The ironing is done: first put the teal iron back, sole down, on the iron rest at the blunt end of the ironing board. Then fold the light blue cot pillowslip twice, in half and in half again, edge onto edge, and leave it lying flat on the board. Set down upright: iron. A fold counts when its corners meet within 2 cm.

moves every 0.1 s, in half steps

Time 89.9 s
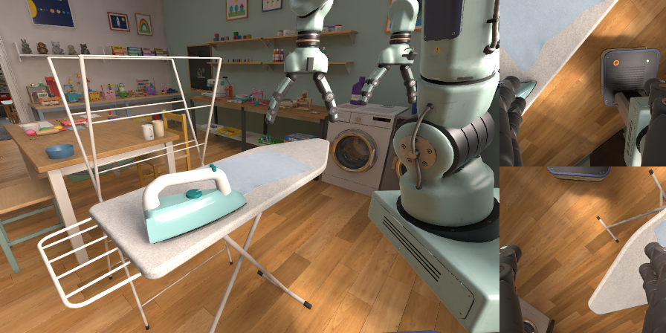C522 R624529484500600500400500495152t500408677i515590678m485590678e695451431 L536535430500600500600500505152t500592677i515409678m485409678e559436349

hold
L491500495500504500500t500496500i500504500m500504500
L477502488500512500500t500493500i500508500m500508500
L453504478498522499500t500490500i500510500m500510500
L432508467498530499500t500490500i500510500m500510500
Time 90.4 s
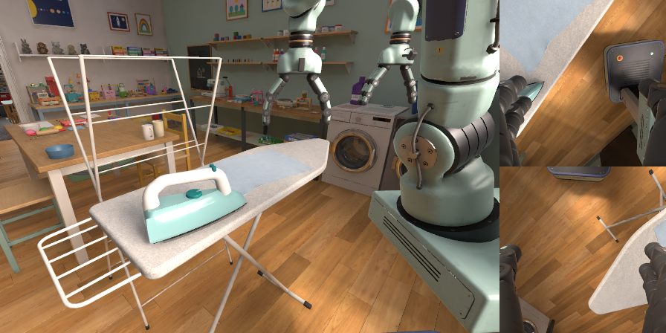C522 R624529484500600500400500495152t500408677i515590678m485590678e695451431 L529535426501600499600499494142t500583677i515419678m485419678e559436349

R500500500 L417510461497538501500t500491500i500510500m500510500
L410510455497542501500t500493500i500510500m500510500
L406510455497544501500t500494500i500511500m500511500
L405510453496544500500t500494500i500511500m500511500
L406510455496546500500t500493500i500511500m500511500
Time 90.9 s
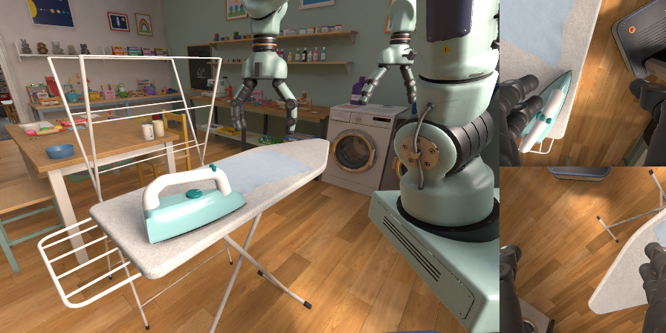C522 R624529484500600500400500495152t500408677i515590678m485590678e695451431 L505538415501600497590498457114t500572677i515435678m485435678e556437351

L406510455497544501500t500493500i500511500m500511500
L406510455497544501500t500492500i500511500m500511500
L407510454496544503500t500492500i500511500m500511500
L407512454496546503500t500491500i500511500m500511500
L407512454497546501500t500491500i500512500m500512500
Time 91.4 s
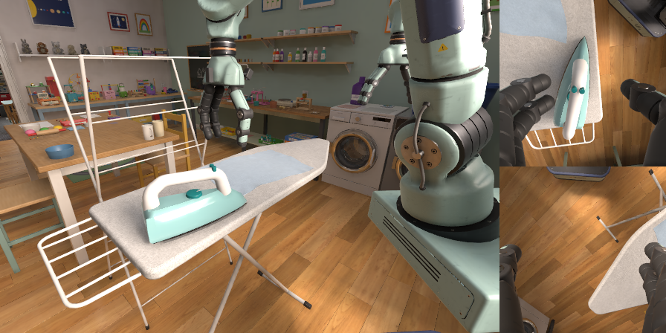C522 R624529484500600500400500495152t500408677i515590678m485590678e695451431 L481541403499600495566496425085t500560677i515452678m485452678e550438358

L412518456497540501500t500491500i500512500m500512500
L422528464497532501500t500491500i500505500m500505500
L442534472499522502500t500491500i500505500m500505500
L466536482499510502500t500490500
L485526490t500489500
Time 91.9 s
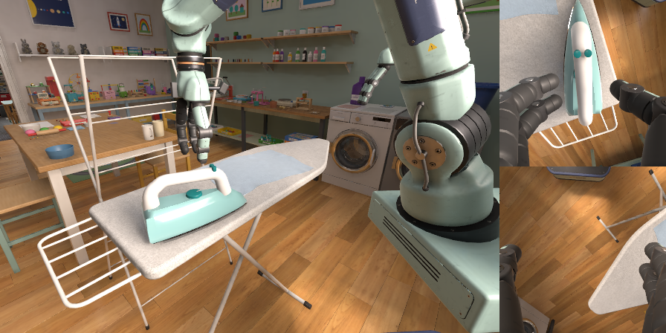C522 R624529484500600500400500495152t500408677i515590678m485590678e695451431 L465549395498600493550495413062t500545677i515461678m485461678e542442369

L495512497t500496499i500505499m500505499
Lt500487497i500512498m500512498
Lt500498500i500501500m500501500
Li500497500m500497500
Lt500503501i500494501m500494501
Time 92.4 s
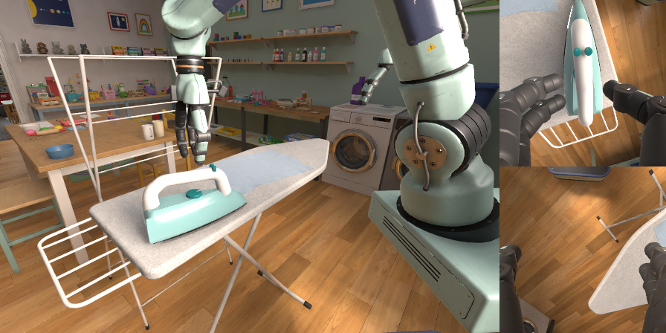C522 R624529484500600500400500495152t500408677i515590678m485590678e695451431 L465549395498600493550495413051t500538677i515465678m485465678e541442370

hold
L500510500
L499528497497502501500
L497550494
L497564494i500501500m500501500
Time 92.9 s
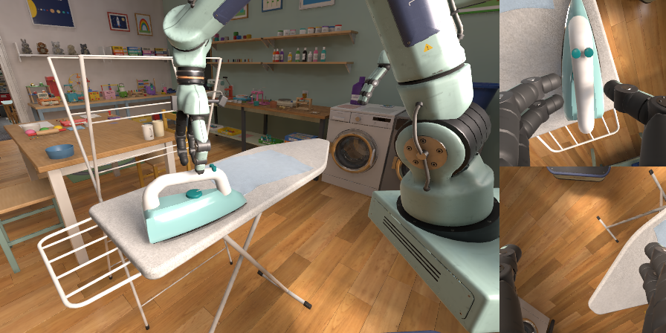C522 R624529484500600500400500495152t500408677i515590678m485590678e695451431 L464557394498600492549494413053t500539677i515463678m485463678e539443373

L497562494499500502500t500496500i500504500m500504500
L498548495t500495500i500505500m500505500
L499528497t500495500i500505500m500505500
L500512500t500495500i500505500m500505500
Lt500499500i500501500m500501500
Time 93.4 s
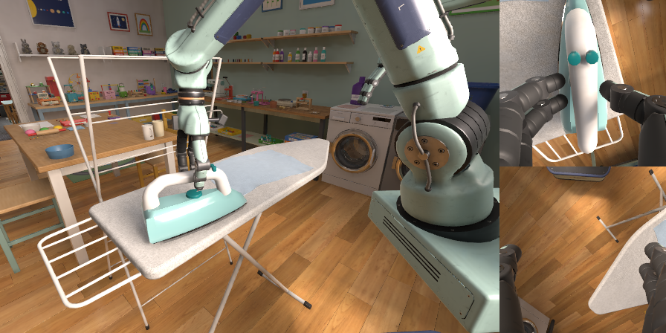C522 R624529484500600500400500495152t500408677i515590678m485590678e695451431 L464566394497600492549494413041t500533677i515469678m485469678e536446377

Lt500491497i500507498m500507498
Lt500498500i500502500m500502500
Lt500496500i500504500m500504500
Lt500498502i500503501m500503501
Li500504500m500504500
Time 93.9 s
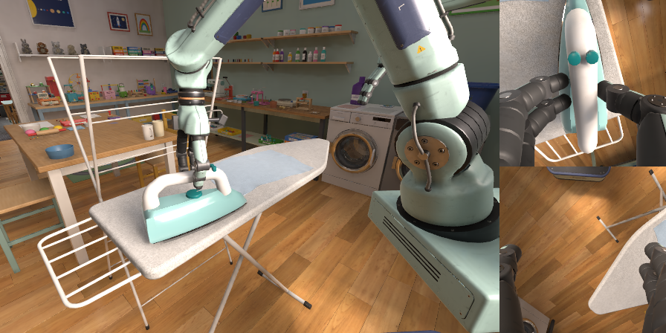C522 R624529484500600500400500495152t500408677i515590678m485590678e695451431 L464566394497600492549494413031t500527677i515474678m485474678e536446377

Lt500496500i500505500m500505500
Lt500494500i500505500m500505500
Lt500494500i500505500m500505500
Lt500500499i500505500m500505500
L500500500t500501499i500505500m500505500
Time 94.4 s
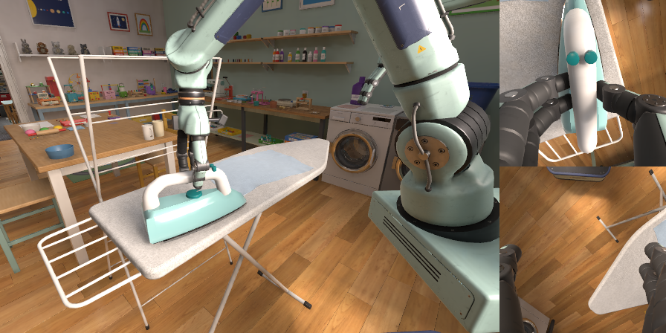C522 R624529484500600500400500495152t500408677i515590678m485590678e695451431 L464566393497600492549494413022t500525677i515480678m485480678e536446377

Li500505500m500499500
Lt500488497i500505498m500505498
Lt500476491i500512494m500513494
Lt500468486i500520491m500522491
Li500521491m500522491
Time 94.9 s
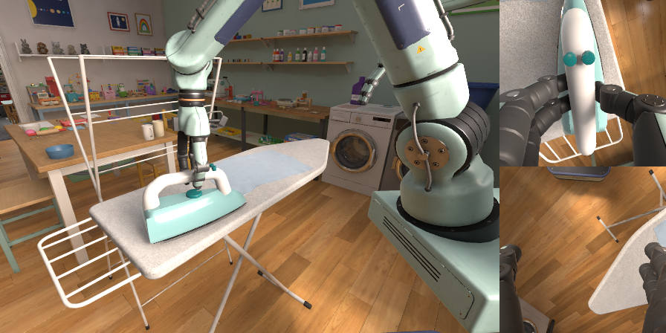C522 R624529484500600500400500495152t500408677i515590678m485590678e695451431 L464567393497600492549494413010t500516675i515483677m485483677e536446377

Lt500474488i500522491m500522491
Lt500482492i500521491m500521491
Li500515494m500517493
Lt500488495
Lt500487494i500514494m500516493
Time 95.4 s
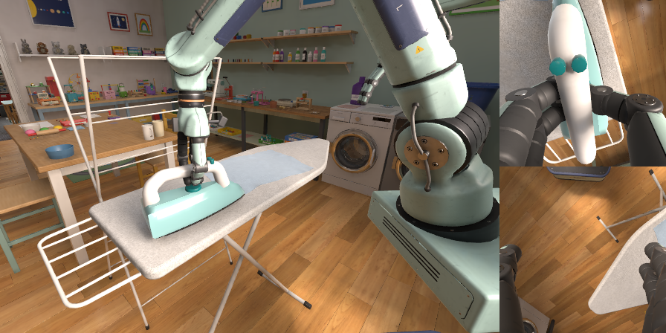C522 R623529484500600500400500495152t500408677i515590678m485590678e695451431 L464567393497600491549494413000t500505671i515494674m485494674e535446378

L500486500502502501500t500486493
L502472501502508501500t500485493i500515493m500516493
L496458498500518500500
L479456489500528500500
L457454480500538500500t500484492i500516492m500517491
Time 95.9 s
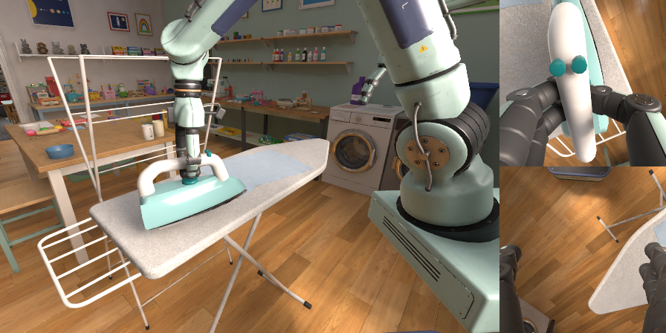C522 R624529484500600500400500495152t500408677i515590678m485590678e695451431 L461560392496600492535494407000t500505672i515495675m485494675e537445375

L433468469502542501500
L417482465502546501500
L409494462500546500500
L408494461500546500500i500517492m500518491
L410492460502546501500
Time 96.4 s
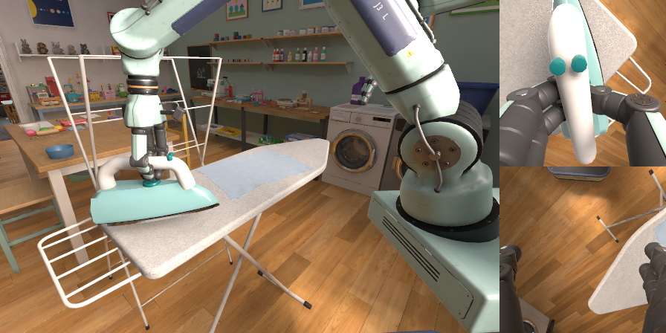C522 R623529484500600500400500495152t500408677i515590678m485590678e695451431 L439559383495600495495494400000t500505672i515495675m485495675e526453380

L411490458502548501500
L410490460502548501500t500484492
L410490460501546503500i500517491
L414490462501544503500
L419488465501542503500
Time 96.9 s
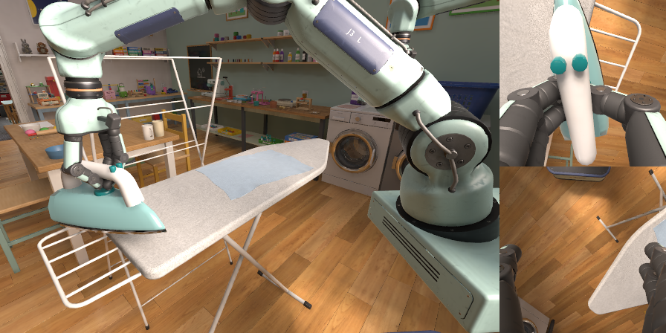C522 R623529484500600500400500495152t500408677i515590678m485590678e695451431 L416559373494600498456495410000t500505673i515495675m485495675e509469378

L430490470501538503500
L440492473501532503500
L447494477502528501500
L457508482502522501500
L471524487501514503500
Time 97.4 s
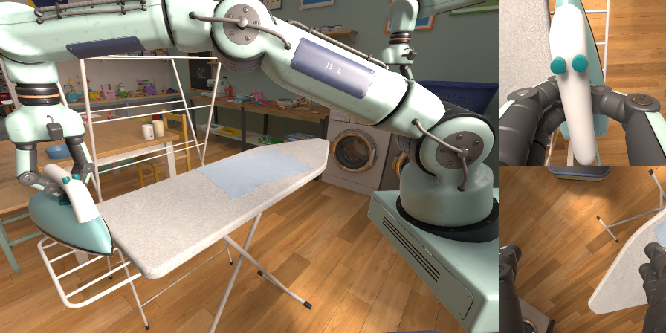C522 R623529484500600500400500495152t500408677i515590678m485590678e695451431 L401562366494600500435496425000t500505673i515495675m485495675e495489371

L485534494501506503500
L496530498t500484492i500518491m500519490
L503518499
hold
hold
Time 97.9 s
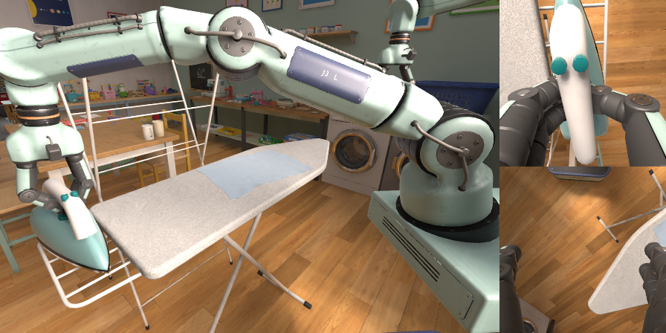C522 R623529484500600500400500495152t500408677i515590678m485590678e695451431 L400569366493600500434496425000t500505673i515496675m485495675e494493371

hold
hold
hold
hold
L504488500
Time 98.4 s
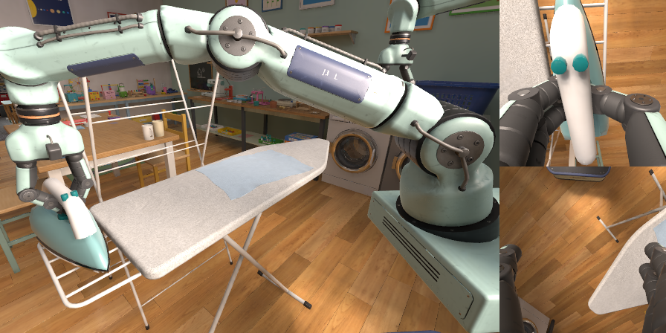C522 R623529484500600500400500495152t500408677i515590678m485590678e695451431 L400569366493600500434495425000t500505673i515496675m485495675e494493371

hold
L504488500
hold
hold
L500498496
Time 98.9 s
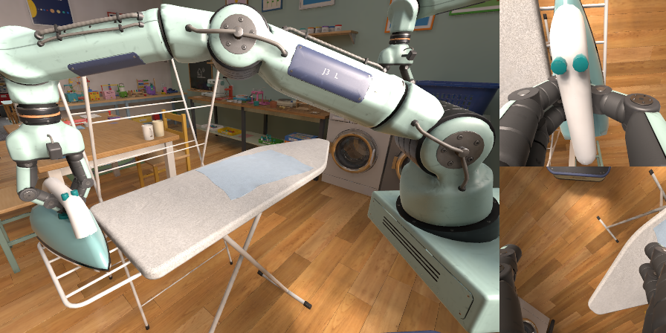C522 R623529484500600500400500495152t500408677i515590678m485590678e695451431 L400569366493600500434495425000t500505673i515496675m485495675e494493371

L497506494
L497512494
L498508495t500484492i500519490m500519490
L501504498
L503508499t500488495i500514493m500515493
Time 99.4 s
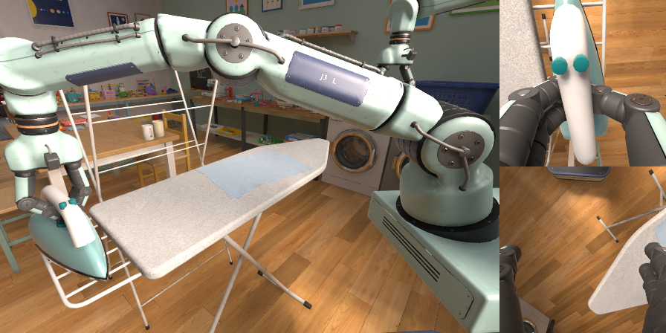C522 R623529484500600500400500495152t500408677i515590678m485590678e695451431 L399573364493600500434495425000t500505673i515496675m485495675e493496370

Lt500496498i500505498m500505498
Lt500500499i500499500m500500499
Lt500501500m500499500
Li500500499
Lt500500499i500501499m500500499
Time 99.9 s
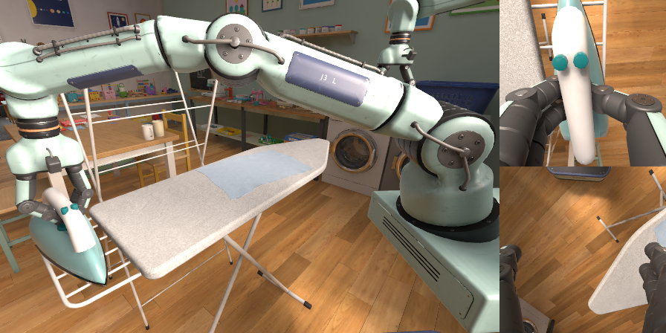C522 R623529484500600500400500495152t500408677i515590678m485590678e695451431 L399574364492600500434495425000t500508674i515491677m485492677e493496370

Lt500502499i500500499m500499499
Lt500508500i500494499m500493499
Lt500515502i500487500m500487500
L503496499t500520502i500482500m500482500
Lt500516502i500479500m500480500
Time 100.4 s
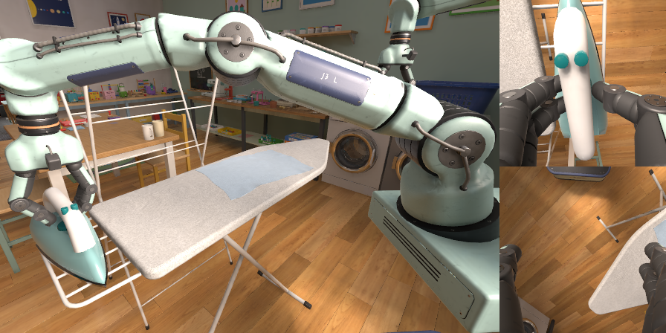C522 R624529484500600500400500495152t500408677i515590678m485590678e695451431 L399573364492600501434495425027t500526676i515476677m485476677e493496370

Lt500511501i500486501m500487501
Lt500504501i500495501m500495501
hold
hold
hold
Li500501500
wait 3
L500500500
L499502502
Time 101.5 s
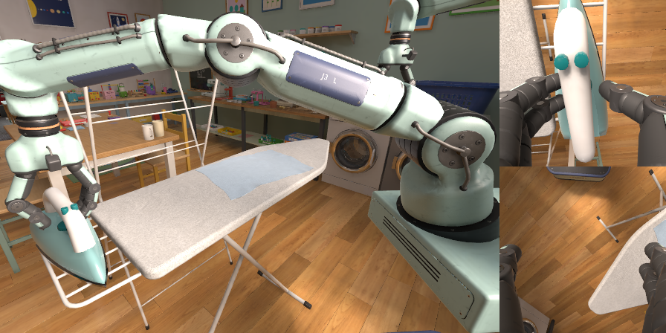C522 R624529484500600500400500495152t500408677i515590678m485590678e695451431 L399573364493600501434496425042t500533677i515468678m485468678e493496370

hold
hold
hold
R496502498500506500500t500501500i500499500m500499500 L502480501t500502500i500498500m500499500
R492504498500514500500t500505500i500495500m500495500 L505458503t500506500i500495500m500495500
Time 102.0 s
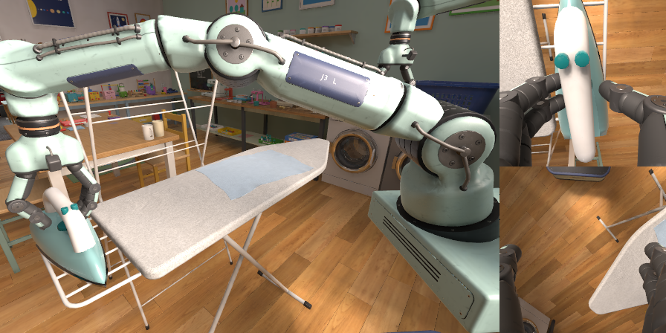C522 R623529484500600500400500496152t500408677i515590678m485590678e694451431 L399573365493600501434496425042t500533677i515468678m485468678e493496370

R488508498500520500500t500508500i500492500m500492500 L510428503t500506500i500494500
R487510500500524500500t500510500i500490500m500490500 L512414504
R491508500500518500500t500510500i500490500m500490500 L510438503
Rt500509500i500490500m500490500 L504476502
Rt500507499i500490499m500490499 Le498504487
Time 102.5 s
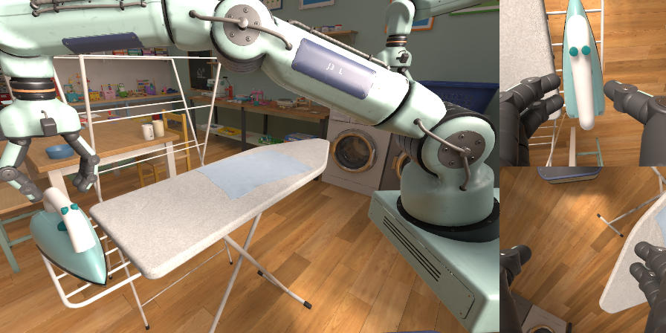C522 R621531484500600500401500511130t500423677i515575679m485575679e692452432 L401558366492600501434495425053t500539677i515462678m485463678e495490370

Rt500506499i500490499m500490499
Rt500506500i500490500m500490500 Le500498487
Rt500507500i500490500m500490500
R498502499500502500500t500508500i500489500m500489500 L504496502t500498500i500501500m500501500e502494488
R490508497500516500500t500508500i500488500m500488500 L517474520500502500500t500495500i500505500m500504500e515466497
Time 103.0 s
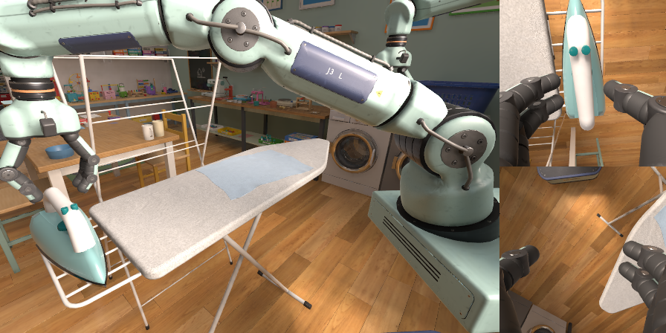C522 R621531484500600500401500512104t500433677i515559678m485559678e692452432 L401558366493600501434496425053t500538677i515462678m485463678e495490367

R481514497500532500500t500508500i500488500m500488500 L534446543t500494500e533436510
R476516499500540500500t500508500i500488500m500488500 L551452567500502500500t500494500i500505500m500504500e544420523
R474518498500542500500t500509500i500488500m500488500 L558480580501502498500t500495500i500505500m500504500e546426529
R471518496500542500500t500509500i500488500m500488500 L560500588i500504500m500504500e545436530
R471518496502544501500t500509500i500488500m500488500 L561504591501502498500i500501500m500500501
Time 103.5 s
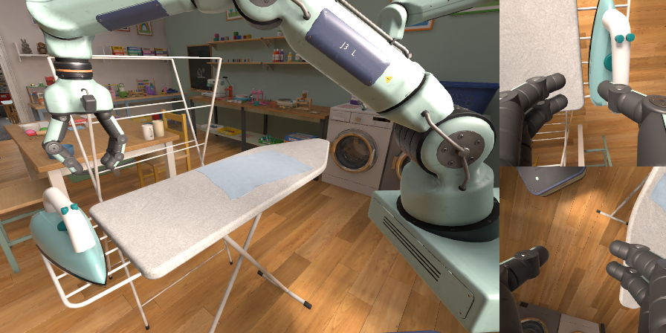C522 R614535483501600500410501544073t500446677i515542678m485542678e686453433 L413551382493600501432496426038t500530677i515470678m485469678e506472372

R474520498502544501500t500510500i500488500m500488500 L566502593t500493498i500504499m500504499
R474518498500544500500t500510500i500495500m500495500 L565502592501504498500t500500499i500501500m500502500
R471520494499546502500t500511500i500495500m500495500 L564504594t500501500
R471520494500546500500t500511500i500496500m500496500 L562506593
R472520497500544500500t500512500 L565504592499502497500
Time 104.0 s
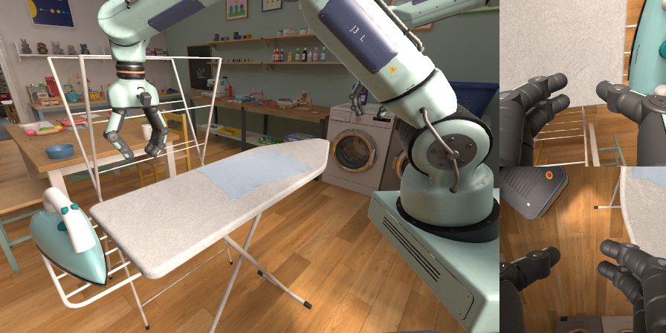C522 R607541482501600500435501576047t500461677i515531678m485531678e679455433 L429552407493600502431497428035t500529676i515471678m485471678e516461378

R472518497502544501500t500504499i500496499m500496499 L565502592501504498500
R472520497502546501500t500501500i500499500m500499500 L564504594
R473518495500546500500t500502500 L564502594501502498500
R473518495499546502500t500506499i500497499m500497499 L565502595
R472520497500544500500t500500501i500501500m500501500 L565504595501504498500
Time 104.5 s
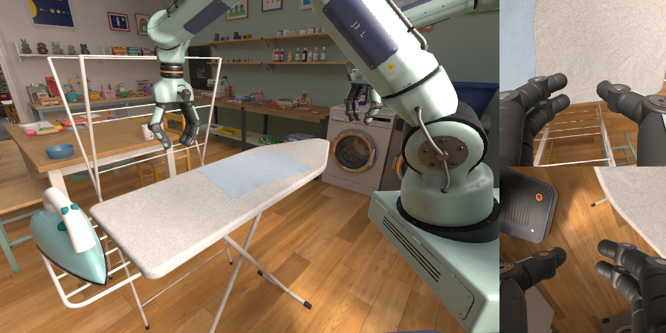C522 R600546481500600500471500596037t500469676i515528678m485528678e672457433 L446553431494600502429497429036t500529676i515471678m485471678e522457385

R472520497502544501500t500501500i500501500m500501500 L565506592
R471520496502544501500 L563504591501502498500
R472520497500546500500 L564504594501502498500
R472518497500546500500t500501500 L565504595501504498500
R474518498500546500500 L564504594
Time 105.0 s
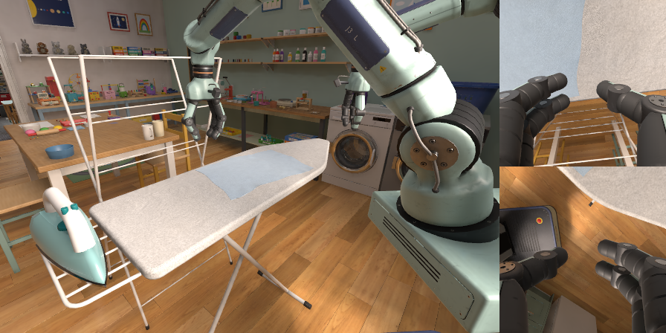C522 R593551480501600500512500599036t500469676i515528678m485528678e664460432 L463554456495600502427498431036t500529676i515471678m485471678e525458393

R473518495500544500500e477512501 L565504592501502498500
R474520498502544501500 L565504592501502498500
R472520497502546501500 L564504594501504498500
R473518495500546500500 L564504594
R475518496499544502500 L564504594
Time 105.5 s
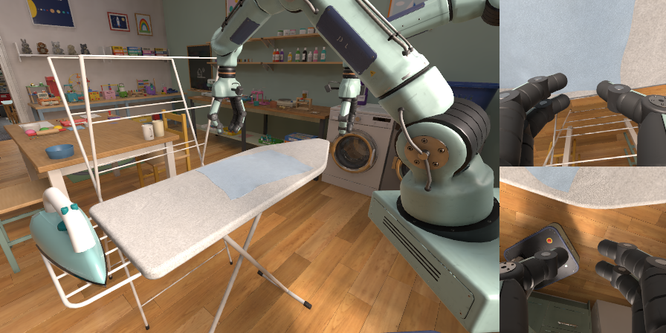C522 R585556479501600500551500586036t500470677i515528678m485528678e656463431 L479555480497600503426499433036t500529676i515471678m485471678e527462406

R477518497499544502500 L564506594500502500500
R477520497500546500500 L565506592501504498500
R469524495500536500500 L563510591503504499500
R461530493502524501500 L561516591
R454538494500512500500 L563524591503502499500
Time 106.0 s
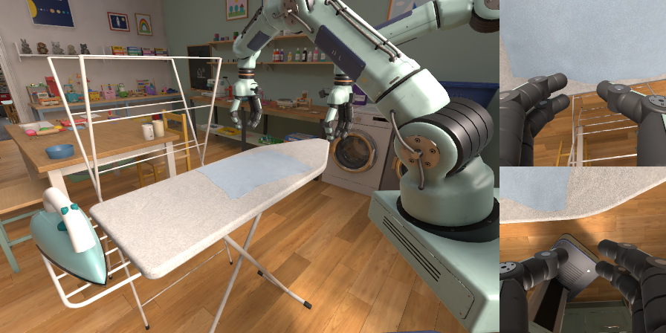C522 R578562478500600500577500564036t500470677i515528678m485528678e649468430 L495558504497600503424500435036t500530676i515471678m485471678e532470423

R449542494500504500500 L563532591501504498500
R447546493 L558542587
R449546494 L557552582
R454542494 L553558575502502501500
R460536495 L549560571
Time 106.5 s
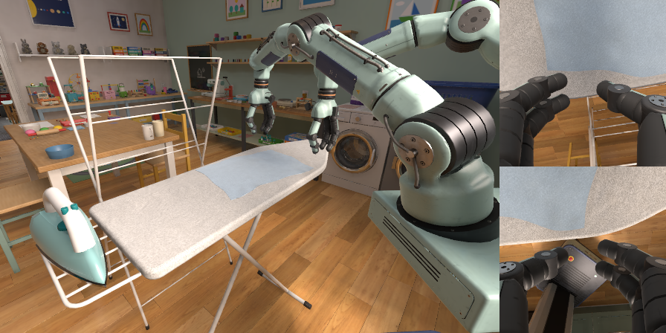C522 R565573476500600499578500563036t500470677i515528678m485528678e637480431 L510569527498600503423500436036t500529676i515471678m485471678e539486441

R471528496 L540552557503502499500
R479520498 L530540543
R488510498 L517520524503502499500
hold
hold
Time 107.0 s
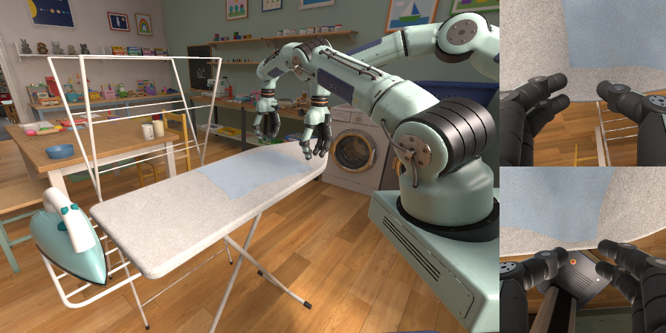C522 R560578475500600500578500563036t500470677i515528678m485528678e632485430 L517578536499600504422501438036t500529676i515471678m485471678e544497449

hold
L500500500
R498504504 L504504497
R493516510 L511518488497500501500
R486532518 L517532477494500499500
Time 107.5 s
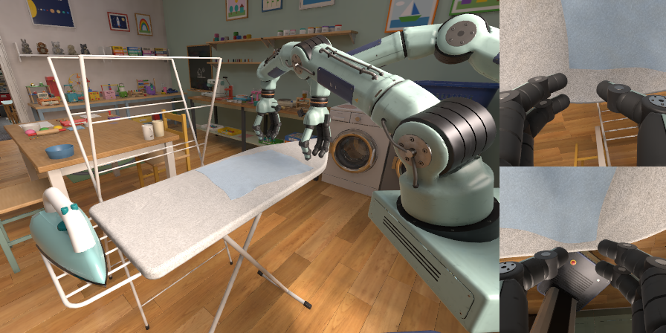C522 R559579476500600500578500563036t500470677i515528678m485528678e632487431 L518579535498600504422501438036t500529676i515471678m485471678e543496448

R480546526 L525546470492498498500
R482552527499500502500 L523550469494498499500
R489552517 L517548480
R496542507 L507540490
R497526501 L504526497
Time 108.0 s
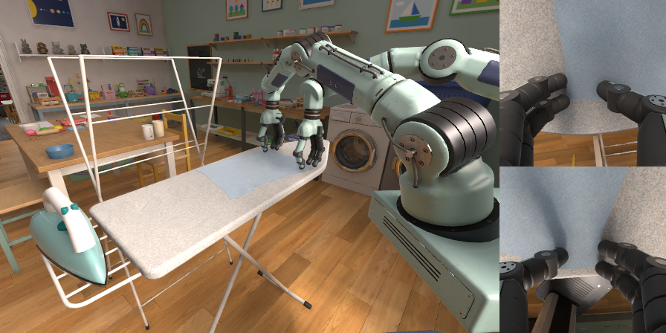C522 R555591481499600499578501563035t500470676i515528678m485528678e627500434 L522591529499600500422499437036t500529676i515471678m485471678e542495447

R499516502 L501512498
R499512502i500500501 L500510500
R499510502m500500501 Lt500501501
R500506500t500499501 L500508500
Li500500501
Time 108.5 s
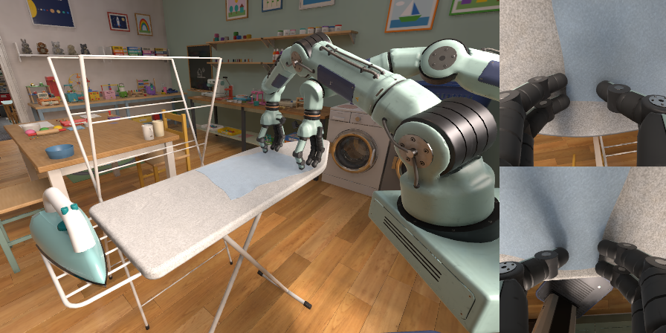C522 R555591481499600499578501563035t500470676i515528678m485528678e627500434 L522591529499600500422499437035t500529676i515471678m485471678e542495447

Lt500502501
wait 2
Rt500502500i500498500m500498500 Lt500498500i500502500m500502500
R500506500t500505500i500495500m500495500 L500506500t500495500i500505500m500504500
Lm500504500
Rt500505500i500495500m500495500 Lt500495500i500505500m500504500
R503504504t500499500i500495500m500495500 Lt500501500i500505500m500504500
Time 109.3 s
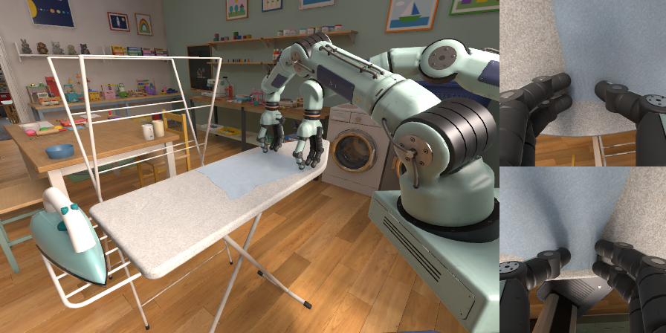C522 R555591480499600499578501563028t500473677i515524678m485524678e627500434 L522591529499600500423499437028t500527677i515476678m485475678e542495447

Rt500499500i500495500m500495500 L504506502i500505500m500504500
R502506501i500495500m500495500 Li500505500m500504500
Ri500495500m500495500 Li500505500m500504500
R500506500i500495500m500495500 Li500505500m500504500
Ri500494500m500495500 Li500505500m500504500
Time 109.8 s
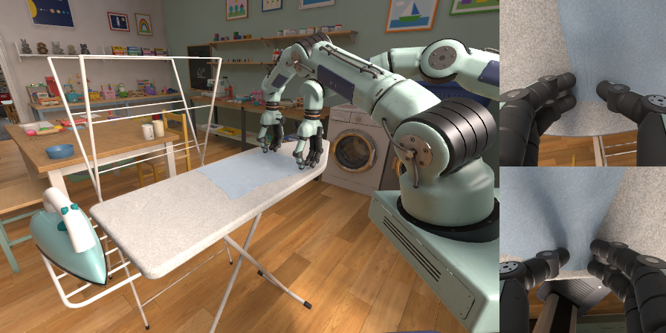C522 R555591481499600499578501563023t500471677i515518678m485516678e627500434 L522591529498600500422499437025t500529677i515483678m485481678e542495447

R502506501i500494500m500495500 Li500505500m500504500
Ri500494500m500495500 L502506501i500505500m500504500
Ri500494500m500495500 Li500505500m500504500
Ri500494500m500495500 Li500505500m500504500
Ri500493500m500494500 Li500505500m500504500
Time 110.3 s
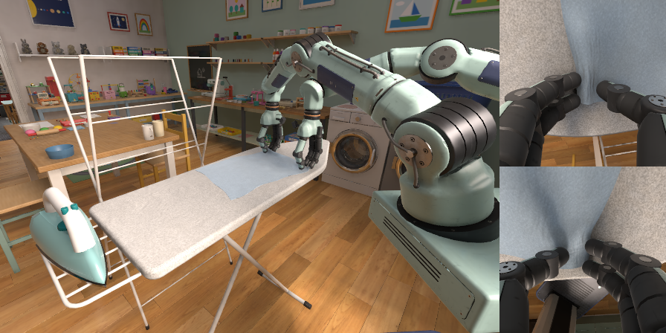C522 R555591481499600499578501563017t500471677i515511679m485510678e627500434 L522591529498600500422499437019t500529677i515490678m485487678e542495447

Ri500493499m500494499 Li500505500m500504500
Ri500493499m500494499 Li500506500m500505500
Rt500509497i500494497m500495497 Lm500505500
Rt500520493i500487493m500488494 Lm500505500
R503508499t500530488i500481489m500481490 Lm500505500
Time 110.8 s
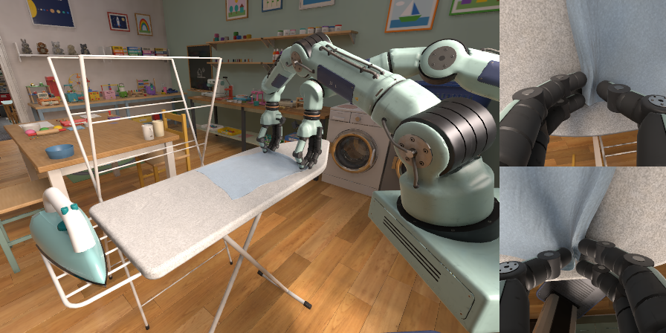C522 R555591481499600499578501563001t500478675i515502676m485501676e627500434 L522591529499600500422499437012t500529677i515496678m485493678e542495447

Rt500525489i500482490m500483491 L503506499t500498499i500502499m500501499
R502504501m500483491 Lt500486496i500510495m500508496
Rt500521490i500486493m500483491 Lt500475491i500518491m500516492
R501506498m500482491 Lt500471488i500520489m500519490
Lt500477490m500516492
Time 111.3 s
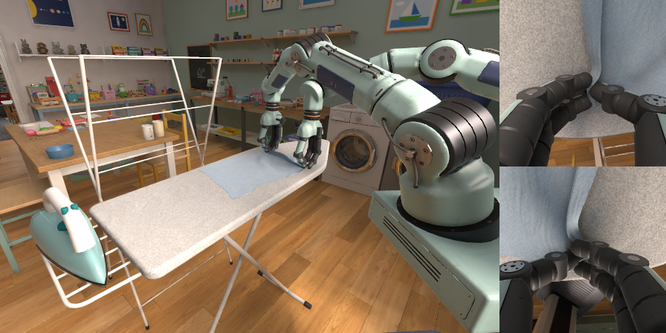C522 R555591481499600500578501563000t500484673i515494673m485499676e627500434 L522592529499600499422499437000t500520674i515503675m485502674e542495447

L501504503
Rt500520491
hold
Ri500488494m500482490 L501506503t500477490
hold
Rt500520490
Rt500521490
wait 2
R503500499 L501496503
R501488498i500488493 L501484503
R500468500 L499464502501502498500m500515492
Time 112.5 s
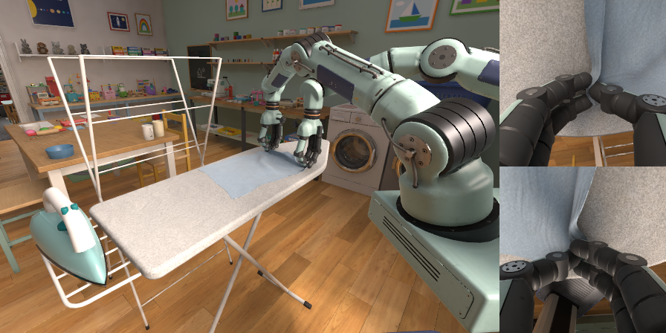C522 R555590481499600499578501563000t500486673i515493673m485498676e628499434 L523590529499600499422499437000t500519674i515503675m485502675e542494447

R501448498501500498500 L498444499
R501448498502500496500 L500444500501502498500
R501460498 L500456500
R500478500 L500476500
R500490500 Lt500477489
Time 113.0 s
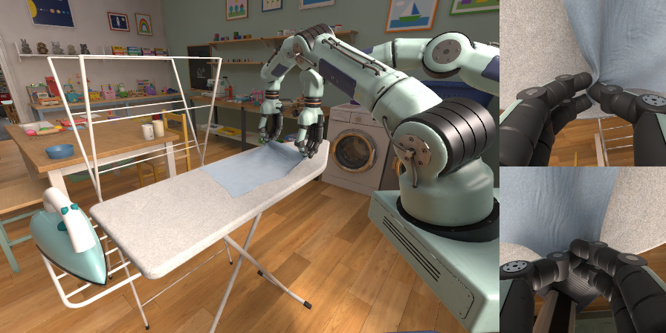C522 R555580481500600500578500563000t500487673i515493673m485497675e627496432 L522579529500600500422500438000t500519674i515503675m485502675e543490445

hold
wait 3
L500500500
hold
Rt500514493i500495496m500491494
R504500497t500498499i500515502m500511500
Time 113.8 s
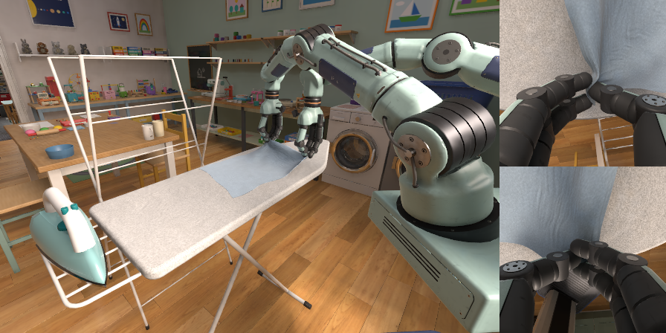C522 R555580481501600500578499563000t500487673i515494673m485497675e627496432 L522579529500600500422500438000t500519674i515503675m485502675e543490445

R505500496t500483503i500529504m500531502
R505498494t500478504i500535505m500529503
R504500493t500480504i500527503m500528502
R504500493499498502500t500491501i500516501m500514501
Rt500498500m500507500
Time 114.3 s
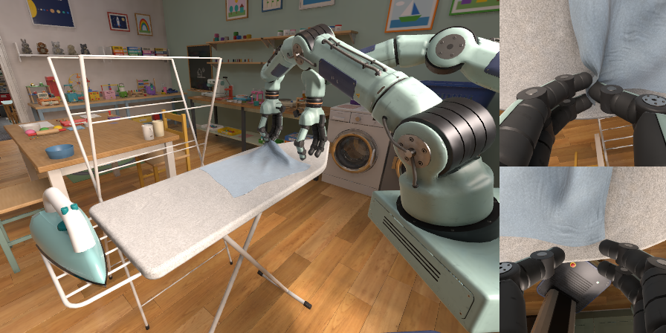C522 R556580479500600500577500563044t500465676i515531678m485532678e629493431 L522579529500600500422500438000t500519674i515503675m485502675e543490445

hold
hold
hold
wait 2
R499506506498496499500
R496514516498490499500t500508498i500494499m500494499
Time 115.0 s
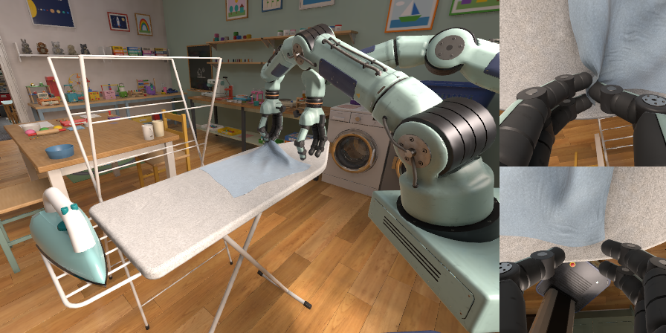C522 R556580480500600499576500565044t500466676i515533678m485533678e629494432 L522579529500600500422500438000t500519674i515503675m485502675e543490445

R492524528498482499500t500501500i500499500m500499500
R491530531497478501500t500504500i500497500m500497500
R492538525497482501500t500512497i500490498m500490498
R495542513t500499501i500501501m500501501
R497534505i500502501m500502501
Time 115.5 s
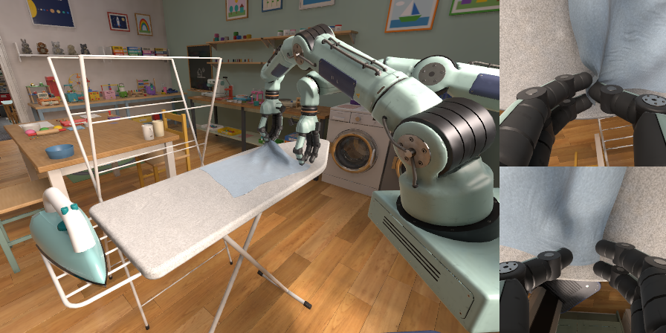C522 R554589486501600497567502574031t500474675i515527677m485527677e625509435 L522579529500600500422500438000t500519674i515503675m485502675e543490445

R499520502
R502508501
R502506501i500501500
R500508500i500502500
hold
Rm500501500
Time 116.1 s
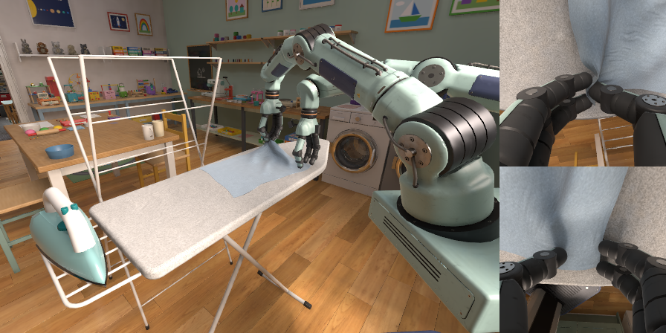C522 R554591486500600498567501574039t500468677i515529677m485530678e625510435 L522579529500600500422500438000t500519674i515503675m485502675e543490445

Ri500503501
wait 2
Rt500502500i500500501m500499500
Rt500505500i500497501m500496500 L500500500
hold
R501506498t500505500i500496500m500496500
Rt500505500i500496500m500496500
Rt500505500m500496500
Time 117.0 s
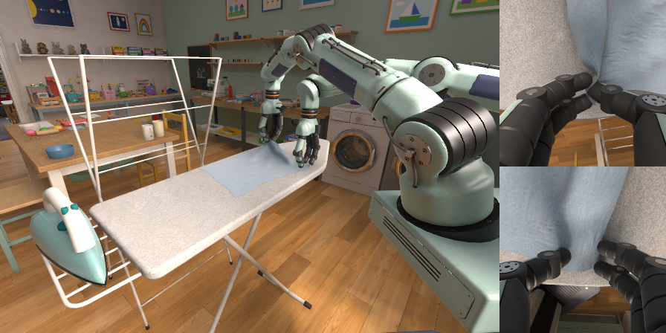C522 R554591486500600498567501574030t500474677i515527678m485526678e625510435 L522579529500600500422500438000t500519674i515503675m485502675e543490445

Rt500505500i500496500m500496500
Rt500505500i500496501m500496501
Rt500506500m500496501
R503508499i500496500m500495500
Rt500506500i500495500m500494500
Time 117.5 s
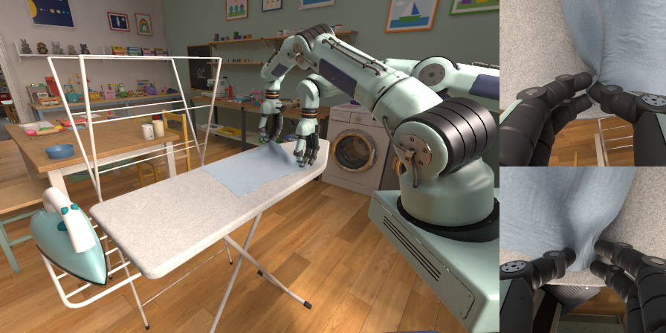C522 R554591486500600498567501574019t500480677i515523678m485520678e625510435 L522579529500600500422500438000t500519674i515503675m485502675e543490445

R501508498t500506500i500495500m500494500
Rt500506500i500495500m500494500
Rt500501499i500495500m500494500
R504508502i500495500m500494500
Ri500495500m500494500 L500500500
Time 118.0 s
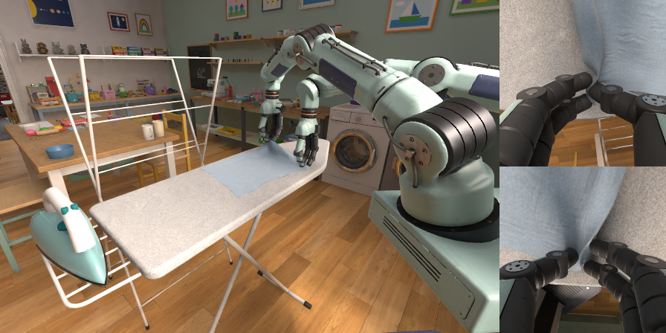C522 R554591486500600498567502574009t500483677i515517678m485511678e625510435 L522579529500600500422500438000t500519674i515503675m485502675e543490445

Ri500495500m500494499
Ri500495500m500494500
Ri500495500m500494500
R501506498i500495500 L500500500
Rt500501500i500495500
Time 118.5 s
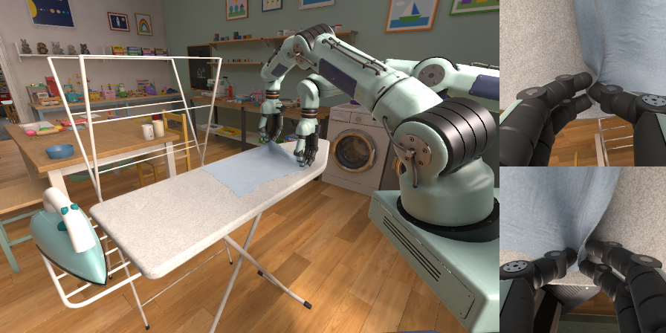C522 R554591486500600498567501574005t500481677i515511678m485505679e625510435 L522579529500600500422500438000t500519674i515503675m485502675e543490445

Ri500494500
hold
Ri500494499
Rt500504498i500497498m500496498
Rt500516494i500489495m500488494
Rt500526488i500482491m500480490
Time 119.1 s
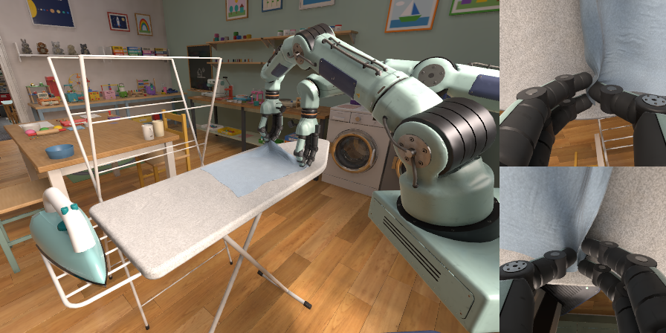C522 R554591486500600498567502574002t500481677i515507678m485504679e625510435 L522579529500600500422500438000t500519674i515503675m485502675e543490445

Rt500531484i500477488m500476487
R501506498
Ri500479489
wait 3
Le488506496
hold
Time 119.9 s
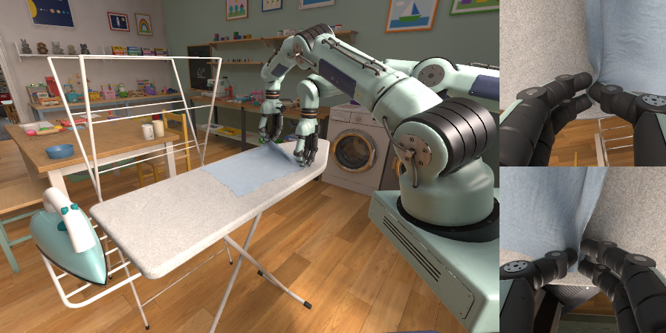C522 R554591486500600498567502574000t500482677i515506677m485504678e625510435 L523579529500600500422500438000t500519674i515503675m485502675e542490445

Le479510493
Le477512492
hold
Le480512494
hold
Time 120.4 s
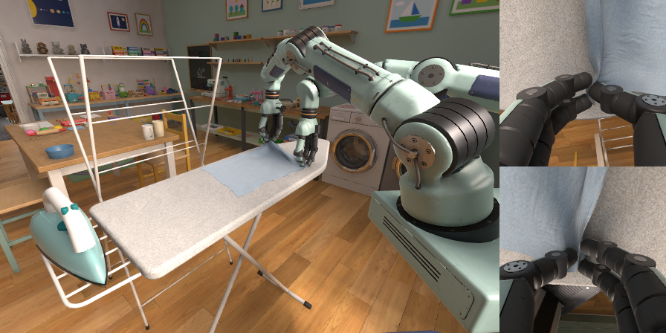C522 R554591486500600498567502574000t500482677i515506677m485504678e625510435 L523579529500600500422500438000t500519674i515503675m485502675e538493443

Le479516493
hold
Le480516494
R502502501 L499496502501500498500
R501488503502498501500 L495486502503498499500e486504493
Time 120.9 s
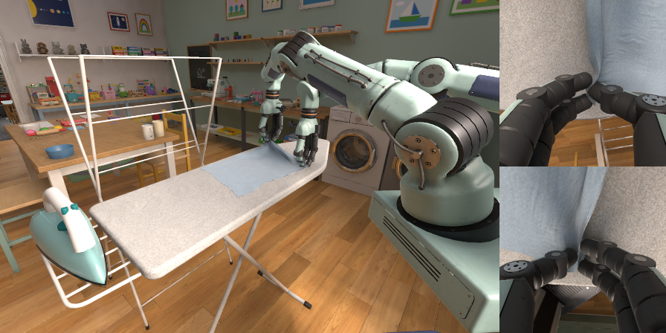C522 R554591486500600497567502574000t500482677i515506677m485504678e625510435 L522579529500600500422500438000t500519674i515503675m485502675e533496442

R500464504505498503500 L493468505504496500500e495492493
R498430508508498506500 L488442510507492504500e501478489
R496404512511498510500 L485424512510490503500
R496392516511498513500 L481414515512488504500
R496388516513498514500 L479412514512488504500
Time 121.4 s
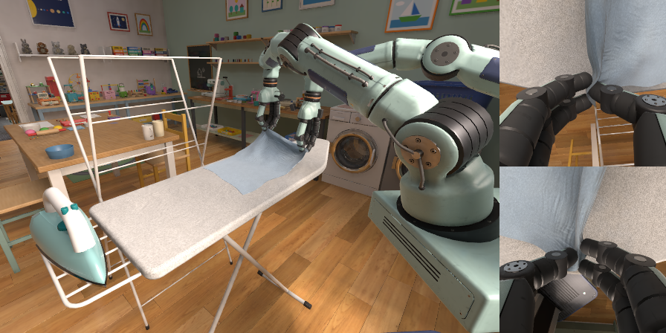C522 R553573489493600505566501575000t500482677i515505677m485504678e629495434 L519564532498600507426503432000t500519674i515503675m485502675e533490439

R494386515513498514500 L478410516513488505500
R494386515512496511500 L481410515513488505500
R496386516512496511500 L482410513512486504500
R496388516513498514500 L482410513512486504500
R497388514513498514500 L485406512515490506500
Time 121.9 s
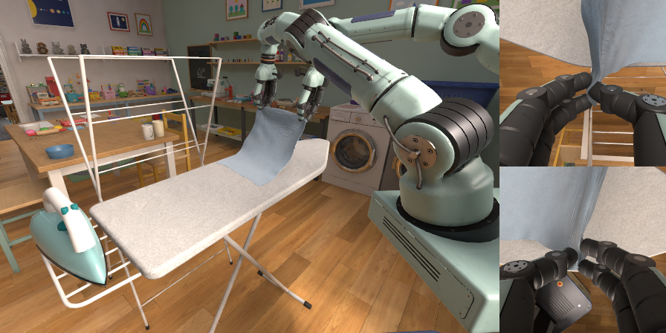C522 R551543493481597516564500577000t500482677i515505677m485504678e636480430 L513541536493598517435509425000t500519674i515503675m485502675e537483438

R498390512515498515500 L486400510519496507500
R498390512514500516500 L486394510520498508500
R499390511516500517500 L487394511521498511500e504464475
R501392512516500517500 L490394511521500511500
R499394511516500517500 L487396507521500511500
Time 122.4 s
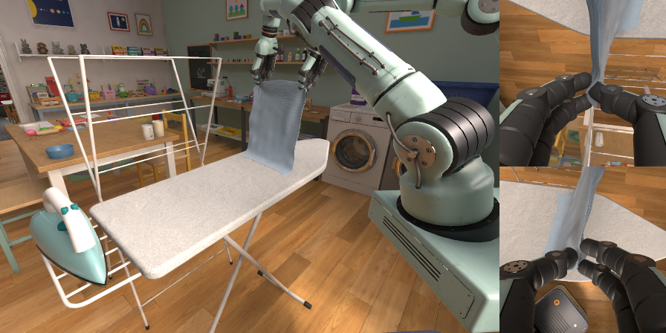C522 R550515497468590528563498577000t500482677i515506678m485504678e643468425 L510514539486593534436517425000t500519674i515503675m485503675e540473432

R489406499512500515500 L479408498519500510500
R478428486509498514500 L469430486513500509500
R463478467503498508500 L456478468500500504500
R452524454495498502500 L446524456489500499500
R446556447492498498500 L442556452484500496500
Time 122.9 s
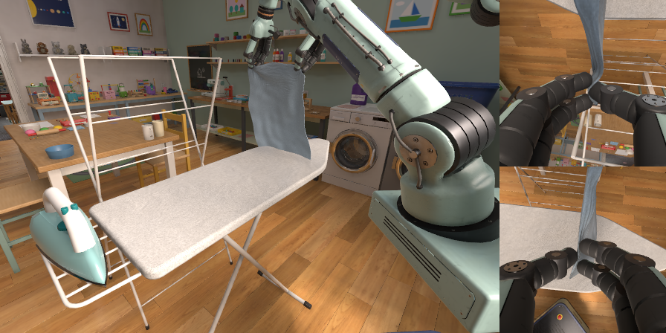C522 R544502492460586532563500578000t500482677i515505677m485503678e642466421 L502501533481590539436518426000t500519674i515503675m485503675e538468426

R444568444492498498500 L441568449483500493500
R446574440493498501500 L442574443483502493500
R444578439493498501500e478516491 L443578441483502493500
R444580439493498501500 L440582442484500492500
R444584439493498501500 L439584443484500492500
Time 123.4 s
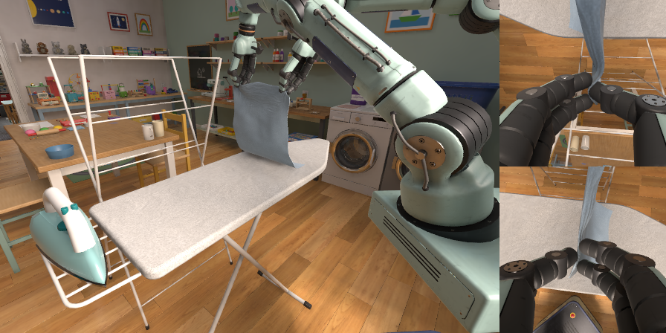C522 R529521478460588526562505578000t500482677i515505677m485503678e635470418 L488520519487596526436512424000t500519674i515503675m485503675e528471420

R444584439493498501500 L440584442484500492500
R442582438494498499500 L441580440485500494500
R444582439494500499500 L442580443486500493500e460534490
R444582439493500501500 L442580443484502492500e462542496
R444582439493498501500 L442580443484500492500e464546499
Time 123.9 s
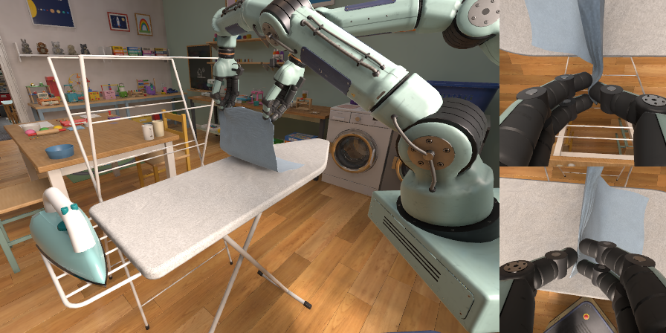C522 R515541462460589521561509578000t500482677i515505677m485503678e625479414 L473541503494599512437506423000t500519674i515503675m485503675e519479417

R447584441493498501500 L447578445483500493500
R463588449493498496500 L461582453485500494500
R485586465492498494500 L485582468486500493500
R523574491490500484500 L526572493
R558556519490500477500 L562556519
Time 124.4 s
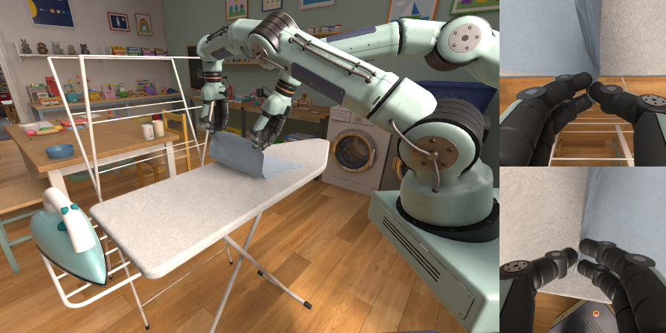C522 R508562452465593515561510579000t500482677i515505677m485503678e616491411 L466562493501600501437501422000t500519674i515503675m485503675e513488417

R577544534490500472500 L580544533
R580542537492500473500 L583540536
R574548536492500476500 L575544537
R568548533491500479500 L569546536
R557540530492500485500 L557540530e504514518
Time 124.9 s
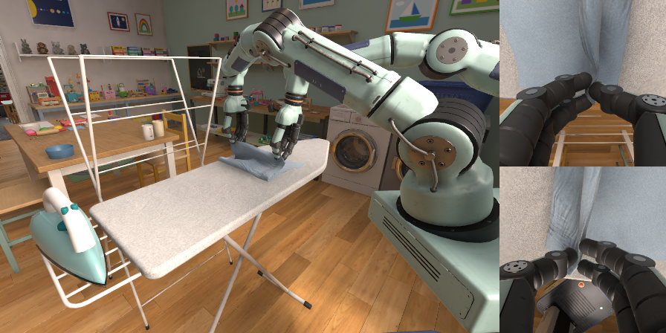C522 R528574461486599508563503578000t500482677i515505677m485503678e618496418 L486573502500600500437500422000t500519674i515503675m485503675e516486420

R541530521495500488500 L541530521e500514513
R519518510497500492500 L519516510
R506506501
R503500499
hold
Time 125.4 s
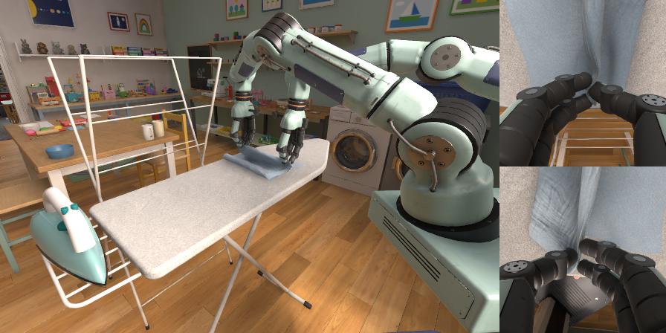C522 R533578464491599505563501578000t500482677i515505677m485503678e618499421 L492578505500600500437501422000t500519674i515503675m485503675e516488422

hold
R501500498
hold
R503500506 L501500507
R510502519 L504502518
R517506536501500503500 L511506531
R522506548503500504500 L516508542499502502500
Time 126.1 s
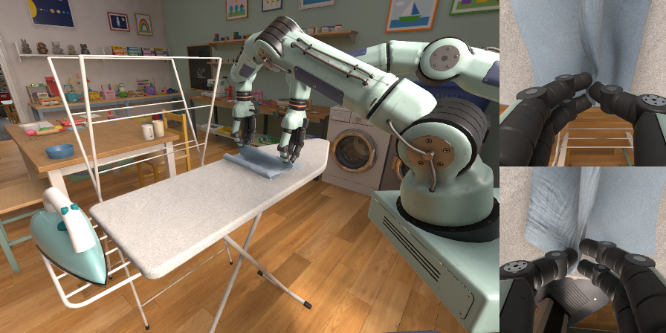C522 R535579468491599506563501578000t500482677i515505677m485503678e619499423 L493578508501600501437501422000t500519674i515503675m485503675e517490425

R526506554503502504500 L516506547
R525506556504502502500 L518508548
R526508554504500502500 L517510545
R523508546 L517508541
R523508539 L516508533
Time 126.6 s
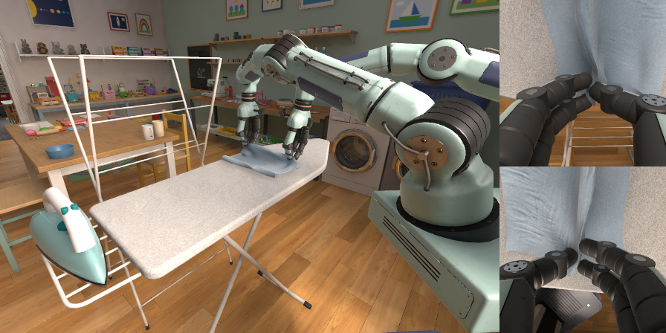C522 R541581481489599508563501577000t500482677i515505677m485503678e623500429 L497581520500600500437500423000t500519674i515503675m485503675e524499436

R521508529 L517508527
R517508520t500526486i500484491m500481489 L516508517t500480491i500512493m500511493
Rt500511494i500501497m500500496 L507504508t500493497i500494499m500493499
Rt500492499i500520501m500521500 Lt500508501i500473502m500473502
Rt500484500i500524501m500522500 L500500500t500515503i500468503m500474503
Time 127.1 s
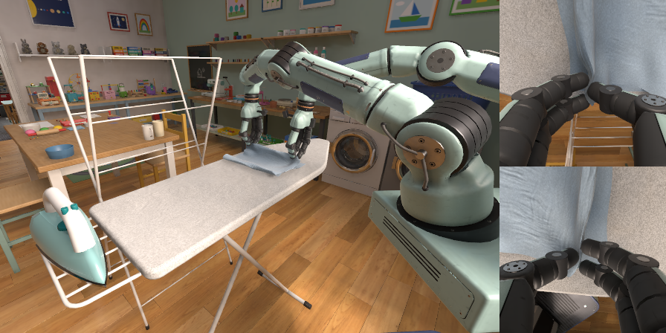C522 R544582486489599508563501577002t500484675i515509676m485508677e625501431 L500582524500600500437500423000t500517673i515495675m485495675e527502440

Rt500481502i500526502m500527501 Lt500518503i500471502m500471503
Rt500489502i500514501m500515501 Lt500510502i500485501m500484502
Ri500505500m500507500 Lt500503500m500492500
Rm500501500 Li500499500m500498500
Rt500501500
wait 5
R500496500 L500496500
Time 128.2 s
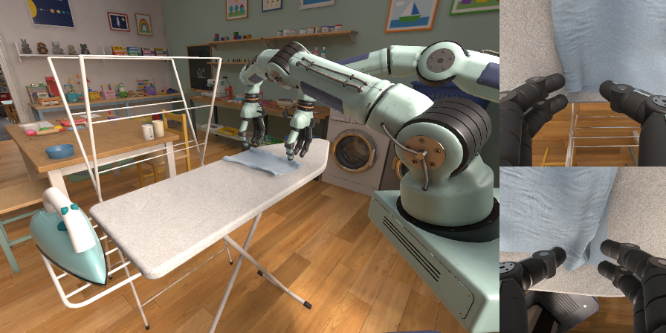C522 R544582486489599508563501577042t500467677i515532678m485532678e625501431 L500582524500600500437500423042t500533676i515468678m485468678e527502440

R500490500 L500490500
R500484500 L500484500
R500482500 L500482500
R500486500 L500486500
L500492500
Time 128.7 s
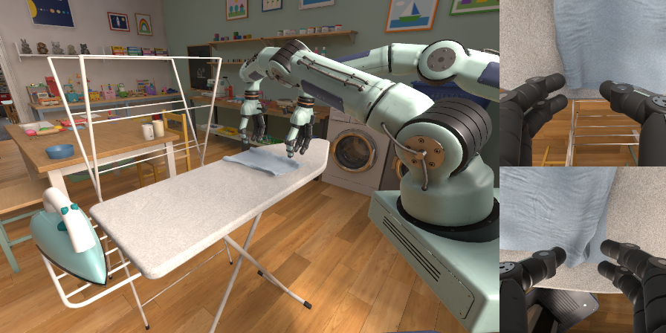C522 R544579486489599508563501578042t500467677i515532678m485532678e625500431 L500579524500600500436500423042t500533676i515468678m485468678e527500440

hold
hold
hold
R504498500500510500500 L501498485500510500500
R506496501497522501500 L499496468500520500500
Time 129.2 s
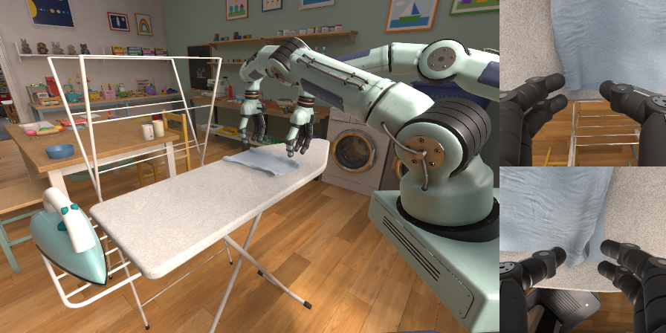C522 R544579486489599508567501574042t500467677i515532678m485532678e625500431 L500579522500600500433500426042t500533676i515468678m485468678e527499439

R508492502497536501500 L497492444500534500500
R509490505496548500500 L498492427500544500500e457444428
R512490504495556502500 L500490414500552500500e456440416
R512490504495560502500 L498488409498556499500
R513490505495560502500 L501488408498556499500
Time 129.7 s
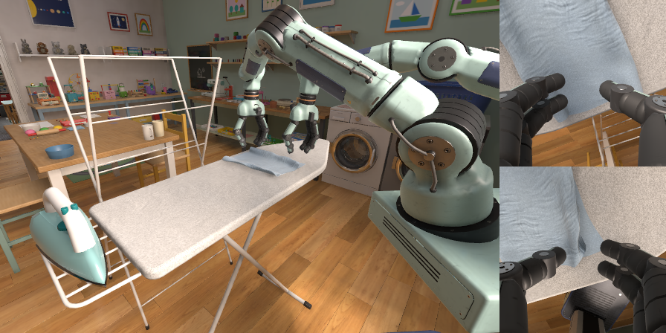C522 R547576487492599508593504536042t500467677i515532678m485532678e624499430 L500576502499600500408499461042t500533676i515468678m485468678e517484420

R512490504493560501500 L503492411498556499500
R512492504493560501500 L507494418499556497500
R510494503495560502500 L512496421499556497500
R512498504495560502500 L519498420498556499500
R511498501495558502500e506494505 L529500418498558499500e500460435
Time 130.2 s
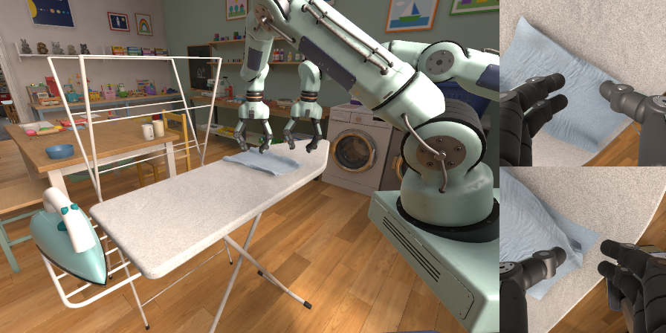C522 R550575488494600506598507483042t500467677i515532678m485532678e624500429 L503575480500600500401500511042t500533676i515468678m485468678e515472401

R512502499495554502500e506492505 L544504419498560499500e506460437
R513504498495552502500 L557510421498560499500e513460446
R511506497495550502500 L566512430498558499500e517464455
R508506497496548503500 L564512439498552499500
R505508498497538501500 L551512454498542499500
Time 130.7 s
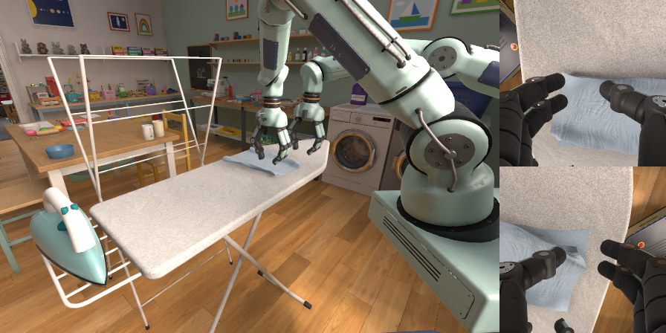C522 R552576487495600505580507441042t500467677i515532678m485532678e625498430 L518578462499600500419500558042t500533676i515468678m485468678e518462388

R504504497497526501500 L536508469498528499500
R503504499 L517504484501514498500
R503502499500504500500
hold
R500498500 L501500503498500499500
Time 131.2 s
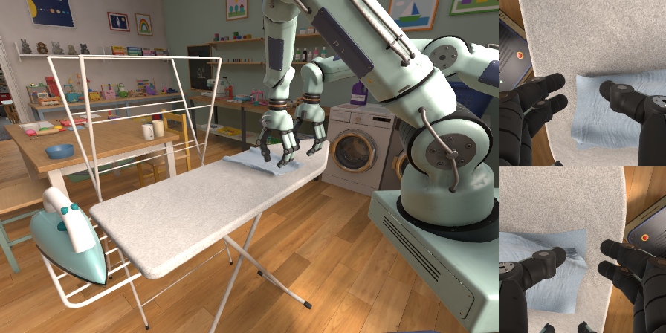C522 R553577487495600504575506434042t500467677i515532678m485532678e625497429 L521579459500600500424500566042t500533676i515468678m485468678e520459386

hold
hold
hold
R504508500497500496500
R511522501493500492500
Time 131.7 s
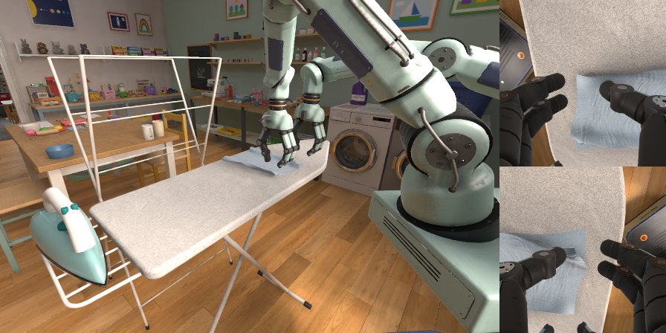C522 R553578487497600503575504434042t500467677i515532678m485532678e625498430 L521579460500600500425500566042t500533676i515468678m485468678e519460386

R515538501489498490500 L500500500
R516546499489498490500
R514550498493500492500
R509546500497500494500
R503534499
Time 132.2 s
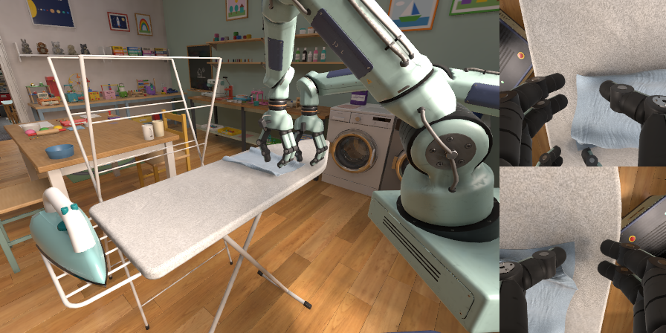C522 R556589487504600496576494435042t500467677i515532678m485532678e622513433 L521579460500600500425500566042t500533676i515468678m485468678e519460386

R501518498500500500500
hold
R501504498
hold
R500502500
R505502496t500499500
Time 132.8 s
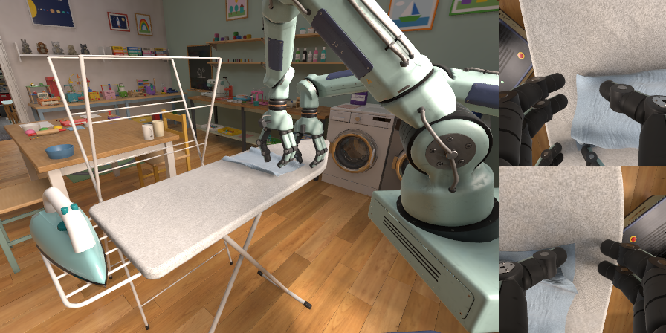C522 R556590487504600497576495435041t500468677i515532678m485532678e622513433 L521579460500600500425500566042t500533676i515468678m485468678e519460386

R510502489
R516502483
R518502482
R518502482
R518502482
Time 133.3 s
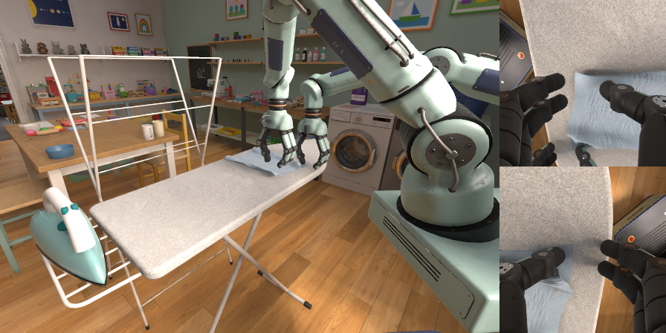C522 R559590484504600497576495435043t500466677i515532678m485532678e624501431 L521579460500600500425500566042t500533676i515468678m485468678e519460386

R515502485t500501499
hold
R504500497t500502499
Rt500502500
hold
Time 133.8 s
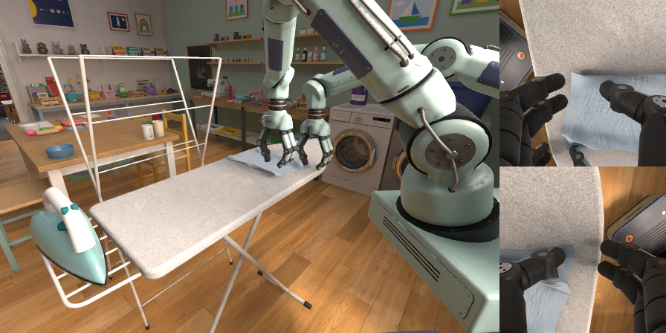C522 R561591482504600497576495435042t500467676i515532678m485532678e625497430 L521579460500600500425500566042t500533676i515468678m485468678e519460386

hold
R500490500502500501500
R500478500501500503500
R500464504503500504500
R497460510504500505500
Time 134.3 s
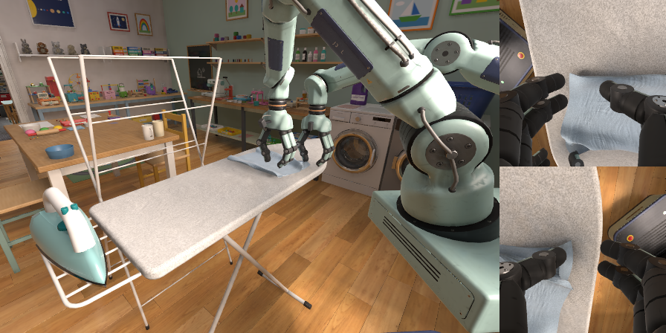C522 R561585482502600498576497435041t500467676i515532678m485532678e626494430 L521579460500600500425500566042t500533676i515468678m485468678e519460386

R496464512504500505500t500499500
R497472510
R499484506
hold
hold
hold
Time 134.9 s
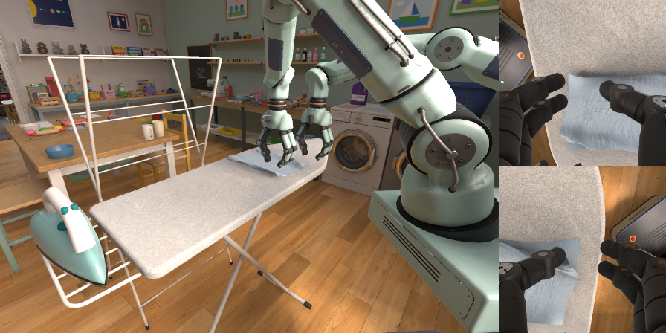C522 R561581484500600500576499435042t500467676i515532678m485532678e627492429 L521579460500600500425500566042t500533676i515468678m485468678e519460386

R490506493498500499500 L506510505501500503500
R481514485496500498500 L512522511
R477520483 L515532515500500504500
R481518485499500497500 L514534512
R485514485 L513530509
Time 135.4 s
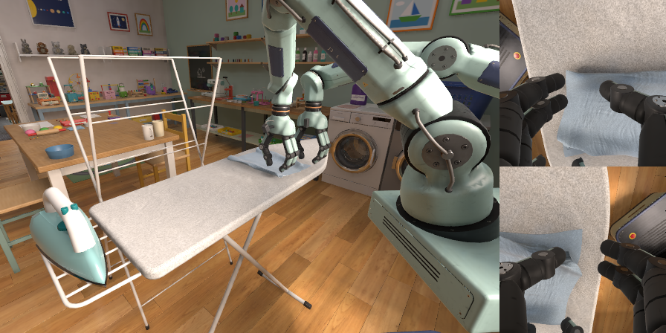C522 R557584481502600498576497435042t500467676i515532678m485532678e624498429 L524585462498600500424499566042t500533676i515468678m485468678e518463391

R488514485 L506526505
R487510486 L501526503
R489510487 L502522501
R490512488 L501514498
R494514490
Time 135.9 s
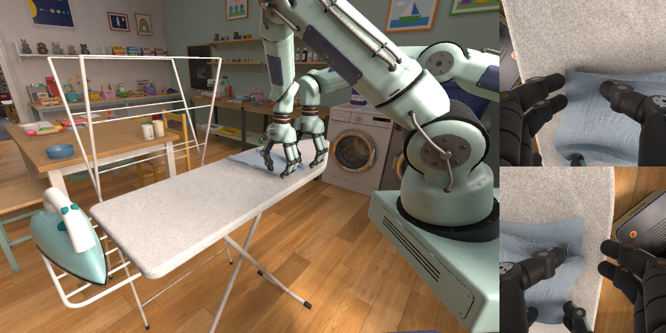C522 R553587478502600498576497435042t500467676i515532678m485532678e622500427 L525591463498600500424499565042t500533676i515468678m485468678e516466394

R495514493 L500500500
R497512496
hold
R500502500
hold
hold
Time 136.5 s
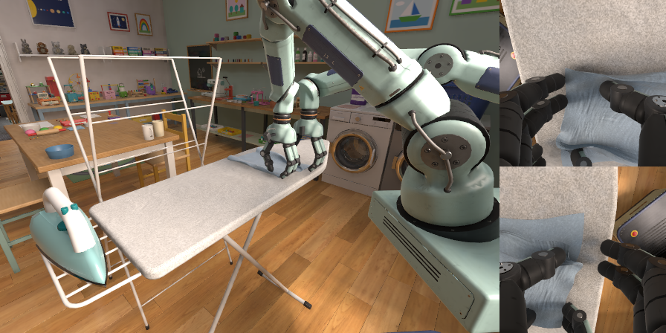C522 R553590477502600498576497435042t500467676i515532678m485532678e621501427 L525591463498600500424498565042t500533676i515468678m485468678e516466394

Rt500501500
Rt500501501
R500502500
L500502500
R502502501
R505502503
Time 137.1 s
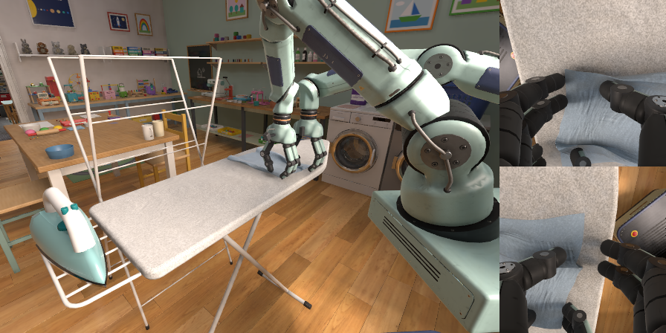C522 R553590477502600498576497435042t500467677i515532678m485532678e621501427 L525591463498600500424498565042t500533676i515468678m485468678e516467394

R511504506t500500499
R515502510t500499499
R519502512 L500502500
R519500512
R517500511
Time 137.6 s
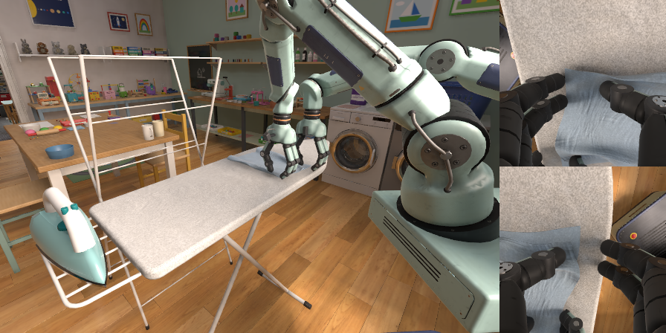C522 R557590479502600498576497435042t500467676i515532678m485532678e623499428 L525591463498600500424498566042t500533676i515468678m485468678e515467394

R516502513
R516500513
R515500510t500500501
hold
Lt500500501
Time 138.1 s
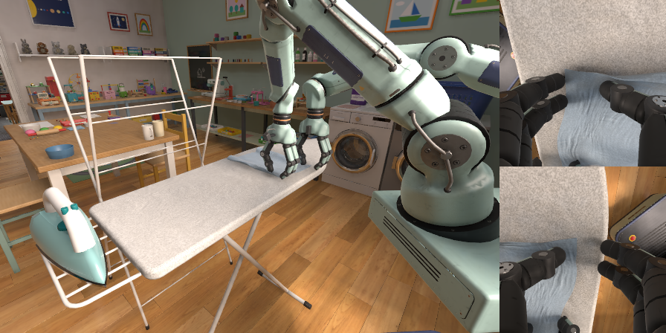C522 R559590482502600498576497435042t500466677i515532678m485532678e625497429 L525591463498600500424498565042t500533677i515468678m485468678e515467394

R500502500
Rt500501500 Lm500500501
hold
R497502501
R493500501
R495492502
R495482502501500503500
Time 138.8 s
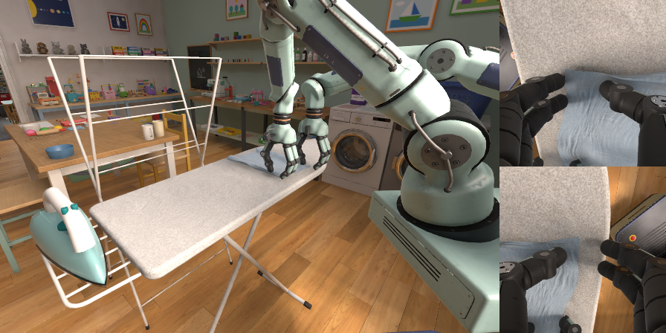C522 R559590482502600498576497435041t500468677i515532678m485532678e624498429 L525591463498600500425498566042t500533677i515468678m485469678e515467394

R490476506t500499500 Lt500499499
R483478511503500504500
R472494519503500504500 Lm500499500
R467506524503500504500 Lt500501500
R477522517
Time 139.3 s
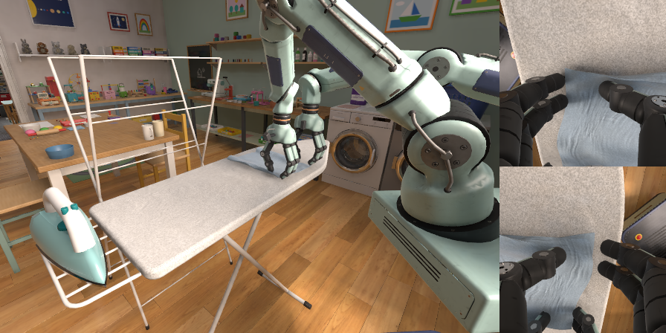C522 R553587485499600500576500435042t500467677i515532678m485532678e623505431 L525591463498600500424499565041t500532676i515468678m485469678e515467394

R490528506502500501500
R497520501
hold
hold
hold
R502502501 L500502500m500499500
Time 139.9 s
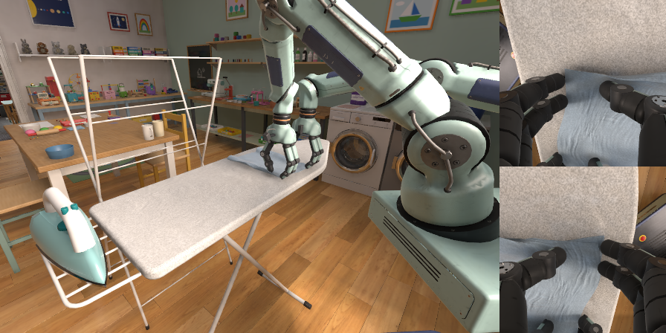C522 R552590486499600501576501435042t500467677i515532678m485532678e622509431 L525591463498600500424499565042t500533676i515468678m485469678e515467394

R502504501 L500504500
R500506500
R500508500
Rt500499500 L500504500
hold
Lm500498501
Rt500498501
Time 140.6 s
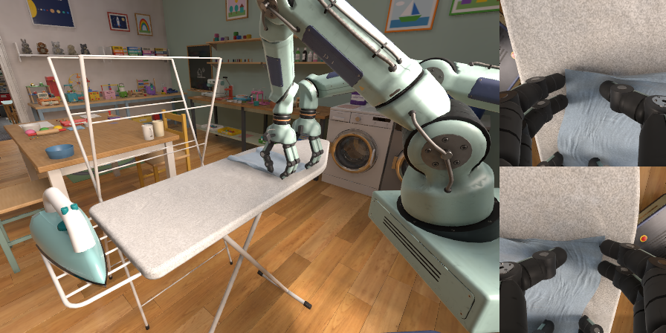C522 R552591486498600501576502435041t500468676i515532678m485532678e622509431 L525591463498600500424499566042t500533676i515469678m485469677e515467394

hold
Li500500501
Rt500497501 Lm500498502
Rt500500501i500499500m500499500 Lt500499500i500501500m500500501
R499508502500500500500t500504500i500496500m500495500 L498504504t500495500i500504500m500504500
R498508504 L495506504i500505500m500505500
R498508504500502500500t500504500i500496500m500495500 L495504506t500495500i500505500
R498506504t500504500i500496500m500495500 L493504505t500495500i500505500
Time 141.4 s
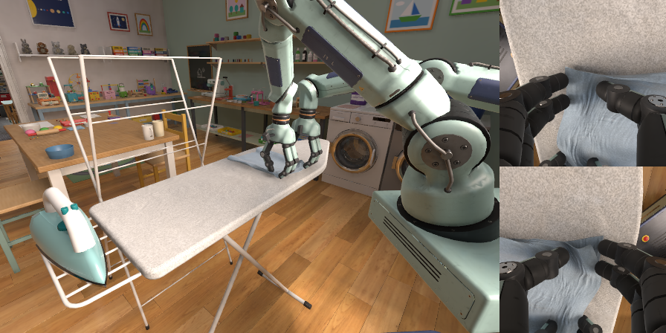C522 R551591487497600502575503434033t500472676i515528678m485527678e622509431 L524591463498600500424499565033t500528676i515473678m485472678e515467394

R496508503500500500500t500504500i500496500 L493504505t500495500i500505500m500504500
R495508504t500504500i500496500m500495500 L493504505t500496500i500505500m500504500
R495508504502500501500t500504500i500496500m500495500 L493504505t500495500i500505500m500504500
R495508504t500504500i500496500m500495500 L493504505t500495500i500505500m500504500
R495508504502500501500t500504500i500496500m500495500 L493504505i500505500m500504500
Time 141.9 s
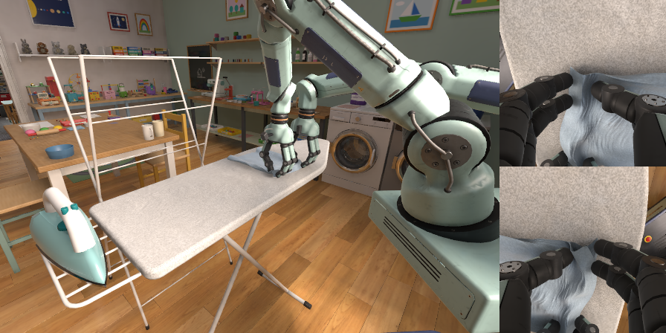C522 R550591488497600503575504434023t500477676i515523678m485522678e621511431 L523591464498600500424499566022t500522677i515479678m485476678e515468395

R496508507t500504500i500496500m500495500 L495504506t500495500i500505500m500504500
R495508506501500503500t500504500i500496500m500495500 L495506506t500495500i500506500m500504500
R495506506t500504500i500496500m500495500 L493506505t500495500m500504500
R496508507502500501500t500504500i500496500m500495500 L494504503t500495500i500506500m500504500
R494508508502500501500t500504500i500496500m500495500 L494504503t500495500i500506500m500504500
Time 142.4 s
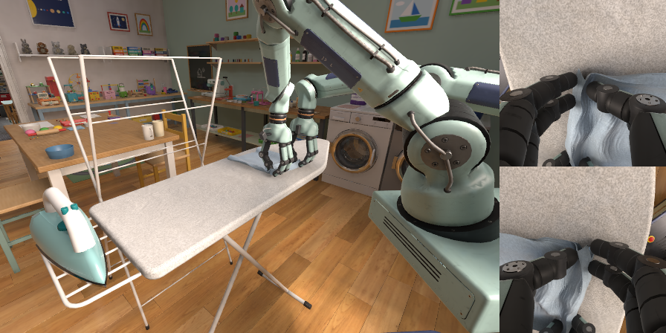C522 R549591489495600504576506435013t500483676i515518678m485518678e621512432 L521591466498600500424498565010t500515677i515485679m485480678e514468395

R495506506t500504500i500496500m500495500 L494506503t500495500m500504500
R496508507502500501500t500504500i500496500m500495500 L495506504t500495500i500507499m500505500
Rt500504500i500495500m500494499 L495506504t500500499i500507499
Rt500504500 Li500508499m500505500
R498506504t500504500i500495500m500494500 Lt500500499i500502499m500505500
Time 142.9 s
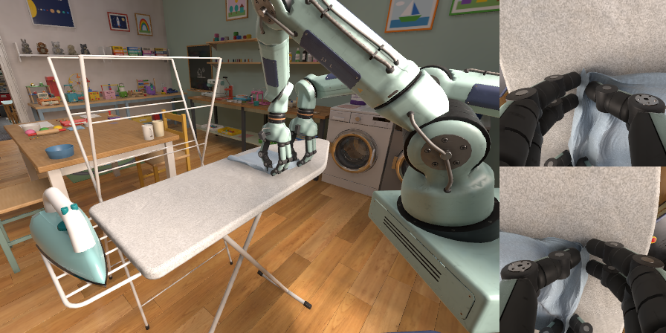C522 R548591490494600504576507435005t500486677i515513678m485515678e621514432 L521591466498600500424498565006t500515677i515490679m485484678e514469396

Rt500499500i500495500 Lt500499500m500505500
Rt500499500i500494500m500494500 Lt500499500m500506500
R501508503i500494500m500499499 Lm500506500
Ri500494500 Lm500506500
Rt500502499i500498499m500497499 Lm500506500
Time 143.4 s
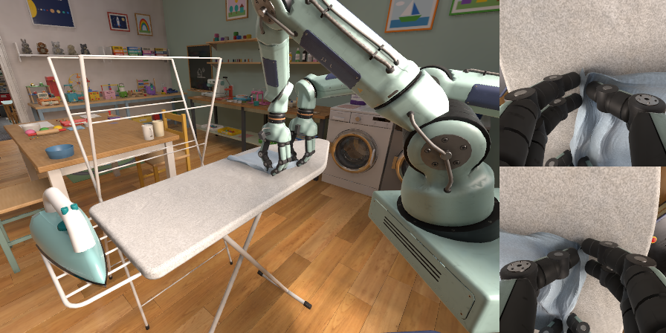C522 R548591490494600504576507435003t500485677i515507679m485514679e621514432 L521591466498600500424498566004t500516677i515488679m485489679e514469396

Rt500513495i500491495m500488496 Li500502499m500502499
Rt500523489i500483491m500480492 Lt500487495i500511496m500510496
Rt500529484i500478488m500475488 Lt500477489i500519492m500518492
Lt500470484i500523488m500523488
Rm500478489
Li500522489
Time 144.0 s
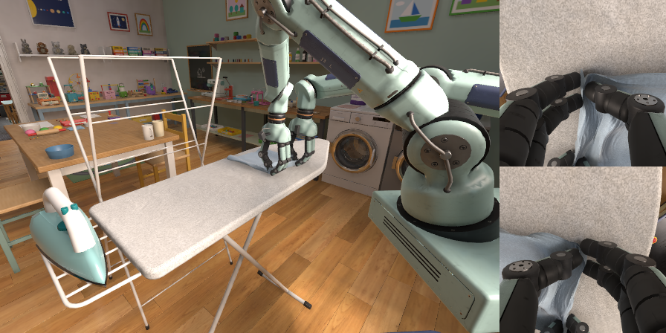C522 R548591490494600505576507435000t500489675i515505677m485509677e621514432 L521591467498600500425498566000t500513676i515491678m485491678e514469396

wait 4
R501494503 L499492497
R502480501502502501500 L499480497
R502464501 L498462499499500497500
R502450501501500503500 L500450500
R502456501501500503500 L500454500499498497500
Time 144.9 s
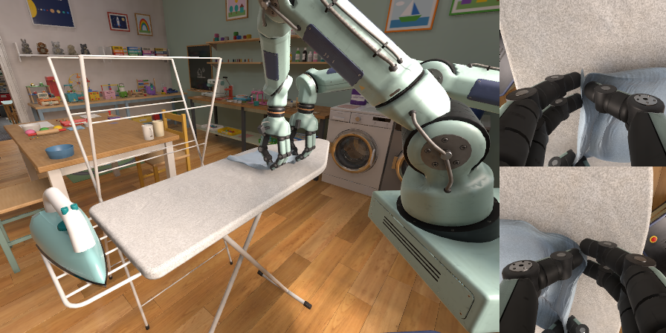C522 R548584490493600505575509435000t500489675i515505677m485509677e622509431 L520584466499600500425499566000t500513676i515491678m485491678e516465393

R502468501 L500468500
R501484498 L500482500
R500494500
hold
hold
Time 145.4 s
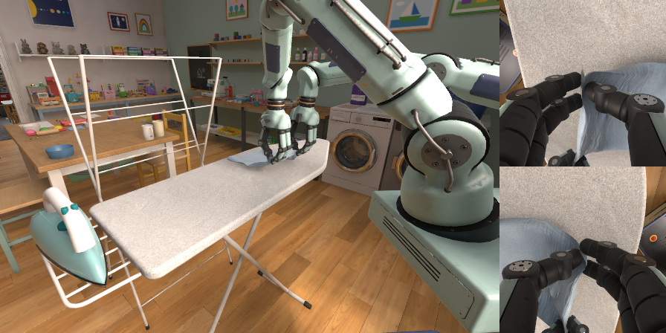C522 R548580490493600506575509434000t500489675i515505677m485509677e622506431 L520580467500600500424500565000t500513676i515491678m485491678e518463392

hold
hold
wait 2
R507484495500498500500 L508486493500498500500
R516466490499496497500 L520468488500496500500
R529440484497492496500 L534442477500494500500
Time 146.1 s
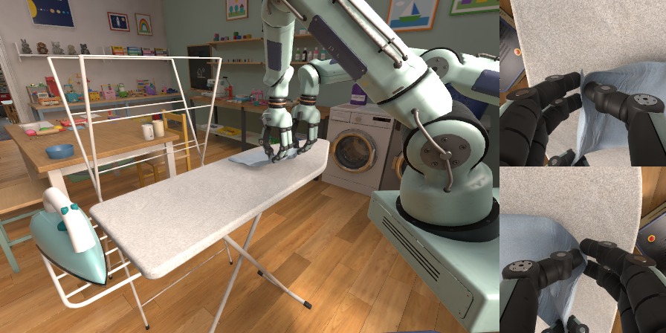C522 R549577489493600505576509435000t500489675i515505677m485509677e623502430 L522577466500600500423500564000t500513676i515491678m485491678e520461390

R540426480495488493500 L544424471500490500500
R543410478493488492500 L550412470500488500500
R542406477494488490500 L550406470500488500500
R538402479497490494500 L543402473
R533400481499494497500 L537400477498496499500
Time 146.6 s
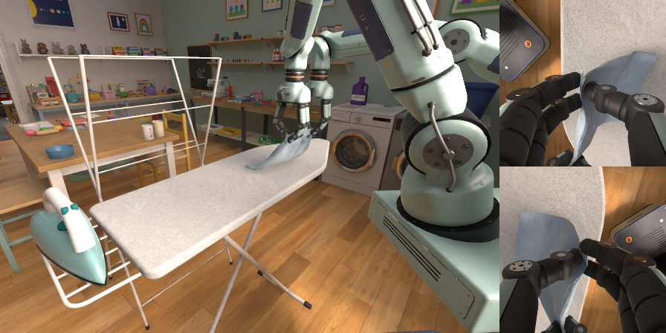C522 R559555484499600501582502443000t500489675i515505677m485509677e629486426 L534555458499600500418499557000t500513676i515491678m485491678e537445379

R529398484502498501500 L531398480
R522400489503500504500 L524400485
R507416499505500507500 L507416499
R490440515510500512500 L488440514
R468488531513500514500 L466486530
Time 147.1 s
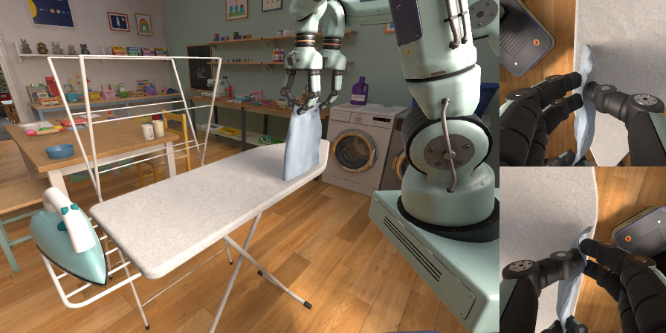C522 R563532483493600506583509444000t500489675i515505677m485509677e635474422 L538532456499600500417499556000t500513676i515491678m485491678e551438372

R454528541512500515500 L451528542
R445556548514500516500t500525486 L443556549e409552545
R444564552515500519500 L441566553
R443570549517500520500 L441570553
R442574551518500521500 L441572553502500501500
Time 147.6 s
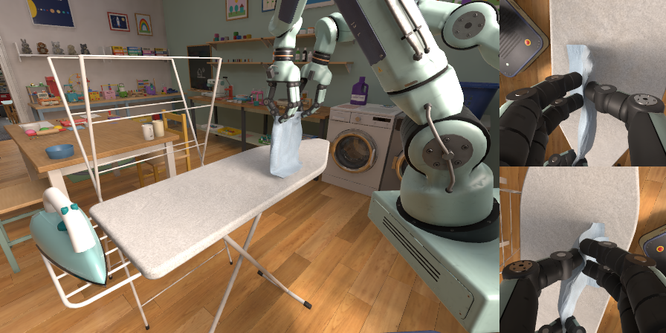C522 R549544494479596518580527447000t500489675i515505677m485509677e632480425 L524544468500600499417501556000t500513676i515491678m485491678e530451384

R441578553518500521500 L441576553
R441578553516502522500 L439576552
R440580550517502523500 L439576552
R446578544516500522500 L443576545
R464568513506500510500 L464568513
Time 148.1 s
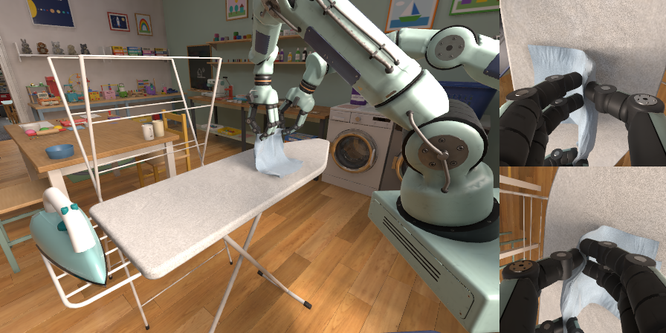C522 R533564507463588531573548452000t500490675i515505677m485509677e628493430 L509564481501600499418501557000t500513676i515491678m485491678e516467397

R488558480494500495500 L489558478
R510546451486500484500 L513546448e491492466
R526540441482500479500 L528540438
R528534451484500483500 L530534448
R524526467487500486500 L523526465
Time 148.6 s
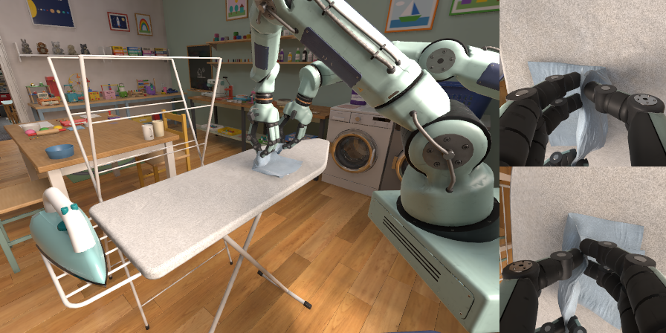C522 R536576497473594521578534447000t500490675i515505677m485509677e624498428 L511576471500600500418500557000t500513676i515491678m485491678e515467392

R513514484 L512514481
R505506494
hold
hold
R500500500 L502500501
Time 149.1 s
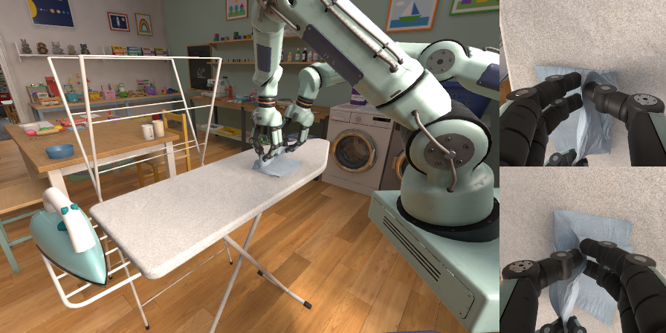C522 R538578495476595518579530446000t500490675i515505677m485509677e623499428 L513578469500600500418500557000t500513676i515491678m485491678e515466391

hold
R504502497499500497500 L503502499
R508506489495502493500 L506504497
R515512481490502488500 L513508496500502500500
R522520471486504484500 L519512494500506500500
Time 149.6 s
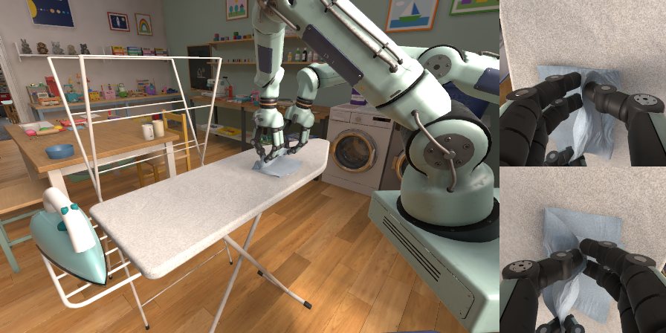C522 R540580492483597514580522444000t500490675i515505677m485509677e622502428 L515579468500600500418500557000t500513676i515491678m485491678e515466391

R523522469484506483500 L522516493500506500500
R518522473486506484500 L517514493500504500500
R515520481490504488500 L514514494
R513522484 L513514496500502500500
R510522485 L513514498
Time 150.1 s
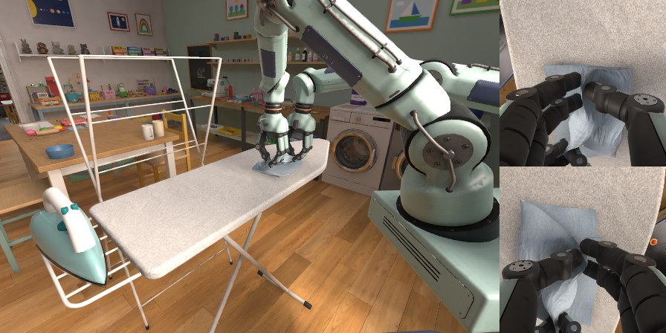C522 R544586486493600506580510440000t500489675i515505677m485509677e620510428 L519583467500600500420500560000t500513676i515491678m485491678e515466391

R509522487 L511516497
R506520492 L507514499
hold
R501502498
hold
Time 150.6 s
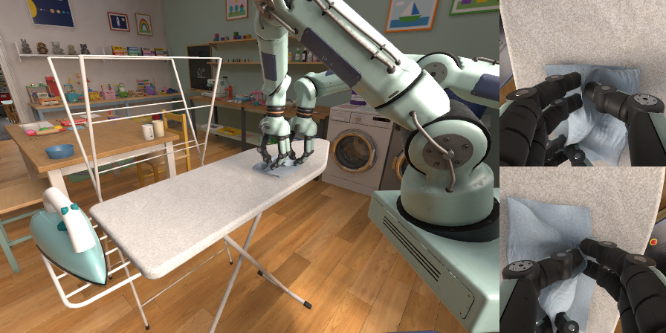C522 R545589485493600506580510440000t500489675i515505677m485509677e620505427 L520586467500600500420500560000t500513676i515491678m485491678e514467392

hold
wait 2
R500502500
R500504500
hold
R502502501
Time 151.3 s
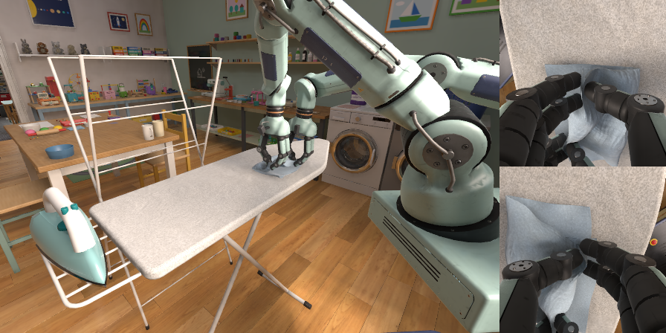C522 R545589485493600506580510440000t500489675i515505677m485509677e620506427 L520585467500600500420500560000t500513676i515491678m485491678e514467392

R500502500
R500502500
R500504500
R502504505
R503504511
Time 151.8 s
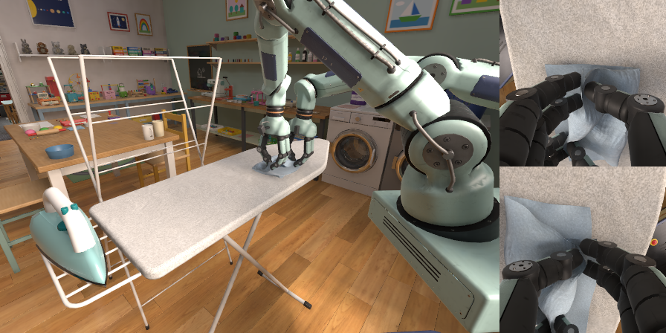C522 R545590485493600506580510440000t500489675i515505677m485509677e620507428 L520585467500600500420500560000t500513676i515491678m485491678e514467392

R505502516
R505502516
R503502515
R503502515
R505502516
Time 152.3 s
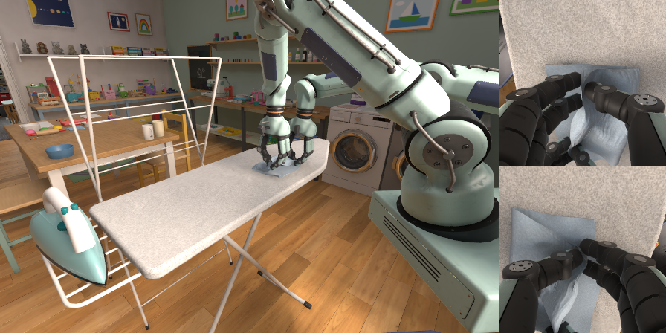C522 R546590489493600506580510440000t500490675i515505677m485509677e620511430 L520585467500600500420500560000t500513676i515491678m485491678e514467392

R505502516
hold
hold
hold
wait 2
R494498508504500502500
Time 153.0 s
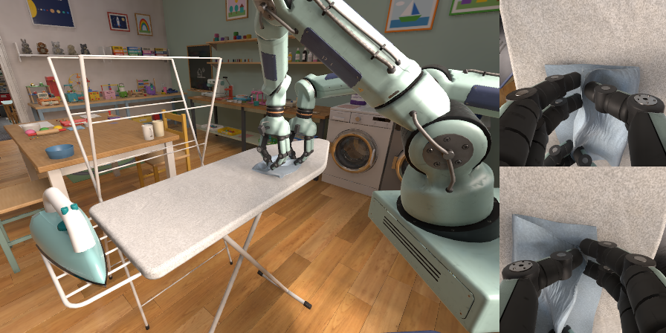C522 R546590491493600506580510440000t500490675i515505677m485509677e621514431 L520585467500600500420500560000t500513676i515491678m485491678e514467392

R485494512508500506500
R478494516509500509500
R476494515511500510500
R478498516511500510500
R479496514509500509500i500480490m500479490
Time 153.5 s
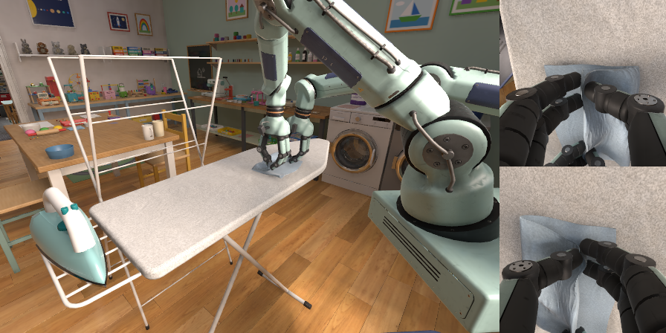C522 R541589495486598514579520442000t500490675i515505677m485509677e621511430 L520585467500600500420500560000t500513676i515491678m485491678e514467392

R488498510t500515492i500490494m500488494
R495498506503500504500t500496499i500508499m500505499
R499498502t500483502i500521501m500517501
Rt500480502i500523502m500519501
R500496500i500517502
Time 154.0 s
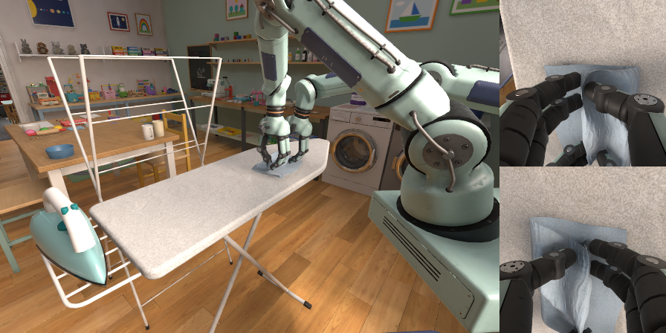C522 R540589496483597516578523442022t500477676i515521678m485521678e621510430 L520585467500600500420500560000t500513676i515491678m485491678e514467392

R500496500t500494500i500507500m500507500
Rm500501500
Rt500501500
R500496500
hold
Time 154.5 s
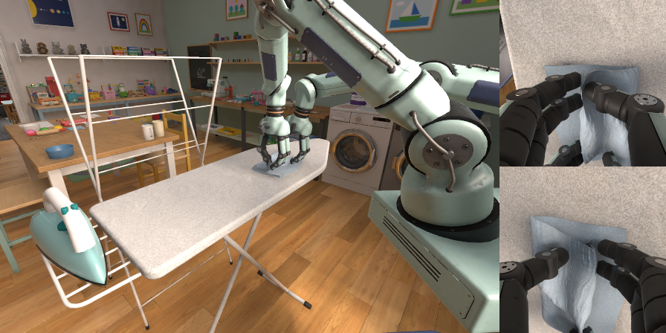C522 R539588496483597516578523442034t500471676i515528678m485528678e621510430 L520585467500600500420500560000t500513676i515491678m485491678e514467392

hold
R503496499t500498500i500502500m500502500
R504480497498500499500t500496500i500504500m500504500
R506464492
R518464478495500493500i500502500
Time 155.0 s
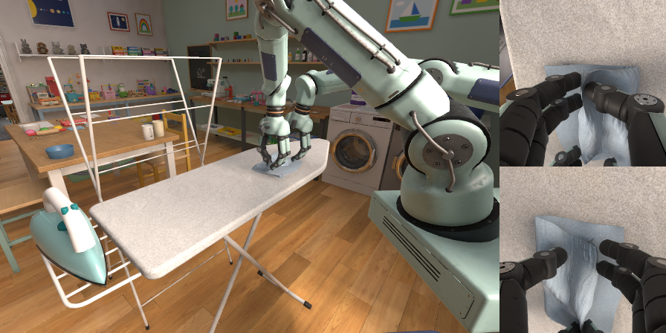C522 R540584496483597515578523442040t500468677i515531678m485530678e621508430 L520586467500600500420500560000t500513676i515491678m485491678e514467392

R533474463489500487500
R544486451484500483500
R551494445483500480500
R547500448485500481500
R536500460487500486500
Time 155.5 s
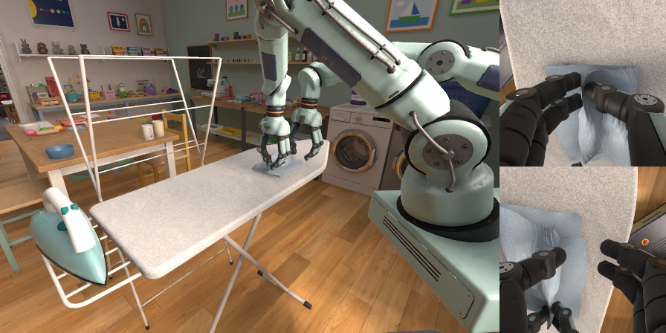C522 R551581484496600504580505440042t500467677i515531678m485531678e622498426 L520585467500600500420500560000t500513676i515491678m485491678e514467392

R521502477491500491500
hold
hold
hold
hold
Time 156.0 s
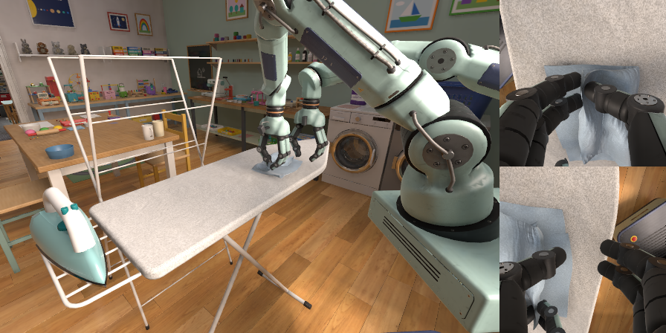C522 R554581481500600500580500440042t500467677i515531678m485531678e622498426 L520585467500600500420500560000t500513676i515491678m485491678e514467392

R502504501
R502516501498500499500
R502528501496500498500
R502534501496500498500
R499532502
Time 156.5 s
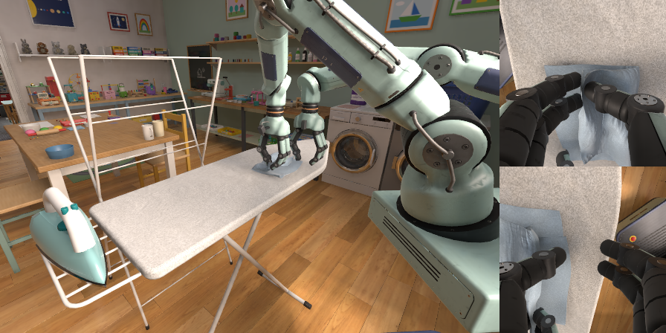C522 R554586481502600498580498440042t500467677i515531678m485531678e621502427 L520585467500600500420500560000t500513676i515491678m485491678e514467392

R498526504
R499522502
R499512502
hold
R500500500
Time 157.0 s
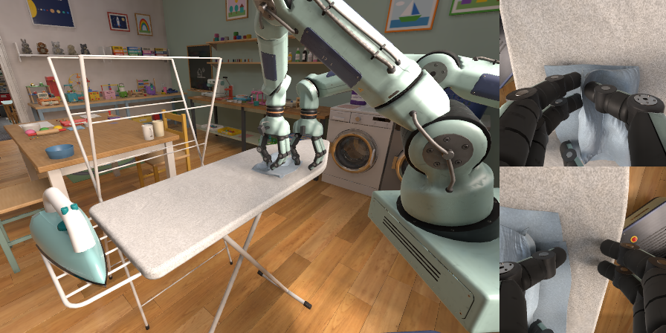C522 R553590481502600498580498440041t500467676i515531678m485531678e621505428 L520585467500600500420500560000t500513676i515491678m485491678e514467392

hold
R500502500
R503502504
R504502509
R506502514
R506500514t500499501
R506502514
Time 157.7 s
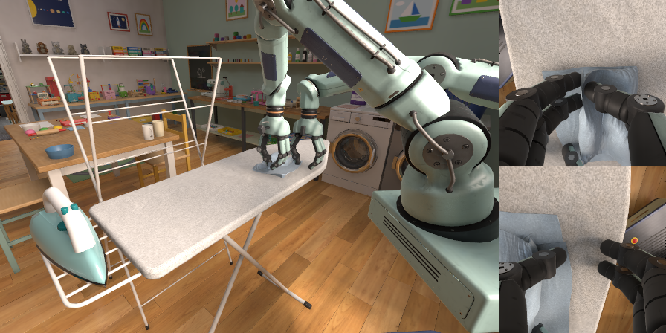C522 R554591484501600498580498440041t500467676i515531678m485531678e621506429 L520585467500600500420500560000t500513676i515491678m485491678e514467392

R508502515
R508502515
R507502517t500498500
R507502513
hold
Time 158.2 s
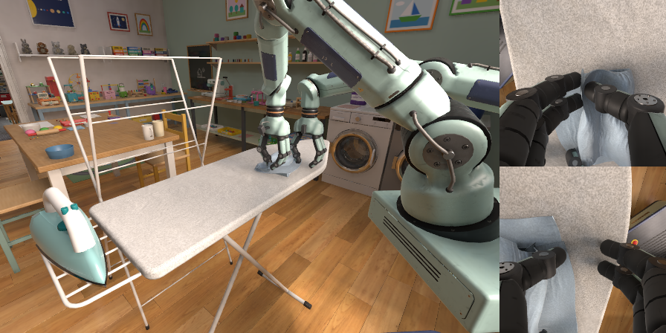C522 R555591487501600498580498440042t500467677i515531678m485531678e622509432 L520585467500600500420500560000t500513676i515491678m485491678e514467392

hold
R500502500
hold
hold
R503502499
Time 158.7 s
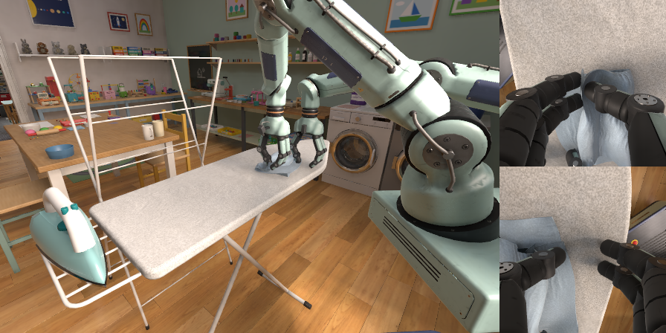C522 R556591487501600498580498440042t500467677i515531678m485531678e622510432 L520585467500600500420500560000t500513676i515491678m485491678e514467392

R505502491
R508502480
R509502471t500501500
R509500469499500497500
R509500471
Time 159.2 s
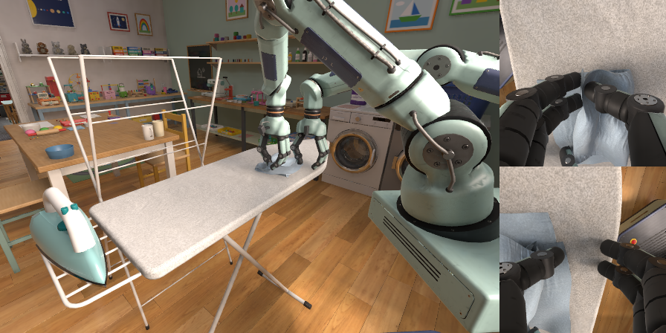C522 R557591483501600499580498440044t500465677i515531678m485531678e623500429 L520585467500600500420500560000t500513676i515491678m485491678e514467392

R508500472t500503500
R505502482
R504502493t500503500
hold
hold
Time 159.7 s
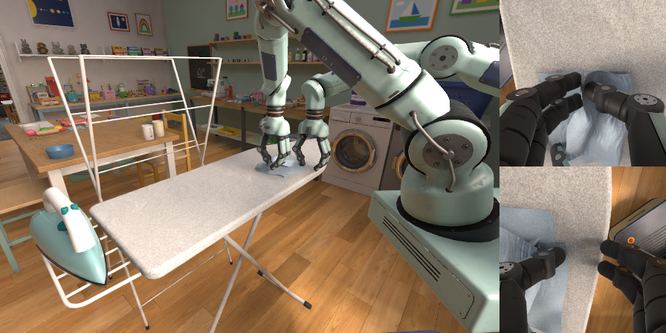C522 R558590479502600499580498440042t500466677i515531678m485531678e623496426 L520585467500600500420500560000t500513676i515491678m485491678e514467392

hold
R500482500t500502499
R501466503499496502500
R500464504499478502500
R501478507499460502500t500499500
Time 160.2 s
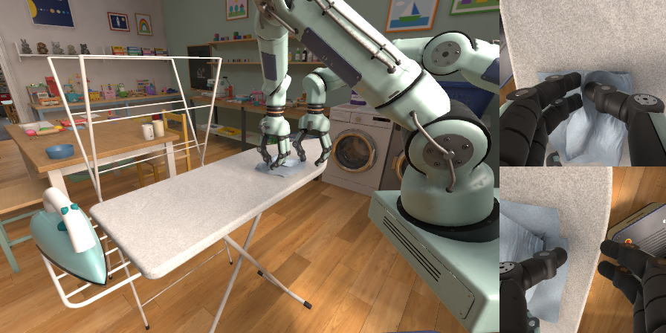C522 R558585480501600498586498448040t500469676i515531678m485531678e624494426 L520585467500600500420500560000t500513676i515491678m485491678e514467392

R497486510499444502500
R498486512500434500500
R498488512500428500500
R498488512499428502500
R498490512499428502500
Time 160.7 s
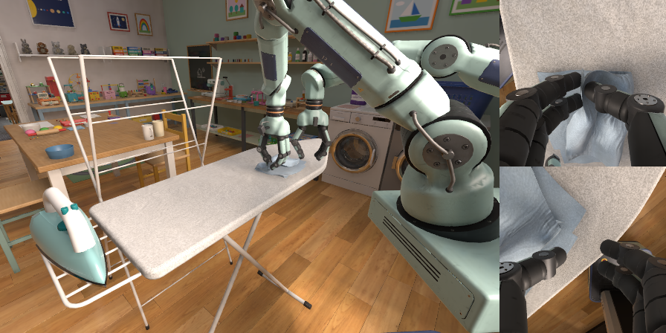C522 R558582483502600499600499506041t500468676i515531678m485531678e625497430 L520585467500600500420500560000t500513676i515491678m485491678e514467392

R498490512501428503500t500501500i500499500m500498500
R496492512501428503500t500500501i500500501m500499500 L501500498
R495492513499430502500t500507499i500494499m500494499
R496496516500430500500t500501500i500499500m500498500
R493498517499428502500t500502500i500498500m500498500
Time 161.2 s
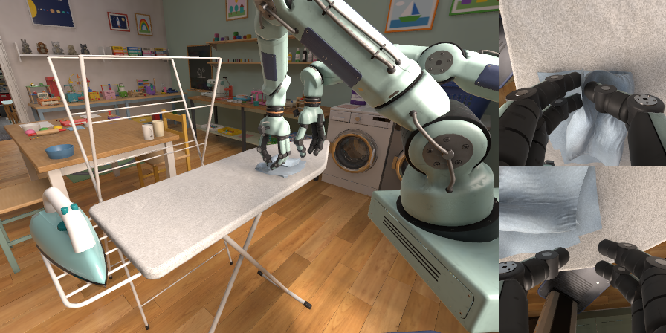C522 R557580487501600499576500565035t500471676i515529678m485528678e626501433 L520586467500600500420500560000t500513676i515491678m485491678e514467392

R493498517501430503500t500511497i500491498m500492498
R494500515501434503500t500501500i500499500m500499500
R496500512500448500500m500501500
R498502508500464500500t500494502
R497502505500480500500
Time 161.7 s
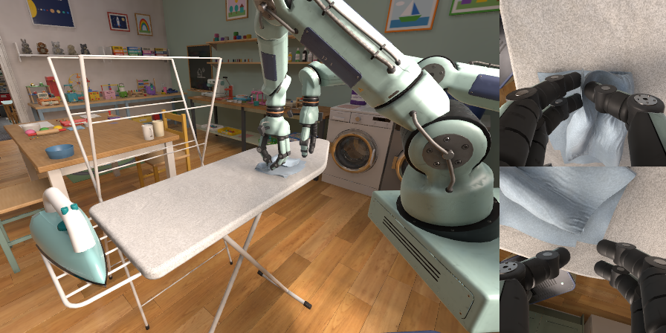C522 R555580490500600499539500592033t500472676i515527678m485527678e625509435 L520586466500600500420500560000t500513676i515491678m485491678e514467392

hold
hold
hold
R497504496501498503500t500496500i500504500m500504500
R494514495502492505500t500494500i500506500m500506500
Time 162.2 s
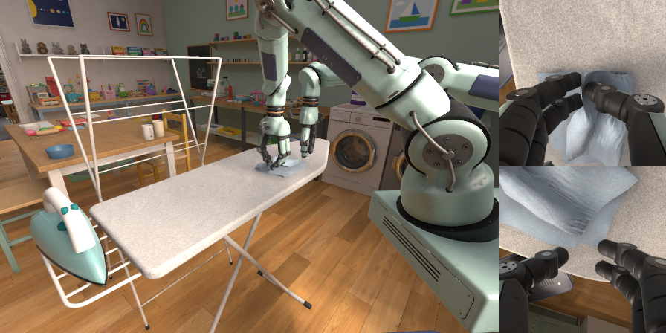C522 R555581490499600500536501593037t500469677i515529678m485529678e625509435 L520586466500600500420500560000t500513676i515491678m485491678e514467392

R488524494503488508500t500495500i500505500
R485532494504486509500
R486536497505488507500
R490538502
R495532502
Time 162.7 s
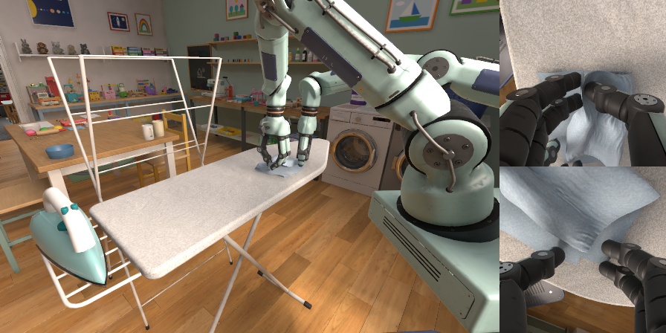C522 R551590489494600502527499596045t500465677i515533678m485533678e626506435 L520585466500600500420500560000t500513676i515491678m485491678e514467392

R496518503499500502500
R499506502
Rm500500501
Rm500501501
hold
R499504497
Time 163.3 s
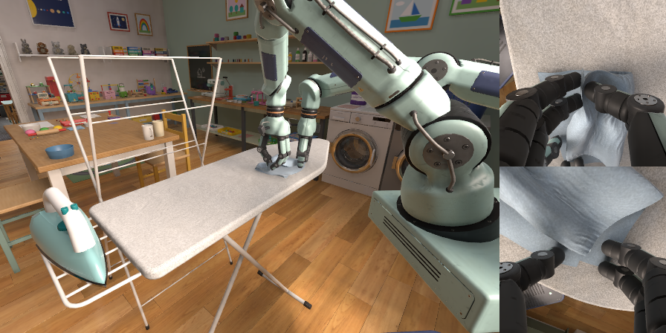C522 R551591489494600502527499596045t500465677i515533678m485532677e626507436 L520586466500600500420500560000t500513676i515491678m485491678e514467392

Rm500502501
hold
Rm500502501
Rm500502502
R500504500500500500500
R500506500503500499500
R498506499503500499500
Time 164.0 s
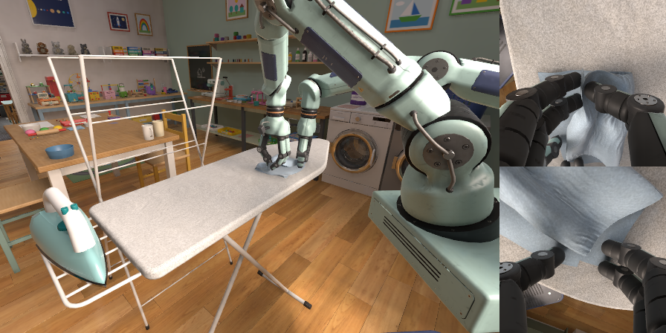C522 R551591489494600504528498596044t500466677i515533678m485532678e626506435 L520585466500600500420500560000t500513676i515491678m485491678e514467392

R499506497
hold
R500506500500500500500
hold
Rm500502500
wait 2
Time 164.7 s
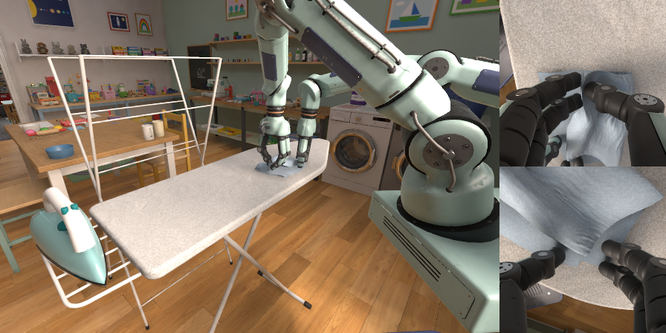C522 R551591489495600504528497596044t500466676i515533678m485533678e626506435 L520585466500600500420500560000t500513676i515491678m485491678e514467392

Rm500502500
R500506500499500502500t500499500
R501506503t500501500m500499500
Rt500507499i500495499m500494499
R502506505t500516495i500488497m500487497
R502506505t500526490i500480494m500480494
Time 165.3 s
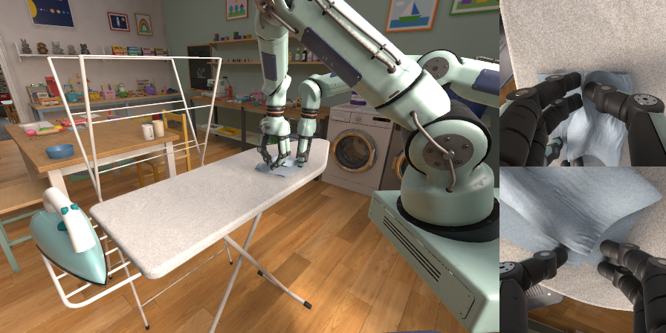C522 R551591489494600504528498596034t500472675i515529677m485529677e626506435 L520586466500600500420500560000t500513676i515491678m485491678e514467392

R502504505t500527489i500479493m500478493
R502502505t500514496i500487497m500486497
R502502505t500504501i500494500
R503504504t500496505i500500503m500499503
R501504503t500494505i500502503m500501503
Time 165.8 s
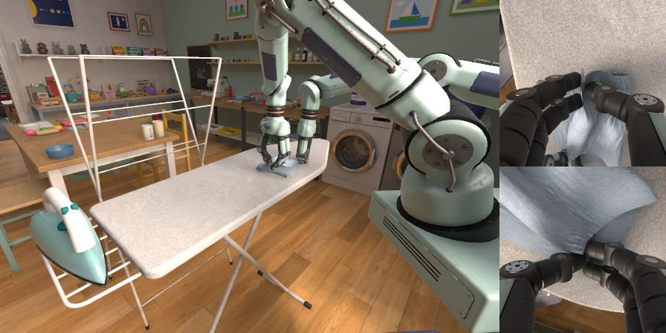C522 R552592491494600504528498596000t500493669i515511673m485510673e626507436 L520585466500600500420500560000t500513676i515491678m485491678e514467392

Rt500494505i500503503m500503503
Rt500495504i500503502m500504503
Rt500495504i500503502m500505503
hold
Rt500494503
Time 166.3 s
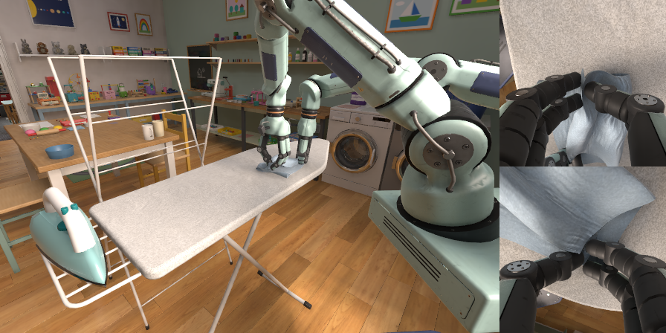C522 R552591491494600504528498596000t500490673i515513676m485511675e626508436 L520585466500600500420500560000t500513676i515491678m485491678e514467392

hold
R500500500i500502501m500504502
R500496500t500494503
R500496500t500494503
R500496500501500498500t500490503i500507502m500508502
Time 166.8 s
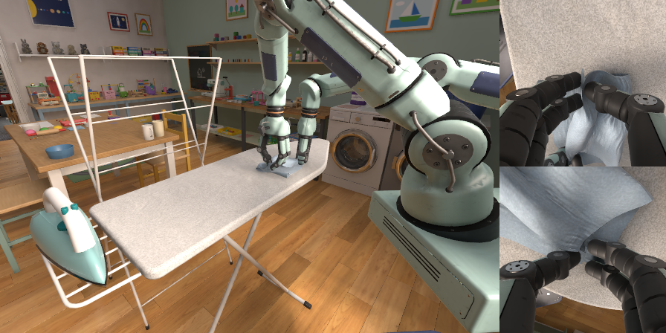C522 R552590491494600504528498596007t500485676i515515677m485514677e626507436 L520586466500600500420500560000t500513676i515491678m485491678e514467392

R502498501t500480502i500518502m500519502
R502498501501500498500t500474501i500524501m500525501
R505498503t500477500i500520500m500521500
R505498503503500499500t500482499i500512499m500512499
R504498505504500497500t500492499
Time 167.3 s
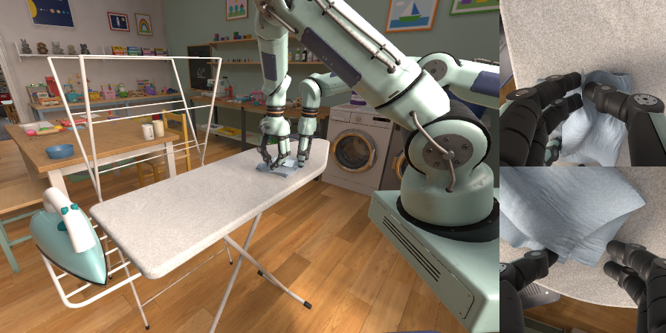C522 R553590492495600505527496596063t500455677i515540678m485540678e626507435 L520586466500600500420500560000t500513676i515491678m485491678e514467392

R504496505504500497500t500499500
R506496505504500497500t500503500
R508496506504500497500
R506496505505498496500
R504496505
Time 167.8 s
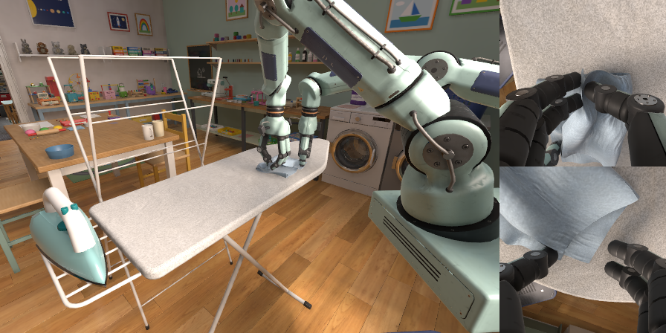C522 R554589493498600509526492596062t500456676i515541678m485541678e626506435 L520586466500600500420500560000t500513676i515491678m485491678e514467392

R505496503504500497500
R504496505
R504498502501500498500
R504500502501500498500
hold
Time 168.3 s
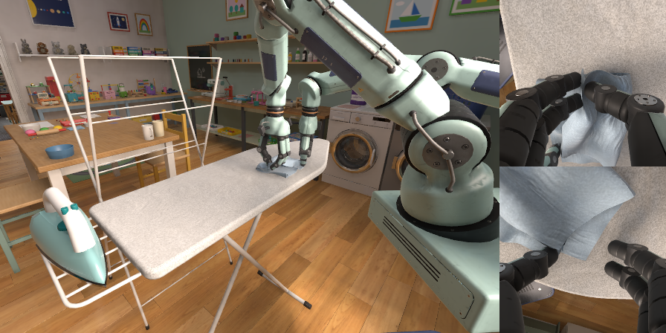C522 R555589494500599510527490596062t500457676i515541678m485541678e625506434 L520586466500600500420500560000t500513676i515491678m485491678e514467392

R502498501501500498500
hold
hold
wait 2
R500502500
R500506500
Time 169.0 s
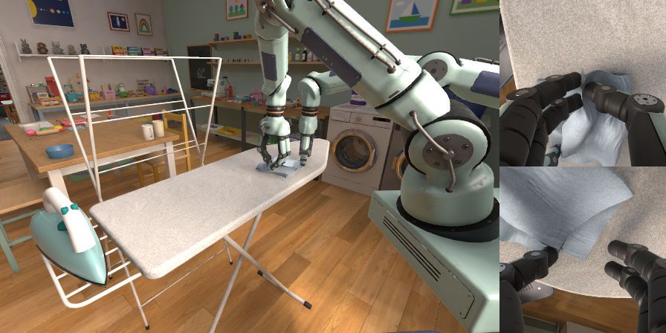C522 R555589494501599510527490596062t500457676i515541678m485541678e625506434 L520586466500600500420500560000t500513676i515491678m485491678e514467392

R503506499
R503504499
R500502500
hold
R503504504
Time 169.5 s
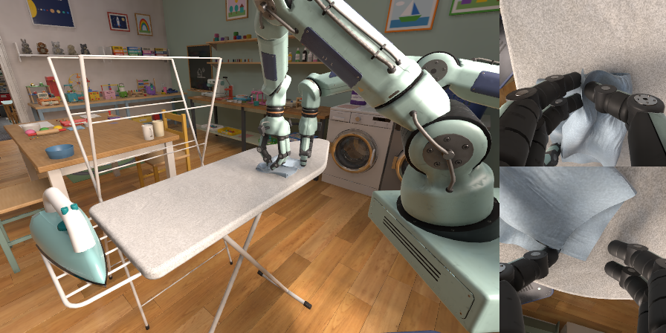C522 R555590494500599510527490596062t500457676i515541678m485541678e625506434 L520586466500600500420500560000t500513676i515491678m485491678e514467392

R507504508
R509502514
R510502516
R510502516
R510502514t500502500
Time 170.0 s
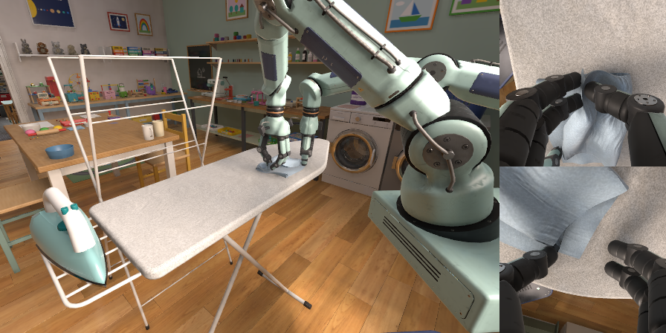C522 R557590497500599510527490596063t500456676i515541678m485541678e626508436 L520586466500600500420500560000t500513676i515491678m485491678e514467392

R510502514
R509502514
R507502513
hold
Rt500502501
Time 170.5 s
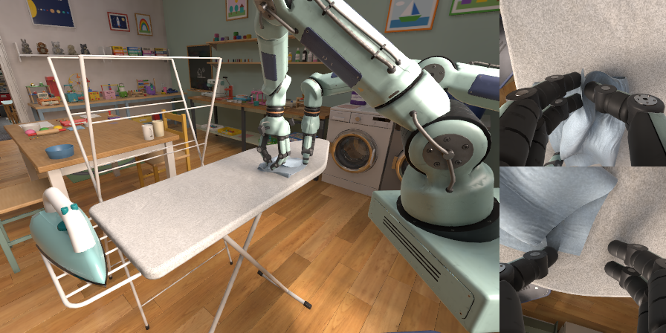C522 R559590500500600510527490596062t500456676i515541678m485541678e627509437 L520586466500600500420500560000t500513676i515491678m485491678e514467392

hold
Rt500503500
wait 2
R497502505504500502500
R494500511
R494500512505500503500
R494500512t500501500
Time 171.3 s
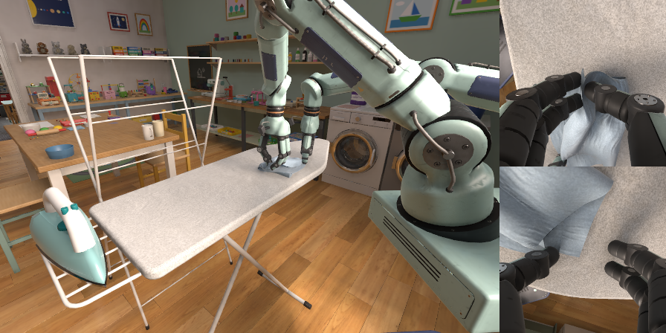C522 R558589501499599511527489596061t500458677i515541678m485541678e627510437 L520586466500600500420500560000t500513676i515491678m485491678e514467392

R494500512504500505500
R494500512
R495500509504500502500t500499500
hold
hold
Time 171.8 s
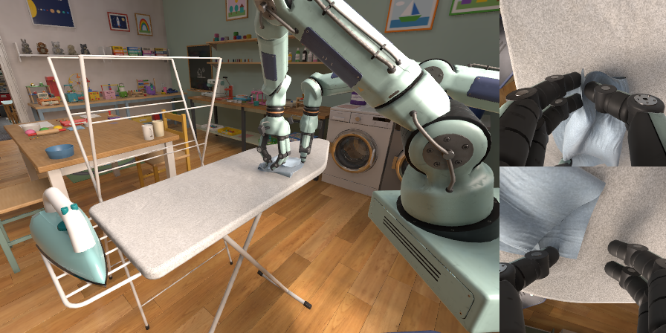C522 R557589504497599514527488596061t500458677i515541678m485541678e627511438 L520586466500600500420500560000t500513676i515491678m485491678e514467392

hold
R502488501
R501478503
R504478505501508503500
R506488505503518504500
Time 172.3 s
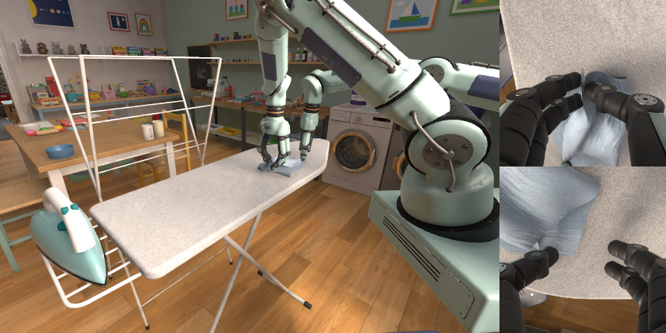C522 R557586504497599514529488595061t500457677i515541678m485541678e627509437 L520586466500600500420500560000t500513676i515491678m485491678e514467392

R509494509503526504500
R510500512502530505500
R510500514503534506500 L507500504
R513500514503534506500 L512500506
R512500511503532504500 L516500508
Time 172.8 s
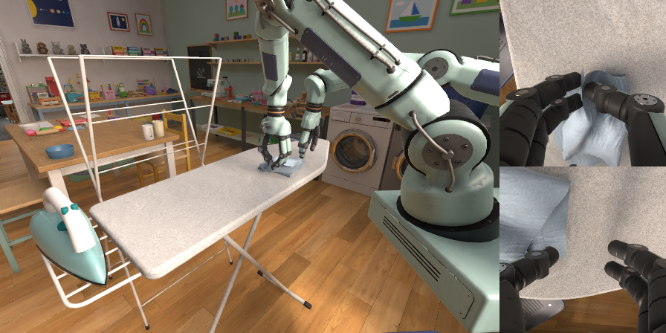C522 R560586507496598518554487583061t500457677i515541678m485541678e629504438 L521586467500600500420500560000t500513676i515491678m485491678e514467393

R511500513503530504500 L516502508
R507504508503522504500 L516502508
R506508505501514503500 L514500507
L511500506
hold
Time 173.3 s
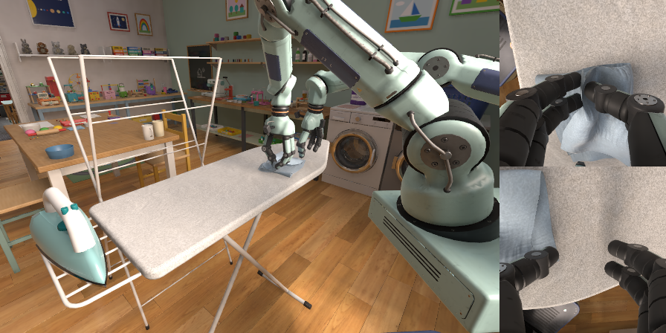C522 R562587509497598519568488572061t500457677i515541678m485541678e629504438 L525586469500600500420500560000t500513676i515491678m485491678e515468395

hold
hold
hold
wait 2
R503500499499506502500t500498500i500502500m500502500 L500504500
R504500497496512503500t500495500i500505500m500505500 L501506498t500473485i500521489m500521489
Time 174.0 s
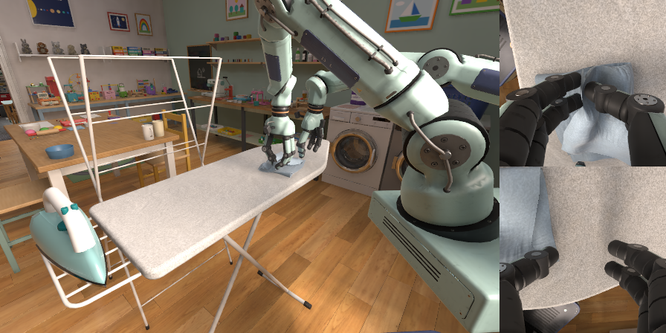C522 R562587509497598519569488572062t500457677i515542678m485542678e629504438 L525586469500600500420500560000t500513676i515491678m485491678e515468395

R506502497491520504500t500491500i500508500m500508500 L504506497t500486492i500508495m500508495
R508502493488528505500t500489500i500510500m500511500 L505502496t500513499i500483500m500483500
R511502492487532507500t500491500i500509500m500509500 L505500496t500530501i500472501m500466501
R511502492486534506500 L505498496t500535502i500470501m500466501
R511502492486534506500 L505500496t500525501i500475500m500475500
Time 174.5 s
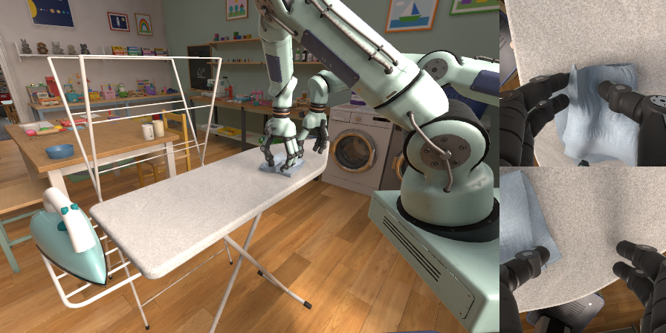C522 R564587507496599510584498553086t500445677i515553678m485553678e631506440 L526587468500600500420500560048t500537677i515468679m485465679e515468395

R511504492486534506500 L506500497t500510500m500490500
R512502490486534506500 L505500496i500493500m500497500
R512502490486534506500 L505498496i500498500
R507502490487534507500 L505500496
R506502489487534507500 L507500495
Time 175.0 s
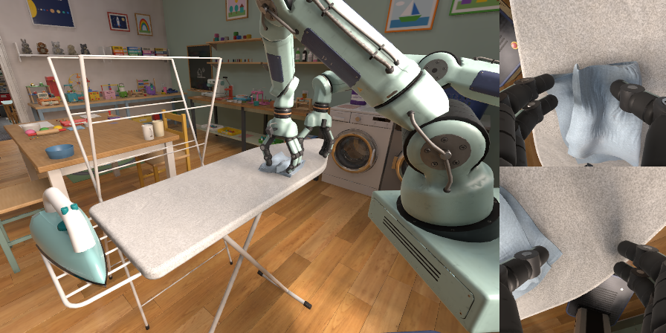C522 R566588505492600500597508525087t500444677i515554678m485554678e634505442 L527587467500600500420500560070t500547677i515454678m485455678e515467395

R506500489487534504500 L507498495
R506500489487534502500 L505494496
R502500488488534501500 L504490497
R500500487489536499500 L505486496
R501500485490536497500 L506482497
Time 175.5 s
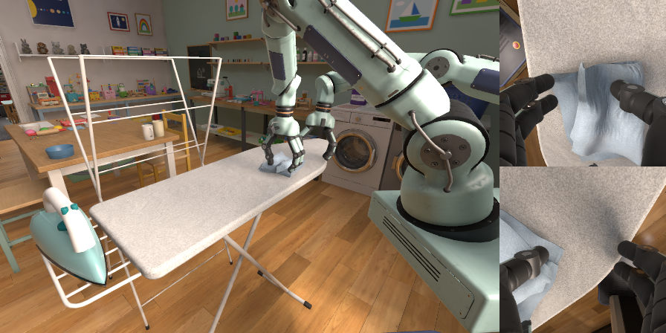C522 R567588502488599493599511492087t500444677i515554678m485554678e635504443 L528585466500600500420500560070t500547677i515454678m485455678e516465394

R500500487491536495500 L505478496
R497500485491534495500 L505476496
R495500484490534497500 L505476496
R497500485490536497500 L505480496
R497498485488536496500 L505484496
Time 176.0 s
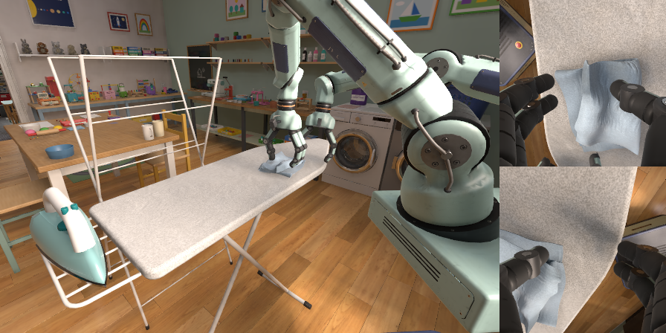C522 R566588498488599488591506460087t500444677i515554678m485554678e634504442 L529580465500600500420500560070t500547677i515454678m485455678e519462391

R495498484490534497500 L504490497
R497500485491532495500
R498500487493524496500
R499500493496516498500
R499498497497510501500
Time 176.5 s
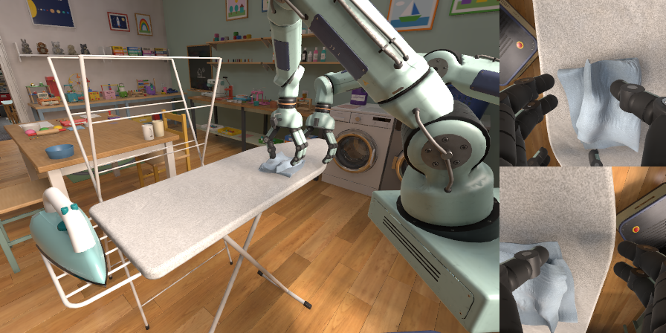C522 R565588494488598484579500438087t500444677i515554678m485554678e633503441 L530578465500600500420500560070t500547677i515454678m485455678e520461391

R500498500
R500500500500500500500
hold
hold
Rt500497500i500504500m500504500 L506502510503500504500
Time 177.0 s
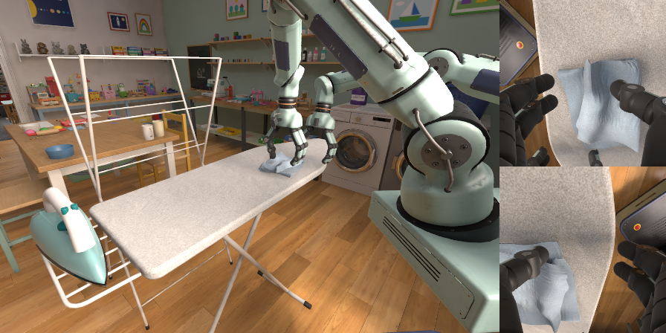C522 R565588494487598484578500437087t500444677i515554678m485554678e633503441 L530578465500600500420500560070t500547677i515454678m485455678e520461391

Rt500493500i500507500m500507500 L513504523507500508500
Rt500490500i500510500m500510500 L523504537513502514500
Rt500489500i500510500m500511500 L529506544518502518500
L530508547518502521500e513502532
Rt500496500i500504500m500504500 L527512543517502520500
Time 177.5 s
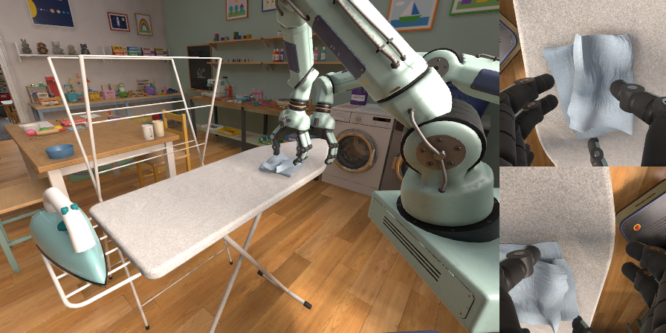C522 R565588494487598484578500437111t500432677i515566678m485566678e633503441 L535580474487599511422483560070t500547677i515455678m485455678e523461397

R498504499 L517518536513502514500
R496508498501500498500 L508522527508502506500
R496510498 L499528515
R495508497501498498500 L494528508
L496518503
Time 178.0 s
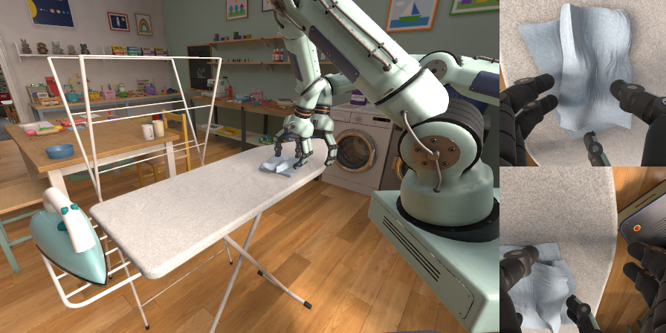C522 R564590494488598484578499438113t500431677i515567678m485567678e632505441 L536586481481597517424475560070t500547677i515454678m485455678e522465404

hold
hold
hold
R500502500
hold
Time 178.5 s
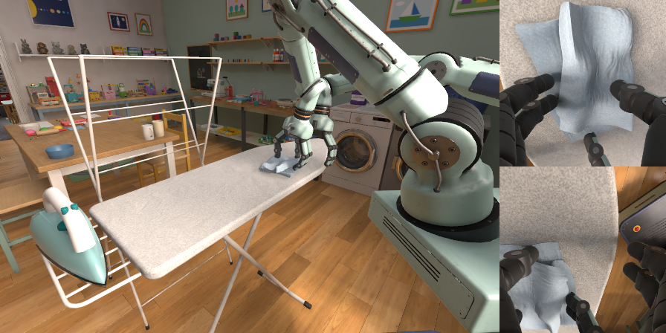C522 R564590494489598485578499438113t500431677i515567678m485567678e632505441 L536587481481597517424475560070t500547677i515454678m485455678e522465404

hold
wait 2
R503502499 L500502500
R502506501 L500504500
R502506501 L500504500
R500506500
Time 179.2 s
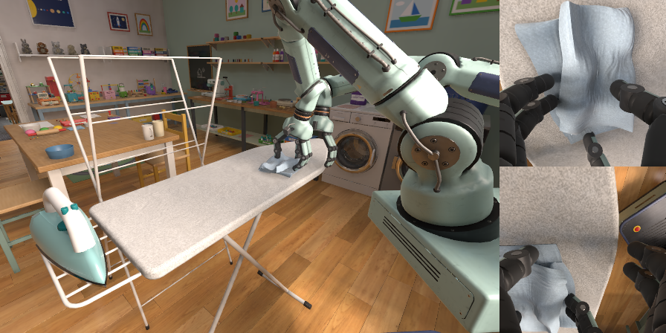C522 R564591494488598485578499438113t500431677i515567678m485567678e632505441 L536588481481597517424475560070t500547677i515454678m485455678e522466404

L500502500
hold
L503500504
L505500507
L506500510
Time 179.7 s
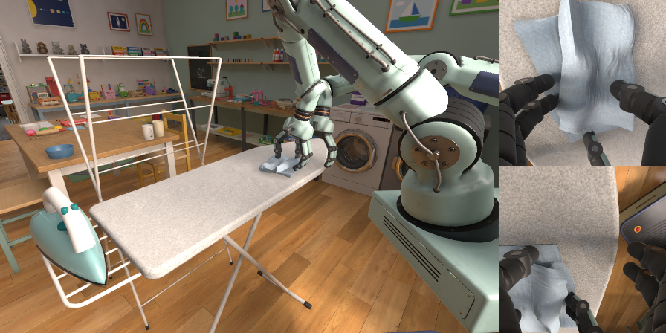C522 R564591494488598485578500438113t500431677i515567678m485567678e632505441 L537588482481597517424475560070t500547677i515454678m485455678e522466405

L506502510
L506500510
L506500510
L505500512
L505500512
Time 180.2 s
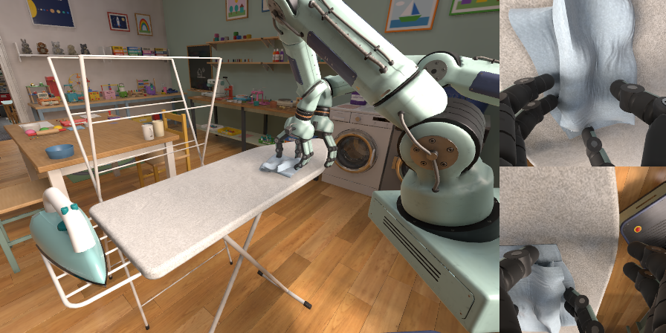C522 R564591494488598485578500438113t500431677i515567678m485567678e632505441 L538588484481597517424475560070t500547677i515454678m485455678e522467407

Rt500499499 L504500509
hold
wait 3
L502502501
R500504500t500500501 L502504501
hold
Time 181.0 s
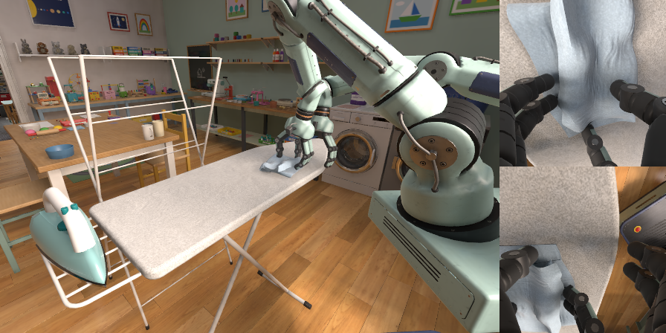C522 R564591494488598485578500438114t500431676i515567678m485567678e632505441 L539588485481597517424475560070t500547677i515455678m485455678e522468408

hold
L503502504
L504502505i500499501m500499500
L506504505
L508504506i500498501
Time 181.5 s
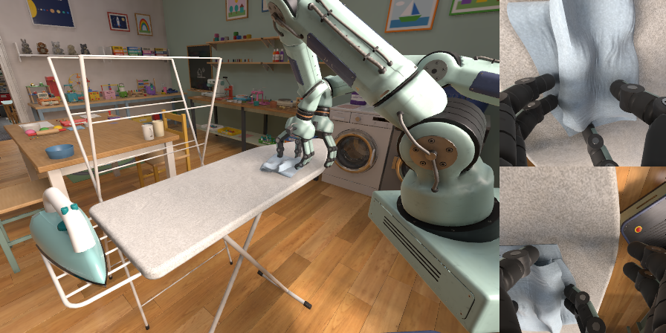C522 R564591494488598485578500438113t500431677i515567678m485567678e632505441 L539588486481597517424475560069t500547677i515456678m485455678e522468409

Rt500499500 L507502508
L507502508502498501500i500496501
R501506498 L505504507
L505504507i500496500m500499499
Li500495500
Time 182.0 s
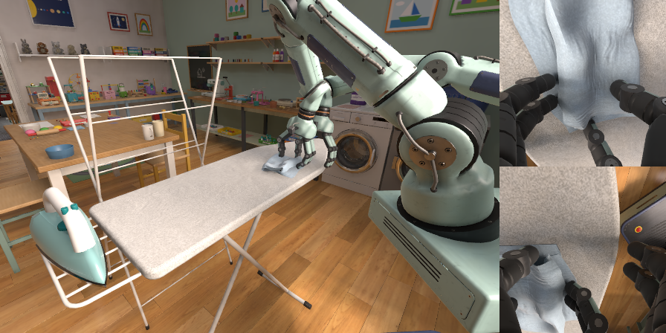C522 R564591494488598485578501438113t500431677i515567678m485567678e632505441 L541588487481597517424475559069t500547677i515456678m485455678e523469411

Rt500499500
Rt500498500 Li500495501
Lm500500501
L502502501i500495501
hold
R501504498 L504504505i500494501
L506504505
L506504505
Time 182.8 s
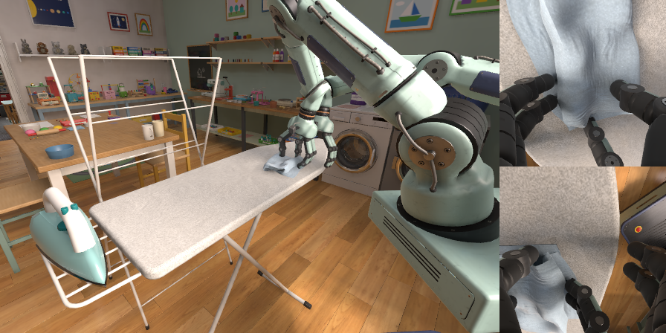C522 R564591494488598485578500438114t500431677i515567678m485567678e632504441 L542588488481597517424475559070t500547677i515455678m485454678e523469411

L504504505
hold
hold
hold
L500496500500500500500
L502492501
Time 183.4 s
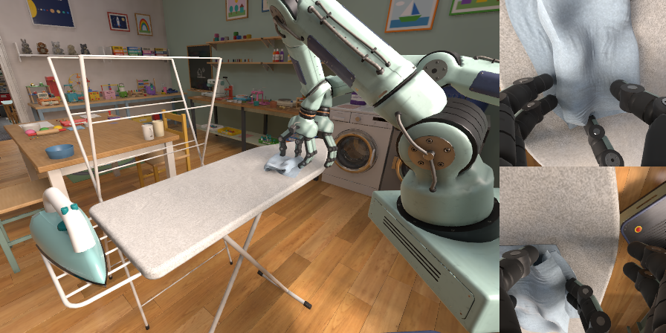C522 R564591494488598485578500438114t500431677i515567678m485567678e632505441 L542588488481597517424475560072t500547677i515452679m485454678e523469412

L503486499
L504480497i500502500
L503474495i500504500
L501476494
L500486496
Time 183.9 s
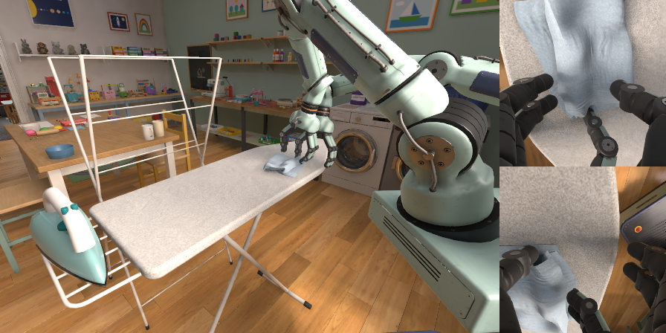C522 R564591494488598485578500438114t500431677i515567678m485567678e632505441 L543582487481597517424474559071t500547677i515453679m485454678e525466409

hold
Li500501499
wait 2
R502494501 L490494488500498500500
R504484502499500497500 L480488474501496498500
R507474499501500494500 L468482454501494498500
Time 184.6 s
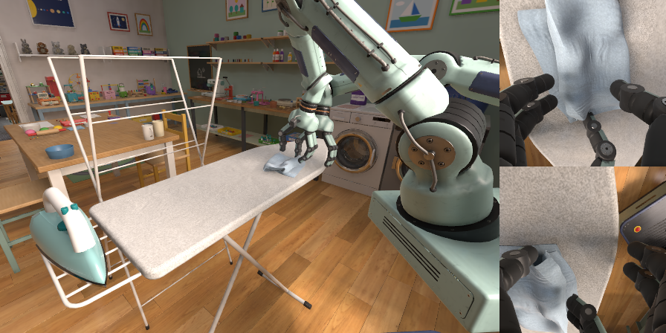C522 R564590494488598485578500438115t500430677i515567678m485567678e632505441 L541581485481597517423475558070t500547677i515455678m485454678e525463406

R508468493502500492500t500501500 L457480439499494497500
R508468480503500486500 L450484431499492497500
R509472469503500481500 L449492433500492496500
R507482465504500484500 L461498446499494497500e501480451
R506490471504500488500 L474500464499496497500
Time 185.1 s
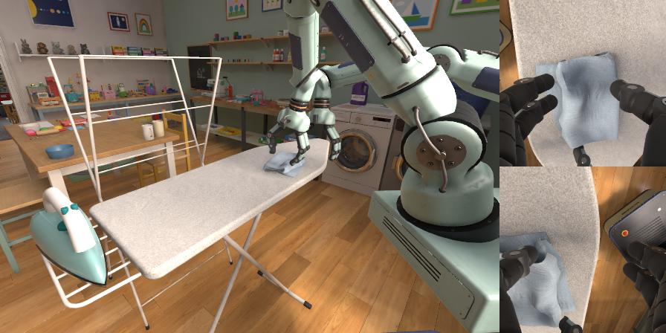C522 R567583489500599488578492438114t500430677i515567678m485567678e629500435 L530578469483597516419477553070t500547677i515455678m485454678e526455390

R503496481502500492500 L487502482
hold
hold
hold
hold
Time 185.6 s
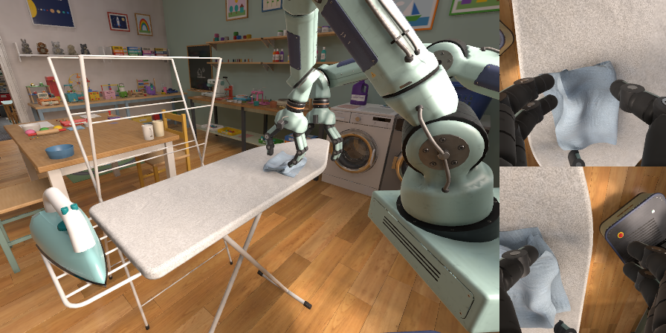C522 R567582487503599489577490437114t500430677i515567678m485567678e628498433 L528578467483597516418477553070t500547677i515455678m485454678e526454388

R500500500
hold
hold
R498498499
hold
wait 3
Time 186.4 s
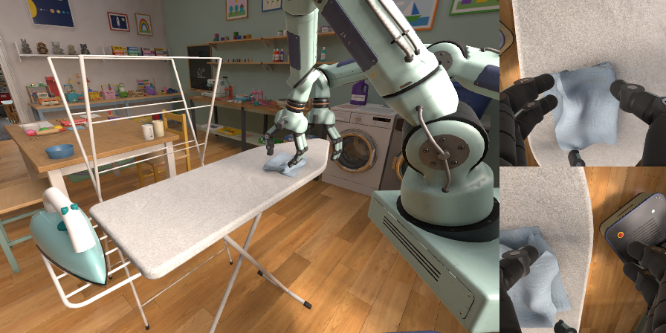C522 R567582486503599489577490437114t500430677i515567678m485567678e627498433 L528578466483597516418477553070t500547677i515455678m485454678e526454388

R499506506501500503500 L500512504
R499512511 L497522510498500499500
R500516513503500504500 L491522518
R497514514503500504500 L483514520
R500510513503500504500 L482508518
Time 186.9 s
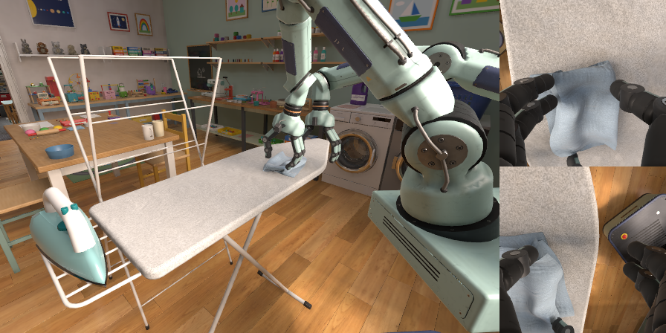C522 R566585489501599490578493437114t500431677i515567678m485567678e628500434 L526582470484598515418478553070t500547677i515455678m485454678e523458392

R503510515503500504500 L482508518
R507506517 L482510518
R510504519 L484514514
R511502517 L488516510
R510502514 L492516507
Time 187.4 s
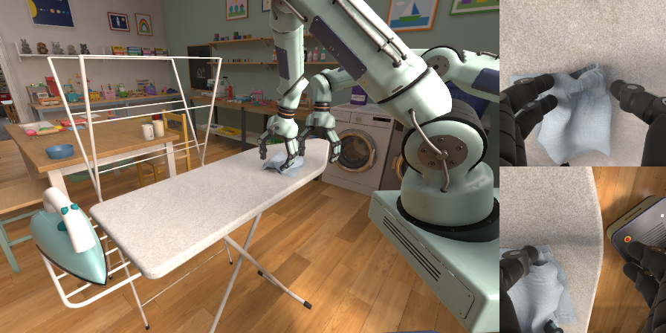C522 R568587493499600491578495437114t500431677i515567678m485567678e629501437 L522585473484598515418478553070t500547677i515454678m485454678e520462395

R507502508 L495508504
hold
hold
hold
R506486492
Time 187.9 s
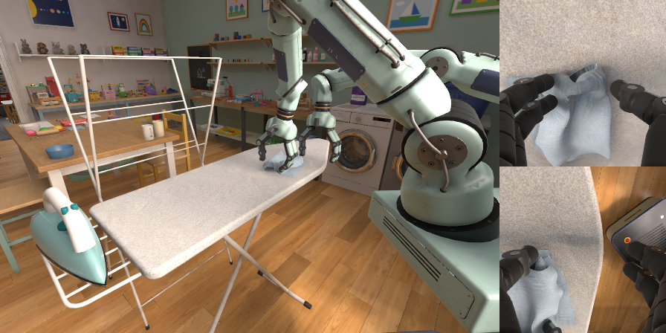C522 R569587494499600491578495437114t500431677i515567678m485567678e630502437 L521586474484598515418478553070t500547677i515454678m485454678e520463395

R509474482
R501474469 Li500500501
R490486459
R483504459502500496500
R483516468503500495500
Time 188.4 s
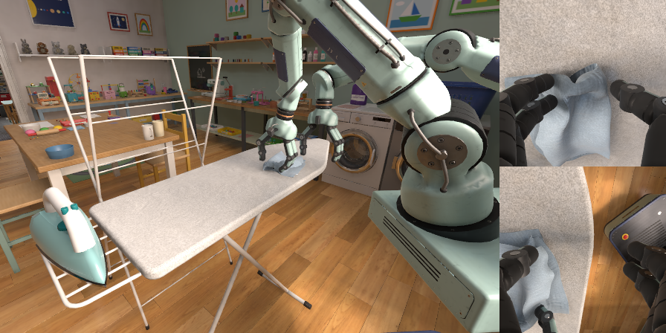C522 R568584486500600492578495437114t500431677i515567678m485567678e629492432 L521586474484598515418478553070t500547677i515454679m485454678e520463395

R487526482505500491500
R492526494506500492500
R496516498
R501506498501500498500
Li500500499
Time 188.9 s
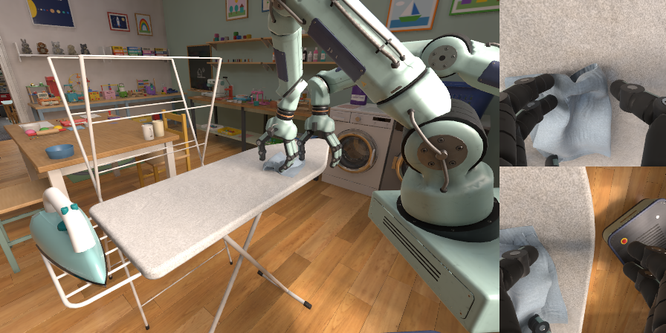C522 R566588484505600495577493437114t500431677i515567678m485567678e625495429 L521586474484598515418478553070t500547677i515454679m485454678e520463395

R500500500
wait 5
R502498501
hold
Lm500500499
hold
hold
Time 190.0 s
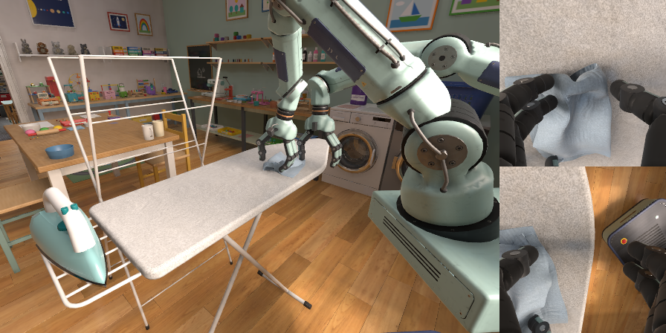C522 R566588485505600495577493437114t500431677i515567678m485567678e625495429 L521586474484598515418478553070t500547677i515454678m485454677e520463395

R500500500
R500504500 L500502500m500500501
R500510500 L500504500
R500512500
R500508500
R501506498 Li500500501
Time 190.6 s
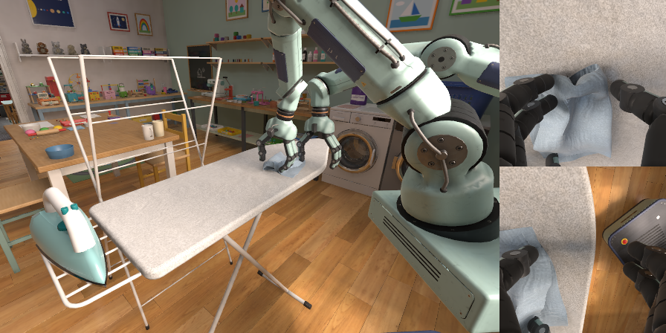C522 R566589485505600495577493437114t500431677i515567678m485567678e625496429 L521587474484598515418478553070t500547677i515454678m485454678e519463396

R501504498
R502502501 L503500499
R503502504 L507502495
R503504506 L511502492
R505504507 L514502491
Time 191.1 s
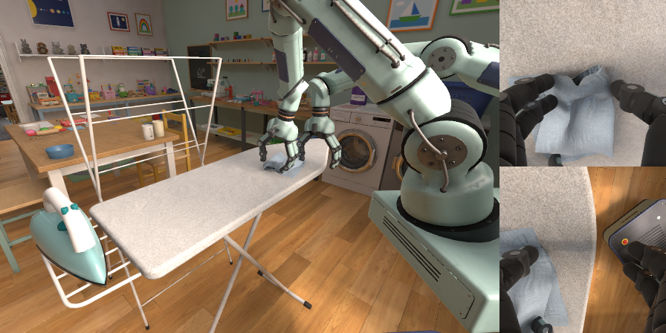C522 R566589485504600495578494437113t500431677i515567678m485567678e625496430 L522587473484598515418478553070t500547677i515455678m485455678e520463395

R506502510 L515502492
R506502510 L513502493
R506504510 L513502493
R505504507 L514502491
R505504507 L514502491
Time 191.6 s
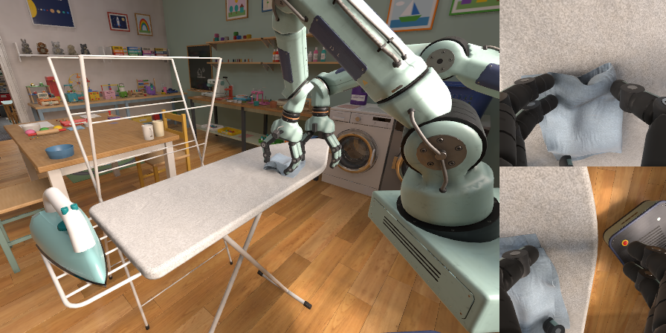C522 R567589487504600495578494437113t500431677i515567678m485567678e626497431 L526588471484597515418478553070t500547677i515454678m485455678e521462395

R506504510 L514502491
L511502492
hold
hold
hold
L500502500m500499500
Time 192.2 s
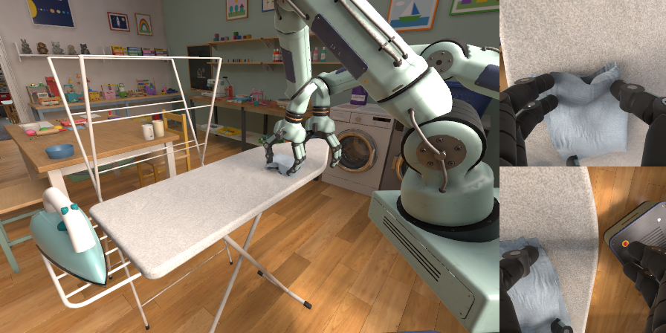C522 R568589488504600495578494437113t500431677i515567678m485567678e626498431 L528588469484598515418478553070t500547677i515455678m485455678e522461395

L500494500m500499499
L499480502499500502500i500500499m500498499
L492478507
L482486518m500499500
L477502517m500501501
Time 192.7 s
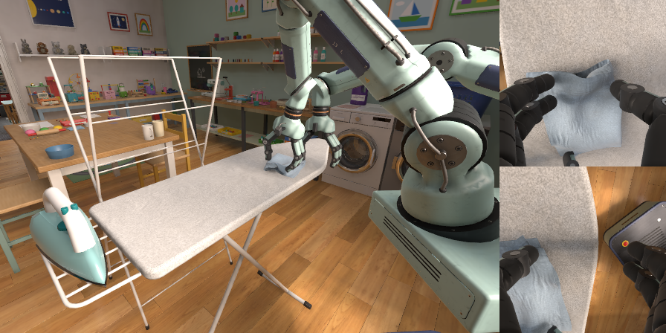C522 R568589488504600495578494437114t500431676i515567678m485567678e626498431 L526585471483597515418478553070t500547677i515455678m485454677e522460394

L486516510
L496518503
L501510503
hold
hold
hold
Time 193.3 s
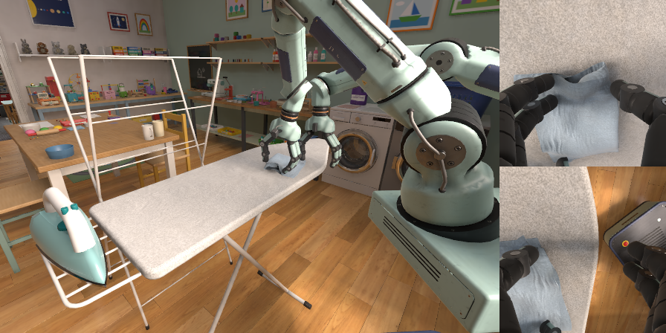C522 R568589488504600495578494437113t500431677i515567678m485567678e626498431 L524587472483597515418478553070t500547677i515455678m485455678e521462396

L500500500
hold
L500502500
Rt500499501 L500504500m500500499
R504504502
Li500500501
Rt500499500 L503502499m500499500
L506502497
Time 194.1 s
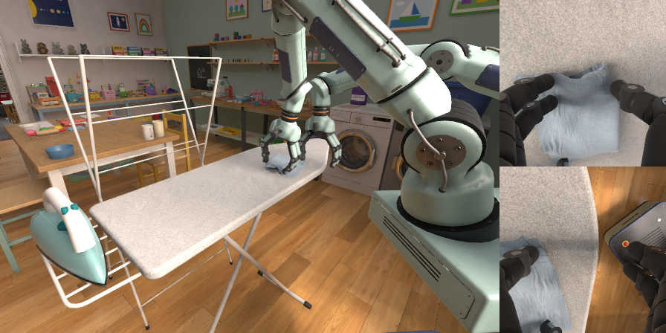C522 R568589489504600496578494437113t500431677i515567678m485567678e626498432 L524588472483597515418478553070t500547677i515455678m485455677e521462396

L508502493
L508504493i500499500
L508504493m500499501
Rt500499499 L508502493
L508502493i500497500
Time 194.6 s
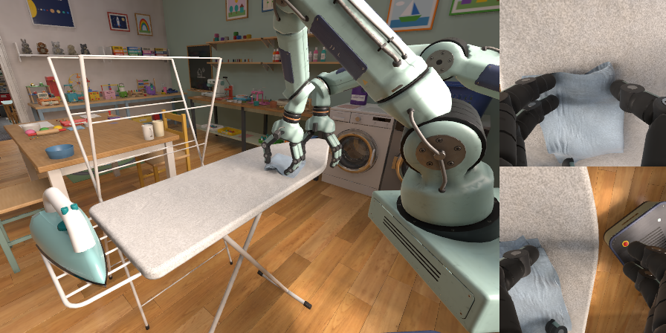C522 R568589489504600496578494437113t500431677i515567678m485567678e626498432 L526588470483597515418478553068t500547677i515456678m485456678e521461396

L508504493m500496501
R502502501 Li500497500
Lm500495501
Li500496501m500494501
hold
Li500495501m500493501
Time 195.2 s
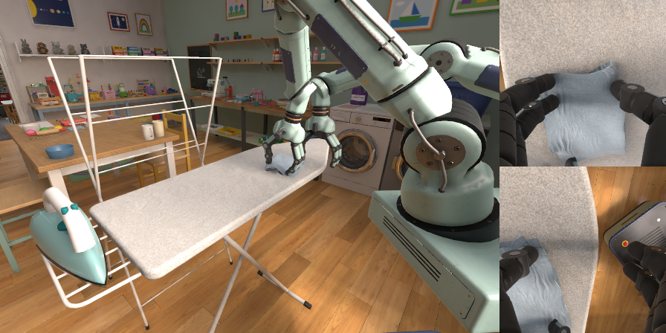C522 R568589489504600495578494437114t500431676i515567678m485567678e626498432 L527588470483597515418478553068t500547677i515456678m485457678e522461396

R502496501 L501496498
R502484501 L501482498i500495500m500493500
R501480507 L501466494m500494500
R499486520 L502450488i500501500m500499500
R499498524502500501500t500500501 L501448480i500503500m500503500
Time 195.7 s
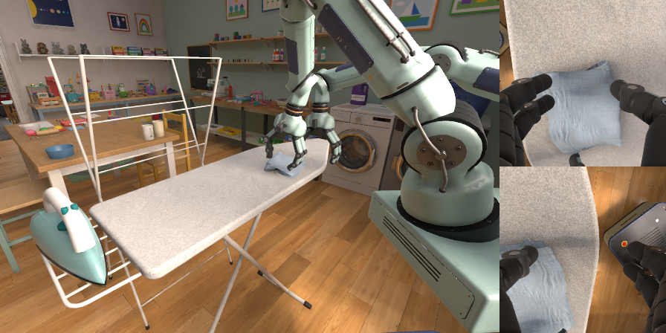C522 R568586491505600495577493437114t500430676i515567678m485567678e626500433 L527580468483597515418478553073t500547677i515452678m485450678e525457392

R500506522 L501454480m500504500
R500508513t500501500 L501468485
R501506507
hold
L500500500
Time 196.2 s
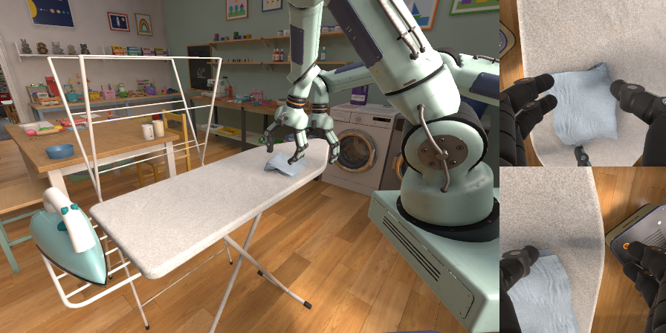C522 R568588494504600496578494437113t500431676i515567678m485567678e626503435 L527575465483597515418478553071t500547677i515454678m485454678e529452387

hold
R500502500
R500508500
R502514501
R502510501
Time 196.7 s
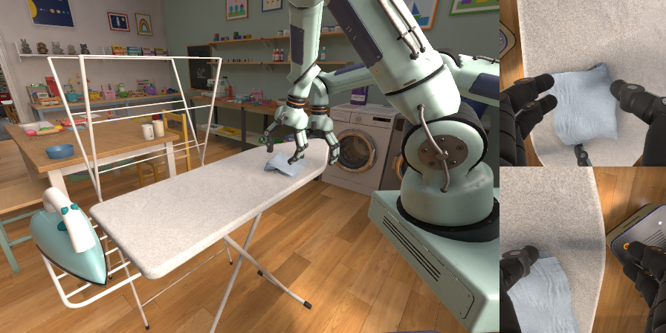C522 R568589494504600496578494437113t500431676i515567678m485567678e626504435 L528575465483597515418478553071t500547677i515454678m485454678e530451387

R502506501
hold
R501504498
R504504497
R507502495
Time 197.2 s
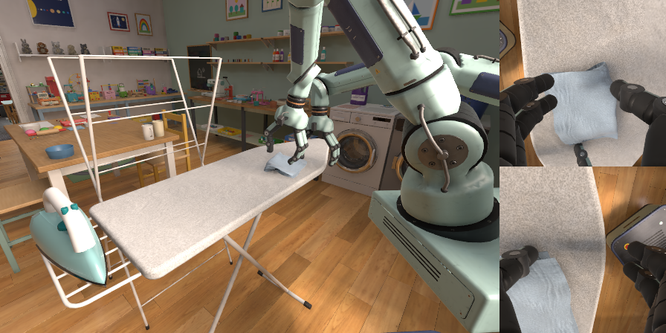C522 R568590494504600496578495437114t500430676i515567678m485567678e627503435 L528575465483597515418478553071t500547677i515454678m485454678e530452387

R509502491
R509500491t500501501
R509500491
R509502491t500502501
R509502491
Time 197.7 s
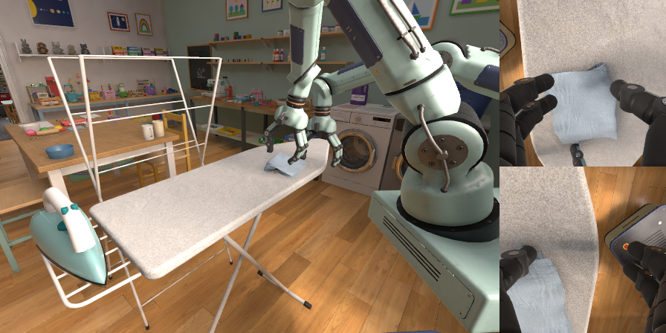C522 R570590492504600496578495437116t500429677i515567678m485567678e627498433 L528575465483597515418478553071t500547677i515454678m485454678e530452387

R508500493t500504501
R507502495
Rt500504501
Rt500504500
hold
Rt500504500
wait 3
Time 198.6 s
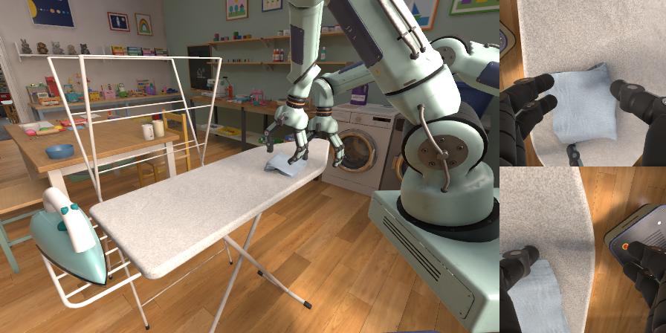C522 R571590491504600496578495437113t500431677i515567678m485567678e628496432 L528575465483597515418478553071t500547677i515454678m485454678e530452387

R502494501
R504490502
R509486505t500501500
R517486507t500498500
R525484500
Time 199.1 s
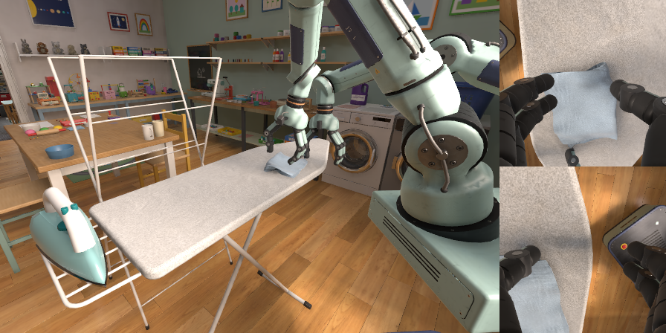C522 R573588492504600496578494437111t500433677i515567678m485567678e629494433 L528575465483597515418478553071t500547677i515454678m485454678e530452387

R530486486
R529490475
R523496469
R513500480
hold
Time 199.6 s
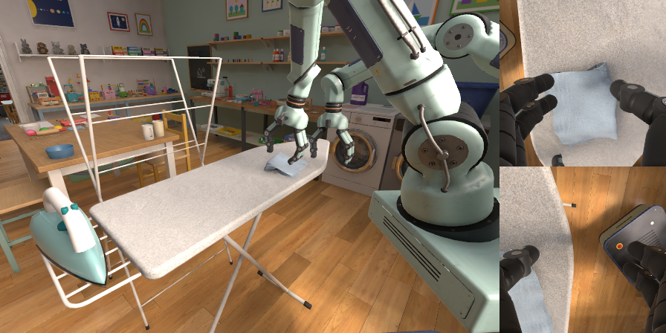C522 R579586487504600496578494437113t500432677i515567678m485567678e632484429 L528575465483597515418478553071t500547677i515454678m485454678e530452387

hold
hold
hold
R495488506503496504500
R484476514505492507500
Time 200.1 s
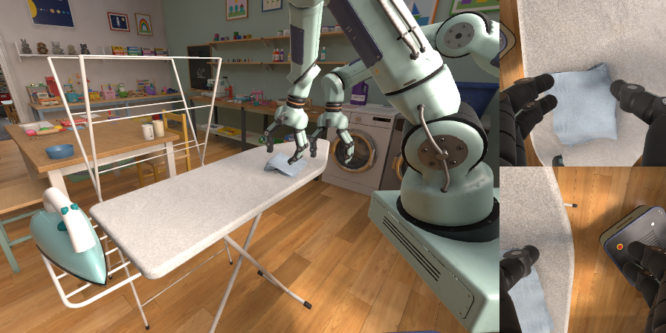C522 R578584488503600497579496439113t500432677i515567678m485567678e632483429 L528575465483597515418478553071t500547677i515454678m485454678e530452387

R467468519509486514500
R453470521510482516500
R436482514510480519500
R425500506512478520500
R419510500514478521500
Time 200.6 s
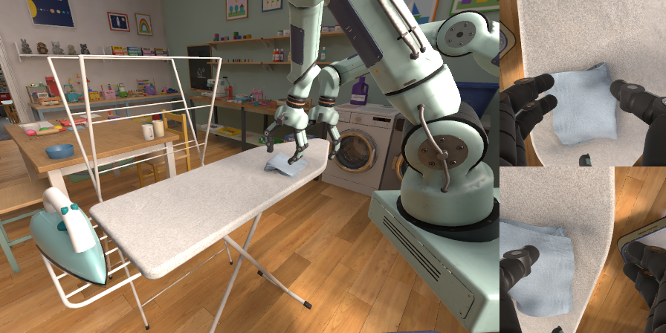C522 R563580491488599505587513453113t500432677i515567678m485567678e633483429 L528575465483597515418478553071t500547677i515454678m485454678e530452387

R419512500512478520500
R434512502511482517500
R449514503509486514500
R464518504
R477520509
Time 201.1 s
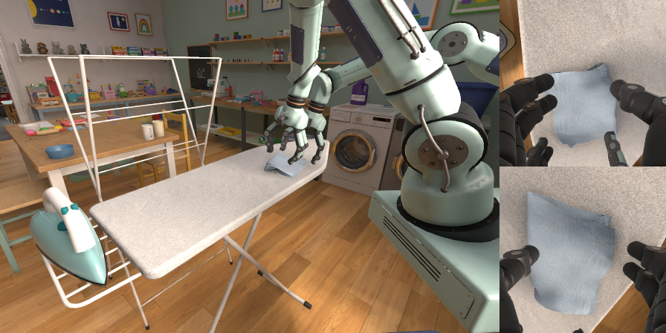C522 R548584492476597510590526465113t500431677i515567678m485567678e629489430 L528575465483597515418478553071t500547677i515454678m485454678e530452387

R490516506
hold
hold
hold
hold
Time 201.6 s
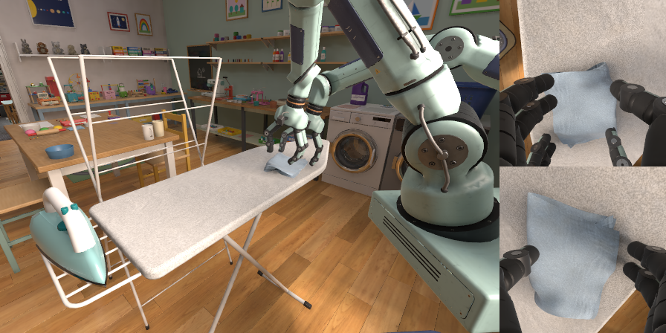C522 R548585493476597510590526465113t500431677i515567678m485567678e628492430 L528575465483597515418478553071t500547677i515454678m485454678e530452387

R491502504
R485504508
R486504510
R490502511
R493500510
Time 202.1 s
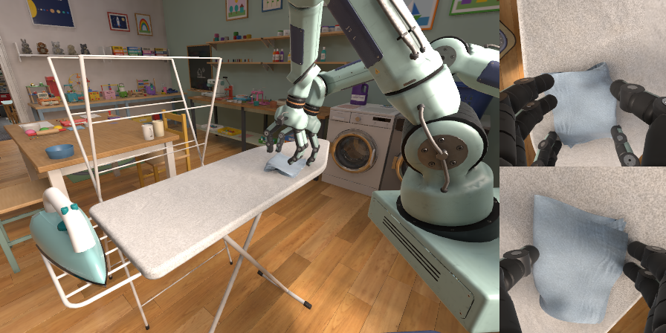C522 R545586494476597510590526465113t500431677i515567678m485567678e627497431 L528575465483597515418478553071t500547677i515454678m485454678e530452387

R495500509
R494500511
R495500509
R497498505
hold
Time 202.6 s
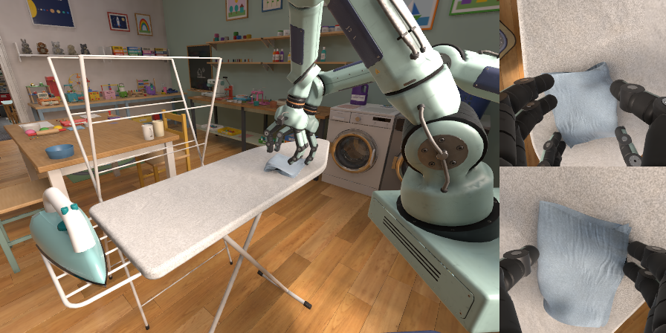C522 R543586497476597510590526465113t500431677i515567678m485567678e626501433 L528575465483597515418478553071t500547677i515454678m485454678e530452387

R505500496
R512500490
R514494487
R514488487
R509490491
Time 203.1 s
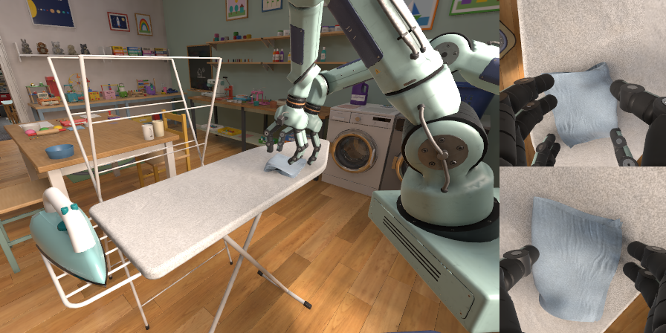C522 R546585494476596510590526465113t500431677i515567678m485567678e627495431 L528575465483597515418478553071t500547677i515454678m485454678e530452387

hold
R500500500500500500500
R500500500
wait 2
R503488499 L500488491
R505476498499500497500 L500472482498500499500
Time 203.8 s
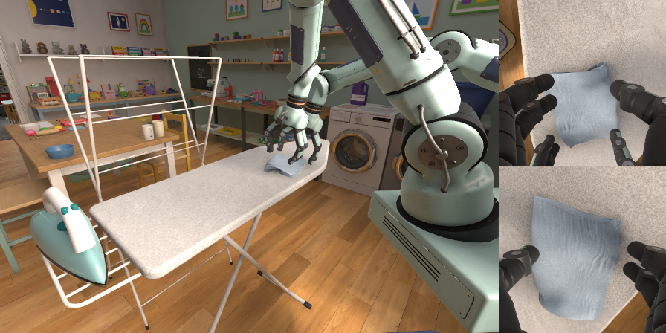C522 R546584494476596510590526465113t500431677i515567678m485567678e628493431 L527574465483597515418478553071t500547677i515454678m485454678e530451386

R511456492500500496500 L501452469497500496500
R517444489501500494500 L499438459496500495500
R532432487499500493500 L499436459496500495500
R549428487498500490500 L500442462496500495500
R563430488498500490500 L501452469496500495500
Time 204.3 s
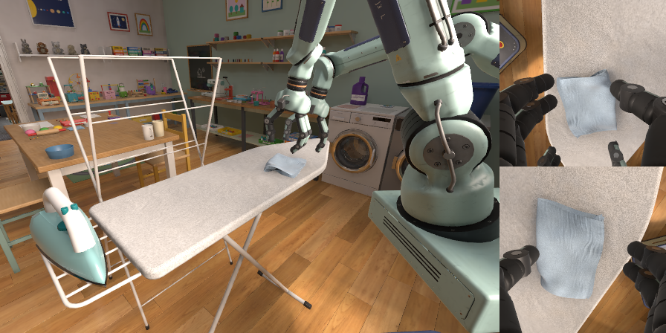C522 R553569492481598510591521465113t500431677i515567678m485567678e631483427 L527560455486598512417482553071t500547677i515454678m485454678e544441375

R566434485498500490500e541432483 L499458472497500496500
R567436488498500490500 L500462475497500496500
R562442489498500490500 L500466478497500496500
R548456491499500493500 L499476484
R532472494498500495500 L498484487
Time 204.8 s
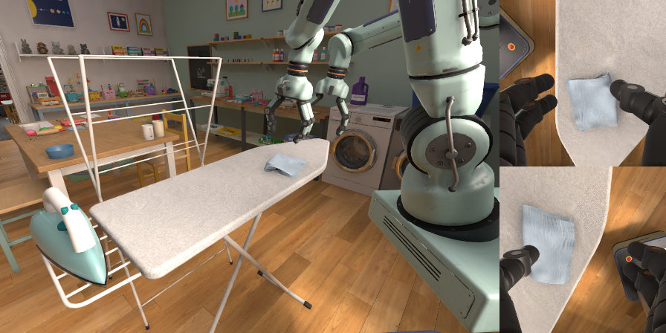C522 R569554488488599510593515465113t500431677i515567678m485567678e641467422 L527551449489599510417485554071t500547677i515454678m485454678e555436369

R517486498 L499492493498500499500
R507496499499500497500 L501496498
hold
R498500499
hold
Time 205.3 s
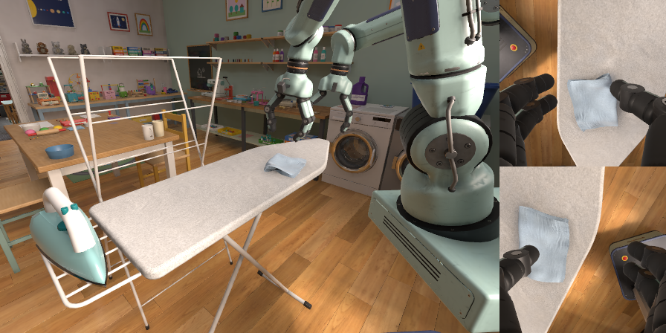C522 R571552488490599509593513465113t500431677i515567678m485567678e642466422 L527550448489599509417486554071t500547677i515454678m485454678e556435368

hold
hold
hold
L500500500
hold
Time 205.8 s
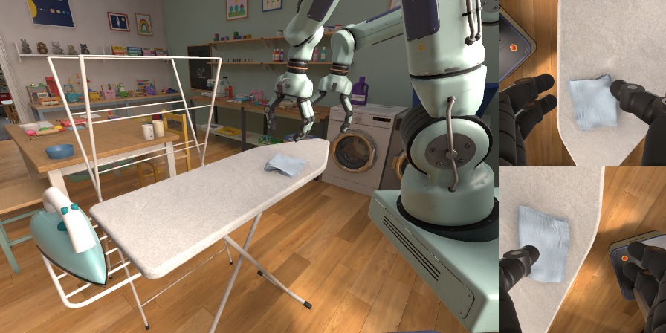C522 R571552488490599509593513465113t500431677i515567678m485567678e641466422 L527550448489599509417486554071t500547677i515454678m485454678e556435368

hold
hold
hold
hold
hold
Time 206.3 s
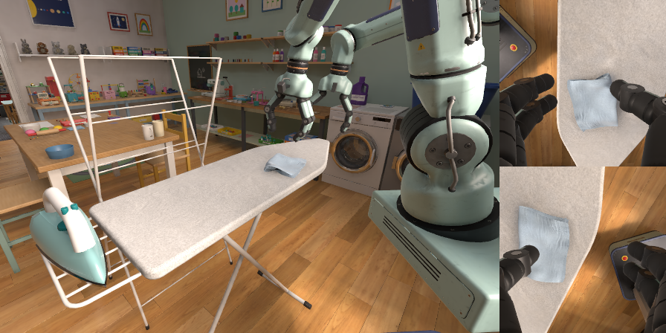C522 R571552488490599509593513465113t500431677i515567678m485567678e641466422 L527550448489599509417486554071t500547677i515454678m485454678e556435368

done
